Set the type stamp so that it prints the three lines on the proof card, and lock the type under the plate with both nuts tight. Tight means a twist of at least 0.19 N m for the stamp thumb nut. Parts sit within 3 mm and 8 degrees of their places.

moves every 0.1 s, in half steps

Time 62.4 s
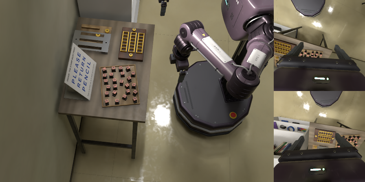C564 R538839533500600500514500401110e564761602 L556850450500600500514500401110e601771393

R502498501 L502498501
B502502500
B508508500
B516517500
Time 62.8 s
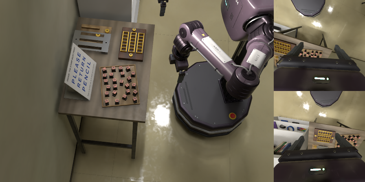C564 R537838532500600500514500401110e563761600 L554850448500600500514500401110e599771392

R499502494 B524525500
B531532500
B537538500
B541542500
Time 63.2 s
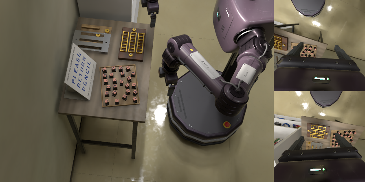C564 R524839514500600500514500401110e551761584 L541850430500600500514500401110e588771377

B543544500
B544546500
L504498500 B544545500
B542544500
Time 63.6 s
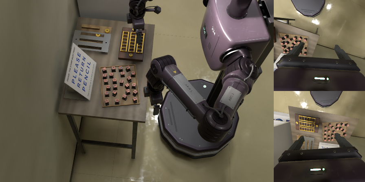C564 R507839491500600500514500401110e535761562 L525850408500600500514500401110e572771354

B539541500
B534536500
B529529500
B522522500
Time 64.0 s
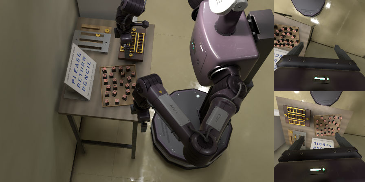C564 R496839475500600501514501401110e522761544 L513850392500600501514500401110e559771336

B514515500
B506507500
hold
hold
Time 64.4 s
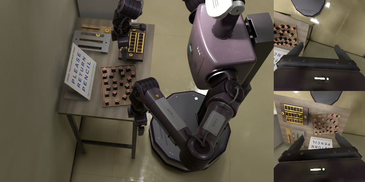C564 R493838471500600500514500401110e519761540 L511850388500600500514500401110e555771331

hold
hold
hold
hold
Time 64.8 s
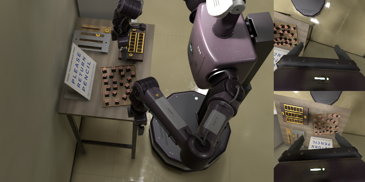C564 R493839471500600500514500401110e519761540 L510850388500600500514500401110e555771331

hold
hold
hold
R510500492500490500460e501488491 L502498489500506500464
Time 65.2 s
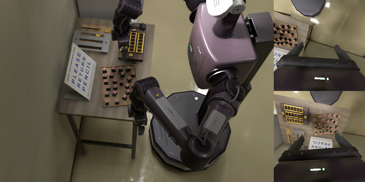C564 R493839471500600500515500401110e519761540 L511850388500600500513500401110e555771331

R518500483500474500460e506472483 L504500476500516500500e516492494
R524498475499444502460e519446474 L506500461500540500500e532472492
R527498472499416502500e522442469 L508498448500566500500e543464492
R529502474500402500500e511464472 L509498439499582502500e545480486
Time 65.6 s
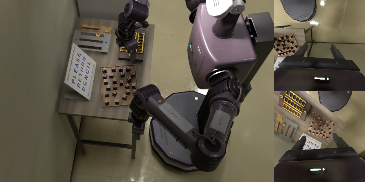C564 R498839466500600500560500420089e522751535 L512850378500600500476500403075e563766329

R527508477500398500460e499484476 L510502437499590502500e541502481
R519518481500396500460e495492478 L506512439500594500500e534516481
R516528486500396500460e489502481 L504524446498596499500e525520483
R512532489500396500471 L505538456498596499500e516520486
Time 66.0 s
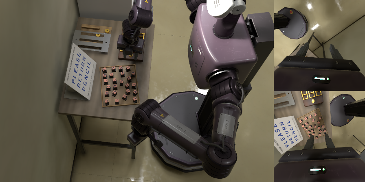C564 R502844462500600500599500488031e522749530 L513854365500600500418500443074e572769325

R510534492500396500500 L506550468500592500500e507526490
R509534497500396500500 L506556480499570502500
R508534498500396500500 L505552489499542502500
R506536499498396499500 L502540497499520502500
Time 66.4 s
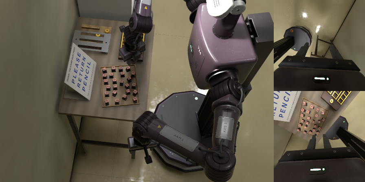C564 R504851460500600501583500555024e520749526 L514865360500600500401500484074e573774323

R506536499498396499500e493498478 L501524503
R504536500499394502500e495494475 L501510503
R504536500499398502500e494498477 L502502501500500500500
R504544500500416500500e485512479
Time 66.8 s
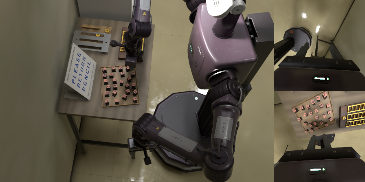C564 R504859460500600500519500598024e519749522 L513869360500600500401500486074e572775323

R503548499500436500500e473532487
R500540500499464502500e474536495
R501530503e483524496
R502514504e492510495
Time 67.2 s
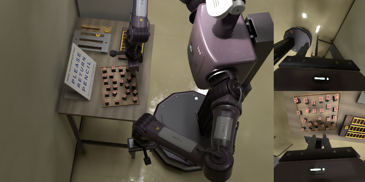C564 R504868459500600500488500599024e514755520 L513869360500600500401500486074e572775323

R503502502500500500500
hold
hold
hold
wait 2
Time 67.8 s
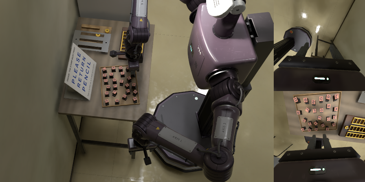C564 R504869459500600500488500599024e514755519 L513869360500600500401500486074e572775323

L504496505
R502498504
hold
hold
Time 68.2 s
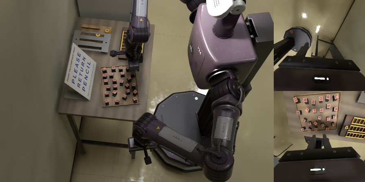C564 R504869460500600500488500599024e514755520 L514869361500600500401500486074e572775323

hold
hold
R503498502
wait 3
R503490492
R504480479498498499500
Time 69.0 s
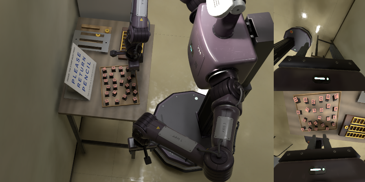C564 R505868459500600500488500599024e514754519 L513869361500600500401500486074e572775323

R508480451498492499500
R512488427500486500500
R513508420500484500500
R512532429499486502500e485520421
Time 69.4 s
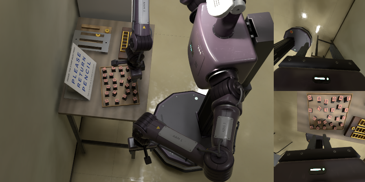C564 R507866445500600500479500598024e512755507 L514869361500600500401500486074e572775323

R509566446499484502500
R507592464500482500500
R505594482500486500500
R502582494497492501500
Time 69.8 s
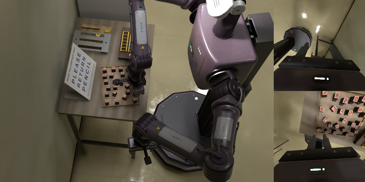C564 R508884435500600501468499595024e508765492 L513869361500600500401500486074e572775323

R502556501
R503532502499498502500
R502514501
hold
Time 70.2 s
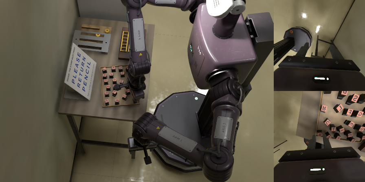C564 R508893435500600500466500594024e506772490 L514869361500600500401500486074e572775323

hold
hold
hold
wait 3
R501506503e501504491
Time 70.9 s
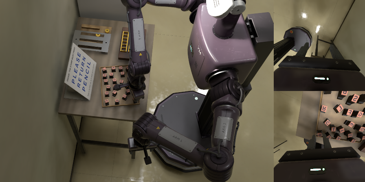C564 R508893435500600500466500594024e506772490 L514869361500600500401500486074e572775323

R501516503500502500500e499508490
R501520503
R501522503
R501522503
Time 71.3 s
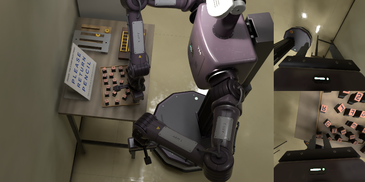C564 R508897435500600500467500594024e506774488 L513869361500600500401500486074e572775323

R502518501500500500486
R503510502
hold
hold
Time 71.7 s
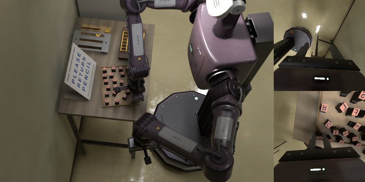C564 R508900435500600500467500594024e505776487 L513869361500600500401500486074e572775323

hold
hold
R502496501
R502484501499500502494
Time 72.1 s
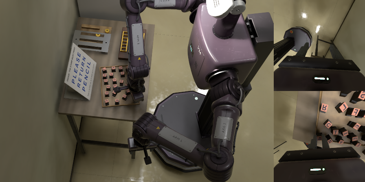C564 R508900435500600500467500594015e505776487 L514869361500600500401500486074e572775323

R502470501
R502450504
R501436510501498498500
R498438532501492498500
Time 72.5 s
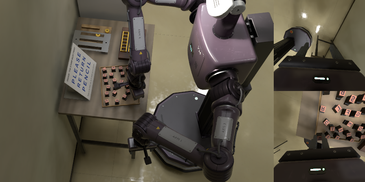C564 R508890436500600500466500594015e507769491 L514869361500600500401500486074e572775323

R497452560500484500500e513452554
R493468591500470500500e512462577
R489482612500458500500e505494613
R490492622498452499500e505526639
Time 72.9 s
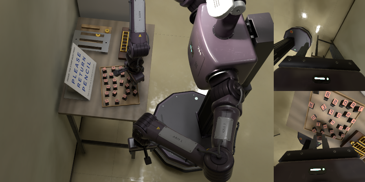C564 R506882454499600500447500585015e509762510 L514869361500600500401500486074e572775323

R489498627500450500500e516544644
R488500626502450501500e532552642
R489500624502450501500e551558638
R492500623501450498500e567566629
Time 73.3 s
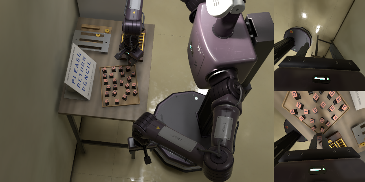C564 R502882481500600499419500558015e516773543 L513869361500600500401500486074e572775323

R491500625501450498500e581564617
R488500626502450501500e588544595
R488502626502452501500e588530574
R488502621502460501500e587536561
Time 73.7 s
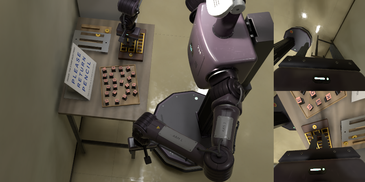C564 R499882509500600499403500524015e536783566 L514869361500600500401500486074e572775323

R490504615502472501500
R492508600502486501500
R492514578
R496524547500498500500
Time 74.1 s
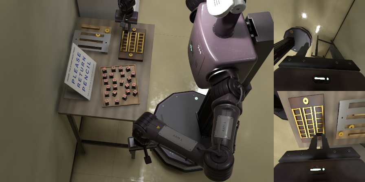C564 R497884531500600499401500512015e551790575 L514869361500600500401500486074e572775323

R499530521
R498528506
R500522500e488506497
R503512499e494508498
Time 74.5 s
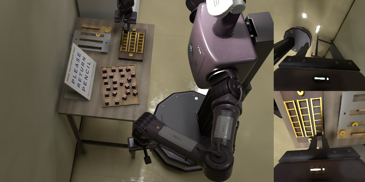C564 R496890534500600499401500511015e550791575 L513869361500600500401500486074e572775323

hold
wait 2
R501498498
hold
hold
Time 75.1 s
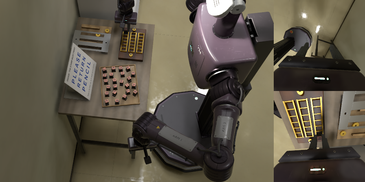C564 R496891534500600499401500511015e551792575 L513869361500600500401500486074e572775323

hold
R501498498
R502498497
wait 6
R503500499
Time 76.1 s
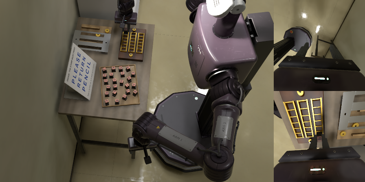C564 R497891533500600499401500511015e550792575 L513869361500600500401500486074e572775323

R501504498
R501508498
R503510499502500501500
R503508499
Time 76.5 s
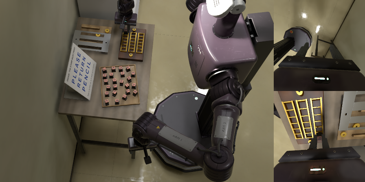C564 R496892533500600500401500511015e550792574 L513869361500600500401500486074e572775323

R503508499500500500500
R503508499
R503508499
R503506499e492506497
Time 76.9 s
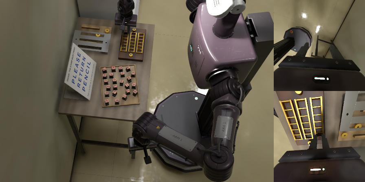C564 R497895533500600500401500511015e549792574 L513869361500600500401500486074e572775323

Re494506498
R503500499
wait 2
R503500499500500500515
R503500499500500500509
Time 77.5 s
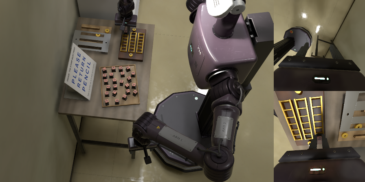C564 R497895533500600500401500511015e549793574 L513869361500600500401500486074e572776323

hold
hold
hold
hold
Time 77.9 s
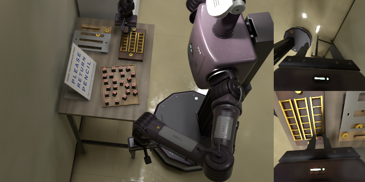C564 R497895533500600500401500511024e549793574 L513869361500600500401500486074e572776323

hold
hold
R500492500
R500478500
R502466494
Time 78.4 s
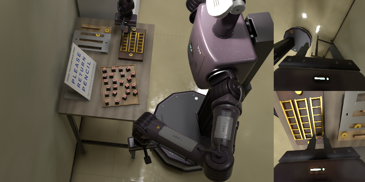C564 R496894533500600500401500511024e550793574 L513869361500600500401500486074e572776323

R501462484500498500500
R496466459500490500500
R489476429500476500500
R484486404500462500500
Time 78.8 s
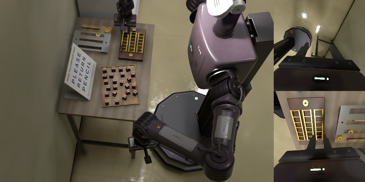C564 R495886524500600500400500502024e545791572 L514868361500600500401500486074e572776323

R481494385501450498500
R482496377500444500500
R482498377500444500500
R482498377500444500500
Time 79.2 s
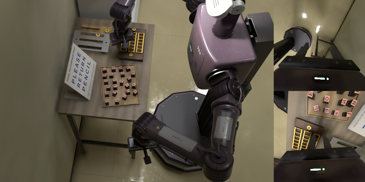C564 R491886501500600500406500467024e524788557 L513869361500600500401500486074e572776323

R482498377500444500500
R482498377497444501500
R481500378497444501500
R480502380500448500500e449494381
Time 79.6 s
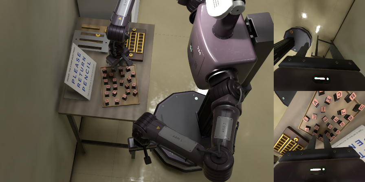C564 R487886470500600500432500426024e508787534 L513869361500600500401500486074e572776323

R482506384500458500500
R484514399499472502500
R489524421499488502500 L503498502
R492528450
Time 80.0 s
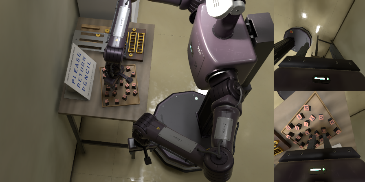C564 R483889447500600501451501413024e502789511 L514869360500600500401500486074e572775323

R497526479
R499518497
hold
hold
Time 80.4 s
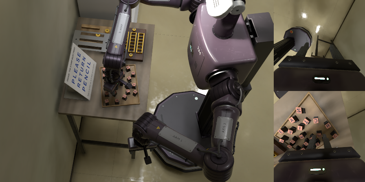C564 R483894444500600500450500413024e502792508 L514869361500600500401500486074e572775323

hold
hold
hold
hold
R501498506
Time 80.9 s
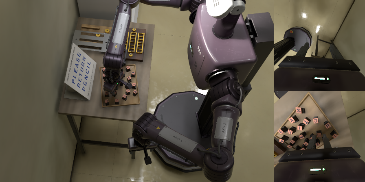C564 R483894444500600500450500413024e502792508 L514869361500600500401500486074e572775323

hold
hold
hold
R502506501
R502514501
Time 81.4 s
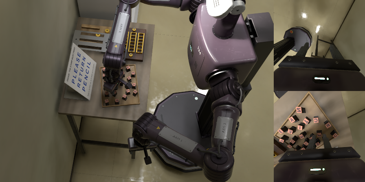C564 R483894444500600500450500413024e502792508 L514869361500600500401500486074e572775323

R503520502
R503520502
R503520502
R501516503500498500486
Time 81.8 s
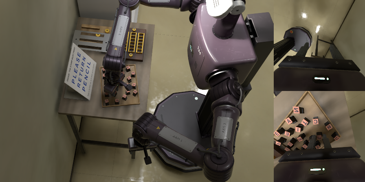C564 R483898444500600500450500413024e502794507 L514869361500600500401500486074e572775323

hold
hold
hold
hold
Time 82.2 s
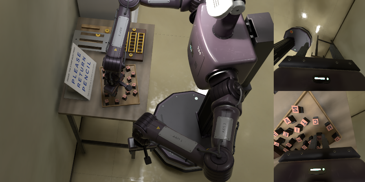C564 R483900444500600500451500413015e502795507 L514869361500600500401500486074e572775323

R502486501
R502470501500500500493
R502448504
R503434509500504500500
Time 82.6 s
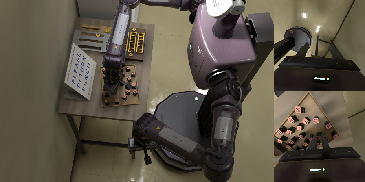C564 R483895444500600500451500413015e502791508 L514869361500600500401500486074e572775323

R506438530500512500500e505454532
R511452560500522500500e511454553
R517468587498538499500e519472581
R521482611498552499500
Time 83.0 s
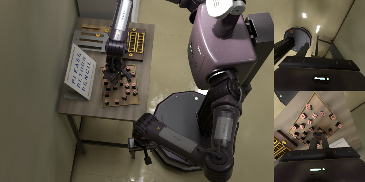C564 R485883456500600500436500423015e504783521 L514869360500600500401500486074e572775323

R522492621500556500500
R522498624501558498500
R522500624501560498500
R523500622500560500500
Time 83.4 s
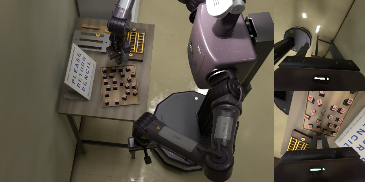C564 R489882483500600500409500459015e515784546 L514869361500600500401500486074e572775323

R523500622500558500500
R523500622502556501500
R523502620503550499500
R521504614501540498500
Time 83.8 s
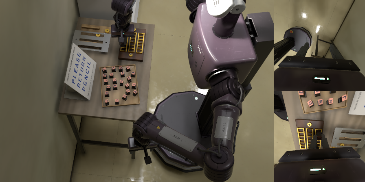C564 R493882510500600500400500500015e534788566 L514869361500600500401500486074e572775323

R518508597500524500500
R515514576
R510524547
R505532522
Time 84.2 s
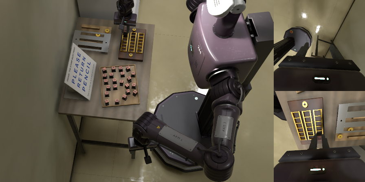C564 R496886527500600500401500511015e548791573 L514868361500600500401500486074e572775323

R501530506
R502522501
R503510499
hold
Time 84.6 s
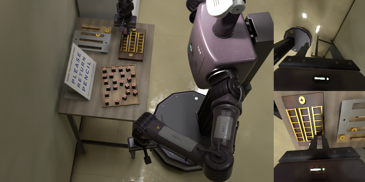C564 R496891528500600500401500511015e547792573 L513869361500600500401500486074e572775323

hold
hold
hold
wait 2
R502500497
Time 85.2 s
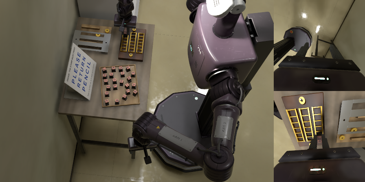C564 R496891528500600500401500511015e547792573 L514869361500600500401500486074e572775323

hold
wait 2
R502500501
R502504504
R502508504
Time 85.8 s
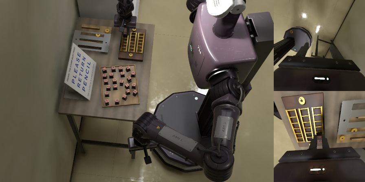C564 R496892528500600500401500511015e546792573 L514869361500600500401500486074e572775323

R503508502
R503508499
R501508498
R502508501
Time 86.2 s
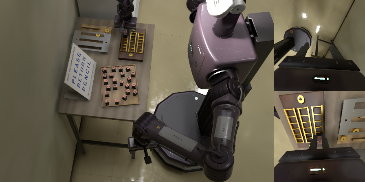C564 R496894528500600500401500511015e546793573 L514869361500600500401500486074e572775323

R502508501
R503506499
hold
hold
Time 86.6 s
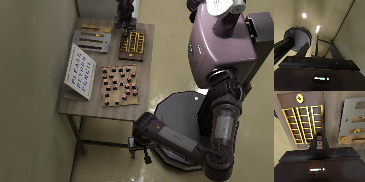C564 R496895528500600500401500511015e546793573 L514869361500600500401500486074e572775323

R503500499500500500515
R503500499500500500509
hold
hold
R502492501
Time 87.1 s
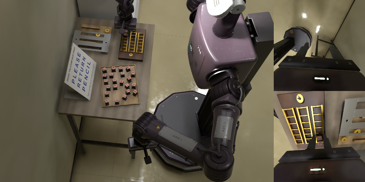C564 R496895528500600500401500511024e545793573 L514869361500600500401500486074e572775323

R502480501
R502468494
R503462485
R507466467
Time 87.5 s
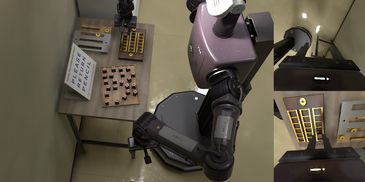C564 R496889527500600500401500511024e547792573 L514869361500600500401500486074e572775323

R512476437e461484479
R515484407
R517490392500498500500
R521498383
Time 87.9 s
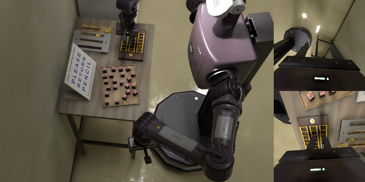C564 R499886509500600500401500510024e535789567 L514869361500600500401500486074e572776323

R522500381500498500500
R522502385
R520506389498498499500e420500410
R518516402
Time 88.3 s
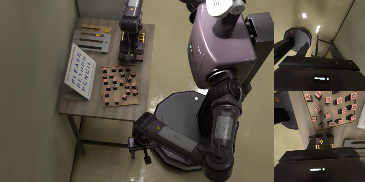C564 R503886486500600501400500509024e516789549 L514869361500600500401500486074e572775323

R515526426499498502500
R511528454
R504524479
R502518497
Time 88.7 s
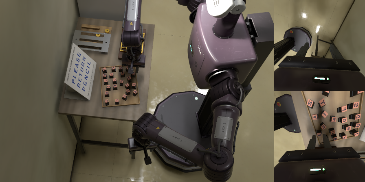C564 R506892471500600500400500508024e509792538 L514869361500600500401500486074e572775323

hold
hold
hold
hold
hold
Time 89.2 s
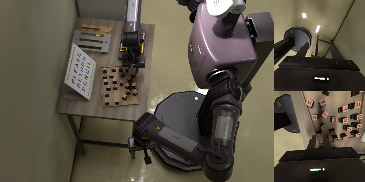C564 R506893471500600500400500508024e509793538 L514869361500600500401500486074e572775323

hold
R501498503
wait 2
R502508504
R502516504
R502520501
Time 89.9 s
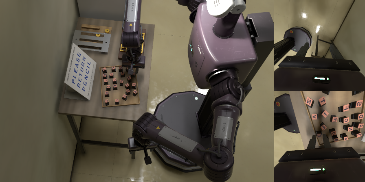C564 R506895472500600500400500508024e509794538 L514869361500600500401500486074e572775323

R502520501500498500500
R503520502
R502516501500500500486
R502508501
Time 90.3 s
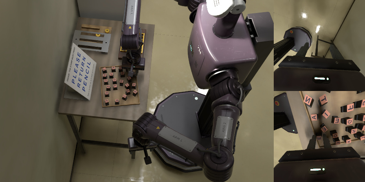C564 R506899471500600500400500507024e509796537 L514869361500600500401500486074e572775323

hold
hold
hold
hold
R502498501500500500493
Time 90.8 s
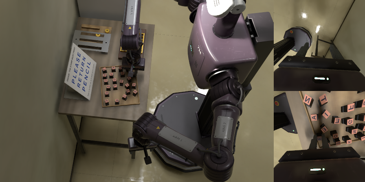C564 R506900471500600500400500507015e509797537 L514869361500600500401500486074e572775323

R502488501
R502472501
R501452503
R500436507
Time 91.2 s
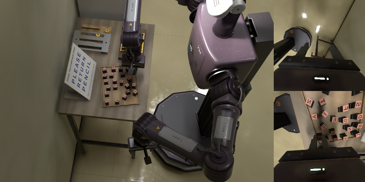C564 R506894472500600500400500507015e510794538 L514869361500600500401500486074e572775323

R498440525
R495452549
R487466580498502499500e551478571
R480480604498504499500e569484585
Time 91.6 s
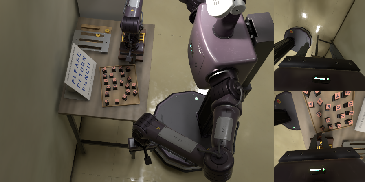C564 R503883485500600499400500508015e517787549 L514869361500600500401500486074e572775323

R480490616500504500500
R480496618
R480502616503502499500
R483506608
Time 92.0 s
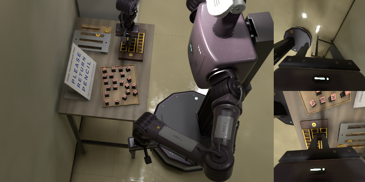C564 R498882510500600500401500510015e535788566 L514869361500600500401500486074e572775323

R485510590500502500500
R489516569
R496524540
R499530516
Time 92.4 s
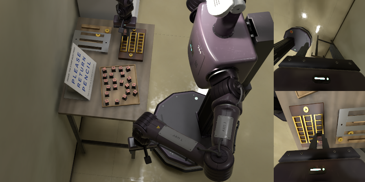C564 R496886523501600499401501511015e544791572 L514868361500600500401500486074e572775323

R500528504
R500520500
R503510499
hold
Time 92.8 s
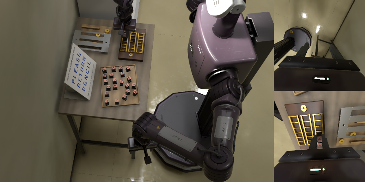C564 R495891523501600500401501511015e543792571 L513869361500600500401500486074e572775323

hold
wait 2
R501500498
hold
hold
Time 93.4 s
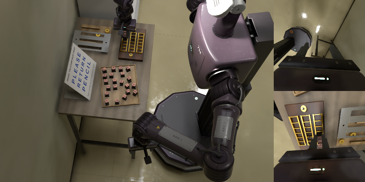C564 R495891523500600500401501511015e543792571 L514869361500600500401500486074e572775323

R503498499
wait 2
R501500498
R501504498
R502508501
R502510501
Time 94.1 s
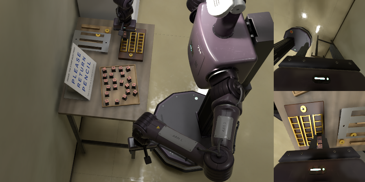C564 R495892523500600500401500511015e542792571 L514869361500600500401500486074e572775323

R503508499
R503508499
R502508501
R502508501
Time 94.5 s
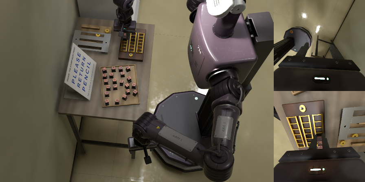C564 R495894523500600500401500511015e542793571 L514869361500600500401500486074e572775323

R503506499
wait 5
R503502499
hold
hold
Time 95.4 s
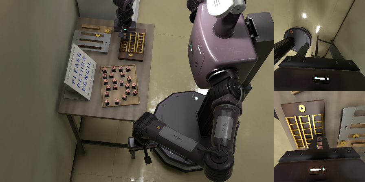C564 R495895523500600500401500511015e541793571 L514869361500600500401500486074e572775323

R502498501
hold
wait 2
R503500499500500500515
R501500498500500500509
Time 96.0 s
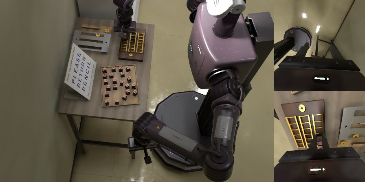C564 R495895523501600500401501511015e542793571 L514869361500600500401500486074e572775323

hold
hold
hold
hold
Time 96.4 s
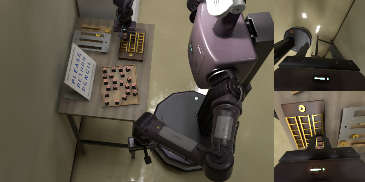C564 R495895523501600500401501511024e541793570 L513869361500600500401500486074e572775323

hold
R503488502
R504474500
R505464489
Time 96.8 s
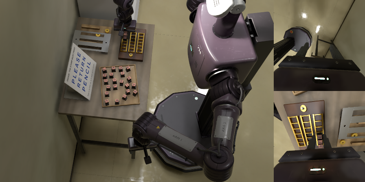C564 R496892523501600500401501511024e542793571 L514869361500600500401500486074e572775323

R505462474501500503500
R508470443
R517480408
R520488384501502498500
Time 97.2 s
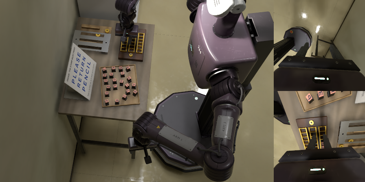C564 R498886508500600500401500511024e536791568 L514868361500600500401500486074e572775323

R522496374e403488425
R523498369
R523498369
R524502370
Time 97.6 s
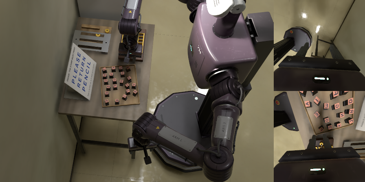C564 R503886478500600501401500512024e516790549 L513869361500600500401500486074e572775323

R522506374497502501500e433504387
R519514390e449494388
R515526414e464500405
R510528447500500500500e480516439
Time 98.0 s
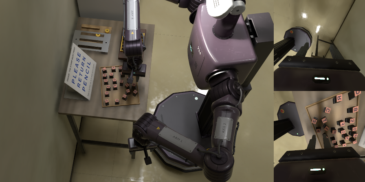C564 R507890456500600500401500513024e504791525 L514868360500600500401500486074e572775323

R505526477e491518470
R504520498
hold
hold
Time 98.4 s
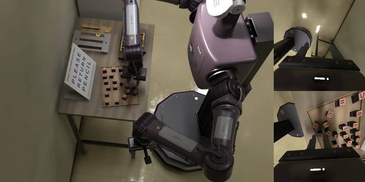C564 R507894455500600500401500513024e503793521 L514869361500600500401500486074e572775323

hold
hold
hold
hold
R500498504
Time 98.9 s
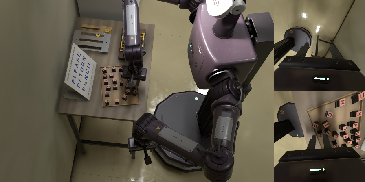C564 R507894454500600500401500513024e503793521 L514869361500600500401500486074e572775323

hold
hold
R501506503
R501514503
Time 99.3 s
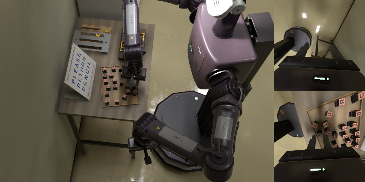C564 R507894455500600500401500513024e503793521 L514869361500600500401500486074e572775323

R503520502
R503522502
R501520503
R501516503500500500486
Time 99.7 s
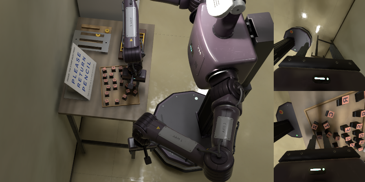C564 R507898455500600500401500513024e503796520 L514869361500600500401500486074e572775323

R502508501
hold
hold
hold
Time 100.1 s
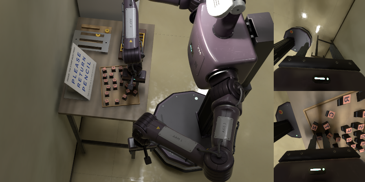C564 R507900455500600500401500513015e503797520 L514869361500600500401500486074e572775323

hold
R501496503
R501486503499500502493
R502470501
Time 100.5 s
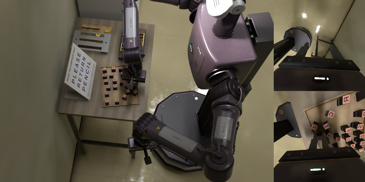C564 R507899455500600500401500513015e503796521 L514869361500600500401500486074e572775323

R502448504500502500500
R502432508501510498500
R498440525500536500500
R495458544500564500500e516462546
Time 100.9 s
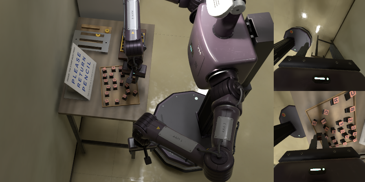C564 R507887456500600500402500520015e505790525 L514869361500600500401500486074e572775323

R492474557500584500500e520468551
R490484560500596500500e523492556
R491492561500602500500e527508558
R491494561500602500500e528494552
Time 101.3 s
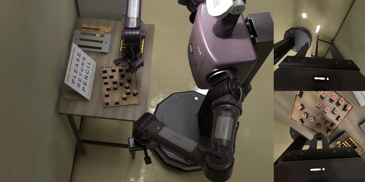C564 R504882470500600500444500583015e510787538 L514869361500600500401500486074e572775323

R490496560500600500500e529490547
R491498558500600500500e531498548
R491500561500602500500e533508545
R491500561500602500500e536512547
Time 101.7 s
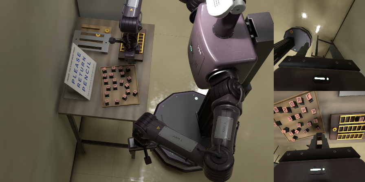C564 R501882483500600500518500598015e517786550 L514869361500600500401500486074e572775323

R491500561500602500500e537512543
R491500561500602500500e539512542
R491498561500600500500e540510538
R491498561500600500500e541510536
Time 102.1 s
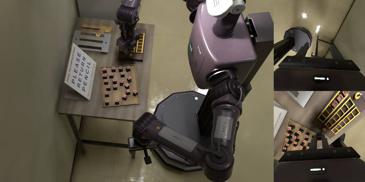C564 R499882496500600500582500557015e527789560 L514869361500600500401500486074e572775323

R490500563500600500500e538508529
R490504567500594500500
R489508572500564500500
R489514572500532500500
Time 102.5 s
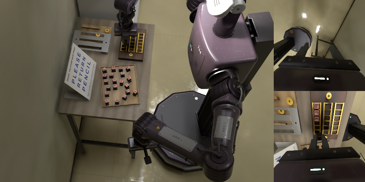C564 R496883511500600500600500495015e537791568 L514869361500600500401500486074e572775323

R493524548500512500500
R496532524
R499530509502500501500
R502522501
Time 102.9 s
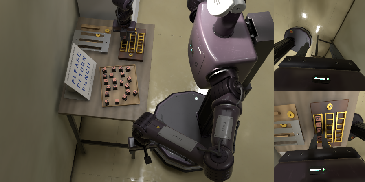C564 R495889518500600500599500489015e540793570 L513869361500600500401500486074e572775323

R503512499
R503502499500500500500
hold
hold
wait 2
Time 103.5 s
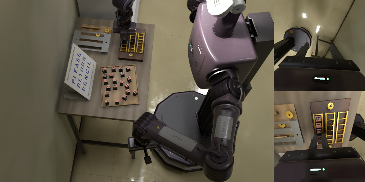C564 R495891518500600500599500489015e539793569 L514869361500600500401500486074e572775323

hold
R504498498
hold
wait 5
R502502501
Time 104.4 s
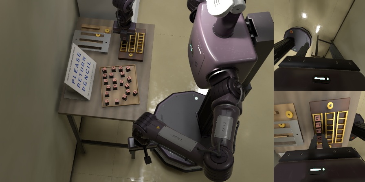C564 R495891518500600500599500489015e539793569 L514869361500600500401500486074e572775323

R502506501
R502508501
R502508501
R502510501
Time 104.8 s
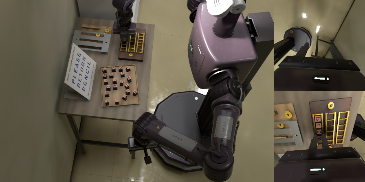C564 R495893518500600500599500489015e539794569 L514869361500600500401500486074e572775323

R503510499
R503508499
R502508501
R502506501
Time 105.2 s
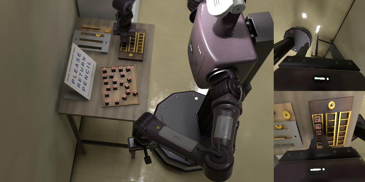C564 R495895518500600500599500489015e538794569 L514869361500600500401500486074e572775323

hold
hold
R502500501500500500514
R502500501500500500509
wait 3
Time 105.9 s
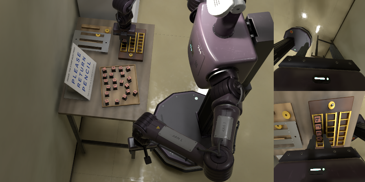C564 R495895518500600500599500489024e538794569 L514869361500600500401500486074e572775323

hold
R501492498
R501476498
R500464493
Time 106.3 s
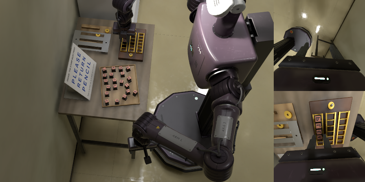C564 R495892518500600500599500489024e539794569 L514869361500600500401500486074e572775323

R497460479
R487468451e457484474 Le496498502
R473478416500498500500e426484449
R465488392e408492426
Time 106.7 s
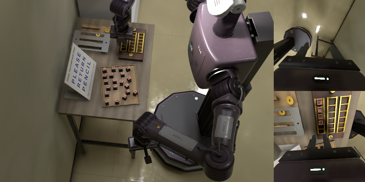C564 R491886507500600500599500490024e531791564 L514869361500600500401500486074e572775323

R464494379500496500500e406500410
R462496375500496500500e413500403
R463498373500496500500e420500391
R463500376500496500500e431488382
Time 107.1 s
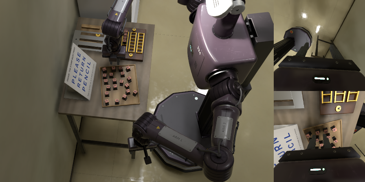C564 R483886480500600501600500493024e512791542 L514869361500600500401500486074e572775323

R462504378499496502500e445488376
R465512392499496502500
R476524413
R485528443
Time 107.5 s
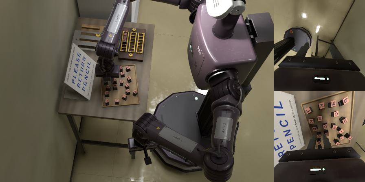C564 R475890453500600501600500495024e503791518 L514869360500600500401500486074e572775323

R493528474
R498520496
hold
hold
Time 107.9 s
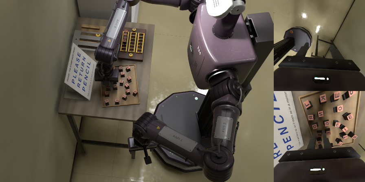C564 R474894452500600500600500495024e502794513 L514869361500600500401500486074e572775323

R502498501
hold
hold
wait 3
R502500504
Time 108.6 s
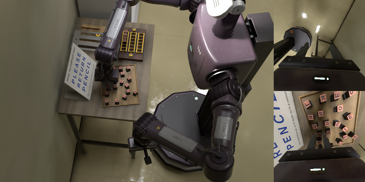C564 R474894452500600500600500495024e502794513 L514869361500600500401500486074e572775323

R501500506
hold
hold
R503498502
R503500502
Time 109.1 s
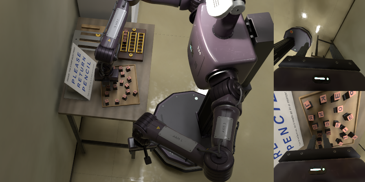C564 R474894452500600500600500495024e502794514 L514869361500600500401500486074e572775323

R502506501
R503512502
R503518502
R501520503
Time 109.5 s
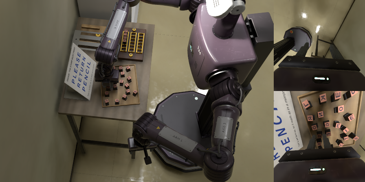C564 R475896452500600500600500495024e502796513 L514869361500600500401500486074e572775323

R501518503
R502514501500500500486
R503508502
R503502502
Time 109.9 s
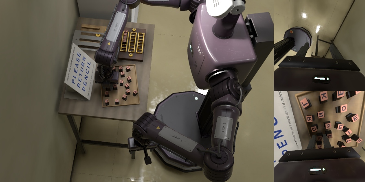C564 R474900452500600500600500495020e502798512 L514869361500600500401500486074e572775323

hold
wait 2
R502496501500500500493
R502484501
R502470501
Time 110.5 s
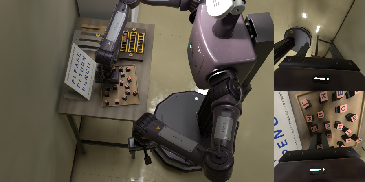C564 R474898452500600500600500495015e502797513 L514869361500600500401500486074e572775323

R502448504500498500500e500468507 Le494498501
R503434509500492500500e500458514
R510440525500466500500e505458525
R516456541498438499500
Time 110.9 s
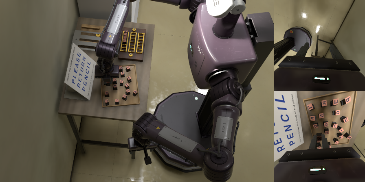C564 R475888453500600500600500502015e503789517 L514869361500600500401500486074e572775323

R517472554498416499500
R520484558500404500500
R521490559500400500500e517468540
R521494559500400500500e520466539
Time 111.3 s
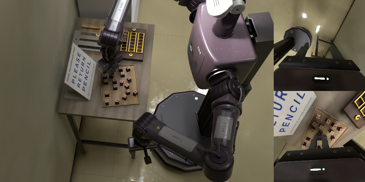C564 R479882465500600500578500563015e506781528 L514869361500600500401500486074e572775323

R521496559500400500500
R521498559500398500500
R521498559500398500500
R521500559500400500500e526496548
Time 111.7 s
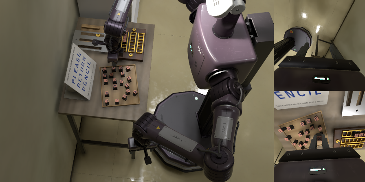C564 R483882479500600500502500600015e512776538 L514869361500600500401500486074e572775323

R521500559500400500500e528506549
R521500559500400500500e532512554
R521498559500398500500e535516553
R523500560500398500500e537516550
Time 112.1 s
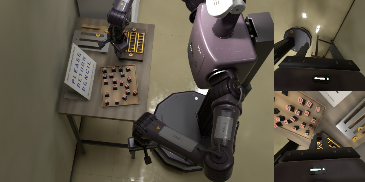C564 R487882491500600500439500579015e519778550 L514869361500600500401500486074e572775323

R522502562500400500500e539518547
R522504565500406500500e545518548
R525508568500436500500e551522550
R526514567500470500500e552530545
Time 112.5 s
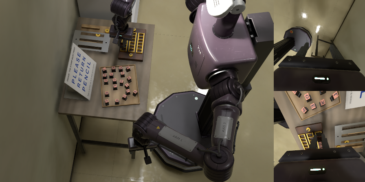C564 R491883504500600499402500520015e530783562 L514869361500600500401500486074e572775323

R517524547502488501500e532526528
R508532524
R503530507
R503524499
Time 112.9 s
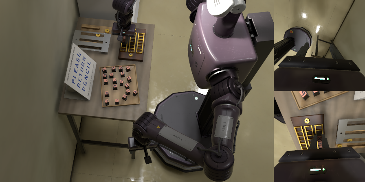C564 R494889513500600500401500511015e534787566 L514869361500600500401500486074e572775323

R503512499
hold
hold
hold
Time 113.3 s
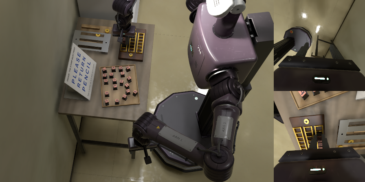C564 R494891513500600500401500511015e534788566 L514869361500600500401500486074e572775323

hold
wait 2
R501498498
hold
R501498498
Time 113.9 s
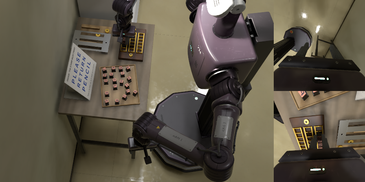C564 R494891513500600500401500511015e534788565 L514869361500600500401500486074e572775323

hold
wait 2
R502502501
R504506500
R504508500
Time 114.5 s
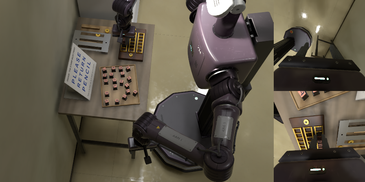C564 R494892513500600500401500511015e533788565 L514869361500600500401500486074e572775323

R502508501e501514503
R502508501e501518503
R502510501e497512498
R502510501e493508496
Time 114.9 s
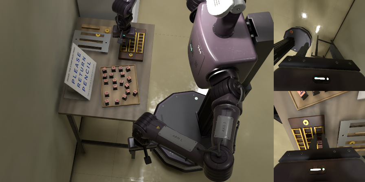C564 R494893513500600500401500511015e534791566 L513868361500600500401500486074e572775323

R502508501
R502506501
hold
hold
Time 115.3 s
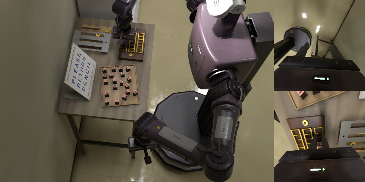C564 R494895513500600500401500511015e533791565 L514869361500600500401500486074e572775323

R502502501500500500514
R502502501500500500509
hold
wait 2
R503500499
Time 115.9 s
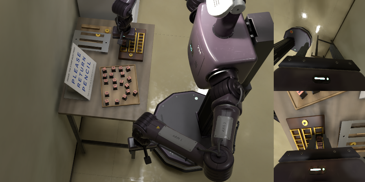C564 R494896513500600500401500511024e533792565 L513869361500600500401500486074e572775323

R503490499
R503476499
R502466494500502500500
R500462481500508500500
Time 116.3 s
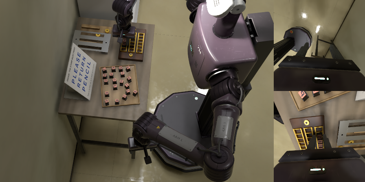C564 R494891512500600500401500512024e534790566 L514869361500600500401500486074e572775323

R498466458500530500500
R497478434500562500500
R495488416500584500500
R496494407498596499500e433500435
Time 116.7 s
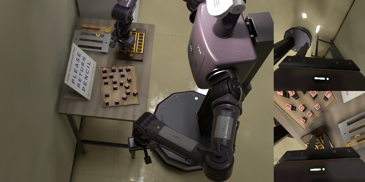C564 R493886499500600500414500551024e526790559 L514869361500600500401500486074e572775323

R494496403498604499500
R495498404500606500500
R497502402500604500500e443510423
R495504404500602500500e448502414
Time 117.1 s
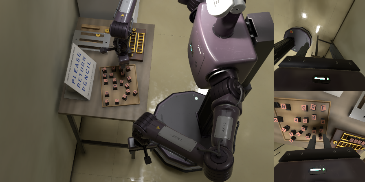C564 R492886474500600500486500599024e512791543 L513869361500600500401500486074e572775323

R496512411500582500500e456506417
R497524424499548502500
R498528448499522502500
R501528477
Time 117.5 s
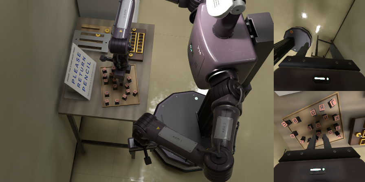C564 R491892460500600500519500598024e505794527 L514869360500600500401500486074e572775323

R502520494
hold
hold
hold
R501506503
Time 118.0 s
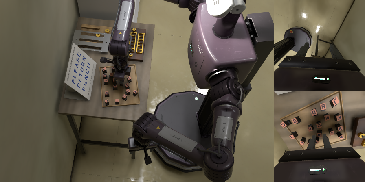C564 R491893459500600500518500598024e505796526 L514869361500600500401500486074e572775323

R501514503
R501518503
R502520501500502500500
R503520502
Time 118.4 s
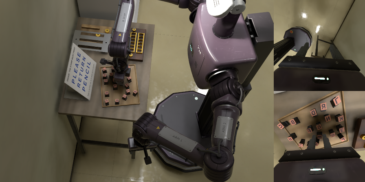C564 R491897459500600500519500598024e505798525 L514869361500600500401500486074e572775323

R502516504500500500486
R501508503
hold
hold
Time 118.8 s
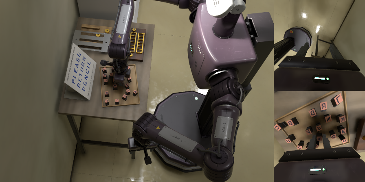C564 R491900459500600500519500598022e505799525 L514869361500600500401500486074e572775323

hold
hold
R502496501500500500493
R502486501
R503470502
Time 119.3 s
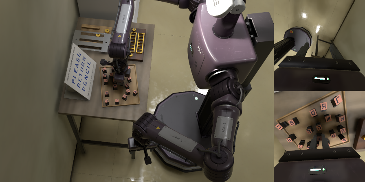C564 R491899459500600500519500598015e505798525 L514869361500600500401500486074e572775323

R502448504500502500500
R502434508500506500500e503462514
R505440529500528500500e509450530
R506454554500554500500e518450545
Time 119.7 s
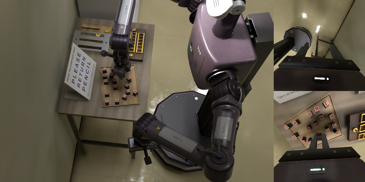C564 R491885464500600500534500594015e506791529 L514869360500600500401500486074e572775323

R506470575500578500500e529464559
R507484593501594498500e540490578
R508492598499600497500e548506581
R508496598500600500500
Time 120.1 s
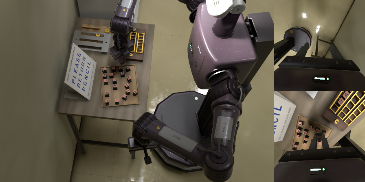C564 R492882483500600499588500548015e515787546 L513868361500600500401500486074e572775323

R509502596502598501500
R508504594500592500500
R508508584500564500500
R507514574501534498500
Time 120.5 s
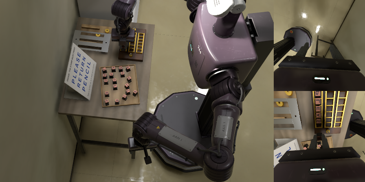C564 R493883501500600499600500495015e528790561 L514869361500600500401500486074e572775323

R505524548501514498500
R502532523
R502530508
R502522501
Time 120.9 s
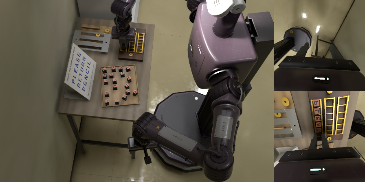C564 R494890508501600500599499489015e532792564 L513869361500600500401500486074e572775323

R503512499
hold
hold
hold
hold
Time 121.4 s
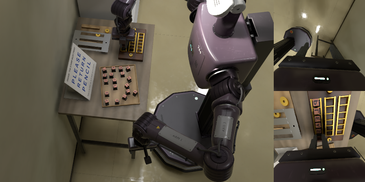C564 R494891508501600500599499489015e532793564 L514869361500600500401500486074e572775323

R500500500
R500506500499500502500
R502508501
R502508501e492498495
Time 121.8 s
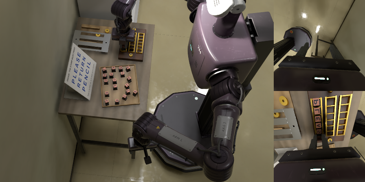C564 R493892508500600500599500489015e532793564 L514869361500600500401500486074e572775323

R502508501
R502510501
R502510501
R500508500
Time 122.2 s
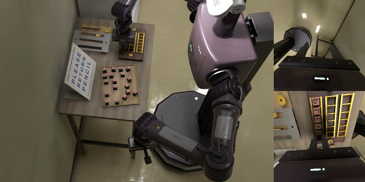C564 R494895508500600499599500489015e531793564 L514869361500600500401500486074e572775323

R502506501
hold
hold
R502502501502500501514
R502502501500500500509
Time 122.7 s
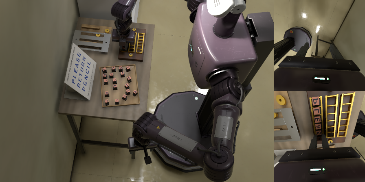C564 R494895508500600500599500489015e531794563 L514869361500600500401500486074e572775323

R502502501500500500500
hold
hold
R503498499
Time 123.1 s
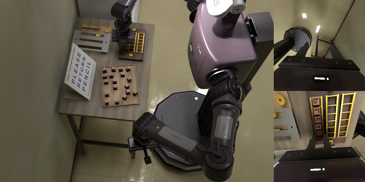C564 R493895508500600500599500489024e530794563 L513869361500600500401500486074e572775323

R503490499
R502478501
R500468496
R499462483
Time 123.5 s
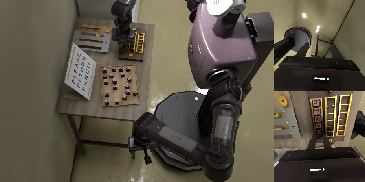C564 R493891508500600500599500489024e531793564 L514869361500600500401500486074e572775323

R497466460500498500500
R494476429500496500500
R489486400500494500500e428492432
R489494385500494500500e421492413
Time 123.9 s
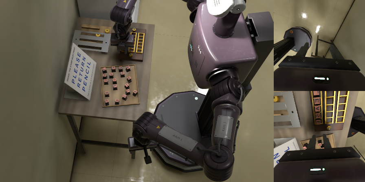C564 R492886493500600500600500492024e521791555 L514869361500600500401500486074e572775323

R487496377500494500500e424498403
R490496376500494500500e433504394
R488498378500494500500e443504386
R488498378500492500500e453492381
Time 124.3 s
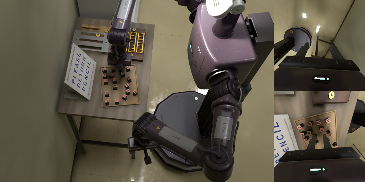C564 R489886465500600500600500496024e507791532 L514869361500600500401500486074e572775323

R489502381499492502500e465488377
R489506385499494502500e477502385
R490514398e487516399
R493526422e495522416
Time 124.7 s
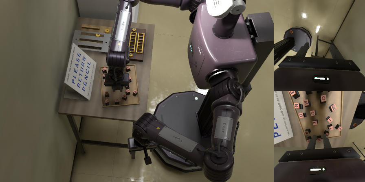C564 R487887442500600501600500501024e502791506 L514869361500600500401500486074e572775323

R495528452
R499524480
R500518496
hold
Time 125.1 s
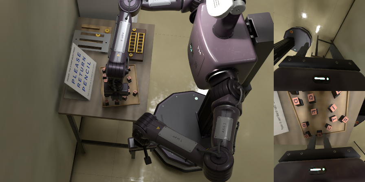C564 R486893433500600500600500501024e502794498 L514869361500600500401500486074e572775323

hold
hold
hold
hold
R502498504
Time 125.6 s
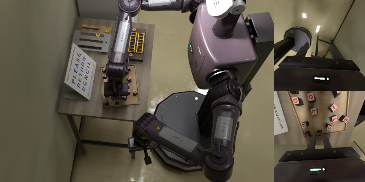C564 R486893433500600500600500501024e502794499 L514869361500600500401500486074e572775323

hold
R502500504
hold
hold
R501504503
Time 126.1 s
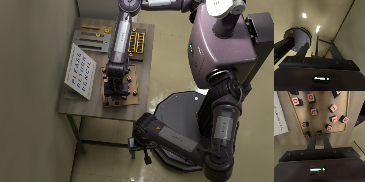C564 R486894433500600500600500501024e502794499 L514869361500600500401500486074e572775323

R501512503500498500500
R503520502
R502522501
R502518501
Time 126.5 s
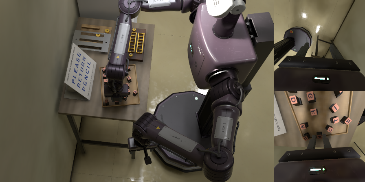C564 R486898433500600500600500502024e502797498 L514869361500600500401500486074e572775323

R503514502500500500486
R502508504
hold
hold
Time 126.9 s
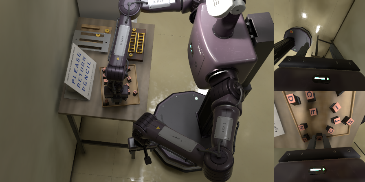C564 R486900433500600500600500502016e502798498 L514869361500600500401500486074e572775323

R502498501
hold
R502496501498500499493
R502486501
R502470504
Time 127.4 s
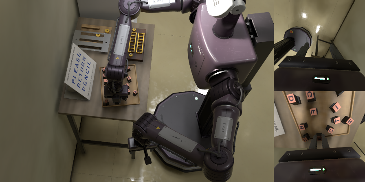C564 R486899433500600500600500501015e502798498 L514869361500600500401500486074e572775323

R502450504
R505434508500496500500
R508438529502482501500e500456526
R513452554500464500500
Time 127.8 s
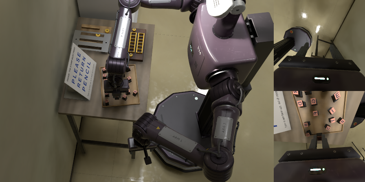C564 R486888434500600500600500505015e502790503 L514869361500600500401500486074e572775323

R518468576500438500500
R521482590500414500500
R521492592500404500500e517466573
R521496592500402500500e523464572
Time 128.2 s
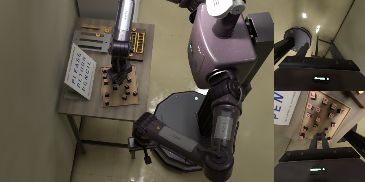C564 R490882454500600500578501562015e504782520 L514869361500600500401500486074e572775323

R522498591500402500500
R522500591500402500500
R521500592502402501500
R523500593502400501500
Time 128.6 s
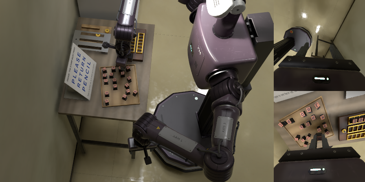C564 R494882471500600499523501597015e511776537 L514869361500600500401500486074e572775323

R524500592500400500500e549506582
R521498592500402500500e555526584
R521500592501402498500e560520577
R521500592502400501500e565512566
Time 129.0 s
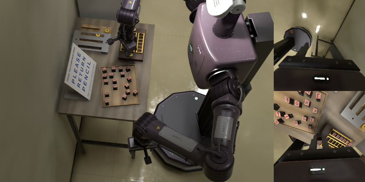C564 R498882492500600499450500587015e524779556 L514869361500600500401500486074e572775323

R521500592502400501500e571508563
R523500593500404500500e581520562
R523500596500420500500e595542564
R525504602502440501500e602560556
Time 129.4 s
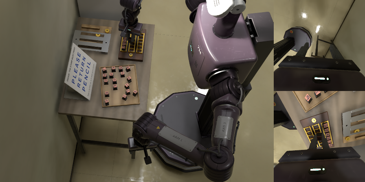C564 R503882515500600499403500525015e543785571 L514869361500600500401500486074e572775323

R523510593503466499500e588552540
R519516577
R511524545
R506530520
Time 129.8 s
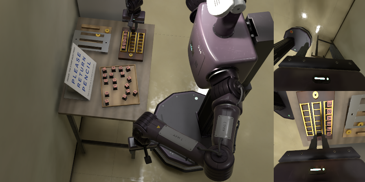C564 R507886532500600500401500511015e559794577 L514868361500600500401500486074e572775323

R503528507
R502522501
R503512499
hold
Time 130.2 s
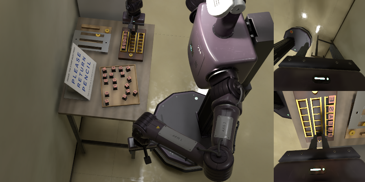C564 R507891533500600500401500511015e558794577 L513869361500600500401500486074e572775323

hold
hold
R501498498
hold
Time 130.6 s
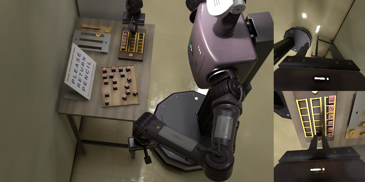C564 R507891532500600500401500511015e558794577 L514869361500600500401500486074e572775323

hold
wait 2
R502500497
hold
R503498499
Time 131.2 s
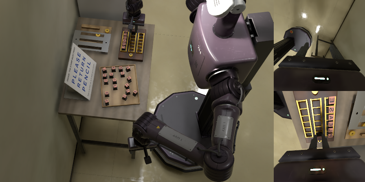C564 R507891532500600500401500511015e558794577 L514869361500600500401500486074e572775323

hold
hold
R503500499
R503506499
R503508499
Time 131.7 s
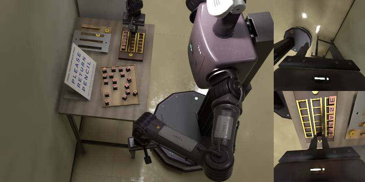C564 R507891532500600500401500511015e558794577 L514869361500600500401500486074e572775323

R501508498
R501508498
R502508501
R502508501
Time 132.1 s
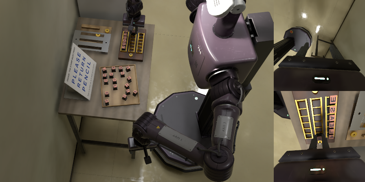C564 R507894532500600500401500511015e557794577 L514869361500600500401500486074e572775323

R503508499
R503506499
hold
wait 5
R503498499500500500514
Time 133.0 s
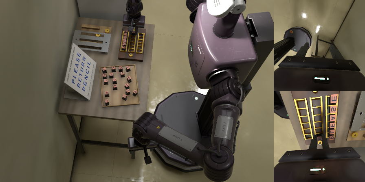C564 R507895532500600500401500511015e556794576 L514869361500600500401500486074e572775323

R503498499500500500509
hold
hold
R502494501
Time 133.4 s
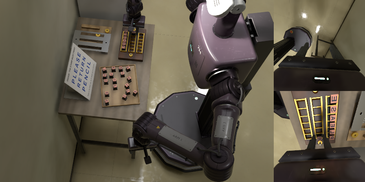C564 R507895532500600500401500511024e556794576 L514869361500600500401500486074e572775323

R500482500
R500470493499502502500
R500462481499504502500
R497464460500512500500
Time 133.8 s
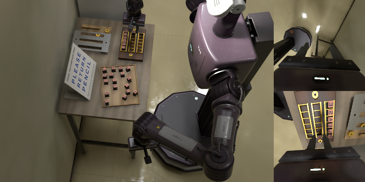C564 R507888529499600500401499514024e558794577 L514868361500600500401500486074e572775323

R493476426501530498500
R491486396501544498500
R488492378500554500500
R489496369499562502500
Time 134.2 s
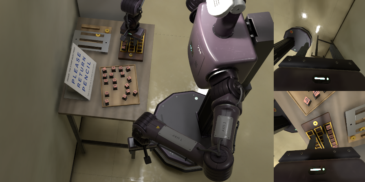C564 R504886509500600500409500542024e538788568 L513869361500600500401500486074e572775323

R491498368498564499500
R491500370498562499500e395492401
R489504374499558502500e407498390
R490510384499548502500
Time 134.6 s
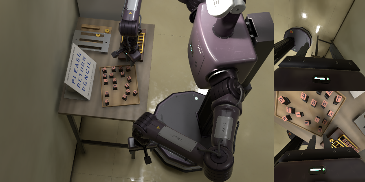C564 R502886477500600500441500581024e515787546 L513869361500600500401500486074e572775323

R493522405498528499500
R496528433500512500500
R499528468499504502500
R501522491
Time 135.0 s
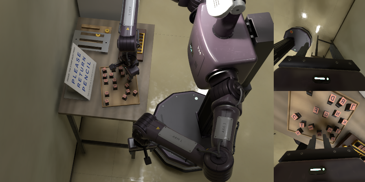C564 R501893464500600500449500586024e506792531 L514869360500600500401500486074e572775323

hold
hold
hold
hold
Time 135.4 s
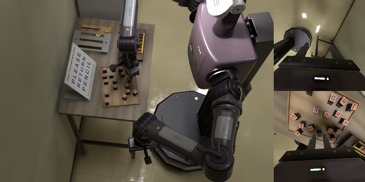C564 R501893464500600500449500586024e506792531 L514869361500600500401500486074e572775323

hold
hold
R502500504
hold
R501500503
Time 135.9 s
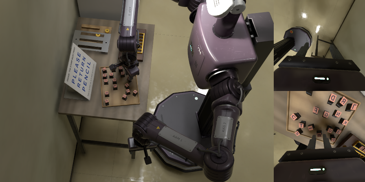C564 R501893464500600500449500586024e506793531 L514869361500600500401500486074e572775323

hold
hold
R502506501
R502514501
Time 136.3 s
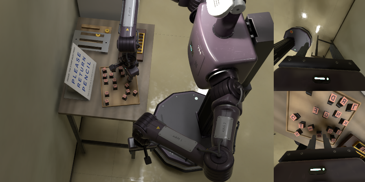C564 R501895464500600500449500586024e506793531 L514869361500600500401500486074e572775323

R503518502
R501520503
R501520503
R502516501500500500486
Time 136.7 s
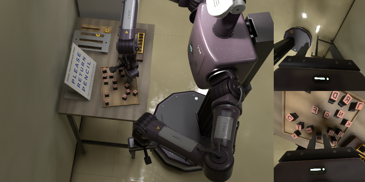C564 R501899465500600500449500586024e506795530 L514869361500600500401500486074e572775323

R502508501
hold
hold
hold
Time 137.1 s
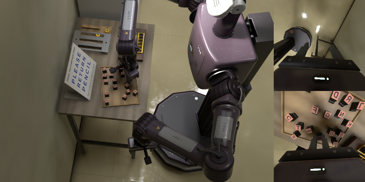C564 R501900464500600500449500586015e506796530 L514869361500600500401500486074e572775323

hold
R502496501
R502486501500500500493
R501470503
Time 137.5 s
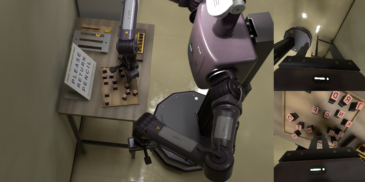C564 R501898464500600500449500586015e506796530 L514869361500600500401500486074e572775323

R501448503
R503434507500506500500e506462513
R506440528500530500500e515470531
R507454552500556500500e527480553
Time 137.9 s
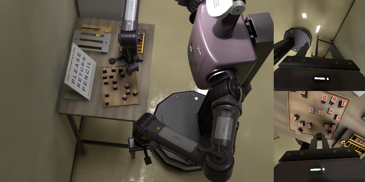C564 R501886467500600500458500591015e508789535 L514869360500600500401500486074e572775323

R509470570500578500500e536486566
R510482580500592500500e544484569
R511494583500598500500e550492570
R509496582498600499500e556506568
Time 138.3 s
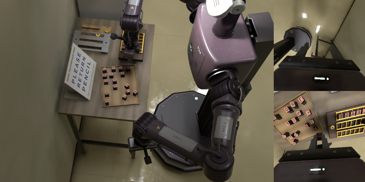C564 R503882486499600499532501595015e518786551 L514869361500600500401500486074e572775323

R509498582501600498500e559508567
R511500583501600498500
R511500583500600500500
R511500583500600500500
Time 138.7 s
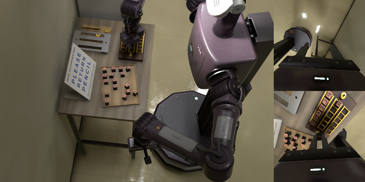C564 R504882504500600499590501545015e533789565 L514869361500600500401500486074e572775323

R512502584501598498500
R511504583500590500500
R510508580502558501500
R510514573500526500500
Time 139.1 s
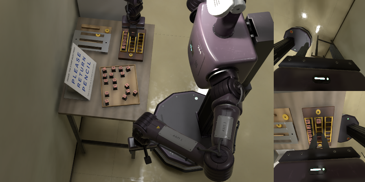C564 R506883520500600500600500493015e551793575 L514869361500600500401500486074e572775323

R506524549500508500500
R504532524
R502530508
R502522501
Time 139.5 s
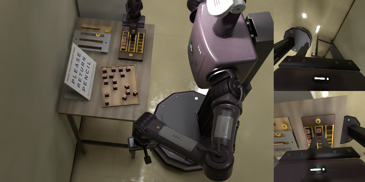C564 R506890528500600500599500489015e555794576 L513869361500600500401500486074e572775323

R501510498
R503502499
hold
hold
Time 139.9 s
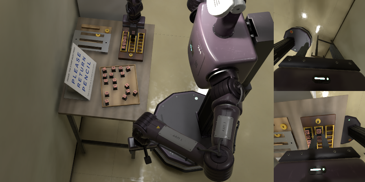C564 R506891527500600500599500489015e555794576 L514869361500600500401500486074e572775323

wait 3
R501498498
R500498496
hold
hold
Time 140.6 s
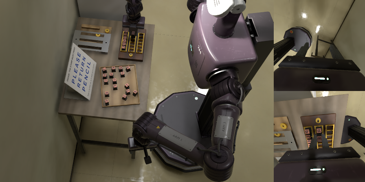C564 R506891527500600500599500490015e554794576 L514869361500600500401500486074e572775323

hold
R503502502
R505506503
R503508502
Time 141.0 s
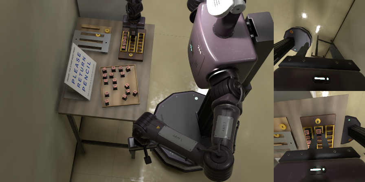C564 R507892527500600500599500489015e555794576 L514869361500600500401500486074e572775323

R502508501
R502508501
R503510499
R503510499
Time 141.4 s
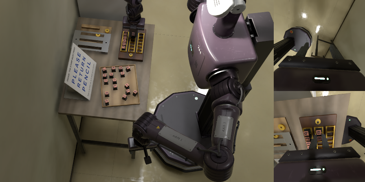C564 R506894527499600500599501489015e554795576 L514869361500600500401500486074e572775323

R503510499
R503506502
R503502502501502498500
hold
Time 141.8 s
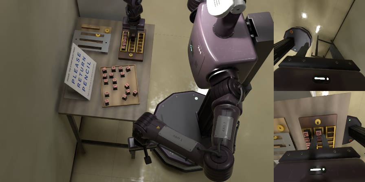C564 R506895527500600500599500489015e553795576 L514869361500600500401500486074e572775323

hold
R502500501500500500500
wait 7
R502498501500500500515
R502498501500500500509
hold
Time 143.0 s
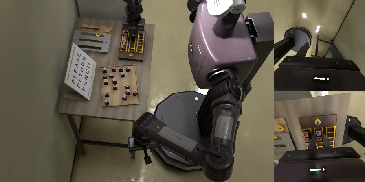C564 R506895527500600500599500489027e553795576 L514869361500600500401500486074e572775323

hold
hold
R501500498
hold
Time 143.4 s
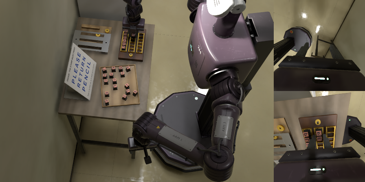C564 R506895527500600500599500489024e553795576 L514869361500600500401500486074e572775323

R503490499
R503478499
R503468492
R501462477500498500500
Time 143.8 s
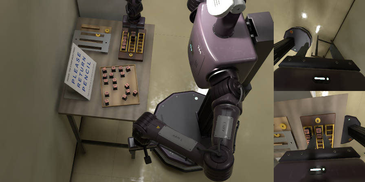C564 R506891527500600500599500489024e554794576 L514869361500600500401500486074e572775323

R498468448500494500500
R492478414500488500500
R488488390501484498500
R488494375500480500500e380494432
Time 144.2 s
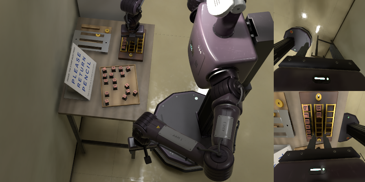C564 R504886506500600500600500499024e539793569 L513869361500600500401500486074e572775323

R490498372500478500500e384492415
R491498370500478500500e392492406
R490498372499478502500e400482385
R488498371499478502500e415484381
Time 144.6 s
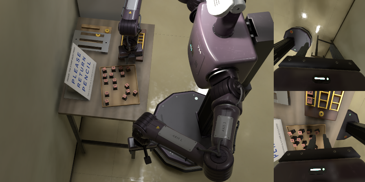C564 R502886477500600500599500516024e515790548 L513868361500600500401500486074e572774323

R489502374500480500500e431496379
R490504376498482499500
R490512391497488501500
R495528416
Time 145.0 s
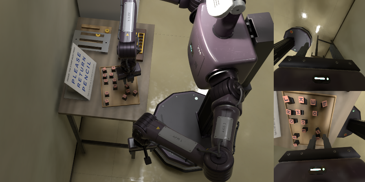C564 R500888451500600500596500527024e504792522 L514869360500600500401500486074e572775323

R497530446499498502500
R498528477
R500518496
hold
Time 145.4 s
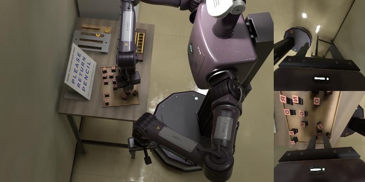C564 R499894446500600500596500527024e502796513 L514869361500600500401500486074e572775323

hold
hold
hold
hold
hold
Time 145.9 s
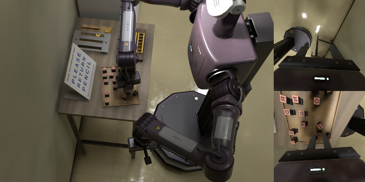C564 R499894446500600500596500527024e502796514 L514869361500600500401500486074e572775323

R501500506
hold
hold
hold
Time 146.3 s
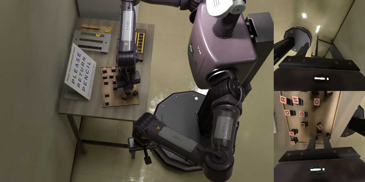C564 R499894446500600500596500527024e502796514 L514869361500600500401500486074e572775323

R502504501
R501512503
R502518504
R503522502
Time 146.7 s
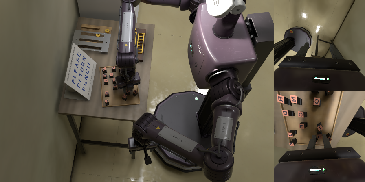C564 R499896446500600500596500527024e502797514 L514869361500600500401500486074e572775323

R503520502
R501514503500498500486
R502508501
R502502501
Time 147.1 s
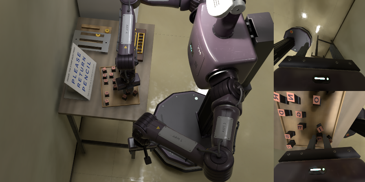C564 R499900446500600500596500528024e502799513 L514869361500600500401500486074e572775323

hold
hold
hold
R502496501
R502484501500500500493
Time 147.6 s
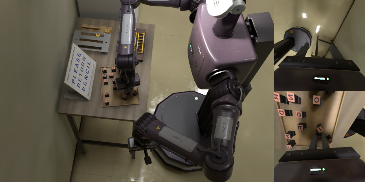C564 R499900446500600500596500528015e502799513 L514869361500600500401500486074e572775323

R503468502e498478499
R502448504
R502434511500502500500
R504438538500506500500e508448536
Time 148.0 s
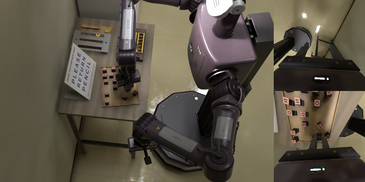C564 R499889447500600500596500528015e502793515 L514869361500600500401500486074e572775323

R509452568500510500500e516446560
R512470599498516499500e529470591
R514484621501522498500e541490613
R514494629501524498500e555498614
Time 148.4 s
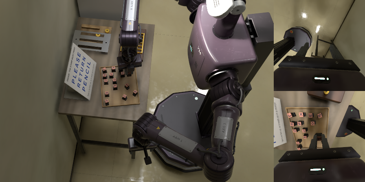C564 R501882467500600500599500516015e509785535 L514869361500600500401500486074e572775323

R514500629500522500500e568502608
R516500627500522500500e582506605
R513498627500522500500
R516500627501522498500
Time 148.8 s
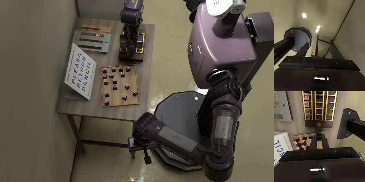C564 R503882495500600499600500499015e527786560 L514869361500600500401500486074e572775323

R513502623503520499500
R512510606502512501500
R511516586
R507524555
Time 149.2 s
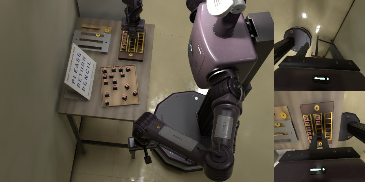C564 R506884519500600499599500489015e549791574 L514868361500600500401500486074e572775323

R503530525
R502530508
R502524501
R501512498
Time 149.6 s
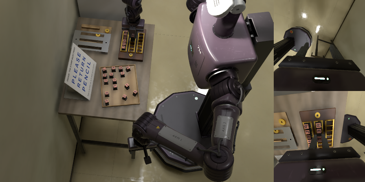C564 R506890522500600500599500489015e550793574 L513869361500600500401500486074e572775323

R503502499
hold
hold
hold
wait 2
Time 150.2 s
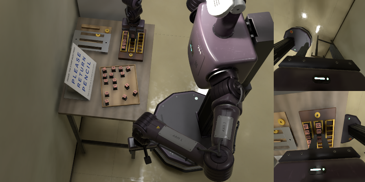C564 R506891522500600500599500489015e550793574 L514869361500600500401500486074e572775323

R501498498
R502498497
hold
hold
hold
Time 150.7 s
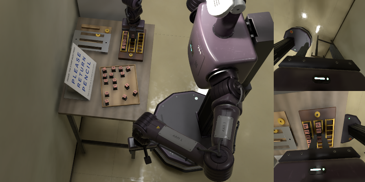C564 R506891522500600500599500489015e549793574 L514869361500600500401500486074e572775323

R502502501
R501506503
R502508504
R503508502
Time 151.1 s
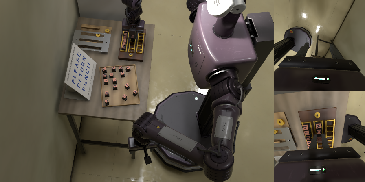C564 R506892523500600500599500489015e549793574 L514869361500600500401500486074e572775323

R502508501
R500510500
R502510501
R502508501
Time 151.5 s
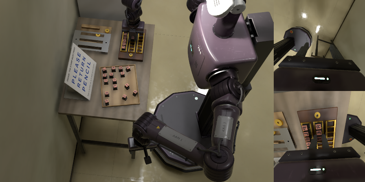C564 R506895522500600500599500489015e549793574 L514869361500600500401500486074e572775323

R502506501
hold
hold
R502502501500500500515
R502502501500500500509
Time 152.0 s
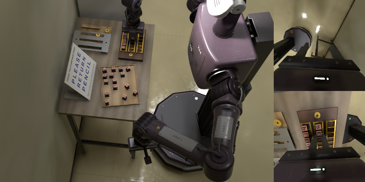C564 R506895522500600500599500489015e548793574 L514869361500600500401500486074e572775323

hold
hold
hold
hold
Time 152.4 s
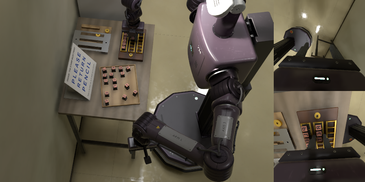C564 R506896523500600500599500489024e548794574 L513869361500600500401500486074e572775323

R503490499
R503476499
R500464493
R494462480500496500500
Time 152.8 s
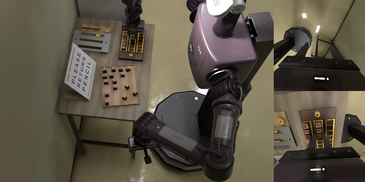C564 R506890521500600500599500489024e549793574 L514869361500600500401500486074e572775323

R483468456500480500500
R474478426500458500500e419478459
R463488402500436500500
R459494387500418500500
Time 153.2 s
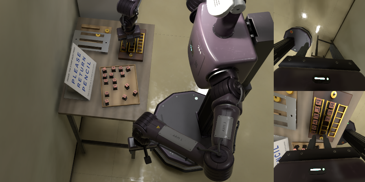C564 R499886504500600500596500527024e534789566 L513869361500600500401500486074e572775323

R457498379500408500500
R456498376500406500500e401484395
R458498377500406500500e415482388
R458498377499406502500e430486381
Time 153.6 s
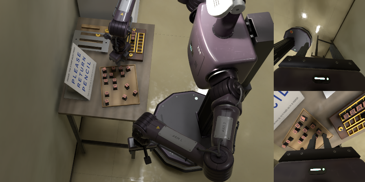C564 R490886480501600500561499579024e512786542 L513869361500600500401500486074e572775323

R455498378499406502500e443490378
R455498378499406502500e456490369
R459500380499414502500
R459504383499428502500
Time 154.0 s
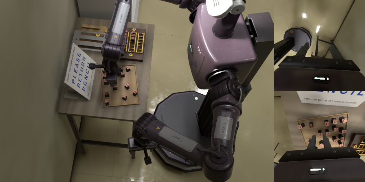C564 R479886449500600501489499599024e503783514 L514869361500600500401500486074e572775323

R462512397497452501500
R470524418497478501500
R480528446
R491528477
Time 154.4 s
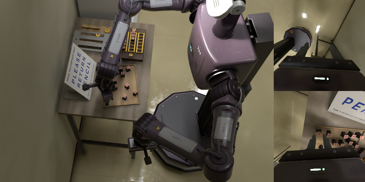C564 R474891433501600500473500596024e502788493 L514869360500600500401500486074e572775323

R498520496
hold
hold
hold
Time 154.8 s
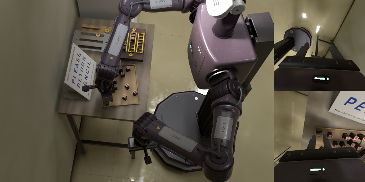C564 R473894432500600500473500596024e503790492 L514869361500600500401500486074e572775323

hold
hold
hold
R501498506
hold
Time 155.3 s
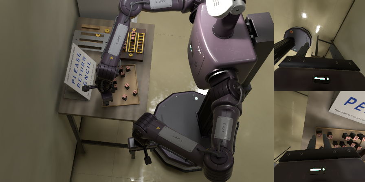C564 R473894432500600500473500596024e502790492 L514869361500600500401500486074e572775323

R502498504
hold
hold
R502506504
R503514502502498501500
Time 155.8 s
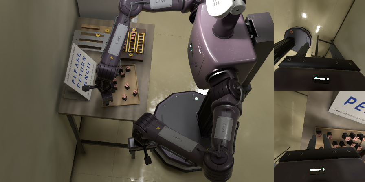C564 R473895432500600500473500596024e502790492 L514869361500600500401500486074e572775323

R502518501
R502520501
R503520502
R502514504500500500486
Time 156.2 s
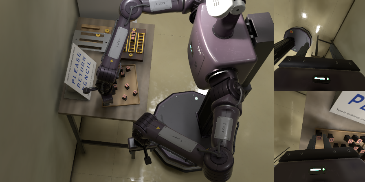C564 R473899432500600500472499596024e503793491 L514869361500600500401500486074e572775323

R502508504
R503502502
hold
hold
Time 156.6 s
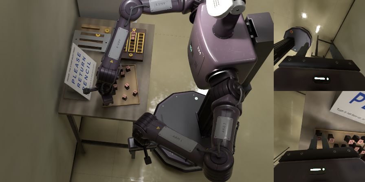C564 R473900432500600501472499596015e503794490 L514869361500600500401500486074e572775323

hold
R502496501
R501484503498500499493
R502468504
R504446505
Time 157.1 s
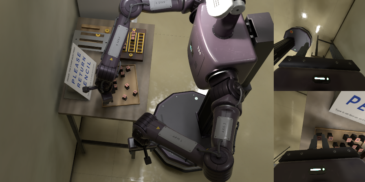C564 R473895432500600500472500596015e503791492 L514869361500600500401500486074e572775323

R506432509500504500500
R514438533500520500500e499458538
R526454562500540500500e499472568
R536470592500564500500e501494601
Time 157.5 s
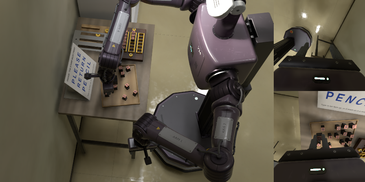C564 R477883442499600500494500600015e502783502 L514869360500600500401500486074e572775323

R544484612501584498500e510504614
R548494621501596498500e521510618
R549498623501598498500e533514619
R550500621501598498500e544516616
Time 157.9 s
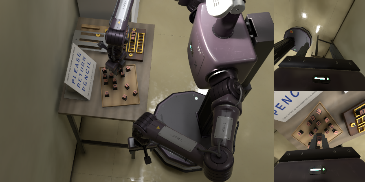C564 R485882465500600500555500584015e507785530 L513869361500600500401500486074e572775323

R550500621500598500500e557516614
R550500621500598500500e569514607
R550500621501596498500e581516603
R547500619501586498500e591512595
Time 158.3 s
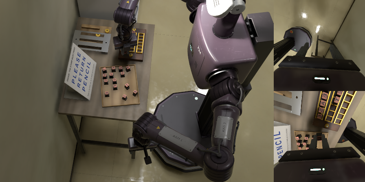C564 R497882495500600500599500516015e522788556 L514869361500600500401500486074e572775323

R545502615500572500500
R541508598500542500500
R534516579501514498500
R521524552
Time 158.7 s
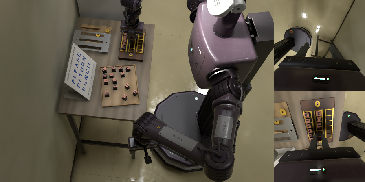C564 R505884515500600500599500489015e543791571 L514868361500600500401500486074e572775323

R510532525
R505530508
R502524501
R503512499
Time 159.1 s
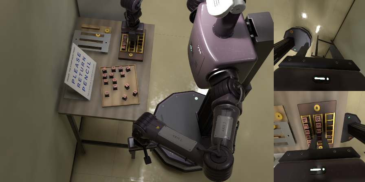C564 R505891517501600500599499489015e545793572 L513869361500600500401500486074e572775323

R503502499
hold
hold
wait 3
R501498498
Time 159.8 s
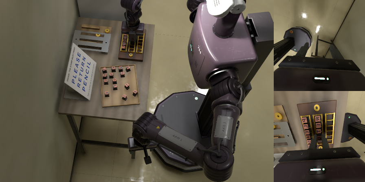C564 R505891517500600500599500489015e545793572 L514869361500600500401500486074e572775323

hold
hold
hold
R503502499
R503506499
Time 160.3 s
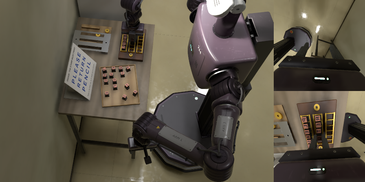C564 R505891517500600500599500489015e544793572 L514869361500600500401500486074e572775323

R502508501
R502510501
R503510499
R503508499
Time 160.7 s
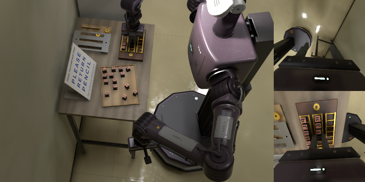C564 R505894517500600500599500489015e544794572 L514869361500600500401500486074e572775323

R502508501
R502510501
hold
R503502499
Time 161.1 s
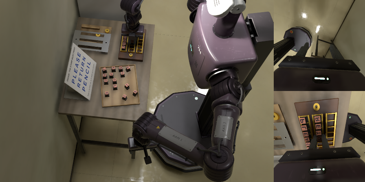C564 R505895517500600500599500489015e543794572 L514869361500600500401500486074e572775323

hold
hold
R502500501499500502514
R502500501500500500509
hold
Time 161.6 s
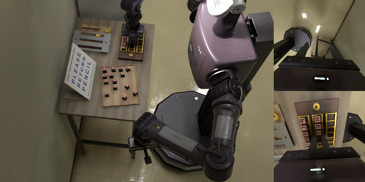C564 R505895517500600500599500489015e544794572 L514869361500600500401500486074e572775323

hold
hold
hold
R503492499
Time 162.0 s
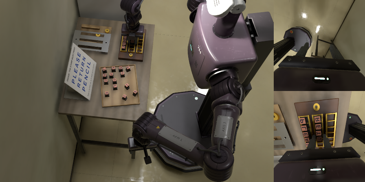C564 R505895517500600500599500489024e543794571 L514869361500600500401500486074e572775323

R503480499
R498468496
R492462487
R477466469
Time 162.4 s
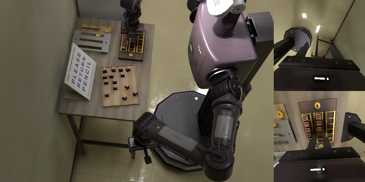C564 R504888515500600500599500489024e544793572 L514868361500600500401500486074e572775323

R459476442e429482459
R443486423500500500500e406480439
R432492410
R430498402
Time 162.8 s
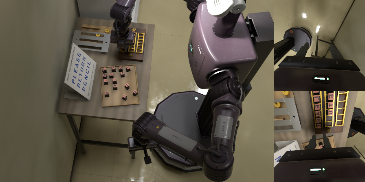C564 R492886500500600500599500489024e526790559 L513869361500600500401500486074e572774323

R430498402
R431500405
R431506408
R441516421e452510409
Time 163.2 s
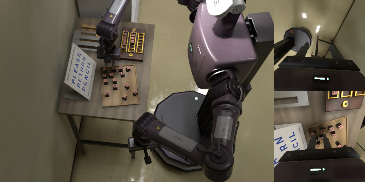C564 R475887476501600500599499489024e510791538 L514869361500600500401500486074e572774323

R455524437e465510422
R471526460
R488526485
R498518499
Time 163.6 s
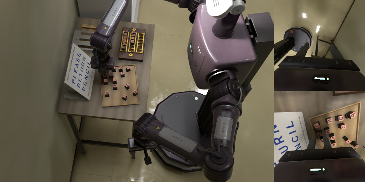C564 R469893468501600500599499489024e505794526 L514869360500600500401500486074e572775323

R501506503
hold
hold
hold
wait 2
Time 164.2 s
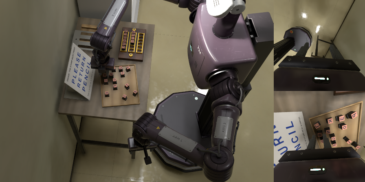C564 R469894468500600500599500489024e505794526 L514869361500600500401500486074e572775323

R502498504
hold
hold
hold
R503506502
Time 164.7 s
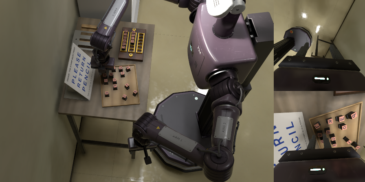C564 R469894468500600500599500489024e505794526 L514869361500600500401500486074e572775323

R503514502
R503520502
R502520501
R501518503
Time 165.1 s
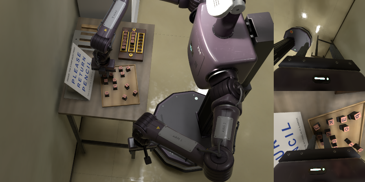C564 R470898468500600500599500489024e505796525 L514869361500600500401500486074e572775323

R501516503500500500486
hold
hold
hold
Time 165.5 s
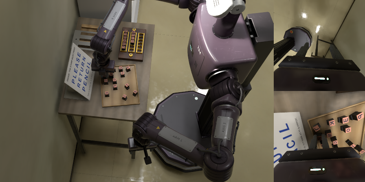C564 R469900468500600500599500489015e505798525 L514869361500600500401500486074e572775323

hold
hold
R502498501499500502494
R502486501
R503470502500500500500
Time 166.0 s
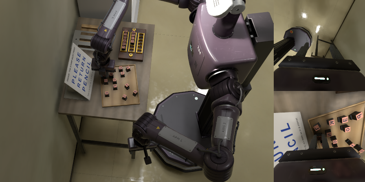C564 R469898468500600500599500489015e505797525 L514869361500600500401500486074e572775323

R503450502
R506436506
R521438523e510460528
R538452544e520452546
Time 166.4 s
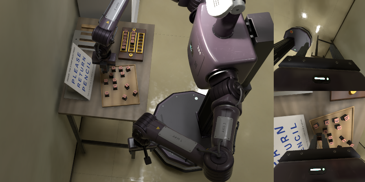C564 R472885472499600500599501489015e506790530 L513869361500600500401500486074e572775323

R557468570e535464571
R572482587
R578492593
R581498595
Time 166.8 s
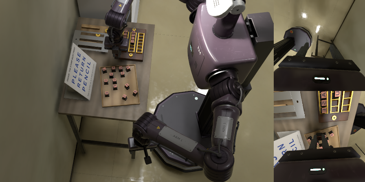C564 R487882491500600500599500489015e517786549 L514869361500600500401500486074e572775323

R578502593
R575504587
R565510573e575508558
R548516558e561510542
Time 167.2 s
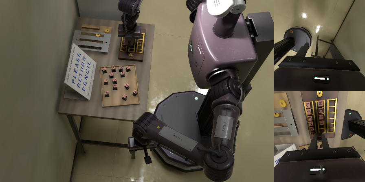C564 R502883509500600500599500489015e536788567 L514868361500600500401500486074e572775323

R529524536e535518523
R515532517
R504530505
R501522498
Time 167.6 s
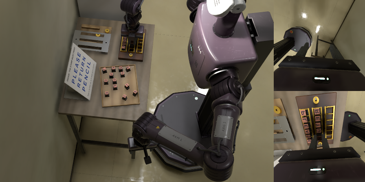C564 R505890512500600500599500489015e540791570 L513869361500600500401500486074e572774323

R501510498
hold
hold
hold
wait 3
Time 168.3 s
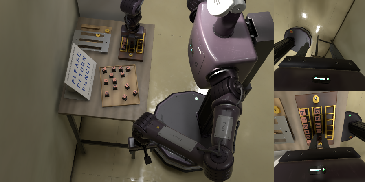C564 R505891512500600500599500489015e540792570 L514869361500600500401500486074e572774323

R501500498
hold
hold
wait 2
R503504502
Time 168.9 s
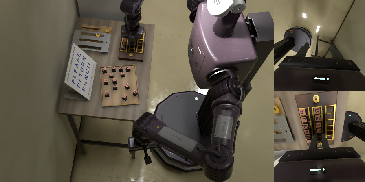C564 R505891512500600500599500489015e539792569 L514869361500600500401500486074e572774323

R503508502
R502510501
R501510498
R501508498
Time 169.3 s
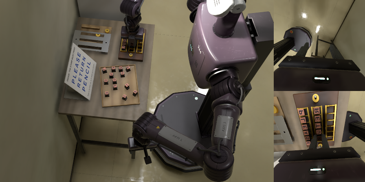C564 R505894512500600500599500489015e539793569 L514869361500600500401500486074e572774323

R502508501
R502508501
R502506501
hold
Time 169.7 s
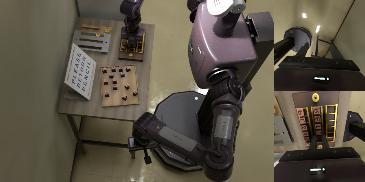C564 R505895512500600500599500489015e538793569 L514869361500600500401500486074e572774323

hold
R503500499500500500514
R503500499500500500509
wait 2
R502500501
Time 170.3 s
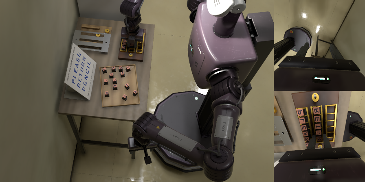C564 R505895512500600500599500489024e538793569 L514869361500600500401500486074e572774323

hold
R502492501
R502478501
R499468494
R493462486
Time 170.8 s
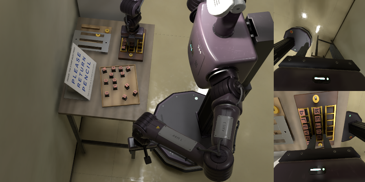C564 R504891512500600500599500489024e539792569 L514869361500600500401500486074e572774323

R478464464500496500500
R459476435500492500500e427480450
R443488411500490500500e405478426
R435494401500488500500
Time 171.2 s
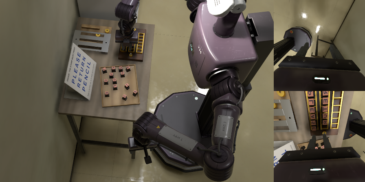C564 R496886498500600500600500494024e526788559 L514869361500600500401500486074e572774323

R436498397500486500500
R438504398500486500500
R443514411499490502500
R456524431499494502500
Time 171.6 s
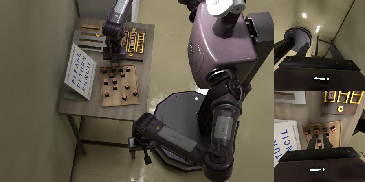C564 R483887478500600500600500503024e510789538 L513869361500600500401500486074e572774323

R472528455
R487528480
R497518498
R501508503
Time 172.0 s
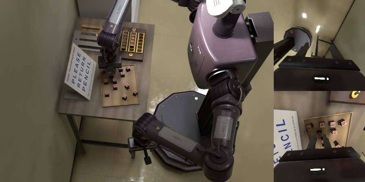C564 R478893470500600500600500505024e506793530 L514869361500600500401500486074e572774323

hold
hold
hold
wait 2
R502498504
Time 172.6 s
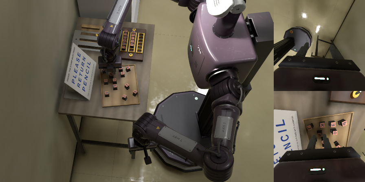C564 R478894470500600500600500505024e506793530 L514869361500600500401500486074e572774323

hold
hold
hold
R503506502
R503514502
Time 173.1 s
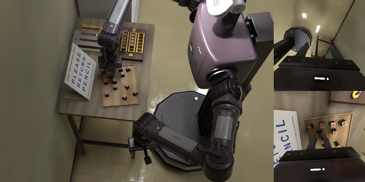C564 R478894470500600500600500505024e506793531 L514869361500600500401500486074e572774323

R502518501e493504488
R502520501
R502518501
R502516501500500500486
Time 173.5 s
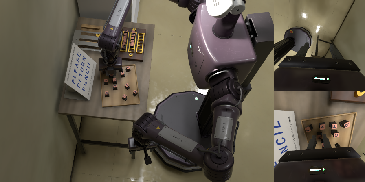C564 R478898470500600500600500505024e506795529 L514869361500600500401500486074e572775323

hold
R503502502
hold
hold
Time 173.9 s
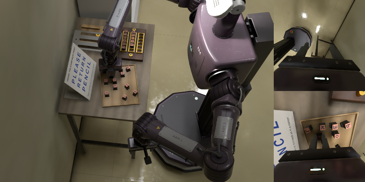C564 R478900470500600500600500505015e506795529 L514869361500600500401500486074e572775323

hold
R501496503500500500493
R501486503
R502470501
R503448502
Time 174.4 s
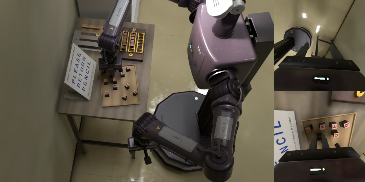C564 R478897470500600500600500505015e506794530 L513869361500600500401500486074e572775323

R506432509500502500500
R522438529500504500500
R538452551500508500500
R555470576500510500500e544484576
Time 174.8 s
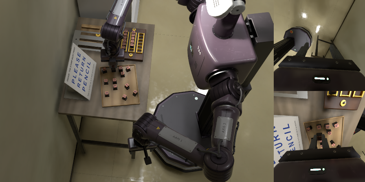C564 R482884476500600500600500501015e510788539 L514869361500600500401500486074e572775323

R568484594500512500500e559490589
R575496601498514499500e575500594
R573502597501514498500
R561508582501510498500
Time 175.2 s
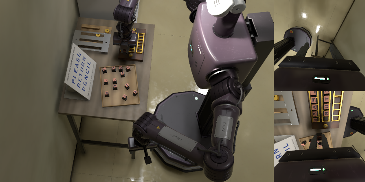C564 R497882497499600500600500491015e526787560 L514868361500600500401500486074e572774323

R547516564
R532526540
R516532520
R506530506
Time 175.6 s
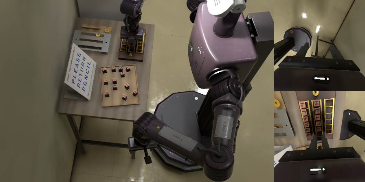C564 R504888507500600500599500490015e536791567 L514869361500600500401500486074e572774323

R502524501
hold
R502502501
hold
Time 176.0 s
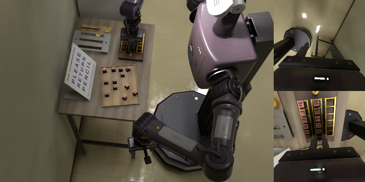C564 R504891507500600500599500490015e535792567 L514869361500600500401500486074e572774323

hold
hold
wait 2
R502498497
hold
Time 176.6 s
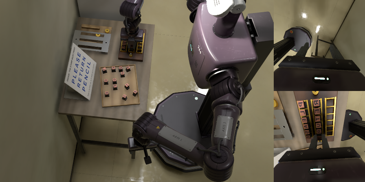C564 R504891507500600500599500490015e535792567 L514869361500600500401500486074e572774323

hold
hold
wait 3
R502502501
R501506503500502500500
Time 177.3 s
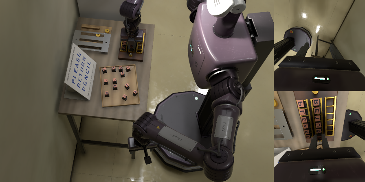C564 R504891507500600500599500489015e535792567 L514869361500600500401500486074e572774323

R501508503
R502508501
R502508501
R502510501
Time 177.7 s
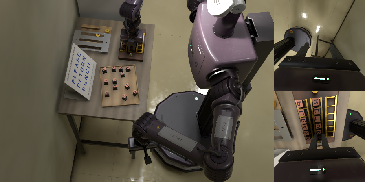C564 R504893507500600500599500489015e535792566 L514869361500600500401500486074e572774323

R502510501
R502508501
R502506501
hold
hold
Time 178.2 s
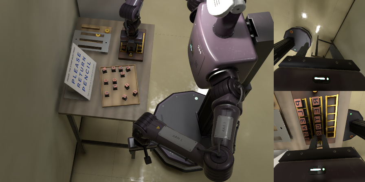C564 R504895507500600500599500489015e534793566 L514869361500600500401500486074e572774323

R502498501
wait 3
R502500501500500500514
R502500501500500500509
hold
hold
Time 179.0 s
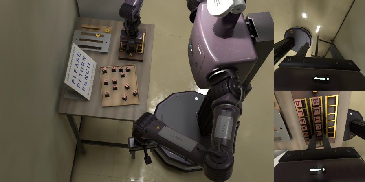C564 R504895507500600500599500489024e534793566 L514869361500600500401500486074e572774323

hold
hold
R503494499
R503484499
R501474498500498500500
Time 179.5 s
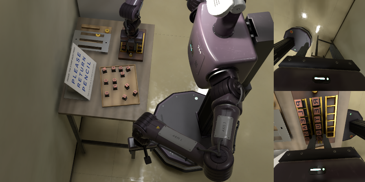C564 R504894507500600500599500489024e535793566 L514869361500600500401500486074e572774323

R501464491500496500500
R497462475500486500500
R492472447500470500500
R487486425500456500500
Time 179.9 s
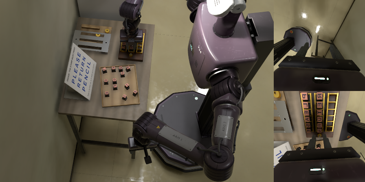C564 R503887503500600500600500497024e530791563 L514868361500600500401500486074e572774323

R484498411502446501500e421490430
R486510412500448500500e425494421
R491524430500462500500
R497532457499478502500
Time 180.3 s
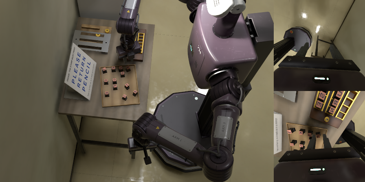C564 R500889483500600501593499537024e515790548 L513869361500600500401500486074e572774323

R499528480
R502518497
R501508503
R501502503
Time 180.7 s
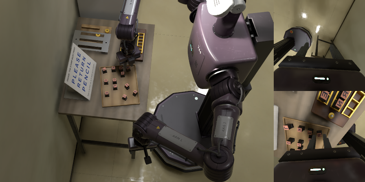C564 R500894480500600500592500540024e514792545 L514869361500600500401500486074e572774323

hold
hold
R502506501
R502512501
R502518501
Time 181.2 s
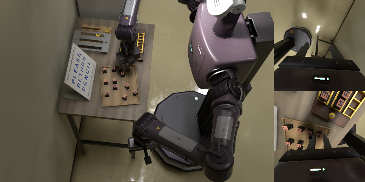C564 R499895480500600500592500540024e513793545 L514869361500600500401500486074e572774323

R502520501
R502520501500500500500
R502516501500500500486
R502508501
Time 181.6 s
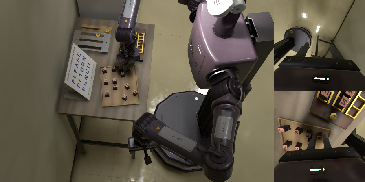C564 R499900480500600500592500540024e513795544 L514869361500600500401500486074e572774323

hold
hold
hold
hold
R502496501500500500493
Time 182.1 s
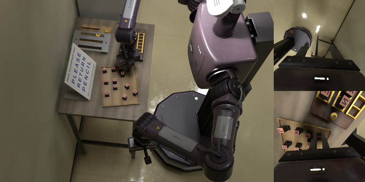C564 R499900480500600500592500540015e513796544 L514869361500600500401500486074e572774323

R502486501
R502472501
R502452504
R505436508500502500500e508464510
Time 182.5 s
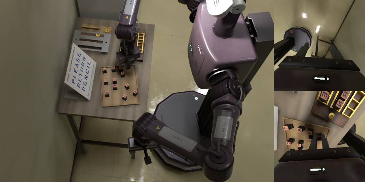C564 R499892480500600500592500540015e514793545 L514869361500600500401500486074e572774323

R510438525500508500500e520466525
R521452549501516498500
R530468579500526500500
R536480602500534500500
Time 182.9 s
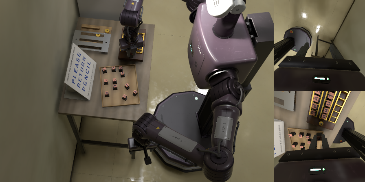C564 R504882493500600500597500525015e523788556 L513869361500600500401500486074e572775323

R543492614500538500500
R543498614500540500500
R544502609501538498500
R539504602501532498500
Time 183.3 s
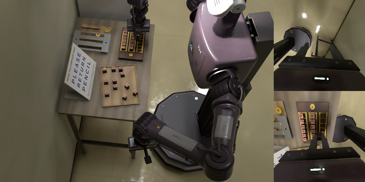C564 R513882518500600500600500496015e550792574 L514868361500600500401500486074e572775323

R533510588500520500500
R526516570500508500500
R516524541
R506530516502502501500
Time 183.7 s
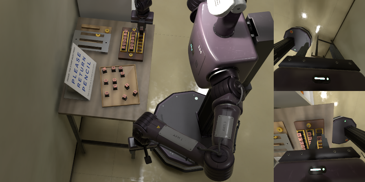C564 R517887531500600499599500489015e568795579 L514868361500600500401500486074e572774323

R504530505
R502522501
R502510501
R503502499
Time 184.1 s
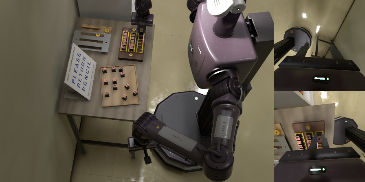C564 R517891531500600500599500489015e567795579 L513869361500600500401500486074e572774323

R503498499500500500500
hold
hold
hold
R501502498
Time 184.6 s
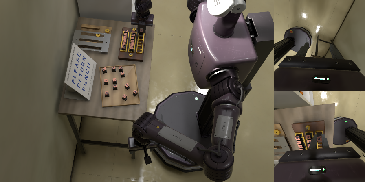C564 R517891531500600500599500489015e567795579 L514869361500600500401500486074e572774323

R500506500
R500508500
R503508499
R503510499
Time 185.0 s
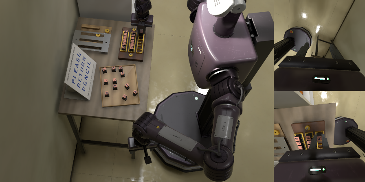C564 R517893531500600500599500489015e566795578 L514869361500600500401500486074e572774323

R502510501
R502508501
R500508500
R500506500
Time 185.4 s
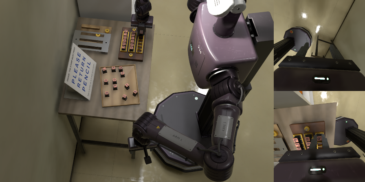C564 R517895531500600500599500489015e565795578 L514869361500600500401500486074e572774323

hold
hold
R500500500500500500514
R500500500500500500509
hold
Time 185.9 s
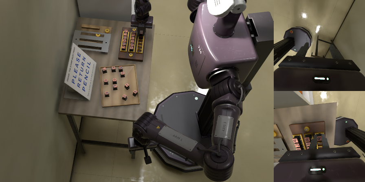C564 R517895531501600500599499489015e565795578 L514869361500600500401500486074e572774323

hold
R503500499
hold
R504492500
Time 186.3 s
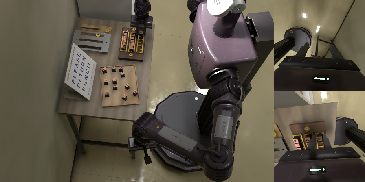C564 R517895531500600500599500489024e564795578 L513869361500600500401500486074e572774323

R503480499
R499470494
R496462488
R485466469500496500500
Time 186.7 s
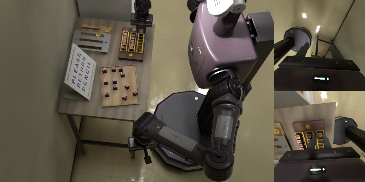C564 R516889530500600500599500489024e565795578 L514869361500600500401500486074e572774323

R470476440500492500500
R456486417500490500500e385480468 Le497500501
R449494402500488500500e368474450
R445496398502486501500
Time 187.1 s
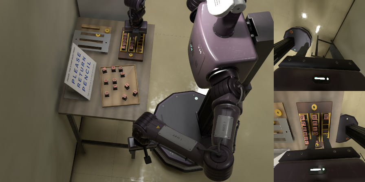C564 R507886513500600500600500496024e543791571 L513869361500600500401500486074e572775323

R447498394500486500500
R447500394500486500500
R449506398499488502500
R456516414497490501500e428502415
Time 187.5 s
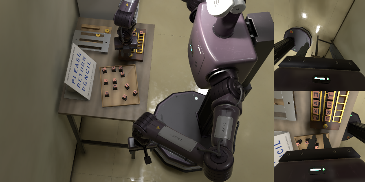C564 R495887490500600501600500507024e519789553 L514869361500600500401500486074e572775323

R466526435
R478528460
R492524483
R498516496
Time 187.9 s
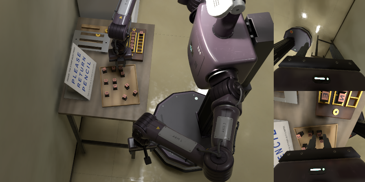C564 R490892479501600500600499509024e512791542 L513869361500600500401500486074e572775323

hold
hold
R502498501
hold
hold
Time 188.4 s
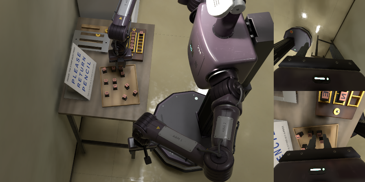C564 R490894479500600500600500509024e512792542 L514869361500600500401500486074e572775323

R502506501
R502514501
R502518501
R502520501
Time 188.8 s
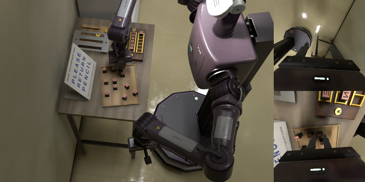C564 R490897479500600500600500509024e511793541 L514869361500600500401500486074e572775323

R503520502
R503516502502500501486
R502508501
hold
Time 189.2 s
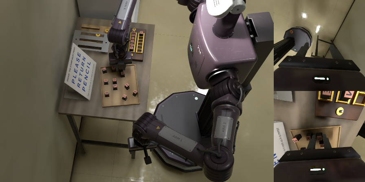C564 R490900479500600501600500509024e511795540 L514869361500600500401500486074e572775323

hold
hold
hold
R502496501
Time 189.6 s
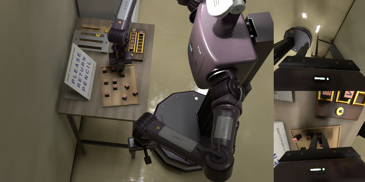C564 R490900479500600501600500509015e511795540 L514869361500600500401500486074e572775323

R502484501500500500493
R503468502500498500500
R504448505500496500500
R505432508498488499500
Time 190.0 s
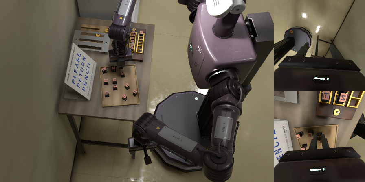C564 R490893479500600500599500510015e512792542 L513869361500600500401500486074e572775323

R515440521500458500500e516462523
R524460537500424500500e524466530
R526476545500406500500e529476536
R529484547500400500500e533484538
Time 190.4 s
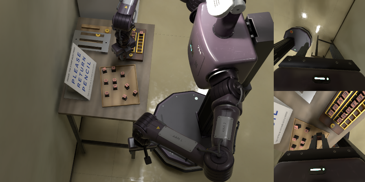C564 R495883487500600500576500565015e518785550 L514869361500600500401500486074e572775323

R531490548500396500500e533488533
R531494548501394498500
R531496548500396500500
R529498550500396500500
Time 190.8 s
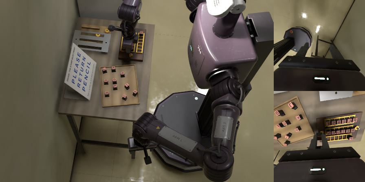C564 R500882497500600500516500599015e526783559 L514869361500600500401500486074e572775323

R529500550500394500500
R531500548500394500500e546500532
R531498548502396501500
R531498548502396501500
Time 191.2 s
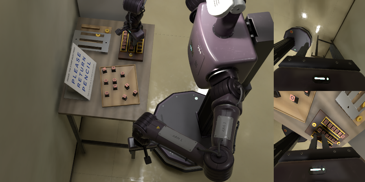C564 R507882509500600500432500574015e538784568 L514869361500600500401500486074e572775323

R531502548501394498500
R529504550500400500500
R535508556500424500500
R538514558500450500500
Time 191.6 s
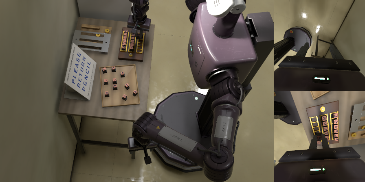C564 R514883521500600500402500518015e554791576 L513869361500600500401500486074e572775323

R528522545500474500500
R517530525
R506530509503500499500
R501526503
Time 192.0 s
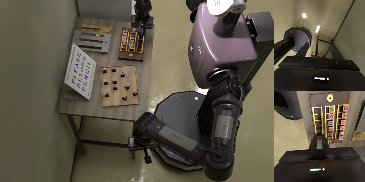C564 R517890526500600500401500511015e562795578 L514869361500600500401500486074e572775323

R500514500
R503502499
hold
hold
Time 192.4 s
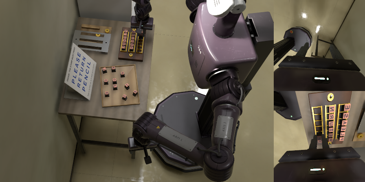C564 R517891526500600501401500511015e561795578 L514869361500600500401500486074e572775323

hold
hold
R500500500
R502504501
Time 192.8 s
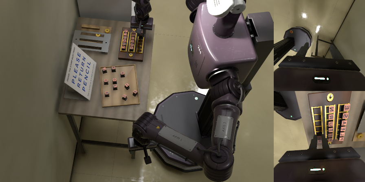C564 R517891526500600500401500511015e561795578 L513869361500600500401500486074e572775323

R503508499500498500500
R503510499
R502510501
R500508500
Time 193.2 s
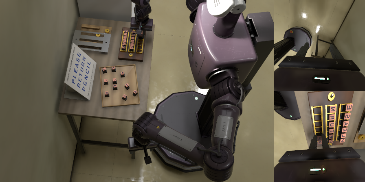C564 R517893526500600500401500510015e560794577 L514869361500600500401500486074e572775323

R503508499
R503510499
hold
R500502500
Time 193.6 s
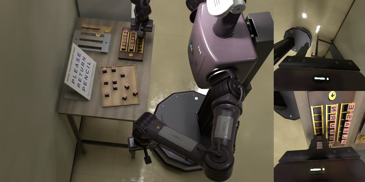C564 R517895526500600501401500510015e559794577 L514869361500600500401500486074e572775323

hold
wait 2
R502500501
hold
hold
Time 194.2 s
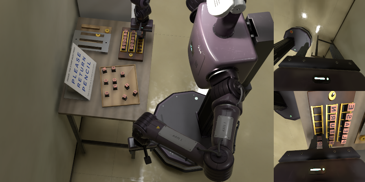C564 R517895526500600500401500510015e559794577 L514869361500600500401500486074e572775323

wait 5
R502498501500500500515
R502498501500500500509
hold
hold
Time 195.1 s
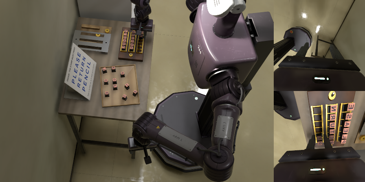C564 R517895526500600500401500510024e559794577 L514869361500600500401500486074e572775323

R501496498
R501484498
R500472496
R501464484500498500500
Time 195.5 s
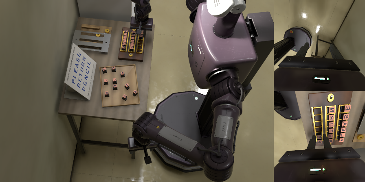C564 R516891525500600500400500510024e560794577 L514869361500600500401500486074e572775323

R498464466500492500500
R493474434500478500500e429484480 Le497500501
R491484404500464500500
R489494381498452499500
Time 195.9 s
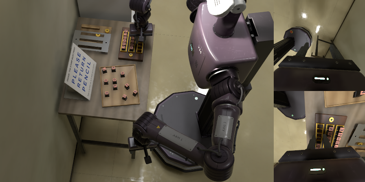C564 R515886508500600500401500489024e546791573 L514869361500600500401500486074e572775323

R484496373500444500500
R489498369500442500500e366480394
R489498369499442502500e383474379
R487498373500442500500e403480370
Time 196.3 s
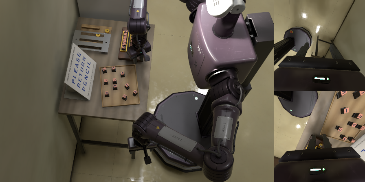C564 R512886480500600501415500447024e517786549 L513869361500600500401500486074e572775323

R487498373500444500500e423490369
R489502374497450501500e443500375
R490510384497458501500
R493522405498476499500
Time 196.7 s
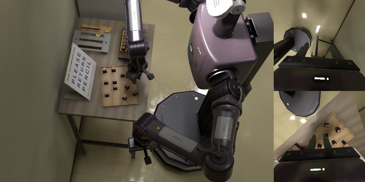C564 R510887455500600500437500423024e504786521 L514869361500600500401500486074e572775323

R494528429500492500500
R496528462
R499522490
R501512503
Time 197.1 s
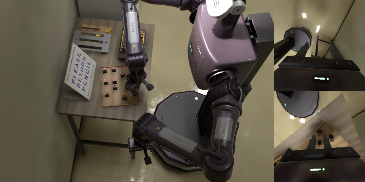C564 R509893445500600501440501420024e502790510 L514869360500600500401500486074e572775323

hold
R502500501
hold
hold
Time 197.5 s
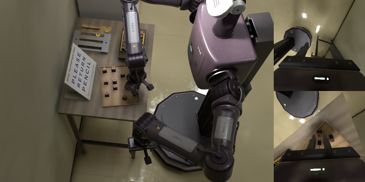C564 R509894445500600501440500420024e502790510 L514869361500600500401500486074e572775323

hold
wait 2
R502498504
R501498506
hold
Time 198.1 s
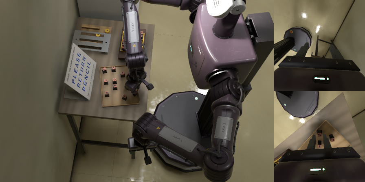C564 R508894445500600500439500420024e502790510 L514869361500600500401500486074e572775323

hold
hold
R502506501
R502514501
R503520502
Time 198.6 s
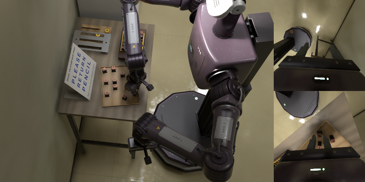C564 R509896445500600500440501420024e502791510 L514869361500600500401500486074e572775323

R501520503
R501518503
R502516501497502501486
hold
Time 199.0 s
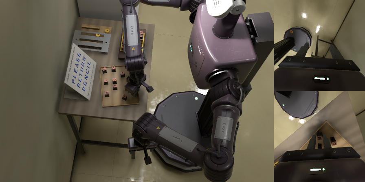C564 R509900445500600500439500421024e502794509 L514869361500600500401500486074e572775323

R501502503500500500500
hold
hold
hold
R502496501500500500494
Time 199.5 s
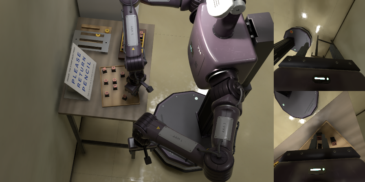C564 R508900445500600500439500421015e502794509 L514869361500600500401500486074e572775323

R502484501
R503468502
R502448504
R502434511500502500500
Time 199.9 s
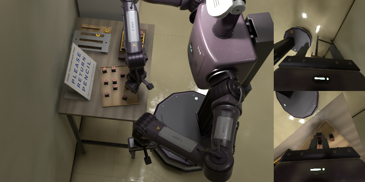C564 R508891445500600500439500421015e502790511 L514869361500600500401500486074e572775323

R505438537500514500500
R510454566500528500500
R513470597500542500500
R514484621500554500500
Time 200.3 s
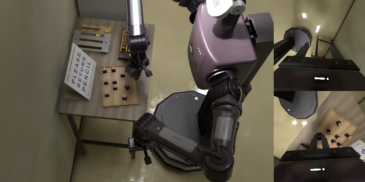C564 R510882459500600500424500435015e505785527 L514869361500600500401500486074e572775323

R516494630500558500500e558498621
R519500629501560498500e572502621
R517500628501560498500e589508617
R517500628500558500500
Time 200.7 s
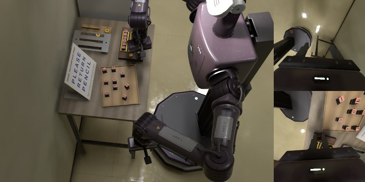C564 R513882491500600499402500480015e522785555 L514869361500600500401500486074e572775323

R516502627502556501500
R514504621502550501500
R512508606500530500500
R511514586501510498500
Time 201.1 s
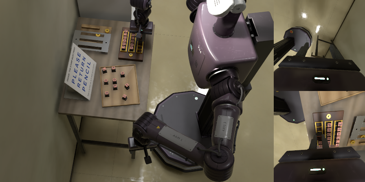C564 R516883515500600499401500510015e550791574 L514868361500600500401500486074e572775323

R507524555503502499500
R505532525
R502530508
R502524501
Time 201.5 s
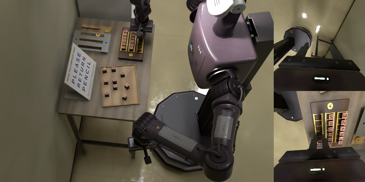C564 R516890521500600500401500510015e556793576 L513869361500600500401500486074e572775323

R502512501
hold
R503498499
hold
hold
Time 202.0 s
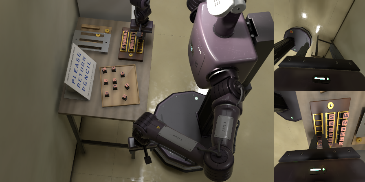C564 R516891521500600500401500510015e556794576 L514869361500600500401500486074e572775323

hold
hold
R502498497
hold
R501500498
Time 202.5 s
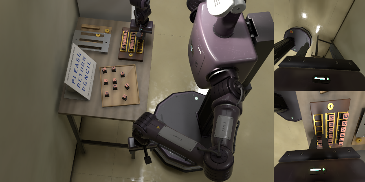C564 R516891521500600500401500510015e555794576 L514869361500600500401500486074e572775323

hold
hold
hold
R502502501
R503506502
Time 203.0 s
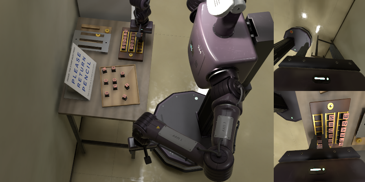C564 R516892521500600500401500510015e555794576 L514869361500600500401500486074e572775323

R503508502
R502508501
R502510501
R503510499
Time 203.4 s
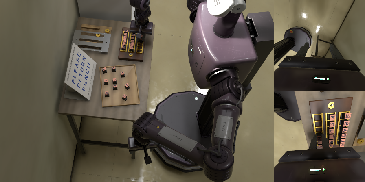C564 R516894521500600500401500510015e555794576 L514869361500600500401500486074e572775323

R503508499
R503506499
R503504499
hold
hold
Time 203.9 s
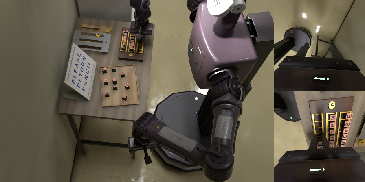C564 R516895521500600500401500510015e554794576 L514869361500600500401500486074e572775323

R503500499498502499514
R503500499498502499509
R503500499500500500500
hold
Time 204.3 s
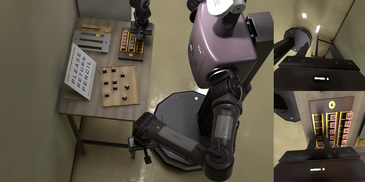C564 R516895521500600500401500511024e554794576 L514869361500600500401500486074e572775323

hold
hold
R500492500
R500480500
R500470496
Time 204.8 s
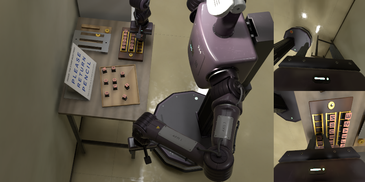C564 R516893521500600500401500511024e555794576 L514869361500600500401500486074e572775323

R499464487
R493466467500502500500
R484474437500508500500
R477484411500512500500
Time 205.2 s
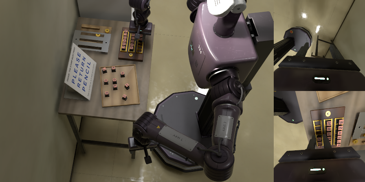C564 R515887515500600500401500513024e547792573 L514868361500600500401500486074e572775323

R473492394500516500500
R471496386500518500500
R472498384500520500500e388492404
R472498384500520500500e403494399
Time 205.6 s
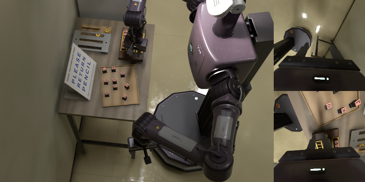C564 R508886492500600500403500525024e522790555 L513869361500600500401500486074e572775323

R471498386499520502500e419502393
R472498384499520502500e433504394
R470498385500518500500e443492382
R470502388498516499500e456486384
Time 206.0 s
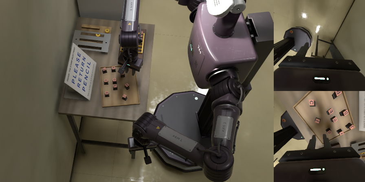C564 R501886462500600500409500541024e506789530 L513869361500600500401500486074e572775323

R473508392499514502500
R476514408499508502500
R482526431
R489528457
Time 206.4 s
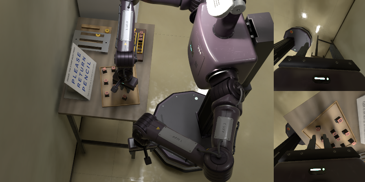C564 R496888443500600500412500547024e502791509 L514869360500600500401500486074e572775323

R496524483
R499516497
hold
hold
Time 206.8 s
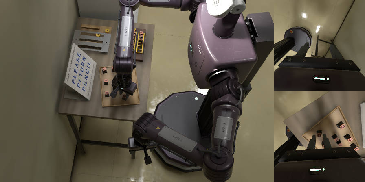C564 R495893439500600500412500547024e502794506 L514869361500600500401500486074e572775323

R503500502
hold
hold
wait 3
R502498504
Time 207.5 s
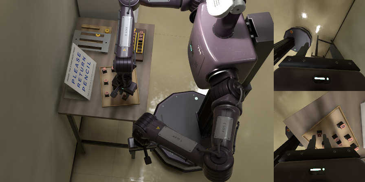C564 R495893439500600500412500547024e502794506 L514869361500600500401500486074e572775323

hold
hold
hold
R501506503
R501514503
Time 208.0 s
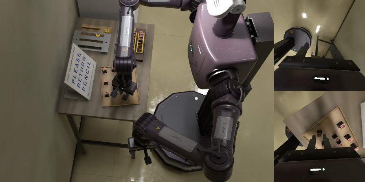C564 R495893439500600500412500547024e502794506 L514869361500600500401500486074e572775323

R502520501
R502522501
R502520501
R503516502500500500486
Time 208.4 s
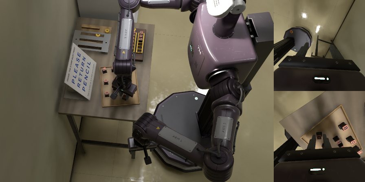C564 R495899439500600500412500547024e502797505 L514869361500600500401500486074e572775323

R503508502
hold
hold
hold
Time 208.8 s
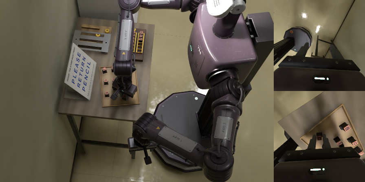C564 R495900439500600500412500547022e502797505 L514869361500600500401500486074e572775323

hold
R501496503
R501486503500502500493
R502472501
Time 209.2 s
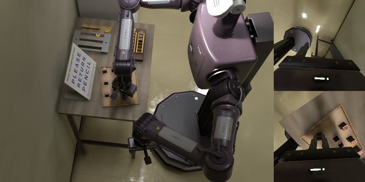C564 R495899439500600500412500548015e502797505 L514869361500600500401500486074e572775323

R503450502
R505434508500504500500e500460514 Le496498502
R509438527500522500500e502450530
R514454548500544500500e506460542
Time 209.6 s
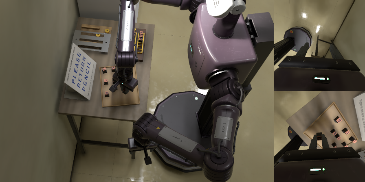C564 R496885443500600500419500558015e502789509 L514869361500600500401500486074e572774323

R520470565500570500500e511464557
R522482576500588500500e515482569
R523490579500596500500e518502579
R523496579499598497500e523512579
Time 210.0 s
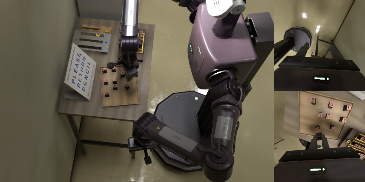C564 R501882459500600500472500596015e505784525 L514869361500600500401500486074e572775323

R524500577499598497500e528514575
R524500577500598500500e533502571
R524500580502598501500e537494567
R523498579501596498500e542496568
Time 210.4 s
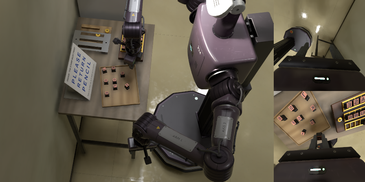C564 R505882474499600499537501593015e512785542 L514869361500600500401500486074e572775323

R524500577501596498500
R523500579500598500500
R524500580500598500500
R524500580500596500500
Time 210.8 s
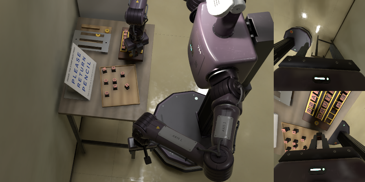C564 R510882494500600499594501534015e526788559 L514869361500600500401500486074e572774323

R525502583501588498500
R526504586501574498500
R524508580500544500500
R522516569
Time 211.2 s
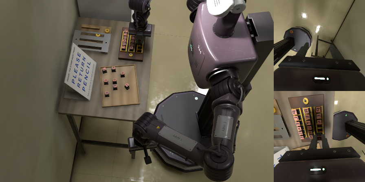C564 R515884512500600499599500489015e546792573 L514869361500600500401500486074e572774323

R514526545
R507532519
R501528506
R502522501
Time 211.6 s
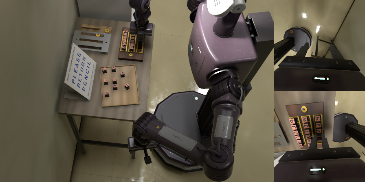C564 R516890516500600500599500490015e551794575 L513869361500600500401500486074e572774323

hold
R503502499500502500500
hold
hold
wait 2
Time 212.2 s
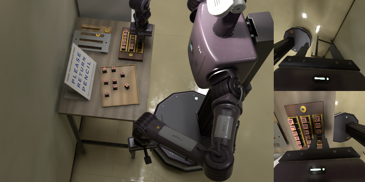C564 R516891516500600500599500489015e551794575 L514869361500600500401500486074e572774323

hold
R501498498
hold
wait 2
R503502499
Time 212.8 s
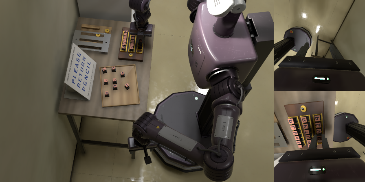C564 R516891516500600500599500489015e550794575 L514869361500600500401500486074e572774323

R503506499
R501508498
R501508498
R502508501
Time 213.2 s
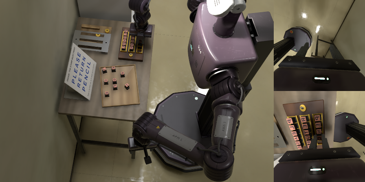C564 R516893515500600500599500489015e549794574 L514869361500600500401500486074e572774323

R503510502
R503510499
R503508499
R502506501
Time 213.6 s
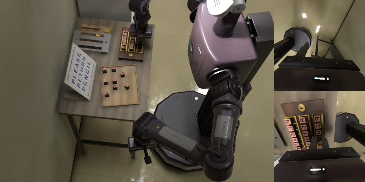C564 R516895516500600500599500489015e549795574 L514869361500600500401500486074e572774323

hold
hold
R502498501
hold
hold
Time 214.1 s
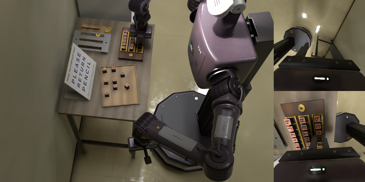C564 R516895516500600500599500489015e549795574 L513869361500600500401500486074e572774323

hold
R503500499500500500514
R503500499500500500509
hold
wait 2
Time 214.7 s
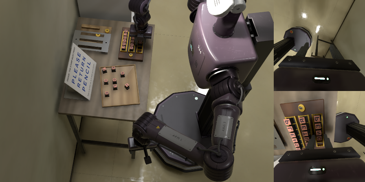C564 R516895516500600500599500489027e549795574 L514869361500600500401500486074e572774323

hold
R502494501
R502482501
R500470496
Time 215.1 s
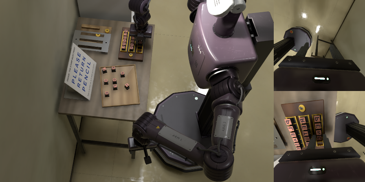C564 R516894516500600500599500489024e550794574 L514869361500600500401500486074e572774323

R498464484502502501500
R492464464502508501500
R480474435500522500500
R472486408500536500500
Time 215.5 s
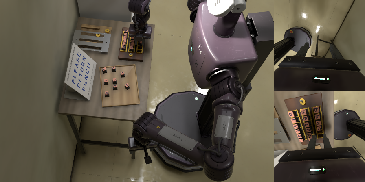C564 R513887508500600500598500480024e541793570 L514868361500600500401500486074e572774323

R467494388500546500500e379494419
R466496380500552500500e382494402
R468498377498552499500e395484389 Le495498504
R468500379498550499500e413488384
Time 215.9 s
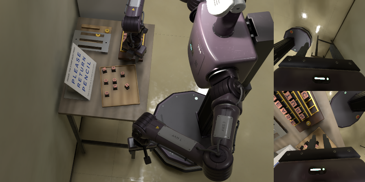C564 R506886481500600500584500446024e516791549 L513869361500600500401500486074e571773323

R467502386499548502500
R472512396499540502500
R478524417499522502500
R483528441499508502500
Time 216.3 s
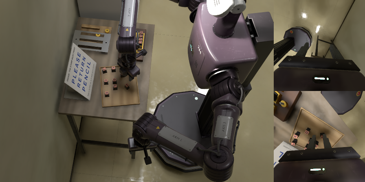C564 R500889458500600501566500425024e505794527 L514869361500600500401500486074e572773323

R492526471
R497520493
R501510503
hold
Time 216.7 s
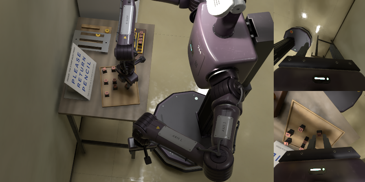C564 R498893454500600500565500424024e504797522 L514869361500600500401500486074e572773323

hold
hold
hold
hold
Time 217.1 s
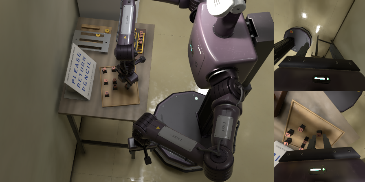C564 R498894454499600500565500424024e504797522 L514869361500600500401500486074e572773323

hold
hold
R502506504
R502514504
R501520503500502500500e499508494
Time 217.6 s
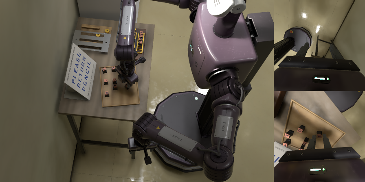C564 R498895454500600500565500424024e504798522 L514869361500600500401500486074e572773323

R501522503e498506492
R502518501
R502514501500500500486
R501508503
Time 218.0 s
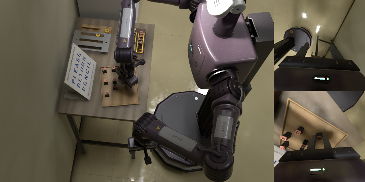C564 R498900454500600500565500424024e504799521 L514869361500600500401500486074e572774323

hold
hold
hold
hold
R502496501498500499493
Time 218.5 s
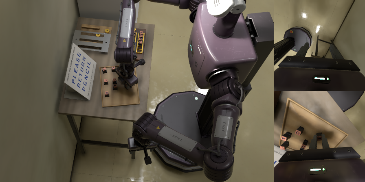C564 R498900454500600500564500424015e504799521 L514869361500600500401500486074e572774323

R502486501
R503470502500500500500
R502448504
R505434508500496500500e499452509
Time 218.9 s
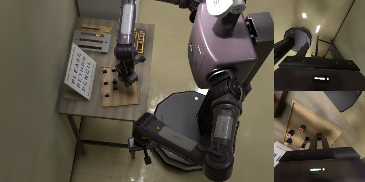C564 R498891455500600500565500424015e504796523 L514869361500600500401500486074e572774323

R513438532500486500500e508438524
R520454561500474500500e520450551
R529470591501462498500
R535482611501450498500
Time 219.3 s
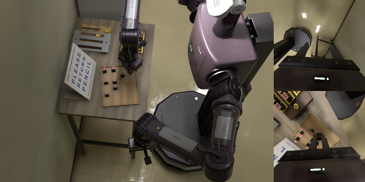C564 R503882470500600500581500441015e508785535 L514869361500600500401500486074e572774323

R539494620500446500500
R539498620500446500500
R538500618500446500500
R537504612500452500500
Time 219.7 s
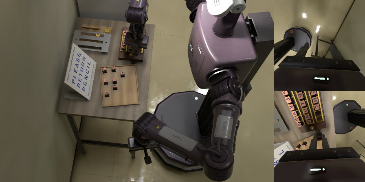C564 R511882496500600499598500479015e527786560 L514869361500600500401500486074e572774323

R533510596502468501500
R527516577503486499500
R516524549503496499500
R506532523
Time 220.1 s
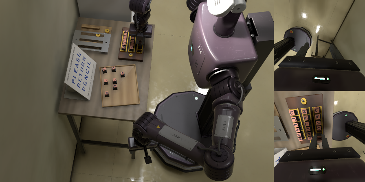C564 R515887511500600500599500489015e544790572 L514868361500600500401500486074e572774323

R502530508
R502522501
R503512499
hold
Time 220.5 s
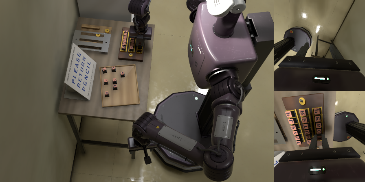C564 R515891511500600500599500489015e544791572 L513869361500600500401500486074e572774323

hold
hold
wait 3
R501498498
hold
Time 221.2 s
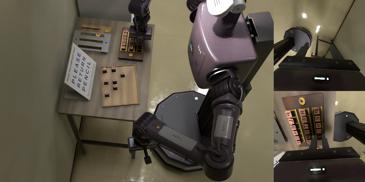C564 R515891511500600500599500489015e543791572 L514869361500600500401500486074e572774323

hold
hold
R503502499
R503506499
R502508501
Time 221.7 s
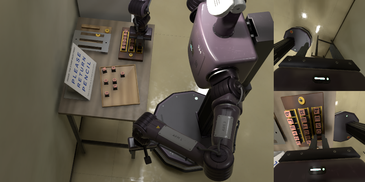C564 R515892511500600500599500489015e543792571 L514869361500600500401500486074e572774323

R502508501
R503508499
R503510499
R502510501
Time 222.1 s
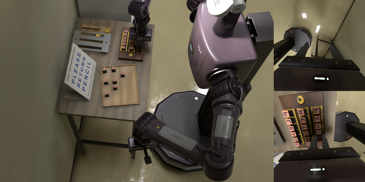C564 R515894511500600500599500489015e542792571 L514869361500600500401500486074e572774323

R502508501
R502506501
hold
hold
R502502501500500500514
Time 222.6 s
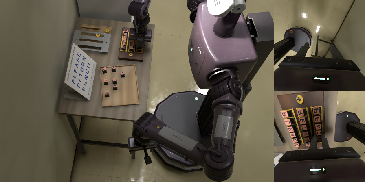C564 R515895511500600500599500489015e542792571 L514869361500600500401500486074e572774323

R502502501500500500509
hold
hold
R503492499
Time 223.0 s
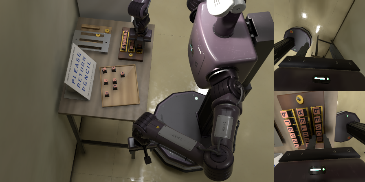C564 R515895511500600500599500489024e542793571 L513869361500600500401500486074e572774323

R503480499
R498468496
R491462492499498502500
R474466481500492500500
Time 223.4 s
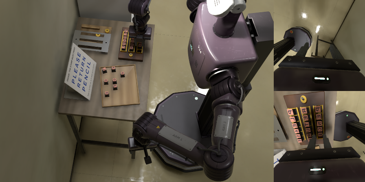C564 R513889509500600500600500490024e543791571 L514869361500600500401500486074e572774323

R449476465500486500500
R427486448500478500500
R413492439500472500500
R408496433500470500500
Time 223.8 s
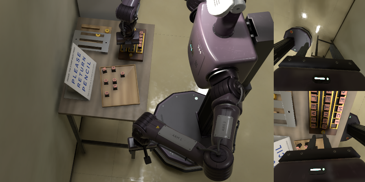C564 R496886497500600500600500508024e528788561 L513869361500600500401500486074e571774323

R406498432500468500500
R408500433499470502500
R413506436499472502500
R423514446499478502500e451502421
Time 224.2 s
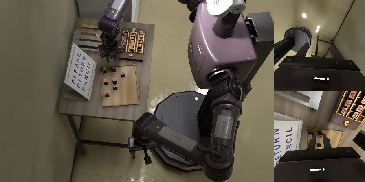C564 R476887482500600500595500530024e512788543 L514869361500600500401500486074e572774323

R442526457
R464528474
R485524490
R497516501
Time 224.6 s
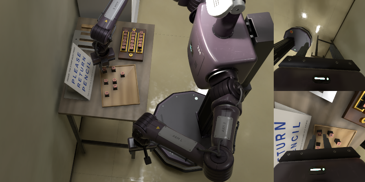C564 R469892477500600500595500532024e507791532 L513869361500600500401500486074e572774323

R502508504
R501500503500498500500
R501498503
hold
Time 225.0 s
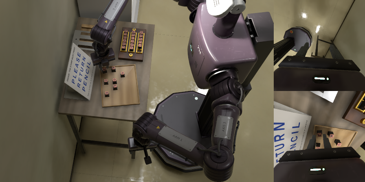C564 R469894477500600500594500533024e507791532 L514869361500600500401500486074e572774323

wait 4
R503498502
hold
hold
R502506501
R502514501500502500500
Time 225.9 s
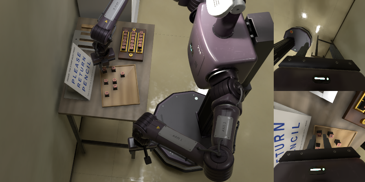C564 R469894477500600500594500533024e507791532 L514869361500600500401500486074e572774323

R503520502
R503522502
R502520501
R502514501499500502486
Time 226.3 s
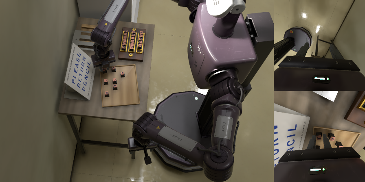C564 R469899477501600500595500532024e506794531 L514869361500600500401500486074e572774323

R502506501
hold
R502500501
hold
hold
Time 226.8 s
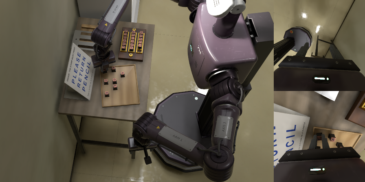C564 R469900477500600500595500532015e507795531 L514869361500600500401500486074e572774323

R502498501500500500493
R502486501
R502470501
R503448502500498500500
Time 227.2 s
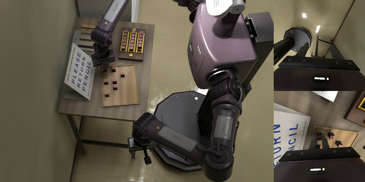C564 R469897477500600500595500532015e507793532 L513869361500600500401500486074e572774323

R507434504500492500500
R520440513500466500500e509458515
R535456523500436500500
R544472528500416500500
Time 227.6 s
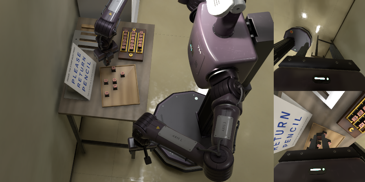C564 R474884481500600500578501563015e510785537 L514869361500600500401500486074e572773323

R550484530501406498500
R550490530500400500500
R550494530500400500500e524476530
R551496531500400500500
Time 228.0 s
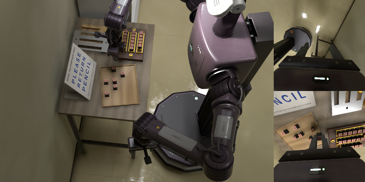C564 R484882486500600500522500598015e515780545 L514869361500600500401500486074e572774323

R551498531500400500500
R551498531500402500500
R550500530500402500500e528508535
R550500530500400500500e532518540
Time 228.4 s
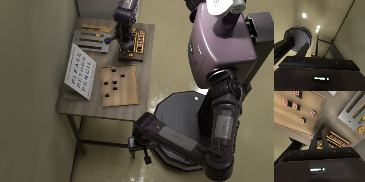C564 R494882493500600500449500586015e522779553 L514869361500600500401500486074e572774323

R551500531500400500500e534522539
R553502532502400501500
R556504531502406501500
R558508533500434500500e545524537
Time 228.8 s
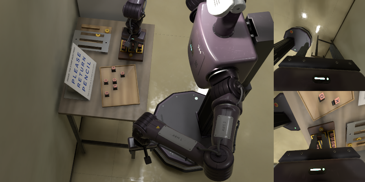C564 R507883501499600500402499522015e530782562 L514869361500600500401500486074e572773323

R556514534501464498500e547530538
R540524526501486498500
R521532511500496500500
R507530504e501516503
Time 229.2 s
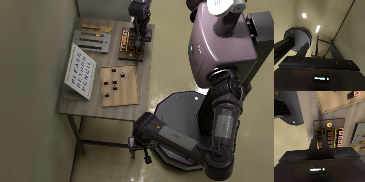C564 R515889506500600500401500511015e537787568 L514869361500600500401500486074e572774323

R502522501e497520501
R503512499e497510498 Le497504501
hold
hold
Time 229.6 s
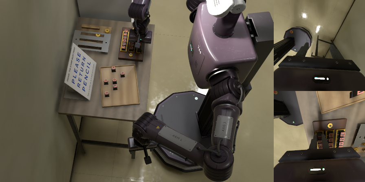C564 R515891505500600500401500511015e537790568 L514869361500600500401500486074e572774323

R500498500
hold
hold
hold
hold
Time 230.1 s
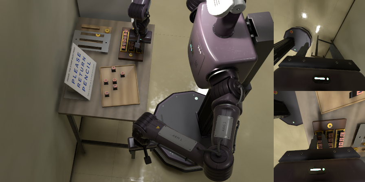C564 R514891505500600500401500511015e537790568 L513869361500600500401500486074e572774323

R503502499
R503506499
R502508501
R502508501
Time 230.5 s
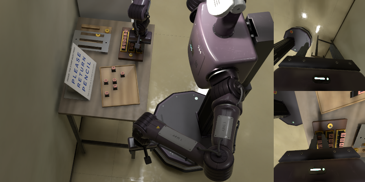C564 R514892505500600500401500511015e537790568 L514869361500600500401500486074e572774323

R503508499
R503508499
R503510499e498510499
R501510498e498516499
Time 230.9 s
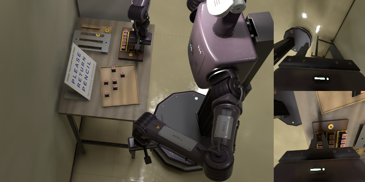C564 R515895505500600500401500511015e536792567 L514869361500600500401500486074e572774323

R501506498
hold
R502500501
hold
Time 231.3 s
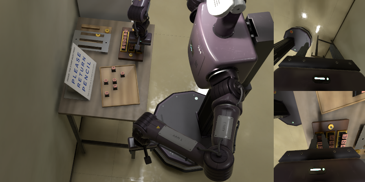C564 R515895505500600500401500511015e536793568 L514869361500600500401500486074e572774323

hold
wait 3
R501500498500500500514
R501500498500500500509
hold
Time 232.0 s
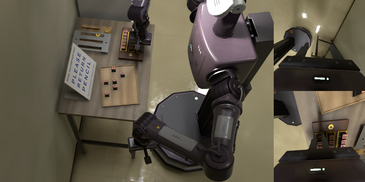C564 R515895505500600500401500511015e536793567 L514869361500600500401500486074e572774323

hold
hold
R502498501
R503490502
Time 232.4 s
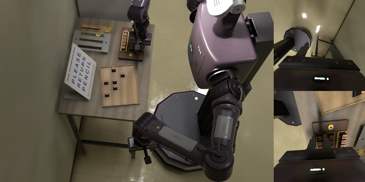C564 R514895505500600500401500511024e536793567 L514869361500600500401500486074e572774323

R502478501
R496470502500506500540
R484466506500516500540
R470470509500540500540
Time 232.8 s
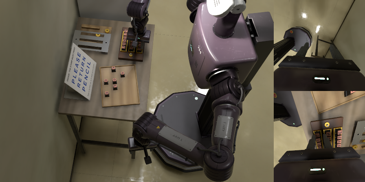C564 R512888506500600500402500521034e538791569 L514869361500600500401500486074e572774323

R461482513500570500540
R458490513500590500533
R459494512500598500500e487494491
R462496511500600500500e485494490
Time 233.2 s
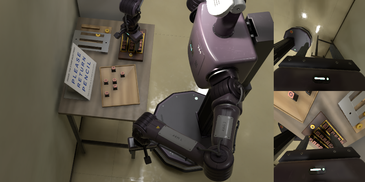C564 R502886509500600500438500578074e537790568 L513869361500600500401500486074e572774323

R461498513499602502500e490498493
R462498511500600500500
R462498511500600500500
R464498512500600500500
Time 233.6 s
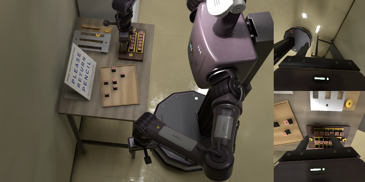C564 R493886511500600500511500599074e535791566 L514869361500600500401500486074e572774323

R462498514500600500500
R461498513500600500500
R462500511500600500500e483498486
R462500511500600500500
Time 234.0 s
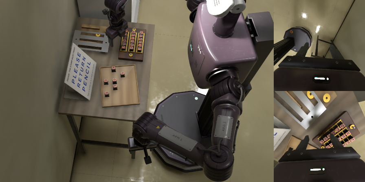C564 R485886513500600499571500571074e532791565 L514869361500600500401500486074e572774323

R461498513500600500500
R462498511500600500500
R462498511499600502500
R462498511497600501500e484502487
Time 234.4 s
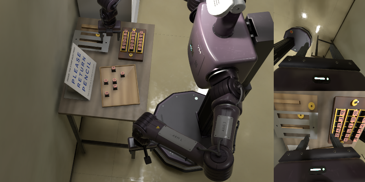C564 R476886516500600499600500501074e529793562 L514869361500600500401500486074e572774323

R464498512498600499500
R461498513498600499500
R462500511498600499500
R462500511498600499500
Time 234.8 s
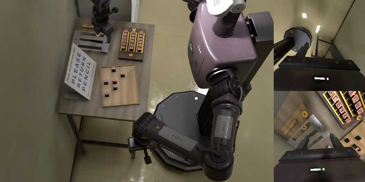C564 R466886519499600498565499424074e526795559 L514869361500600500401500486074e572774323

R462504511498600499500
R458506513498600499500e477506476
R452510514498596499500
R450520515498572499500
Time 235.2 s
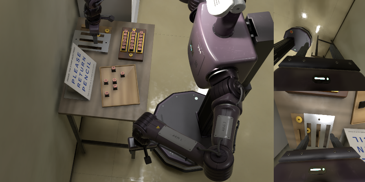C564 R455889521499600497498497400074e521797554 L514869361500600500401500486074e572774323

R455538514498538499500
R467542510
R485532505
R499518502
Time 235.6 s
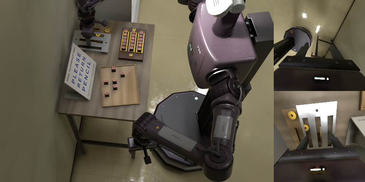C564 R449896523499600497487497401074e516801548 L513869361500600500401500486074e572774323

hold
hold
hold
hold
hold
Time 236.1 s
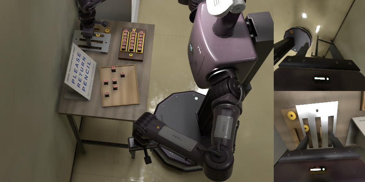C564 R449897523499600497488497401074e516802548 L513869361500600500401500486074e572774323

hold
R503498499
hold
R503500499500502500500
hold
R503498499
hold
R503500499
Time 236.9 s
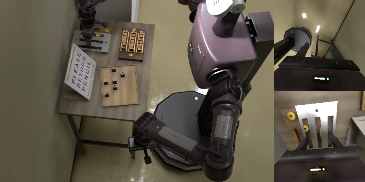C564 R449897523499600497487497401074e516802547 L514869361500600500401500486074e572774323

R504506498
R504510498501500498500
R503510499
R503512499
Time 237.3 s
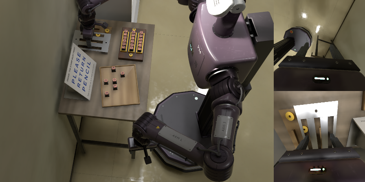C564 R450900523500600497487497401074e515803546 L513869361500600500401500486074e572774323

R504512500
R504510500
R503506499500500500480
hold
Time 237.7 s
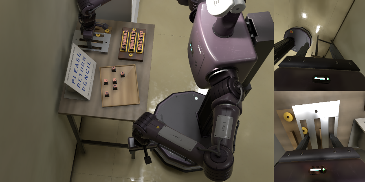C564 R450902523500600497487497401074e515804546 L514869361500600500401500486074e572774323

hold
hold
hold
hold
hold
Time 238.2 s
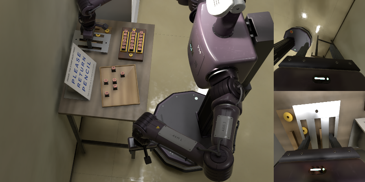C564 R450902522500600497487497401065e515804546 L514869361500600500401500486074e572774323

R502490501
R502478501
R502458501502500501500
R504442500
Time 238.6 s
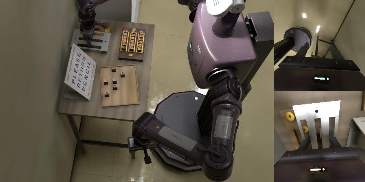C564 R450899523500600497487497401065e516802547 L513869361500600500401500486074e572774323

R507442500503500499500e498468503
R516452498503496499500e501462506
R530468498503484499500e510464514
R545482496502474501500e518472524 L502498501e493496503
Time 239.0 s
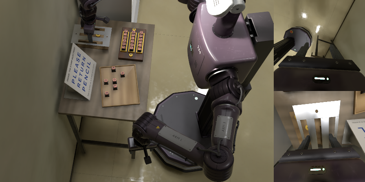C564 R453888522500600500493500400065e518795550 L513869361500600500401500486074e572774323

R550490497500466500500e521482526 L501496513500502500500
R547492497500462500500 L500494529500508500500
R543496499500462500500 L497494553497526501500
R542496498500462500500 L493494574494546501500
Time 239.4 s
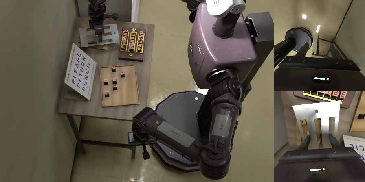C564 R463887522499600500520500402065e523792557 L513868367500600499400500496074e567772325

R543496497501462498500 L491496587492572502500
R543498497501462498500 L491498594491592503500e416464563
R543498497500462500500 L491498594492598505500e424462570
R544496495498462499500 L491498594494600506500
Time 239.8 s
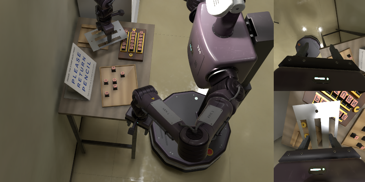C564 R472887521500600500548500412065e528791562 L510867388496600494418500557074e550764338

R544496495500462500500 L491498594495600508500
R544496495500462500500 L488498595496600509500e449482567
R544496495500462500500 L487498597498600511500e458482565
R544496495500462500500 L489498598500600512500e466488559
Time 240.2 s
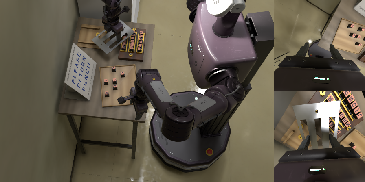C564 R481887521500600500572500431065e534791566 L507867409485599497482500598074e539759352

R544496495500462500500 L492498597502598511500e473492552
R544496495500462500500 L491498599503600509500
R544496495500462500500 L491498599505600510500
R544498495500462500500 L494498598508600510500
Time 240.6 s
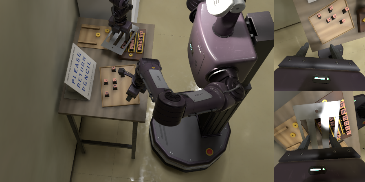C564 R491886520500600500589500455065e539791569 L504867432481597512555500583074e533758363

R544498495500462500500 L495498599510600507500e481504540
R544498495500462500500 L495498599510600507500
R551500495500466500500 L496498602511598505500
R561502494500474500500 L497504603511590502500
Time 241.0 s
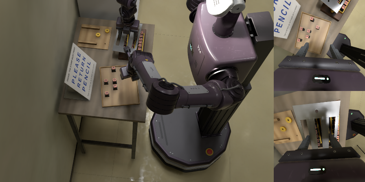C564 R500887520500600500598500483065e545792572 L502867455494595530598500521074e528759374

R559506493500486500500 L498520599509564501500
R549510494 L497536589504534500500
R529514495 L497552560503514499500
R511512498 L498560532e484542547
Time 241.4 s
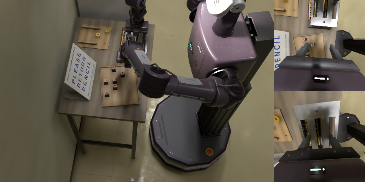C564 R511890519500600499599500489065e550794575 L501875474505594533599499488074e522767391

R502506497 L498548511502498501500e490532527
L501530498
L503514495
hold
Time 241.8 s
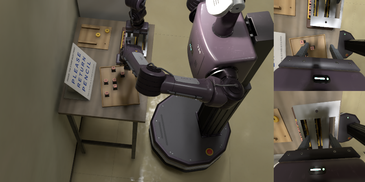C564 R511891519500600500599500489065e550794574 L501883476504594534599500489074e520772394

hold
R503496499
hold
hold
L502498497
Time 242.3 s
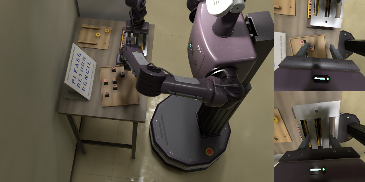C564 R511891519500600499599500489065e550794575 L501883476504594534599500489074e520772394

R502496497 L503498495
L503498495
hold
hold
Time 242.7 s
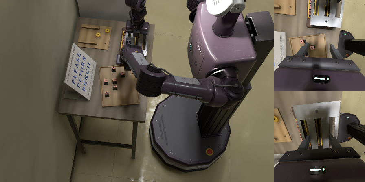C564 R511891519500600499599500489065e550794574 L501883475504594534599500489074e520772394

R501500498
R502502501
R502504501
R503506499
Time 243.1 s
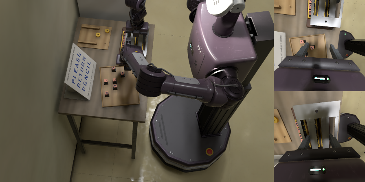C564 R511892519500600499599500489065e550794574 L501883475504594534599500489074e520772394

R501504498
R501504498502500501514
R501502498502500501508
hold
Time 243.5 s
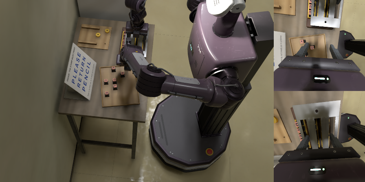C564 R510893519500600500599500489079e549794574 L501883475504594534599500489074e520772394

R503500499
hold
hold
R504496498
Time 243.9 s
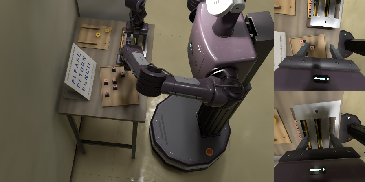C564 R510893519500600500599500489073e549794574 L501883475504594534599500489074e520772394

R503484499
R502472501
R503466507499500502500 L506498509
R506468520498500506500 L513498520
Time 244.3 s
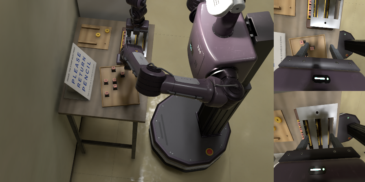C564 R511888520499600500599501489073e552794575 L501883476504594534599500489074e520772394

R511478545497500519500 L520500535
R513488568494500532460 L524500547
R517496580494502539460e684492503 L525504550e495530533
R518502586494502542460e676464478 L524514544e493544526
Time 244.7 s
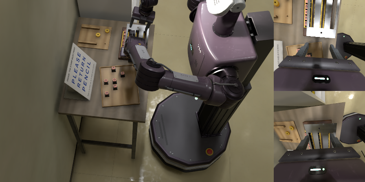C564 R513886536475597495596525487073e584794579 L506884487504594534599500489074e520775401

R515510576497502531500e623462472 L516528530e493552522
R509522556501502517500 L508542517e493560515
R504530531500500507460 L505542508e497550515
R502528511501500503464 L502530501e498528506
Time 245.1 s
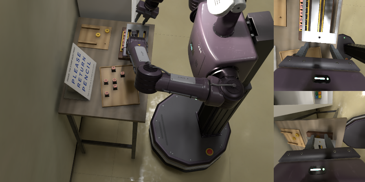C564 R515891547463593494593536487033e601789575 L508893491504594534599500489074e518787404

R506516502 L503514499
R506504499
hold
hold
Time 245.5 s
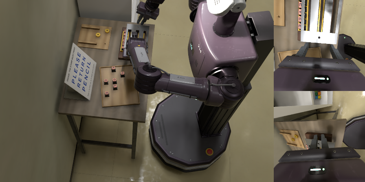C564 R515893547463593495592536486012e601789575 L508894491504594534599500489074e518788404

hold
hold
hold
hold
R502498494 L502498501
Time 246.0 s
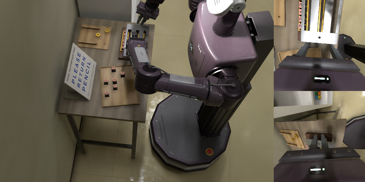C564 R515893547463593495592536486012e601789575 L508894491504594534599500489074e518788404

R501498491 L502498504
R499498490 L505500508
R500498488 L503498509e502516508
R502496489 Le501516503
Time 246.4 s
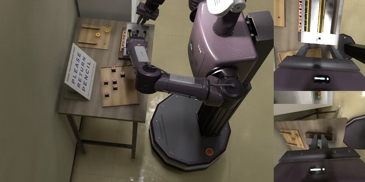C564 R515893546463593496592536486012e600789576 L508894492504594533599500489074e518789405

R500492488497500501500 L502494508
R497492491 L500492507e501506503
R492492490 L496490509e499508502
R487494491497498501500 L492494509
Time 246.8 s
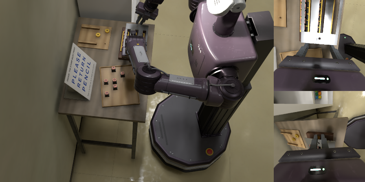C564 R513892546463593496592536486012e599789576 L506893492504594533599500489074e518790405

R484496492 L486494510
R484498492 L489496510
R489496491 L492496509
R495496490
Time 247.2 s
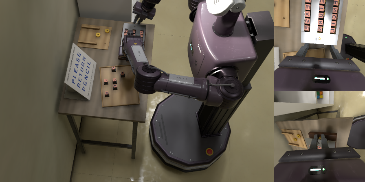C564 R510892546463593495592536486012e596790577 L503893492504594533599500489074e518791406

hold
hold
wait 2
R501498491 L503496509
hold
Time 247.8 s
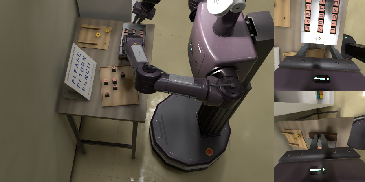C564 R510892547463593495592536486012e596790577 L503893493504594533599500489074e518791406

R501500491 L503498509
R501502491 L505500508
R502502489 L505502508
R502502489 L505502508
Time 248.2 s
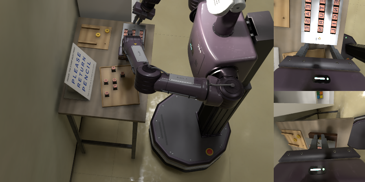C564 R510893547463593495592536486012e595790577 L503894493504594533599500489074e518791406

R502504489 L505502508
R502506489 L506504506
R500508488 L506506506
R502510489 L505508508
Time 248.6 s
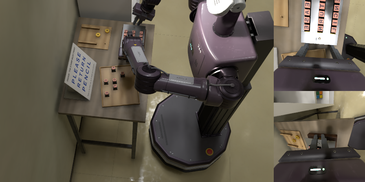C564 R510895547463593495592536486012e594790577 L503897493504594533599500489074e518792407

R502510489 L505508508
R501508491 L505508508
R501508491 L506508509
R502508489 L506506506e501518503
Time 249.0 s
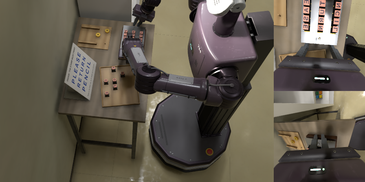C564 R510898547463593495592536486012e592790578 L503899493504594533599500489074e519794407

R502504489 L506502506e500514504
Re497506501 Le501510503
L505498508
hold
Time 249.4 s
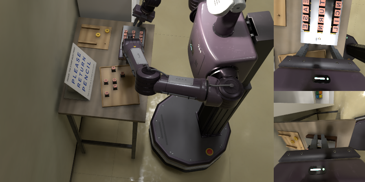C564 R510898547463593495592536486012e592791578 L503900493504594533599500489074e519796407

hold
R502498494 L503496502
R503498499 L502496497
R504496505 L503494492
R505492508500500500522 L502490489
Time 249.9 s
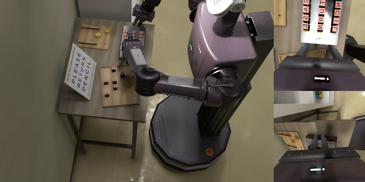C564 R510898547463593494592536486012e593791577 L503899492504594534599500489074e518796405

R502482504 L502482494
R502470501 L500470496500498500500
R500458496 L500446496497490501500
R497452486 L502424494497478501500
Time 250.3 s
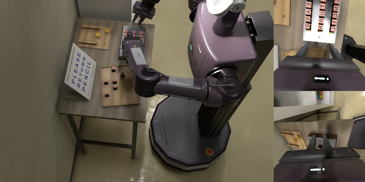C564 R510892548463593494592536486030e596790577 L503892491502594534600500492074e518791403

R487462461 L501422487496448500500
R474478433e448518514 L496430476491420499500
R461488410500498500500 L496440466491406496500
R451494399501490498500 L498450458492402495500
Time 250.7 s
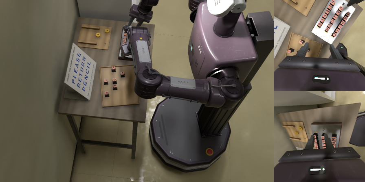C564 R505886534463593494592536487034e587792579 L502876487487596526589500545074e518786399

R447498409504466491500 L500460448492404495500
R445500434506438483500 L503468440493404493500e502482504
R443500475510422480500 L506478435494402491500e506458509
R440498511513414480500 L509488432495402490500e513430509
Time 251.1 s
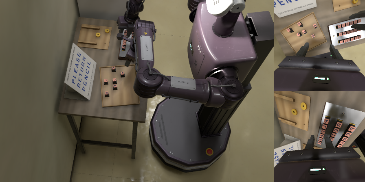C564 R492887520478597487593525527034e559794577 L502869474480598508535499594074e518780398

R441498540517408480500 L511494431498402489500e515434503
R443502558523408484500 L509496432499404490500e511458490
R443510566524414489500e421492463 L509498432502404489500e508472481
R447520563520426494500 L510498433504402491500e503484466
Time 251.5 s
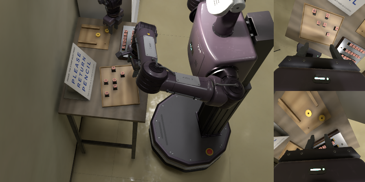C564 R478888532498600494555506583034e540794570 L504869460487599495462499593074e521769396

R457534551514456497500 L510498433505402492500e502490456
R474548536507484500500 L512500434507404493500e501504443
R488542518 L512500437507404493500e500520431
R498528506 L510500437508404495500e505516427
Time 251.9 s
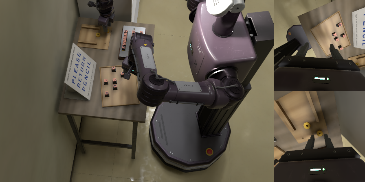C564 R471897540501600500537500593034e533795565 L506869445497600495409500542074e522770382

R503512499 L508498429508410498500e516500424
L508498424508422498500e523502417
L508498424506452499500e525506425
L508500429503482499500e526502438
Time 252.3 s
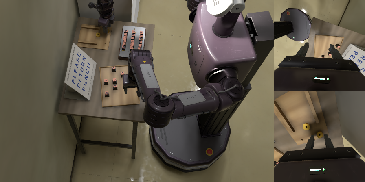C564 R471899540500600500537500593034e533796565 L507869431500600500401500490074e527770364

L505500448e520500458
L504500472
L503498488
L503498495
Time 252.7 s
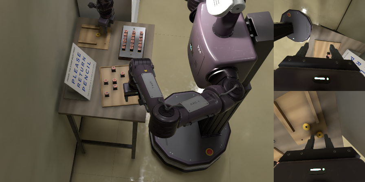C564 R471899540500600500537500593034e533796565 L508869422500600501401500486074e530770357

hold
hold
R501498498500480500500
R501498498500458500500
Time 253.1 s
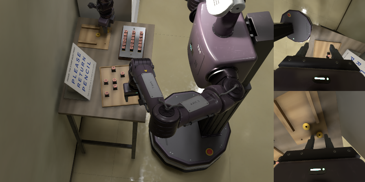C564 R471899540500600500532500595034e533796565 L508869422500600500401500486074e530770357

R501498498500432500500
R503498499500412500500
R502496501500404500500
R501496498500408500500
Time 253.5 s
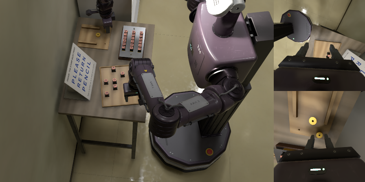C564 R471899541500600500471500596034e532795565 L508869422500600500401500486074e530770357

R501498498500432500500
R501498498500456500500
R501498498499478502500
hold
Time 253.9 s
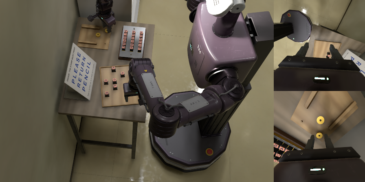C564 R470899541500600500438500578034e532794564 L508869422500600500401500486074e530770357

hold
hold
R503502499
R503508499
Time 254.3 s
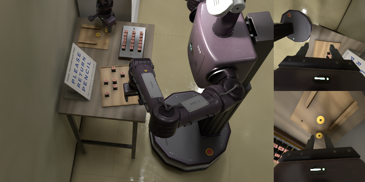C564 R471900541500600499438500578034e532794564 L508869422500600500401500486074e530770357

R503512499
R501514498e485500490
R501514498
R501510498502500501485
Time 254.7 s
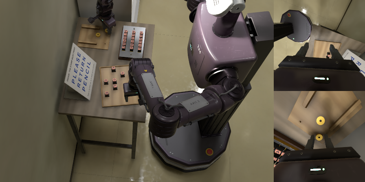C564 R471903541500600500438500578034e530794563 L508869422500600500401500486074e530770357

hold
R504500498
hold
hold
hold
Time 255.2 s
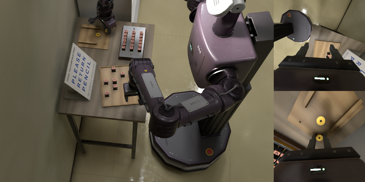C564 R471904541500600500438500578024e530795563 L508869422500600500401500486074e530770357

R503496499500502500492
R503486499
R501470498500500500500
R501446498
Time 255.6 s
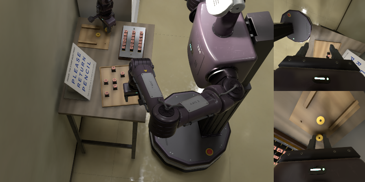C564 R471899541500600500438500579024e531794564 L508869422500600500401500486074e530770357

R506432499
R513440499500496500500
R523456498500486500500
R545472496501464498500 L501500498
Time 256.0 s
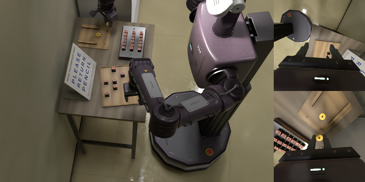C564 R474888541500600500432500573024e536790568 L508869422500600500401500486074e530770357

R569484497501440498500
R589492496500420500500
R599496495500408500500
R596500495500412500500
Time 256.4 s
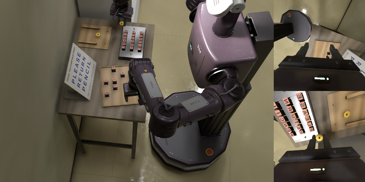C564 R491886540499600500404499528024e551792575 L508869422500600500401500486074e530770357

R584504495500426500500
R568510494499454497500
R553514496499482497500
R530518498
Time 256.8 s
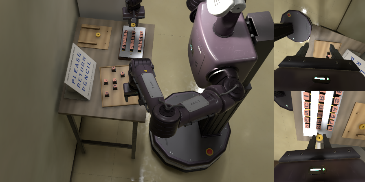C564 R507889540500600500400500490024e564794578 L508869422500600500401500486074e530770357

R513518499
R504510498
R501502498
hold
hold
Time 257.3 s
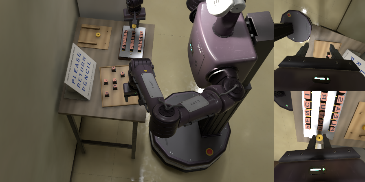C564 R508892540500600500400500491024e564795578 L508869422500600500401500486074e530770357

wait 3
R501500498
R501502498502498501500
R504504498
R504506498
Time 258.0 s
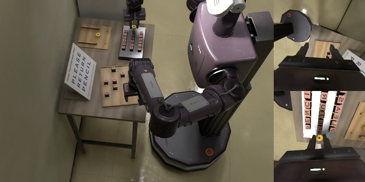C564 R507892540500600500401500490024e564795578 L508869422500600500401500486074e530770357

R501506498
R501504498
R501504498
R501506498
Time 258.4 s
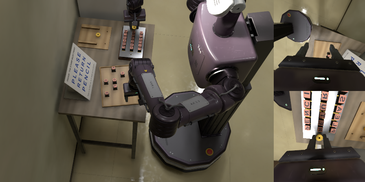C564 R508894540500600500401500490024e563795578 L508869422500600500401500486074e530770357

R501506498
R501504498
R501498498
hold
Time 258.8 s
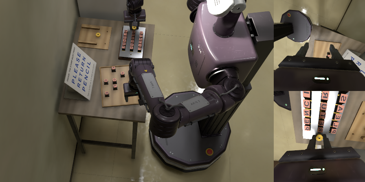C564 R508895540500600500401500490024e562795578 L508869422500600500401500486074e530770357

hold
hold
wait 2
R501498498500548500500
R501498498499598502500
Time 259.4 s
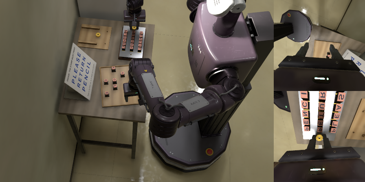C564 R508895540500600500400500495024e562795578 L508869422500600500401500486074e530770357

R501498498499612502500
R503498499500604500515
R503498499500564500506
R503498499500522500500
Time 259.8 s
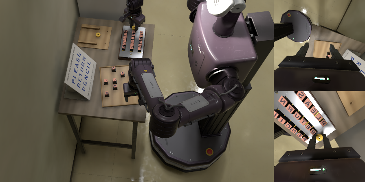C564 R508895540500600500427500568024e563795578 L508869422500600500401500486074e530770357

hold
hold
hold
hold
R501492498
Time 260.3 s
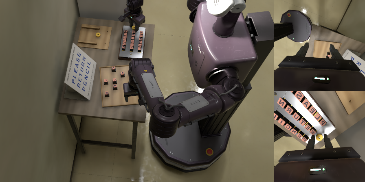C564 R508895540500600500428500570030e563795578 L508869422500600500401500486074e530770357

R501484498500494500500
R501482498502462501500
R503486499502428501500
R504492498500414500500
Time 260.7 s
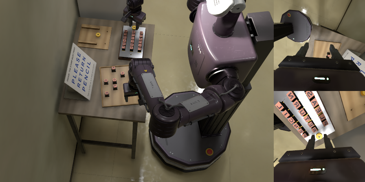C564 R507892540500600500411499546030e564794578 L508869422500600500401500486074e530770357

R504498498500412500482
R503500499500412500500
R501498498500418500500
R501498498500448500500
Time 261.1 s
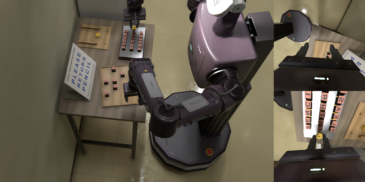C564 R508892540500600500402500482014e564794578 L508869422500600500401500486074e530770357

hold
hold
hold
hold
hold
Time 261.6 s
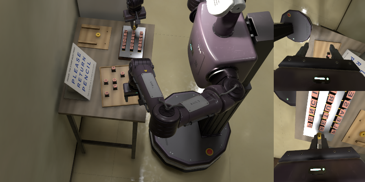C564 R508892540500600500403500475012e564794578 L508869422500600500401500486074e530770357

R501506498500494500500
R503512499500496500500
R503508499502536501500
R503506499500578500500
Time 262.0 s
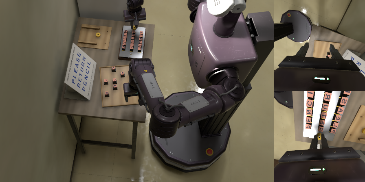C564 R508893540500600500400500492012e563794578 L509869422500600500401500486074e530770357

R503506499500596500500
R503506499500600500500
R503506499500602500500
R503506499500602500500
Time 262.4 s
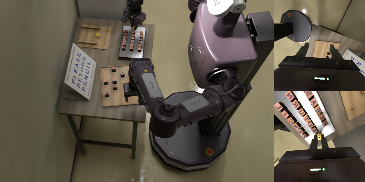C564 R508893540500600500422500562012e563794578 L508869422500600500401500486074e530770357

R503506499500602500500
R501506498500602500500
R501506498500602500500
R502506497500602500500
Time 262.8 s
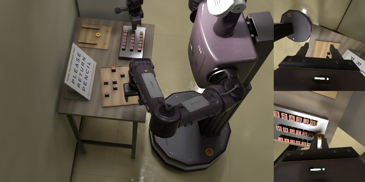C564 R508893540500600500487500599012e563794578 L509869422500600500401500486074e530770357

R502506497500602500500
R502506497500602500500
R502506497499602502500
R502506497499594502500
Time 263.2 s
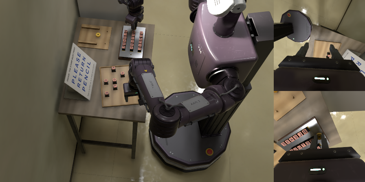C564 R508893540500600500559500580012e563794578 L508869422500600500401500486074e530770357

R501506498500558500500
R501506498500522500500
hold
hold
R501498498
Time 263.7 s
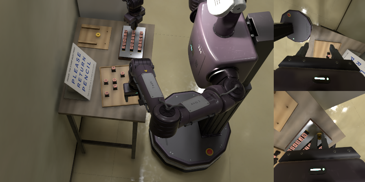C564 R508893540500600500573500569012e563794578 L508869422500600500401500486074e530770357

R501492498500492500500
R502492497500450500500
R502494497500408500500
R504496498502390501500
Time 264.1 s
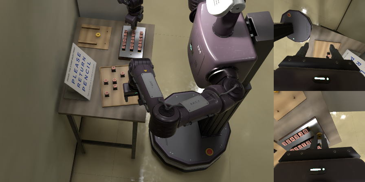C564 R507892540500600500552500586012e563794578 L508869422500600500401500486074e530770357

R503498499500386500500
R503498499500384500500
R503500499500384500500
R501500498500384500500
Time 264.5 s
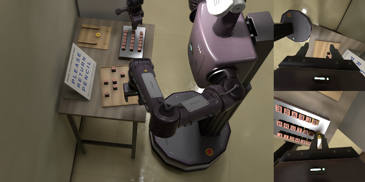C564 R508892540500600500468500595012e563794578 L508869422500600500401500486074e530770357

R501498498500384500500
R503498499500386500500
R503498499500386500500
R501498498500386500500
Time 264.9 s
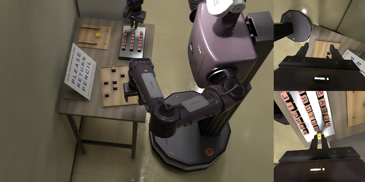C564 R508892540500600500406500535012e563794578 L508869422500600500401500486074e530770357

R501500498500392500500
R501504498500430500500
R504508498500478500500
R503506499500534500500
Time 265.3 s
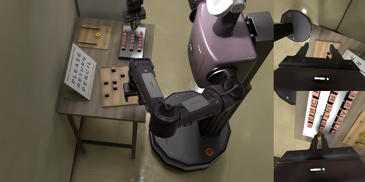C564 R507893540500600500404500473012e563794578 L508869422500600500401500486074e530770357

R503504499500578500500
R503504499500598500500
R503504499500602500500
R504504498500602500500
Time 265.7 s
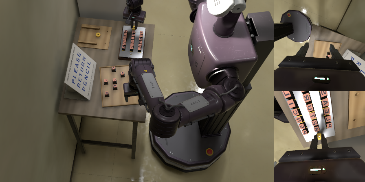C564 R507893540500600500407500538012e563794578 L508869422500600500401500486074e530770357

R504504498500602500500
R504504498500602500500
R502504497500604500500
R502504497500604500500
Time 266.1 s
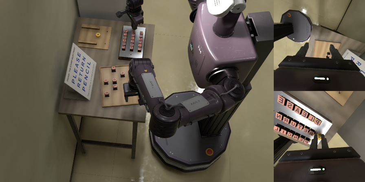C564 R508893540500600500451500587012e563794578 L508869422500600500401500486074e530770357

R502504497500602500500
R502504497500602500500
R502504497500602500500
R502504497499602502500
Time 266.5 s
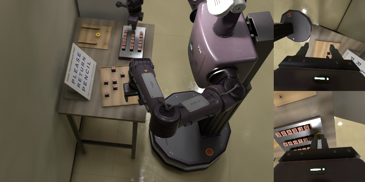C564 R508893540500600500525500597012e563794578 L508869422500600500401500486074e530770357

R501504498499594502500
R501504498500560500500
hold
hold
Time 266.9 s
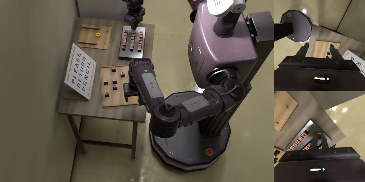C564 R508893540500600500572500569012e563794578 L508869422500600500401500486074e530770357

hold
R501498498
R501492498500494500500
R501492498500452500500
R504494498502408501500
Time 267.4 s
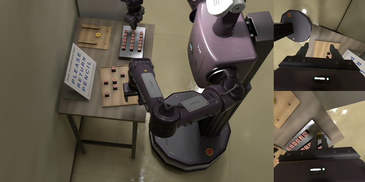C564 R507892540500600500560500580012e563794578 L508869422500600500401500486074e530770357

R504498498502390501500
R501498498500386500500
R501498498500384500500
R503498499500384500500
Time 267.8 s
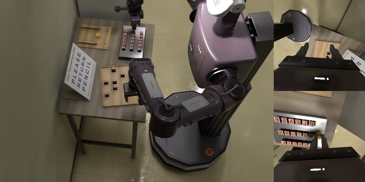C564 R508892540500600500478500598012e563794578 L508869422500600500401500486074e530770357

R501498498500386500500
R501498498500386500500
R504498498500384500500
R503498499500384500500
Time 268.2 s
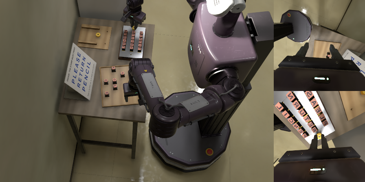C564 R507892540500600500416500555012e563793578 L508869422500600500401500486074e530770357

R501500498500386500500
R501500498500392500500
R501504498500430500500
R503508499500478500500
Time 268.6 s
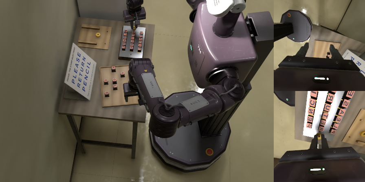C564 R507893540500600500404500473012e563793578 L508869422500600500401500486074e530770357

R503506499500534500500
R503504499500580500500
R503504499500598500500
R504504498500602500500
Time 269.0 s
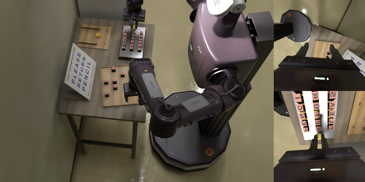C564 R507893540500600500400500510012e563794578 L508869422500600500401500486074e530770357

R504504498500602500500
R504504498500602500500
R504504498500602500500
R504504498500602500500
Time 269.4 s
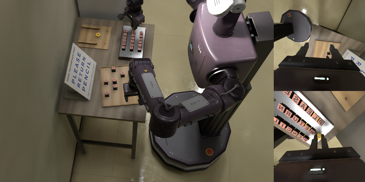C564 R507893540500600500435500576012e563794578 L508869422500600500401500486074e530770357

R502504497500602500500
R502504497500602500500
R502504497500602500500
R502504497499602502500
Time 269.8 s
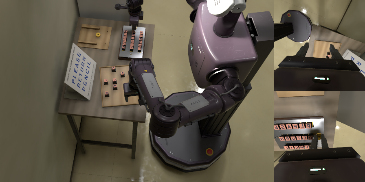C564 R508893540500600500516500599012e563794578 L508869422500600500401500486074e530770357

R502504497499602502500
R502504497500596500500
R502504497500560500500
R501504498500522500500
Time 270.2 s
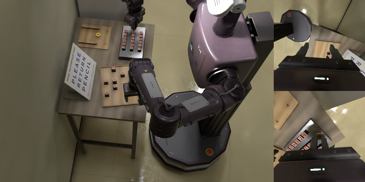C564 R508893540500600500570500572012e563793578 L508869422500600500401500486074e530770357

hold
hold
R501498498
R501492498500492500500
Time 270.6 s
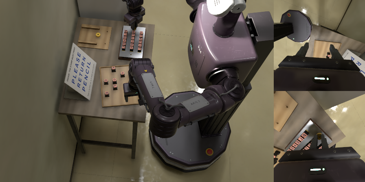C564 R508893540500600500572500570012e563794578 L508869422500600500401500486074e530770357

R501492498500452500500
R502494497500408500500
R504498498500390500500
R504498498500386500500
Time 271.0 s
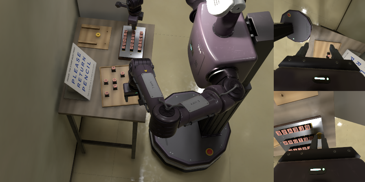C564 R508892540501600500512500599012e563793578 L508869422500600500401500486074e530770357

R501498498501384503500
R501498498499384502500
R503498499500386500500
R503498499500384500500
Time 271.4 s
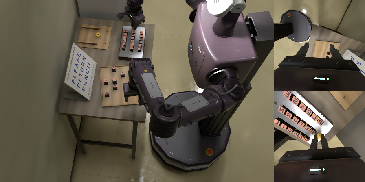C564 R508892540500600500439500579012e563793578 L508869422500600500401500486074e530770357

R501498498500384500500
R501498498502386501500
R504500498502386501500
R503500499500392500500
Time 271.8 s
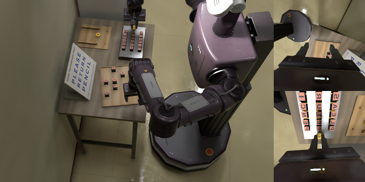C564 R508892540500600500400500492012e563793578 L508869422500600500401500486074e530770357

R501504498500430500500
R501508498500478500500
R503506499500534500500
R503504499500580500500
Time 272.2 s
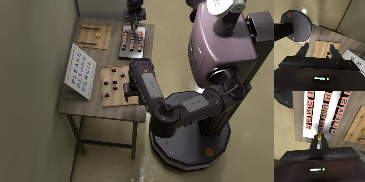C564 R508893540500600500400500491012e563793578 L508869422500600500401500486074e530770357

R503504499500598500500
R503504499500602500500
R503504499500602500500
R503504499500602500500
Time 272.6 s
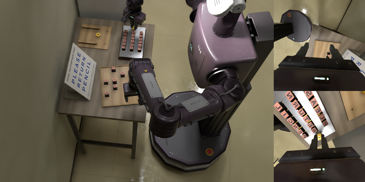C564 R507893540500600500422500562012e563793578 L508869422500600500401500486074e530770357

R503504499500602500500
R503504499500602500500
R504504498500602500500
R504504498500604500500
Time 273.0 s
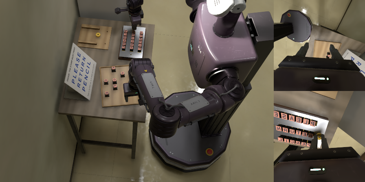C564 R507893540500600500487500599012e563793578 L508869422500600500401500486074e530770357

R502504497500602500500
R502504497500602500500
R502504497500602500500
R502504497500596500500
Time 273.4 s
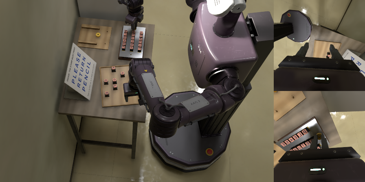C564 R508893540500600500552500586012e563793578 L508869422500600500401500486074e530770357

R502504497500560500500
hold
hold
R502502497500502500500
hold
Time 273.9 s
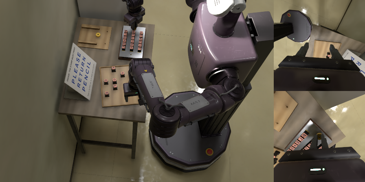C564 R508893540500600500572500569011e563793578 L508869422500600500401500486074e530770357

hold
R502498497
R502492497500492500500
R501492498500452500500
R503494499500410500500
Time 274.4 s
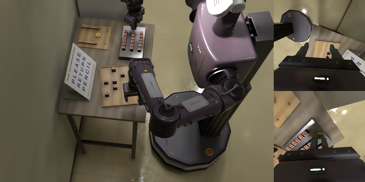C564 R507892540500600500567500575012e563793578 L508869422500600500401500486074e530770357

R503498499500390500500
R503498499499384502500
R501498498499384502500
R503498499502386501500
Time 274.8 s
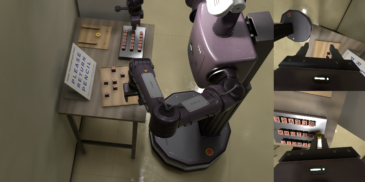C564 R507892540500600500478500598012e563793578 L508869422500600500401500486074e530770357

R501500498502386501500
R501498498500384500500
R503498499500384500500
R503498499500386500500
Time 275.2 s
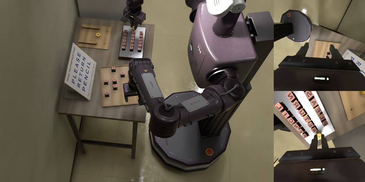C564 R507892540500600500411500545012e563793578 L508869422500600500401500486074e530770357

R502498497500386500500
R502500497500392500500
R503504499500428500500
R503508499502478501500
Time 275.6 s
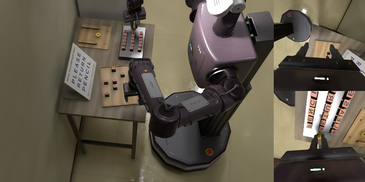C564 R508893540500600500404500473012e563793578 L508869422500600500401500486074e530770357

R503506499502536501500
R502504497500580500500
R502504497498598499500
R502504497500602500500
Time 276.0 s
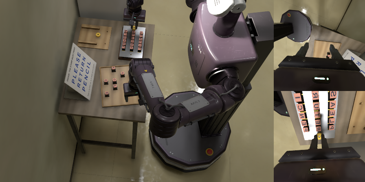C564 R508893540500600500402500520012e563793578 L508869422500600500401500486074e530770357

R502504497500602500500
R501504498499602502500
R501504498499602502500
R501504498500602500500
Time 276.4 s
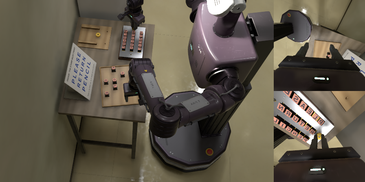C564 R508893540500600500443500582012e563793578 L508869422500600500401500486074e530770357

R501504498500602500500
R501504498500602500500
R501504498500602500500
R501504498502602501500
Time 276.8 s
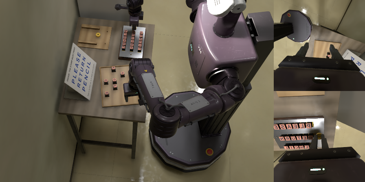C564 R508893540500600500516500599012e563793578 L508869422500600500401500486074e530770357

R501504498502602501500
R501504498499596502500
R501504498499560502500
R501504498500522500500
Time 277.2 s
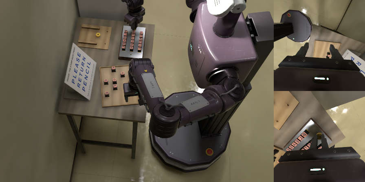C564 R508893540500600500571500570012e563793578 L508869422500600500401500486074e530770357

hold
hold
R501498498
R501492498500492500500
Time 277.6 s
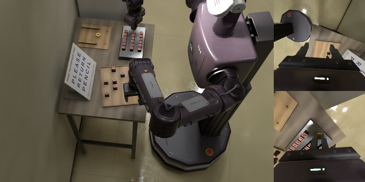C564 R508893540500600500572500569012e563793578 L508869422500600500401500486074e530770357

R503492499502452501500
R503494499502408501500
R503496499500390500500
R503498499500386500500
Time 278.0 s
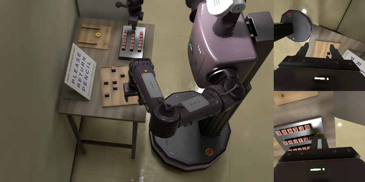C564 R508892540500600500522500597012e563793578 L508869422500600500401500486074e530770357

R501500498500384500500
R501498498500384500500
R503498499500384500500
R504498498500386500500
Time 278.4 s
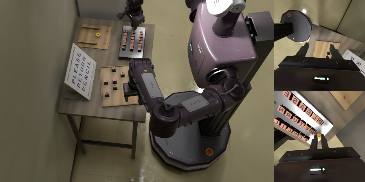C564 R508892540500600500430500571012e563793578 L508869422500600500401500486074e530770357

R502498497500386500500
R501498498500386500500
R503498499500384500500
R503500499500392500500
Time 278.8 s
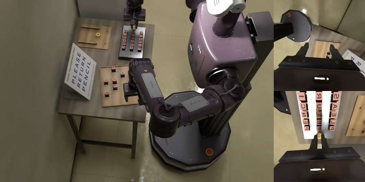C564 R508892540500600500400500492012e563792578 L508869422500600500401500486074e530770357

R501504498500430500500
R501508498500478500500
R503506499500536500500
R503504499500580500500
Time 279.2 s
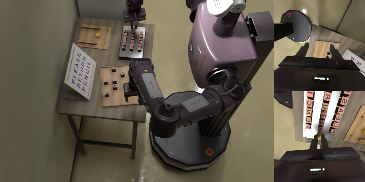C564 R507893540500600500400500492012e562793578 L508869422500600500401500486074e530770357

R503504499500598500500
R504504498500602500500
R504504498500602500500
R504504498500602500500
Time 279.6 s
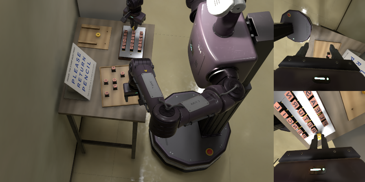C564 R507893540500600500422500563012e562793578 L508869422500600500401500486074e530770357

R504504498500602500500
R504504498500602500500
R502504497500602500500
R502504497500602500500
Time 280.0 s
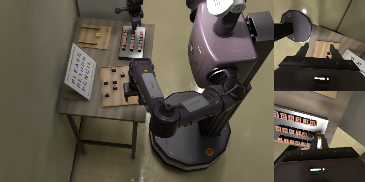C564 R508893540500600500488500599012e562793578 L508869422500600500401500486074e530770357

R502504497500602500500
R502504497500602500500
R502504497500602500500
R502504497500594500500
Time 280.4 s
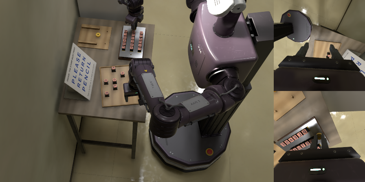C564 R508893540500600500559500581011e562793578 L508869422500600500401500486074e530770357

R502504497500560500500
hold
hold
R501502498500502500500
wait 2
R501498498
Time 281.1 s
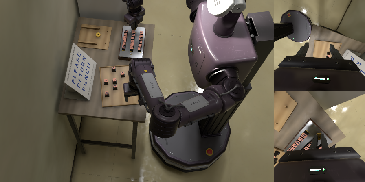C564 R508893540500600500572500569011e562793578 L508869422500600500401500486074e530770357

R501492498501492503500
R501492498502452501500
R502494497500408500500
R502498497500390500500
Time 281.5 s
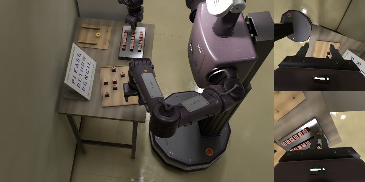C564 R507892540500600500543500590012e563793578 L508869422500600500401500486074e530770357

R503498499500386500500
R503498499500384500500
R503498499500384500500
R501498498500386500500
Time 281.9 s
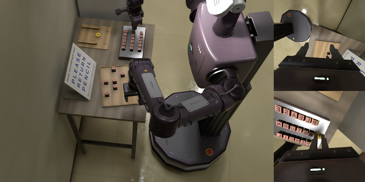C564 R508892540500600500457500590012e563792578 L508869422500600500401500486074e530770357

R501498498500386500500
R504500498500384500500
R504500498500384500500
R501498498502386501500
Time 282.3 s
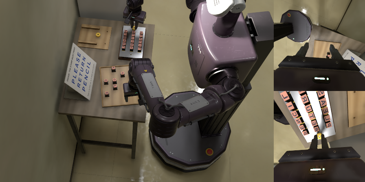C564 R508893540500600500403500524012e563792578 L508869422500600500401500486074e530770357

R501498498500394500500
R503504499500430500500
R503508499500478500500
R503506499500534500500
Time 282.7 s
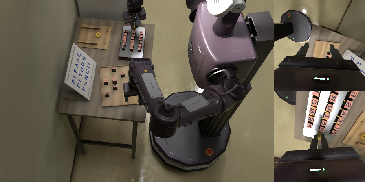C564 R508893540500600500404500473012e562793578 L508869422500600500401500486074e530770357

R501504498500580500500
R501504498500598500500
R501504498500602500500
R503504499500602500500
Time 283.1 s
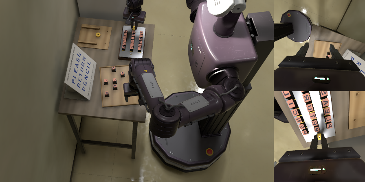C564 R508893540500600500407500538012e562793578 L508869422500600500401500486074e530770357

R503504499500602500500
R503504499500602500500
R503504499500602500500
R501504498500602500500
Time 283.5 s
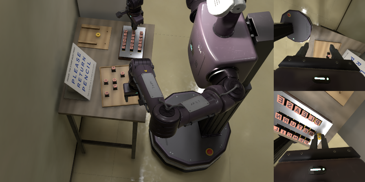C564 R508893540500600500459500591012e562793578 L508869422500600500401500486074e530770357

R501504498500604500500
R501504498500604500500
R501504498500602500500
R502504497502602501500
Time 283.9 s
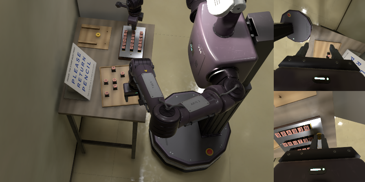C564 R508893540500600500535500594012e562793578 L508869422500600500401500486074e530770357

R502504497502596501500
R501504498499560502500
hold
R503502499500504500500
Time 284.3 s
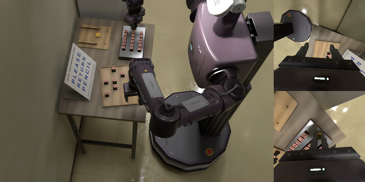C564 R507893540500600500572500569012e562793578 L508869422500600500401500486074e530770357

hold
hold
R504498498
R504492498500494500500
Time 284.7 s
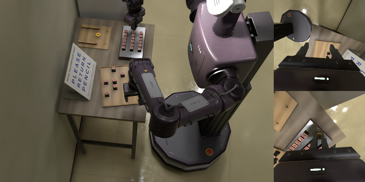C564 R508893540500600500572500569012e562793578 L508869422500600500401500486074e530770357

R501492498500452500500
R501494498502408501500
R504498498502390501500
R503498499500386500500
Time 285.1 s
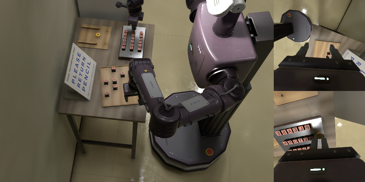C564 R508893540500600500512500599012e563792578 L508869422500600500401500486074e530770357

R501498498500384500500
R501498498500384500500
R501498498500384500500
R503498499500386500500
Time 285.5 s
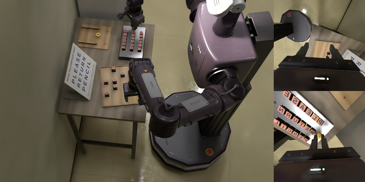C564 R507893540500600500438500579012e563792578 L508869422500600500401500486074e530770357

R503498499500386500500
R501498498500384500500
R501498498500384500500
R503500499500392500500
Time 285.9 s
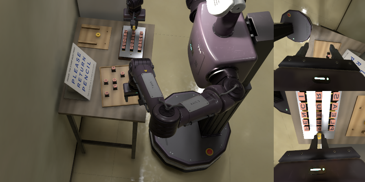C564 R507892540500600500400500492012e563792578 L508869422500600500401500486074e530770357

R503504499500432500500
R503508499
R504506498500534500500
R504502498500580500500
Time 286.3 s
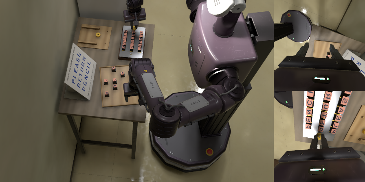C564 R507893540500600500401500483012e562793578 L508869422500600500401500486074e530770357

R502504497500598500500
R502504497500602500500
R502504497500602500500
R502504497500602500500
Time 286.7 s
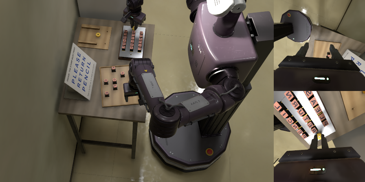C564 R508893540500600500422500563012e562793578 L508869422500600500401500486074e530770357

R502504497499602502500
R502504497499602502500
R501504498500602500500
R501504498500602500500
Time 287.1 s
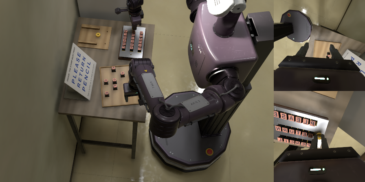C564 R508894540500600500478500598012e562793578 L508869422500600500401500486074e530770357

R501504498500602500500
R501504498500602500500
R501504498500602500500
R501504498502596501500
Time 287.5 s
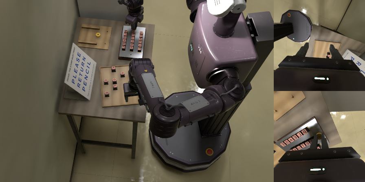C564 R508894540500600500559500581012e562793578 L508869422500600500401500486074e530770357

R501502498502560501500
R501502498499522502500
hold
hold
R501498498
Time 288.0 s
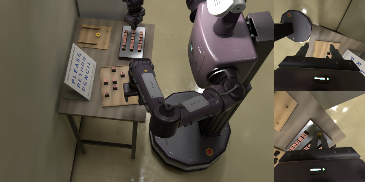C564 R508894540500600500572500569012e562792578 L508869422500600500401500486074e530770357

R501492498500492500500
R503492499500452500500
R503494499502408501500
R504498498502390501500
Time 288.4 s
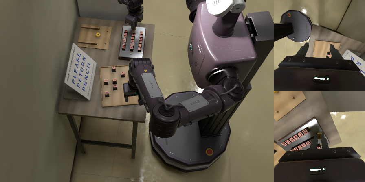C564 R507893540500600500543500590012e563792578 L508869422500600500401500486074e530770357

R504498498500386500500
R501498498500384500500
R500498500500384500500
R503498499500386500500
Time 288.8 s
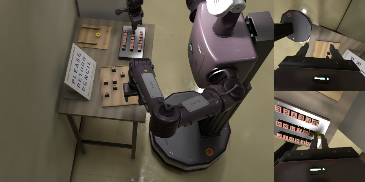C564 R507893540500600500467500594012e562792578 L508869422500600500401500486074e530770357

R503498499502386501500
R501498498502384501500
R502498497500386500500
R504500498500386500500
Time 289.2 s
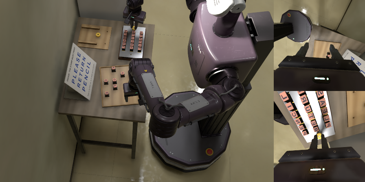C564 R507893540500600500403500525012e562792578 L508869422500600500401500486074e530770357

R503500499500392500500
R503504499500430500500
R503508499500478500500
R503506499500534500500
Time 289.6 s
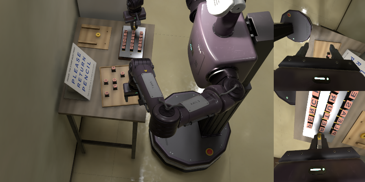C564 R508894540500600500404500473012e562792578 L508869422500600500401500486074e530770357

R503504499500578500500
R503504499500598500500
R503504499500602500500
R503504499500602500500
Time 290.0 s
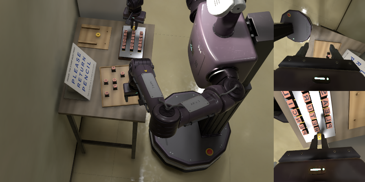C564 R507894540500600500407500538012e562793578 L508869422500600500401500486074e530770357

R503504499500602500500
R503504499500604500500
R503504499500604500500
R504504498500602500500
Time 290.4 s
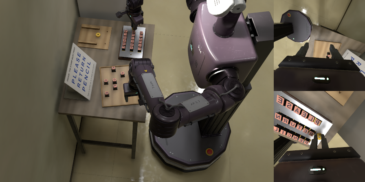C564 R507894540500600500460500592012e562793578 L508869422500600500401500486074e530770357

R502502497500602500500
R502504497500602500500
R502504497500602500500
R502504497500602500500
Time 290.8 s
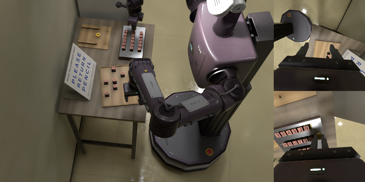C564 R508894540500600500526500597012e562793578 L508869422500600500401500486074e530770357

R502502497500594500500
R501502498500560500500
hold
hold
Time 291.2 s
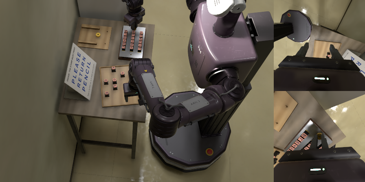C564 R508894540500600500572500569012e562793578 L508869422500600500401500486074e530770357

hold
R503498499
R503492499502494501500
R501492498502452501500
R501494498500408500500
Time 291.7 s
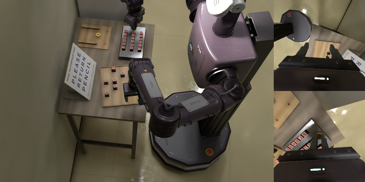C564 R507893540500600501560500580012e562792578 L508869422500600500401500486074e530770357

R504498498500390500500
R504498498500386500500
R503498499500384500500
R501498498500384500500
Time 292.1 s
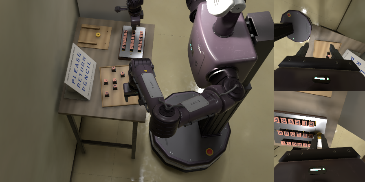C564 R508893540500600500478500598012e562792578 L508869422500600500401500486074e530770357

R501498498500384500500
R503498499500386500500
R503498499500386500500
R503498499500384500500
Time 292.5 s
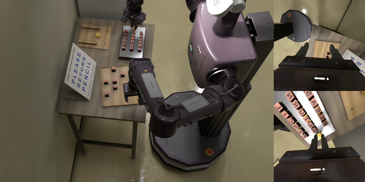C564 R508893540500600500411500545012e562792578 L508869422500600500401500486074e530770357

R501498498500384500500
R501500498500394500500
R503504499500430500500
R503508499500478500500
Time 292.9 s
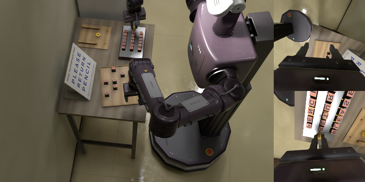C564 R507893540500600500404500474012e562792578 L508869422500600500401500486074e530770357

R504506498500534500500
R504504498500578500500
R504504498500598500500
R502504497500602500500
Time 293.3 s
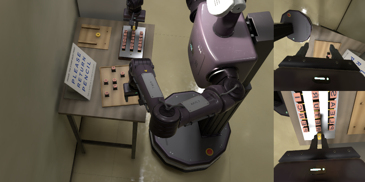C564 R508894540500600500402500520012e562793578 L508869422500600500401500486074e530770357

R501504498500602500500
R503504499500602500500
R503504499500602500500
R504504500500600500500
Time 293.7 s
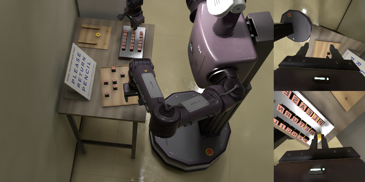C564 R507894540500600500444500583012e562793578 L508869422500600500401500486074e530770357

R506504499500600500500
R503504499500600500500
R503504499500600500500
R503504499500600500500
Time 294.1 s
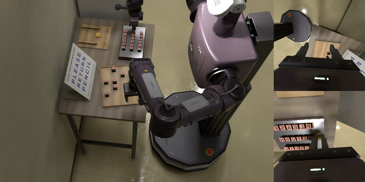C564 R507894540500600500517500599012e562793578 L509869422500600500401500486074e530770357

R504504498500600500500
R501504498500592500500
R501504498500558500500
hold
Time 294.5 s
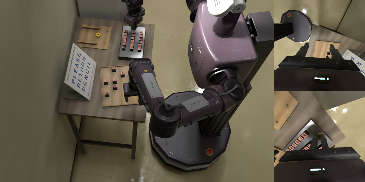C564 R507894540500600500570500571012e562793578 L508869422500600500401500486074e530770357

hold
R503504499500500500500
hold
R503502499
R503498499
R503492499500490500500
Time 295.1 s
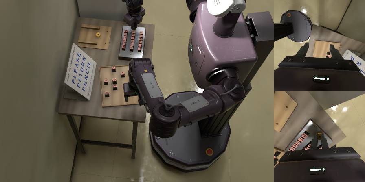C564 R507894540500600500573500568012e562793578 L508869422500600500401500486074e530770357

R503492499502450501500
R502494497502408501500
R504496498500388500500
R503498499500386500500
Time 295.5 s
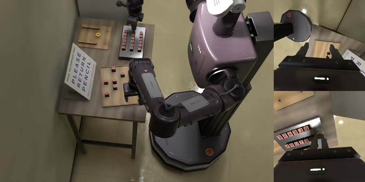C564 R508893540500600501533499594012e562792578 L508869422500600500401500486074e530770357

R500498500500386500500
R501498498500384500500
R501498498500384500500
R501498498500384500500
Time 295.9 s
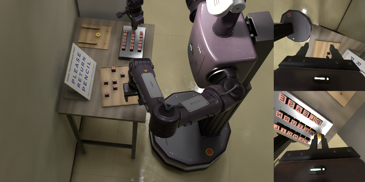C564 R508893540500600500439500579012e562792578 L508869422500600500401500486074e530770357

R503498499500386500500
R503498499500386500500
R503498499500384500500
R503500499500392500500
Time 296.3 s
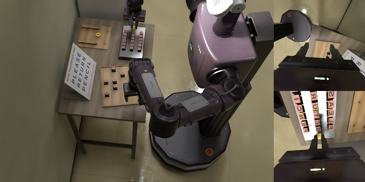C564 R507893540500600500401500514012e562792578 L508869422500600500401500486074e530770357

R503504499500430500500
R503508499500478500500
R504506498500534500500
R504504498500580500500
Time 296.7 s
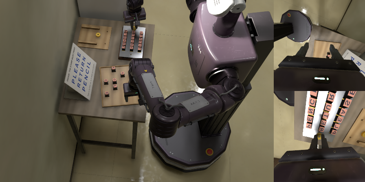C564 R508894540500600500401500483012e562792578 L508869422500600500401500486074e530770357

R502504497500598500500
R501504498500602500500
R500504500500602500500
R503504499500600500500
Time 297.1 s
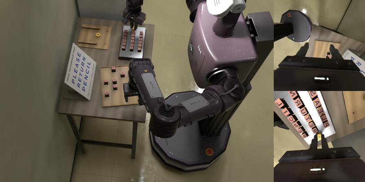C564 R507894540500600500417500556012e562793578 L508869422500600500401500486074e530770357

R504504500500600500500
R506504502500600500500
R503504499500600500500
R504504498500600500500
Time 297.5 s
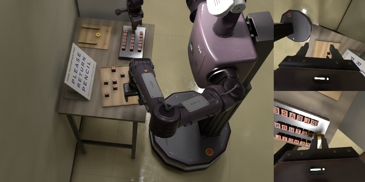C564 R508894540500600500479500598012e562793578 L509869422500600500401500486074e530770357

R502504497500600500500
R501504498500600500500
R501504498500600500500
R503504499500594500500
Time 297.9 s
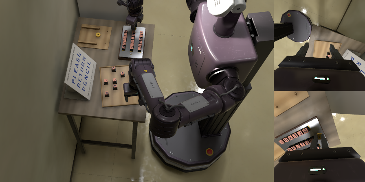C564 R507894540500600500544500590012e562793578 L508869422500600500401500486074e530770357

R503504499500558500500
R503504499500520500500
hold
hold
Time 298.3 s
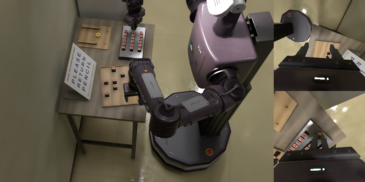C564 R507894540500600500573500568012e562793578 L508869422500600500401500486074e530770357

R503498499
R503492499500492500500
R503492499502452501500
R501494498502410501500
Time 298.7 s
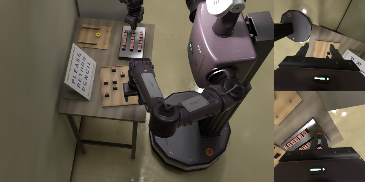C564 R508893540500600501554499584012e562792578 L508869422500600500401500486074e530770357

R503496499500392500500
R503498499500390500500
R501498498500390500500
R501498498500396500500
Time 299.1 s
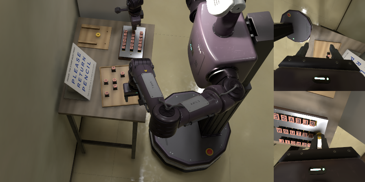C564 R507893540500600500473500596012e562792578 L508869422500600500401500486074e530770357

R503504499500432500500
R503508499500472500500
R501510498
R501514498
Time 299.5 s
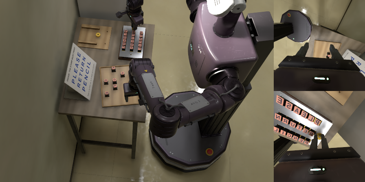C564 R508894540500600500452500588012e562793578 L509868422500600500401500486074e530770357

R501518498
R501524498
R501526498
R503530499500504500500
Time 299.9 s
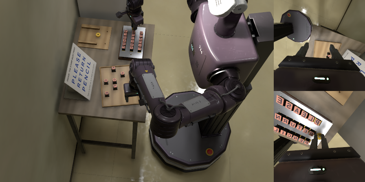C564 R508894540500600500452500588012e562794578 L509869421500600501401500486074e530770357

R503530499499524502500
R503530499500548500500
R501530498500560500500
R499530497499560502500
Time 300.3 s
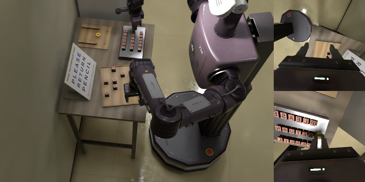C564 R508894540500600500483500599012e562794578 L509869421500600501401500486074e530770357

R498530499500560500500
R498530499500562500500
R500530500500562500500
R499530502500558500500
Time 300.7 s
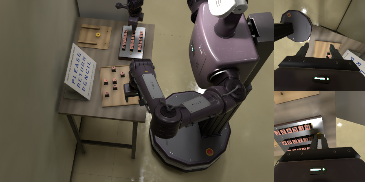C564 R508894539500600500521500598011e562794578 L509869421500600501401500486074e530770357

R501530503500538500500
R501530503
hold
hold
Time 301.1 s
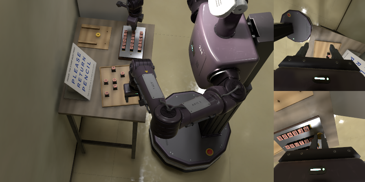C564 R508894539500600500535500594012e562794578 L509869421500600501401500486074e530770357

R501520503
R502512504
R502502504
R501492503502500501500
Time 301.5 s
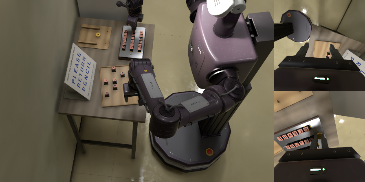C564 R507894540501600500536500593012e562793578 L508869422500600500401500486074e530770357

R502482501501476503500
R503474499499454502522
R493474496500466500500
R480478494
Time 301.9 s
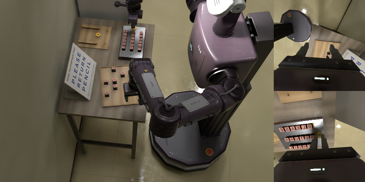C564 R506889539500600500513500599012e562791578 L509868422500600500401500486074e530770357

R470486495500502500500
R464494496500506500500
R464496496502508501500
R466494494502508501500e468542487
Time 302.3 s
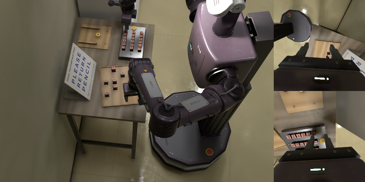C564 R499887539500600500517500599034e559802577 L508869422500600500401500486074e530770357

R464494493500506500500e461520487
R457496493500506500500e457508486
R452498493500508500500e452506483
R447496494502510501500e453508481
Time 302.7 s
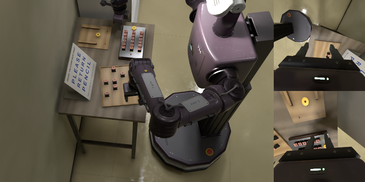C564 R487887537500600500523500597034e550804574 L508869422500600500401500486074e530770357

R447496494502510501500e454506480
R448498492500508500500e450500477
R426506490500512500500e433506464
R399516487500518500500e410504444
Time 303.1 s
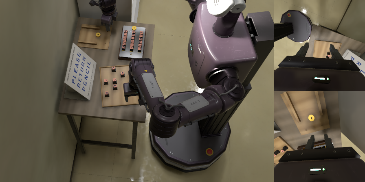C564 R472888535501600500532500595034e539805568 L509869422500600500401500486074e530770357

R403532487502514501500e415498440
R429544492501508503500e434502448
R464544496e465510466
R489532498501500503500e481508481
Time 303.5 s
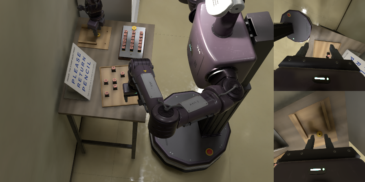C564 R458897534501600500537500593034e525805557 L508869422500600500401500486074e530770357

R503518499e494510491
Re494506494
hold
hold
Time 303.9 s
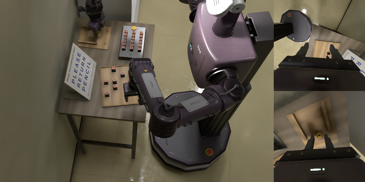C564 R458898534500600500537500593034e524806557 L508869422500600500401500486074e530770357

hold
hold
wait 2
R504504498
R504512498
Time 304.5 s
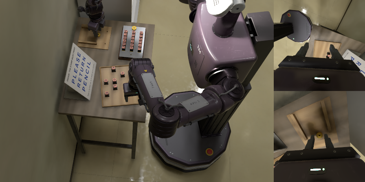C564 R458899534500600500537500593034e525806557 L508869422500600500401500486074e530770357

R503516499
R503516499
R504514498
R504512498500500500485
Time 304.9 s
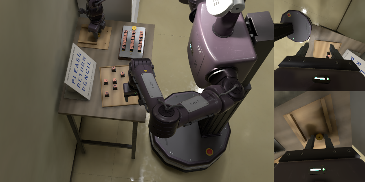C564 R458903534500600500537500593034e524807556 L508869422500600500401500486074e530770357

hold
R501500498
hold
hold
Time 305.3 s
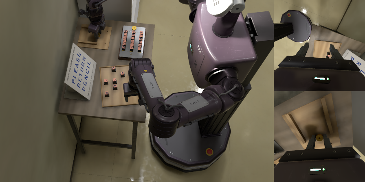C564 R458904534500600500537500593024e524808555 L508869422500600500401500486074e530770357

hold
R503494499
R503484499500500500493
R503470499
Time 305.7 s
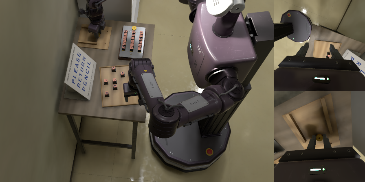C564 R458903534500600500537500593024e524807556 L508869422500600500401500486074e530770357

R504448498500500500504
R505432496
R510438492500502500500
R520456484500506500500e505474508
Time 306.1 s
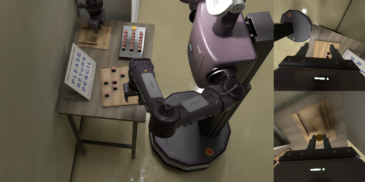C564 R459892534500600500537500593024e526803559 L508869422500600500401500486074e530770357

R541474467500518500500e508468513
R561484449500532500500e515472517
R583492435500546500500e521490519
R594496425500554500500e519500515
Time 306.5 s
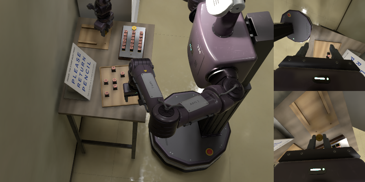C564 R472887523499600500558500582024e531798563 L508869422500600500401500486074e530770357

R599500421498558499500e510502507
R596498422498558499500e502498501
R590502427499548497500e493500496
R580506435498536499500e488502490
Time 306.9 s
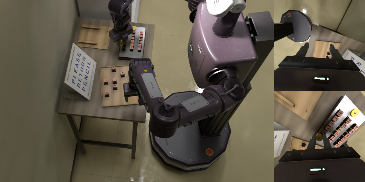C564 R493887507499600500586500552024e532797565 L508869422500600500401500486074e530770357

R564510449500522500500e483494489
R544512464
R525516480
R512520493
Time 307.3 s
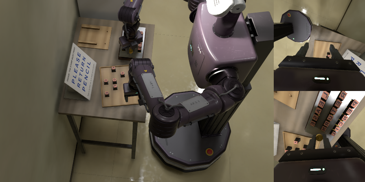C564 R503890499500600500590500543024e530798563 L508869422500600500401500486074e530770357

hold
hold
R501498498
hold
hold
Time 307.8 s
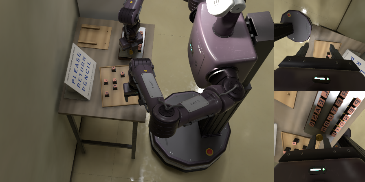C564 R503892499500600500590500543024e530798563 L508869422500600500401500486074e530770357

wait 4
R503500499
R502502501
R502504501
R503506499
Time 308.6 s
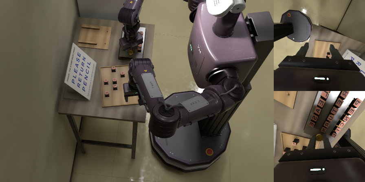C564 R503892499500600500590500543024e530798563 L508869422500600500401500486074e530770357

R501506498
R501504498
R503504499500500500500
R503506499
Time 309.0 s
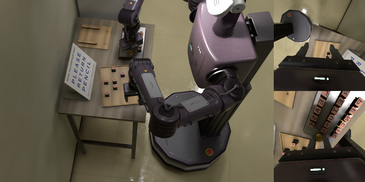C564 R503894499500600500590500543024e530799563 L508869422500600500401500486074e530770357

R500506500
R501506498
hold
R503498499
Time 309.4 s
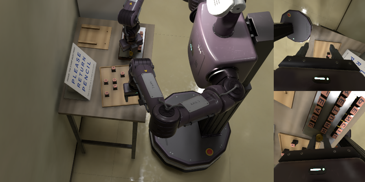C564 R503895499500600500590500543024e530800562 L508869422500600500401500486074e530770357

hold
hold
hold
hold
hold
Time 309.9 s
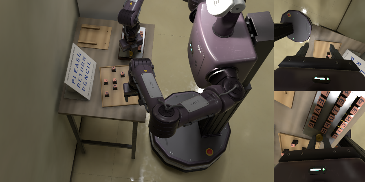C564 R503895499500600500590500543024e530800562 L508869422500600500401500486074e530770357

R503498499500544500500
R501498498500590500500
R502498497500606500500
R501498498500606500500
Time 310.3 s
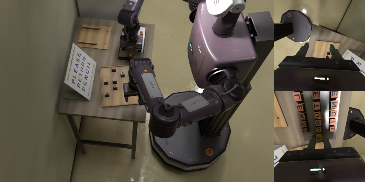C564 R503895499500600500598500480024e530801562 L508869422500600500401500486074e530770357

R501498498500606500500e497500498
R501498498500598500514
R501498498500560500506
R501498498500522500500
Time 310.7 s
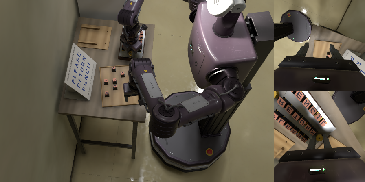C564 R503895499500600500572500430029e530802563 L508869422500600500401500486074e530770357

hold
hold
R504490498
R504480498500492500500
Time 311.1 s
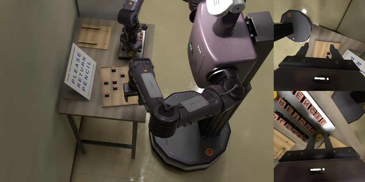C564 R503894499500600500572500431030e530801563 L508869422500600500401500486074e530770357

R503480499500452500500
R501486498500410500500
R501492498500392500500
R503496499500390500482e495492497
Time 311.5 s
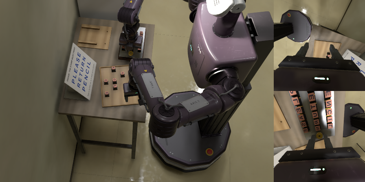C564 R503891499501600500599499490030e531800563 L508869422500600500401500486074e530770357

R503498499500388500500
R501498498499388502500
R504500498499390502500
R503500499502390501500e492492495
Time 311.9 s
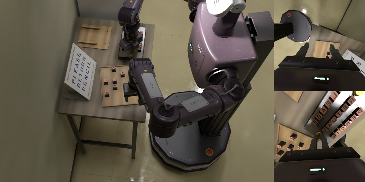C564 R503892499500600500573500568012e531799563 L508869422500600500401500486074e530770357

R501498498502388501500
R501496498500388500500
R503498499500390500500
R503500499500390500500e493490496
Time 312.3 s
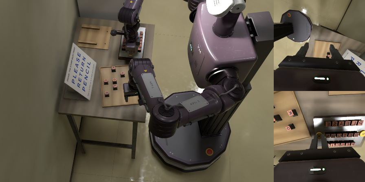C564 R503891499500600500496500600012e530798563 L508869422500600500401500486074e530770357

R501498498500390500500
R501498498500388500500
R503498499500388500500
R503498499500390500500e495492497
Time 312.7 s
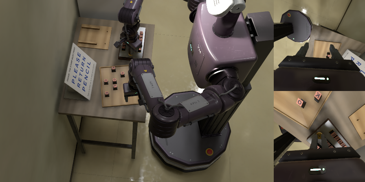C564 R503891499500600500422500563012e529796562 L508869422500600500401500486074e530770357

R503498499500390500500
R501498498500390500500
R501500498500388500500
R501500498500390500500e493490496
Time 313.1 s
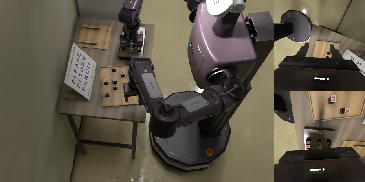C564 R503892499500600500400500493012e529795562 L508869422500600500401500486074e530770357

R501498498500390500500
R503498499500396500500
R504506498500430500500
R503512499500476500500
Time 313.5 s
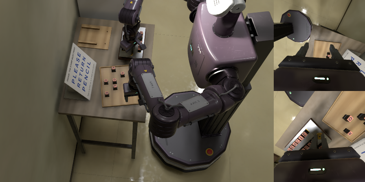C564 R503893499500600500430500428012e528793561 L508869422500600500401500486074e530770357

R501510498500538500500
R501506498500590500500e496502500
R501506498500614500500
R501506498500618500500
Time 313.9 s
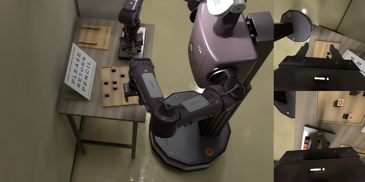C564 R503893499500600500403500475012e528794561 L509869422500600500401500486074e530770357

R501506498500618500500
R503506499500618500500
R503506499500618500500e500508500
R503506499500618500500
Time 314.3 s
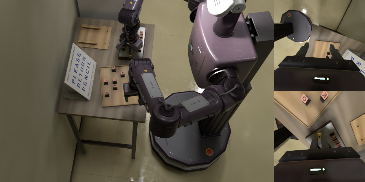C564 R503893499500600500419500559011e529796562 L508869422500600500401500486074e530770357

R503506499500618500500
R503506499500618500500
R503506499500618500500e498506499
R503506499500618500500
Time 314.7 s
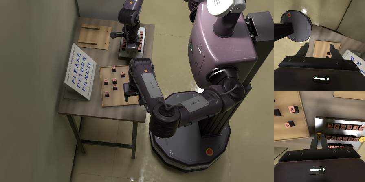C564 R503893499500600500495500600011e529798562 L508869422500600500401500486074e530770357

R503506499500618500500
R503506499500618500500
R503506499500618500500
R503506499500618500500e498504499
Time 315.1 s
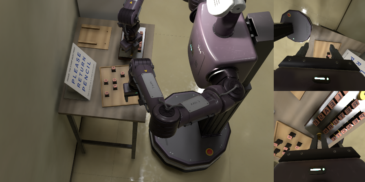C564 R503893499500600500581500558012e530800563 L508869422500600500401500486074e530770357

R503506499500618500500
R503506499500616500500
R503506499500618500500
R504506498500618500500
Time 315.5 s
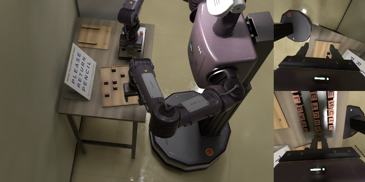C564 R503893499500600500597500474012e530801563 L508869422500600500401500486074e530770357

R502506497500618500500e498506499
R501506498500618500500
R501506498500618500500
R501506498500618500500
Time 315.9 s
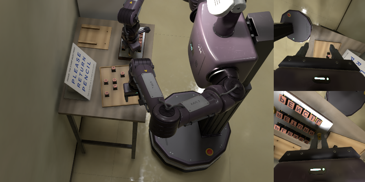C564 R503893499500600500541500409012e531802563 L508869422500600500401500486074e530770357

R501506498500618500500e500508500
R501506498500610500500
R501506498500568500500
R501506498500524500500
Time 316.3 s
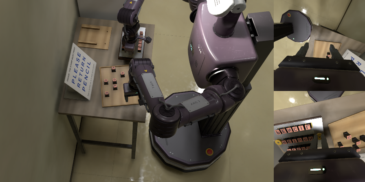C564 R503893499500600500480500402012e531804563 L508869422500600500401500486074e530770357

hold
hold
R501498498
R501494498500494500500
R501492498499452502500
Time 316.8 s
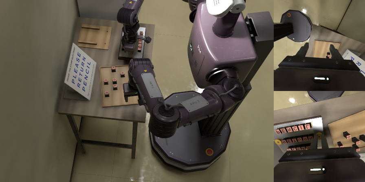C564 R503893499501600500487500401012e531803563 L508869422500600500401500486074e530770357

R503494499499408502500e495486497
R503496499502390501500e487476494
R504498498500386500500
R504500498500384500500
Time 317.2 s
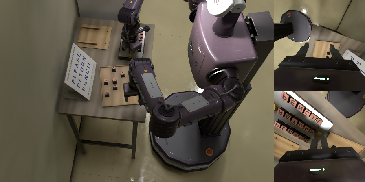C564 R503892499500600500565500424012e530800563 L508869422500600500401500486074e530770357

R501500498500386500500e492490495
R501498498500386500500
R503498499502386501500
R503498499500386500500
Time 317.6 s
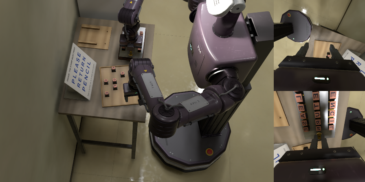C564 R503892499500600500600500501012e530799562 L508869422500600500401500486074e530770357

R501498498500384500500
R501498498499384502500e497492498
R503498499500386500500
R503498499500386500500
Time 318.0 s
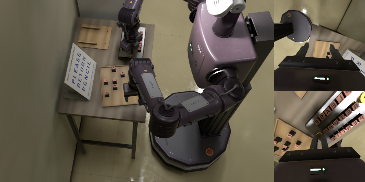C564 R503892499501600500563500578012e529797562 L508869422500600500401500486074e530770357

R503500499500386500500e493490496
R503498499499386502500
R501498498499386502500
R501498498500386500500
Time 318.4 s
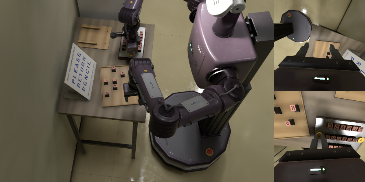C564 R503892499500600500480500598012e529796562 L508869422500600500401500486074e530770357

R501498498502384501500e491492492
R503500499500384500500
R503498499500386500500
R503498499500386500500e493490496
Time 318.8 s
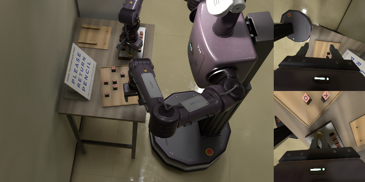C564 R503892499500600500412500547012e528794562 L508869422500600500401500486074e530770357

R501498498500386500500
R501498498500386500500
R503498499500386500500e493492496
R503498499500384500500
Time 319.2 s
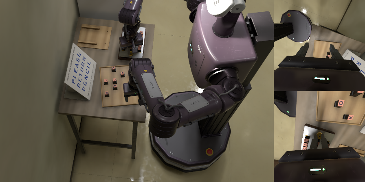C564 R503892499500600500408500462012e528792561 L508869422500600500401500486074e530770357

R501500498500392500500
R501506498500430500500
R501508498500480500500
R503506499500542500500e495500497 Le499500502
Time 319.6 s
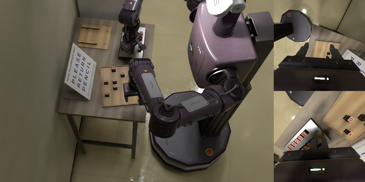C564 R503893499500600500427500431011e527792561 L508869422500600500401500486074e530770357

R503504499500592500500
R503504499500614500500
R503504499500618500500
R503504499500618500500e498508496
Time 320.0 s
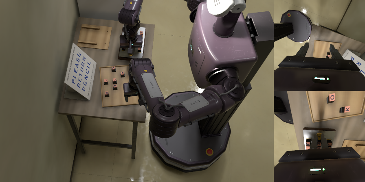C564 R503893499500600500400500508011e528793561 L508869422500600500401500486074e530770357

R504504498500618500500
R504504498500618500500
R501504498500618500500
R501504498500618500500
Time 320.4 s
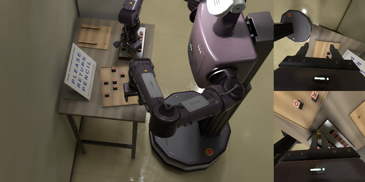C564 R503893499500600500443500582011e528795562 L508869422500600500401500486074e530770357

R503504499500618500500e498506496
R503504499500616500500
R503504499500616500500
R503504499500618500500
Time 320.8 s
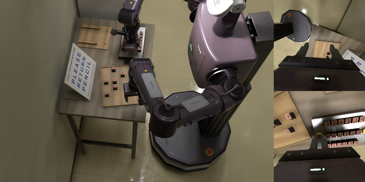C564 R503893499500600500527500596012e529797562 L508869422500600500401500486074e530770357

R503504499500618500500
R503504499500618500500e498504499
R503504499500618500500
R504504498500618500500
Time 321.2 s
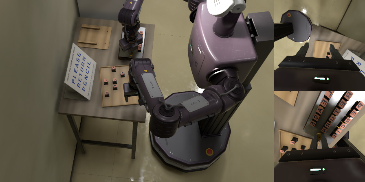C564 R503893499500600500587500550012e529798562 L508869422500600500401500486074e530770357

R504504498500618500500
R502504497500618500500
R501504498500618500500e498506499
R501504498500618500500
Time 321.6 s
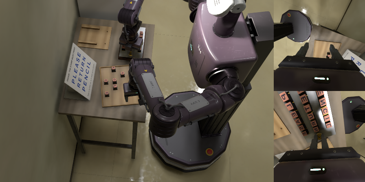C564 R503893499500600500589500454012e530800563 L508869422500600500401500486074e530770357

R501504498500618500500
R501504498500618500500
R501504498500618500500e498504499
R501504498500618500500
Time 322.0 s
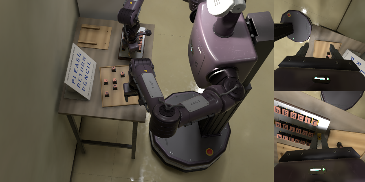C564 R503893499500600500531500405012e530801563 L508869422500600500401500486074e530770357

R501504498500610500500
R501504498499568502500
R501504498500524500500
R501504498500506500500
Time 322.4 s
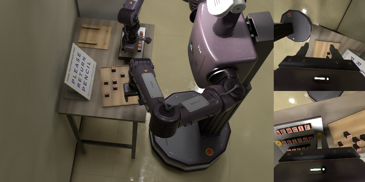C564 R503893499500600500479500402012e531802563 L508869422500600500401500486074e530770357

hold
R501502498
R501498498
R501492498500492500500
R503492499500452500500
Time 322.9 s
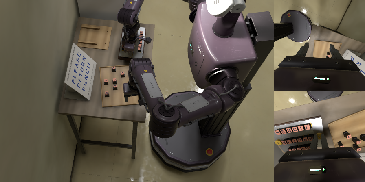C564 R503893499500600500482500402012e531802563 L508869422500600500401500486074e530770357

R503496499500408500500e496488500
R503498499500390500500
R501498498500386500500
R501500498500384500500
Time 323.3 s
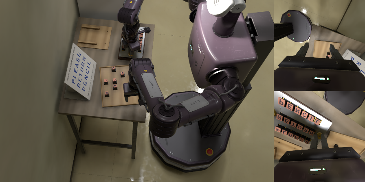C564 R503892499501600500556500417012e530800563 L508869422500600500401500486074e530770357

R503498499499384502500
R503498499499386502500e497490498
R503498499502386501500
R502498497502386501500
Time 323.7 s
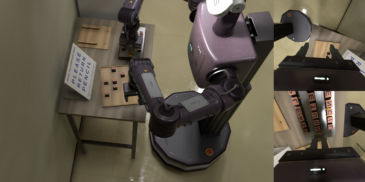C564 R503892499500600500600500490012e530799563 L508869422500600500401500486074e530770357

R502500497500386500500
R503498499500384500500
R503498499500384500500e493490496
R503498499500386500500
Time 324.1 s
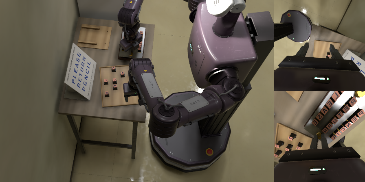C564 R503892499500600500570500571012e529798562 L508869422500600500401500486074e530770357

R501498498500386500500
R503498499500386500500
R503500499499386502500e496492495
R503500499499386502500
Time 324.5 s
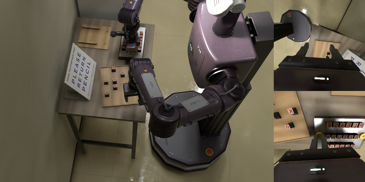C564 R503892499501600500501500600012e529796562 L508869422500600500401500486074e530770357

R501498498500386500500
R501498498500386500500e493492496
R501498498500386500500
R503498499500386500500
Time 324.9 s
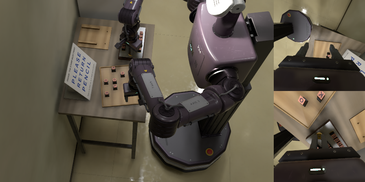C564 R503892499500600500417500556012e528795562 L508869422500600500401500486074e530770357

R503498499500386500500e493488496
R503498499500386500500
R502498497500384500500
R502498497500384500500
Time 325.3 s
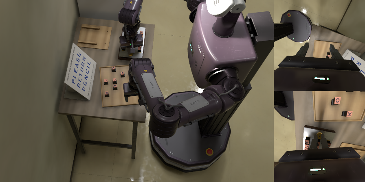C564 R503892499500600500404500472012e528793561 L508869422500600500401500486074e530770357

R501500498500394500500
R502504501500430500500e492494495
R503508499500478500500
R501506498499542502500
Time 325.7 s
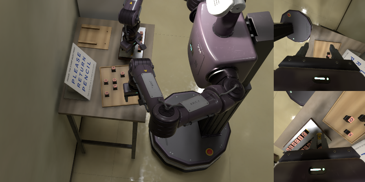C564 R503893499500600500431500427012e527792561 L508869422500600500401500486074e530770357

R503504499500592500500
R503504499500612500500
R503504499500618500500e498508496
R503504499500618500500
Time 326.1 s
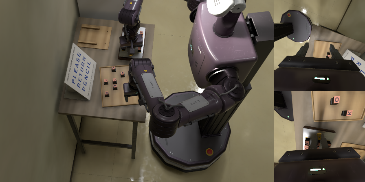C564 R503893499500600500400500497012e528793561 L508869422500600500401500486074e530770357

R504504498500618500500
R504504498500618500500
R504504498500618500500
R502504497500618500500e499506502
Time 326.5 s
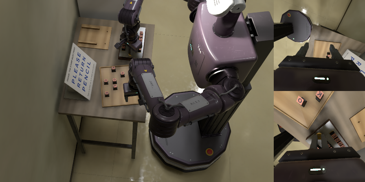C564 R503893499500600500426500567012e529796562 L508869422500600500401500486074e530770357

R501504498500618500500
R501504498500618500500
R503504499500618500500
R503504499500618500500e498504499
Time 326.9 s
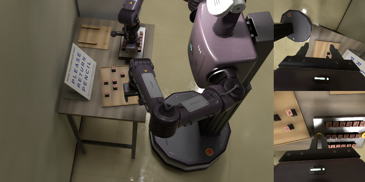C564 R503893499500600500506500600012e529798562 L508869422500600500401500486074e530770357

R503504499500618500500
R503504499500618500500
R503504499500618500500
R503504499500618500500
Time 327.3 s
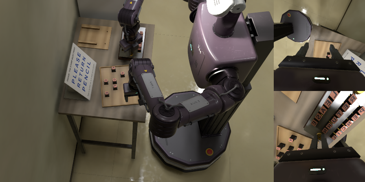C564 R503893499500600500587500549012e530799562 L508869422500600500401500486074e530770357

R503504499500616500500e500506500
R501504498500616500500
R501504498500618500500
R501504498500618500500
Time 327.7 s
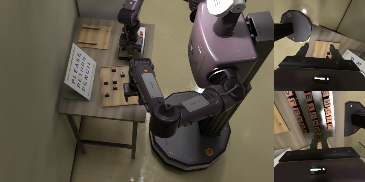C564 R503893499500600500593500464012e530800563 L508869422500600500401500486074e530770357

R501504498500618500500e498506499
R501504498500618500500
R501504498500618500500
R501504498500618500500
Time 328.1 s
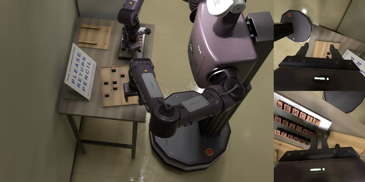C564 R503893499500600500541500409012e531802563 L508869422500600500401500486074e530770357

R501504498500608500500e498504499
R501504498500568500500
R501504498500526500500
hold
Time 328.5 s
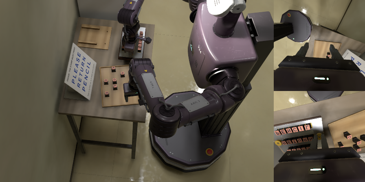C564 R503893499500600500480500402012e531802563 L508869422500600500401500486074e530770357

hold
R501498498
R501494498500492500500
R503492499500452500500
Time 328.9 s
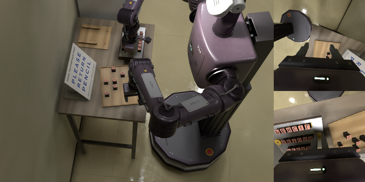C564 R503893499501600500482500402012e531802563 L508869422500600500401500486074e530770357

R503494499499408502500
R503496499499390502500
R503498499502386501500e492490495
R501500498502384501500
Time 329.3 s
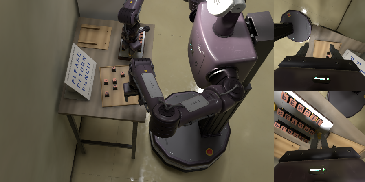C564 R503892499500600500556500417012e531801563 L508868422500600500401500486074e530770357

R501500498500386500500
R503498499500386500500
R503498499500386500500
R503498499500386500500e492488495
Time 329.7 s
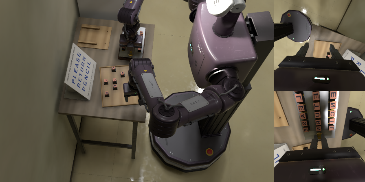C564 R503893499501600500600499501012e531800563 L508869422500600500401500486074e530770357

R501498498502386501500
R501498498502384501500
R502498497500384500500
R501498498500386500500
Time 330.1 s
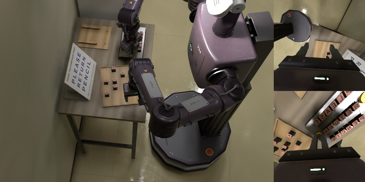C564 R503892499500600500562500578012e530798562 L508869422500600500401500486074e530770357

R503500499500386500500e493490496
R503500499500386500500
R501498498500386500500
R503498499500386500500
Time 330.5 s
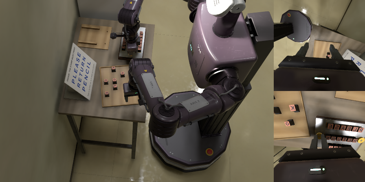C564 R503893499500600500480500598012e529797562 L508869422500600500401500486074e530770357

R503498499500384500500
R503498499500384500500e496488500
R502498497500386500500
R502498497500386500500
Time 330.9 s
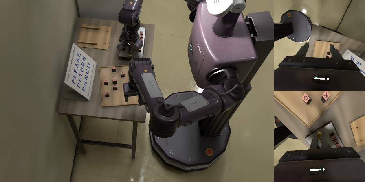C564 R503893499500600500412500547012e528795562 L508869422500600500401500486074e530770357

R503498499500386500500
R501498498500386500500e493490496
R501498498500386500500
R501498498500384500500
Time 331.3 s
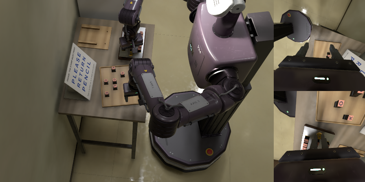C564 R503892499500600500408500462012e528793561 L508869422500600500401500486074e530770357

R503500499500392500500
R503504499500430500500e494494494
R503508499500480500500
R501506498500542500500
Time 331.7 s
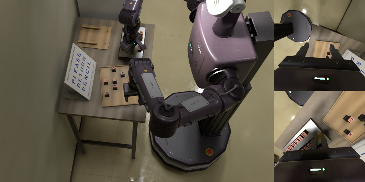C564 R503893499500600500428500431012e527792561 L508869422500600500401500486074e530770357

R503504499500592500500
R503504499500614500500
R503504499500618500500e498508499
R503504499500618500500
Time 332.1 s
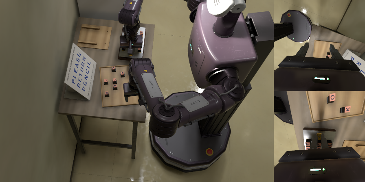C564 R503893499500600500400500497012e528794561 L508869422500600500401500486074e530770357

R503504499500616500500
R503504499500618500500
R503504499500618500500e498508496
R503504499500618500500
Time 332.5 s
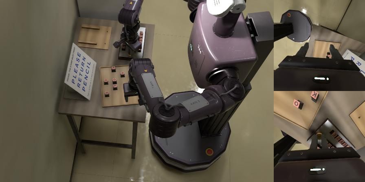C564 R503893499500600500443500582012e529796562 L508869422500600500401500486074e530770357

R503504499500618500500
R503504499500618500500
R503504499500618500500e498504499
R503504499500618500500
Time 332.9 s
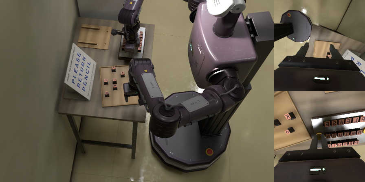C564 R503894499500600500528500596012e529798562 L508869422500600500401500486074e530770357

R501504498500618500500
R501504498500618500500
R503504499500618500500
R503504499500616500500
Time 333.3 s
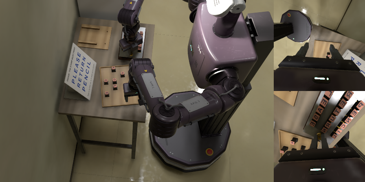C564 R503894499500600500592500539012e530800563 L508869422500600500401500486074e530770357

R503504499500616500500e498502499
R503504499500618500500
R503504499500618500500
R503504499500616500500
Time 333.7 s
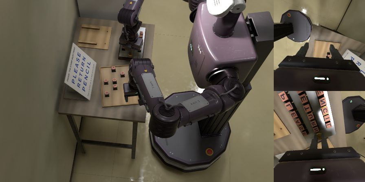C564 R503894499500600500589500454012e530801563 L508869422500600500401500486074e530770357

R503504499500616500500
R501504498500618500500e498506499
R501504498500618500500
R501504498500618500500
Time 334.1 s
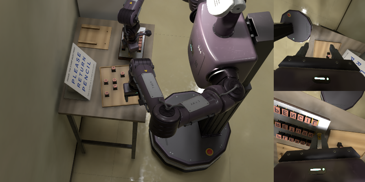C564 R503894499500600500520500402012e531802563 L508869422500600500401500486074e530770357

R501504498500608500500
R501504498500568500500
hold
hold
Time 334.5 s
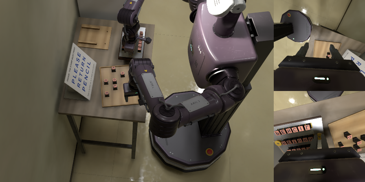C564 R503894499500600500480500402012e531804563 L508869422500600500401500486074e530770357

hold
R501498498
R501494498500494500500
R501492498500452500500e496490500
R503494499500406500500e496488500
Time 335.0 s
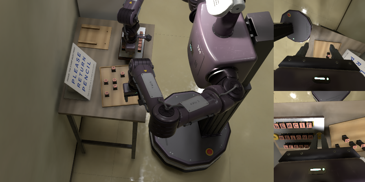C564 R503893499500600500506500400012e531803563 L508869422500600500401500486074e530770357

R503496499499388502500
R503498499500386500500
R503500499502384501500
R501500498500384500500e492492495
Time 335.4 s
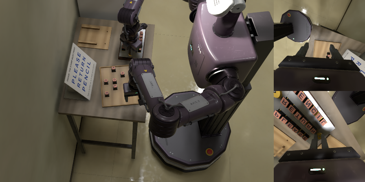C564 R503893499500600500581500441012e531802563 L508869422500600500401500486074e530770357

R501498498500384500500
R502498497499384502500
R504498498500384500500
R503498499502384501500e492492495
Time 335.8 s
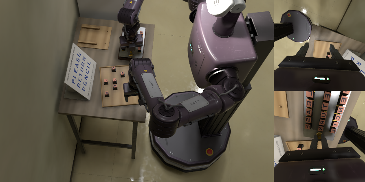C564 R503893499501600500597499526012e530800563 L508869422500600500401500486074e530770357

R501498498500384500500
R501498498500384500500
R503500499500384500500
R503498499499384502500e496492495
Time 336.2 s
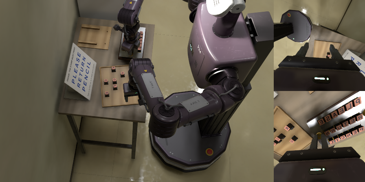C564 R503893499501600500541500591012e530799562 L508869422500600500401500486074e530770357

R503498499499386502500
R503498499500386500500
R501498498500384500500e493492496
R501498498500384500500
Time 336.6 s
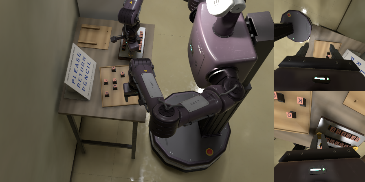C564 R503893499500600500455500589012e529797562 L508869422500600500401500486074e530770357

R503498499500384500500
R503498499500384500500e493488496
R503500499500384500500
R501498498499384502500
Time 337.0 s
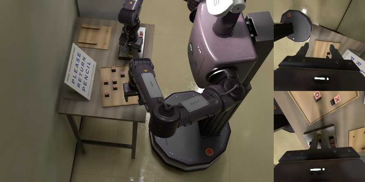C564 R503893499500600500402500521012e528795562 L508869422500600500401500486074e530770357

R501498498500384500500
R501500498500392500500
R501504498500430500500
R503508499500478500500
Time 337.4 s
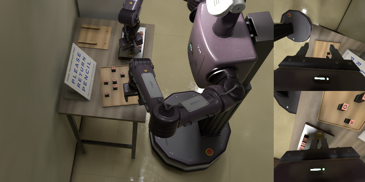C564 R503894499500600500409500458012e528794561 L508869422500600500401500486074e530770357

R504506498500538500500e496500500
R503504499500584500500
R503504499500604500500
R503504499500608500500
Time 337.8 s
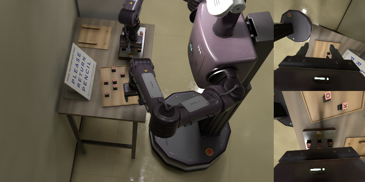C564 R503894499500600500402500518012e528795562 L508869422500600500401500486074e530770357

R504504498500608500500e498506499
R504504498500608500500
R501504498500608500500
R501504498500608500500
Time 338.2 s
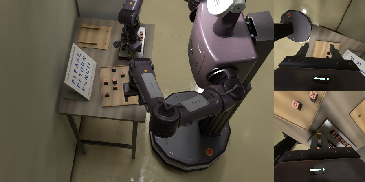C564 R503894499500600500437500577012e529797562 L508869422500600500401500486074e530770357

R503504499500610500500
R503504499500610500500e498504499
R503504499500606500500
R503504499500606500500
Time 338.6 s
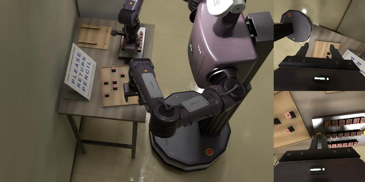C564 R503894499500600500514500599012e529798562 L508869422500600500401500486074e530770357

R503504499500606500500
R503504499500606500500
R503504499500606500500e500506500
R503504499500606500500
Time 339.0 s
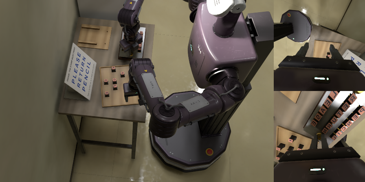C564 R503894499500600500582500558012e530800563 L508869422500600500401500486074e530770357

R501504498500606500500
R504504498500606500500
R503504499500606500500e498502499
R501504498500600500500
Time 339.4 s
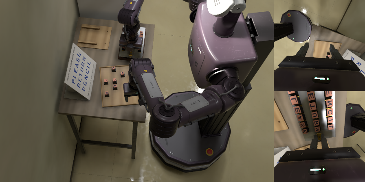C564 R503894499500600500596500471012e530801563 L508869422500600500401500486074e530770357

R501504498500562500500
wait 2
R502504501500500500500
hold
R503508499
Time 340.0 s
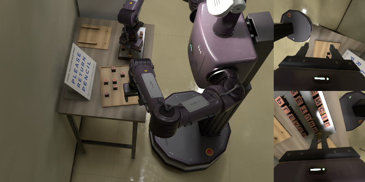C564 R503894499500600500589500454011e530801563 L508869422500600500401500486074e530770357

R503514499
R503518499
R503524499
R502526501
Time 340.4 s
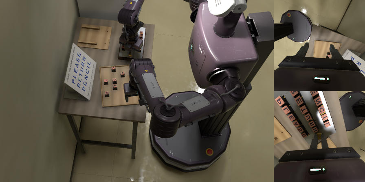C564 R503894499500600500589500454011e530801563 L509868422500600500401500486074e530770357

R502528501500504500500
R502530501500524500500
R502530501500546500500
R502530501500556500500
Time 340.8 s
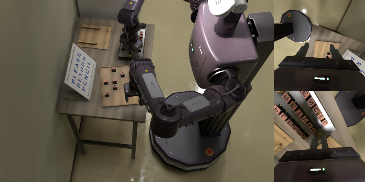C564 R503894499500600500580500439012e530802562 L509869421500600501401500486074e530770357

R503530499500558500500
R503530499500558500500
R502530501500558500500
R502530501500560500500
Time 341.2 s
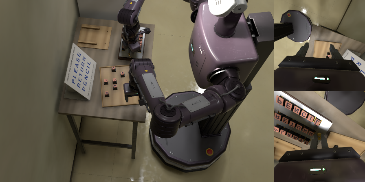C564 R503894499500600500543500410012e531803563 L509869421500600501401500486074e530770357

R502530501500556500500e498510496
R502530501500536500500e494504494
Re498510496
hold
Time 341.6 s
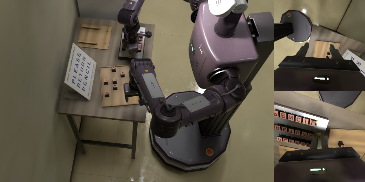C564 R503894499500600500523500403011e531803562 L509869421500600501401500486074e530770357

hold
R502520501
R502512501
R502502501
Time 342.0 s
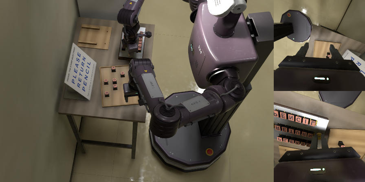C564 R503894499500600500523500403011e531803563 L508869421500600500401500486074e530770357

R502492501500498500500
R502482501499474502500e497476501
R504472498499452502522e496470502
R504470498502458501500e492476497
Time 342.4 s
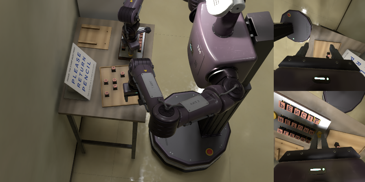C564 R503890499500600500544500410012e531800563 L508869422500600500401500486074e530770357

R504466498500470500500e496472500
R501448498500456500500e496450500 Le498502503
R506430499500432500500e498430496
R517420496500418500500e506424499
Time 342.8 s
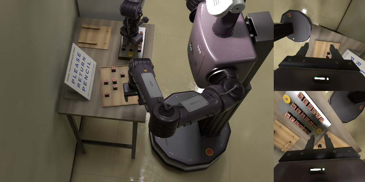C564 R504877499500600500577500436034e531789563 L508869422500600500401500486074e530770357

R527424496500418500500e513430501
R539448494502432501500e512458500
R549474494502452501500e511484505
R544490495501476498500
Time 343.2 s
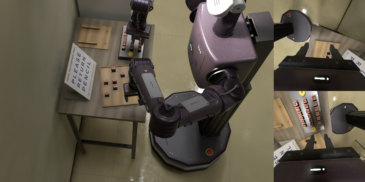C564 R513867498500600500597500476034e535779565 L508869422500600500401500486074e530770357

R531498496501492498500
R517500496
hold
hold
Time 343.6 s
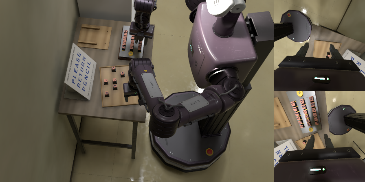C564 R515867498500600500598500478034e535779565 L508869422500600500401500486074e530770357

hold
hold
hold
hold
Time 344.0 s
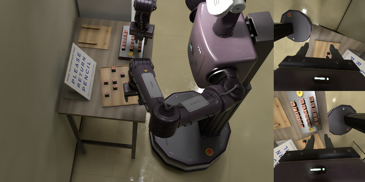C564 R515867498500600500597500478034e535779565 L508869422500600500401500486074e530770357

R503500499
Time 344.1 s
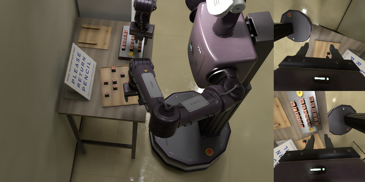C564 R515867498500600500597500478034e535779565 L508869422500600500401500486074e530770357

hold
hold
hold
hold
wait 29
done
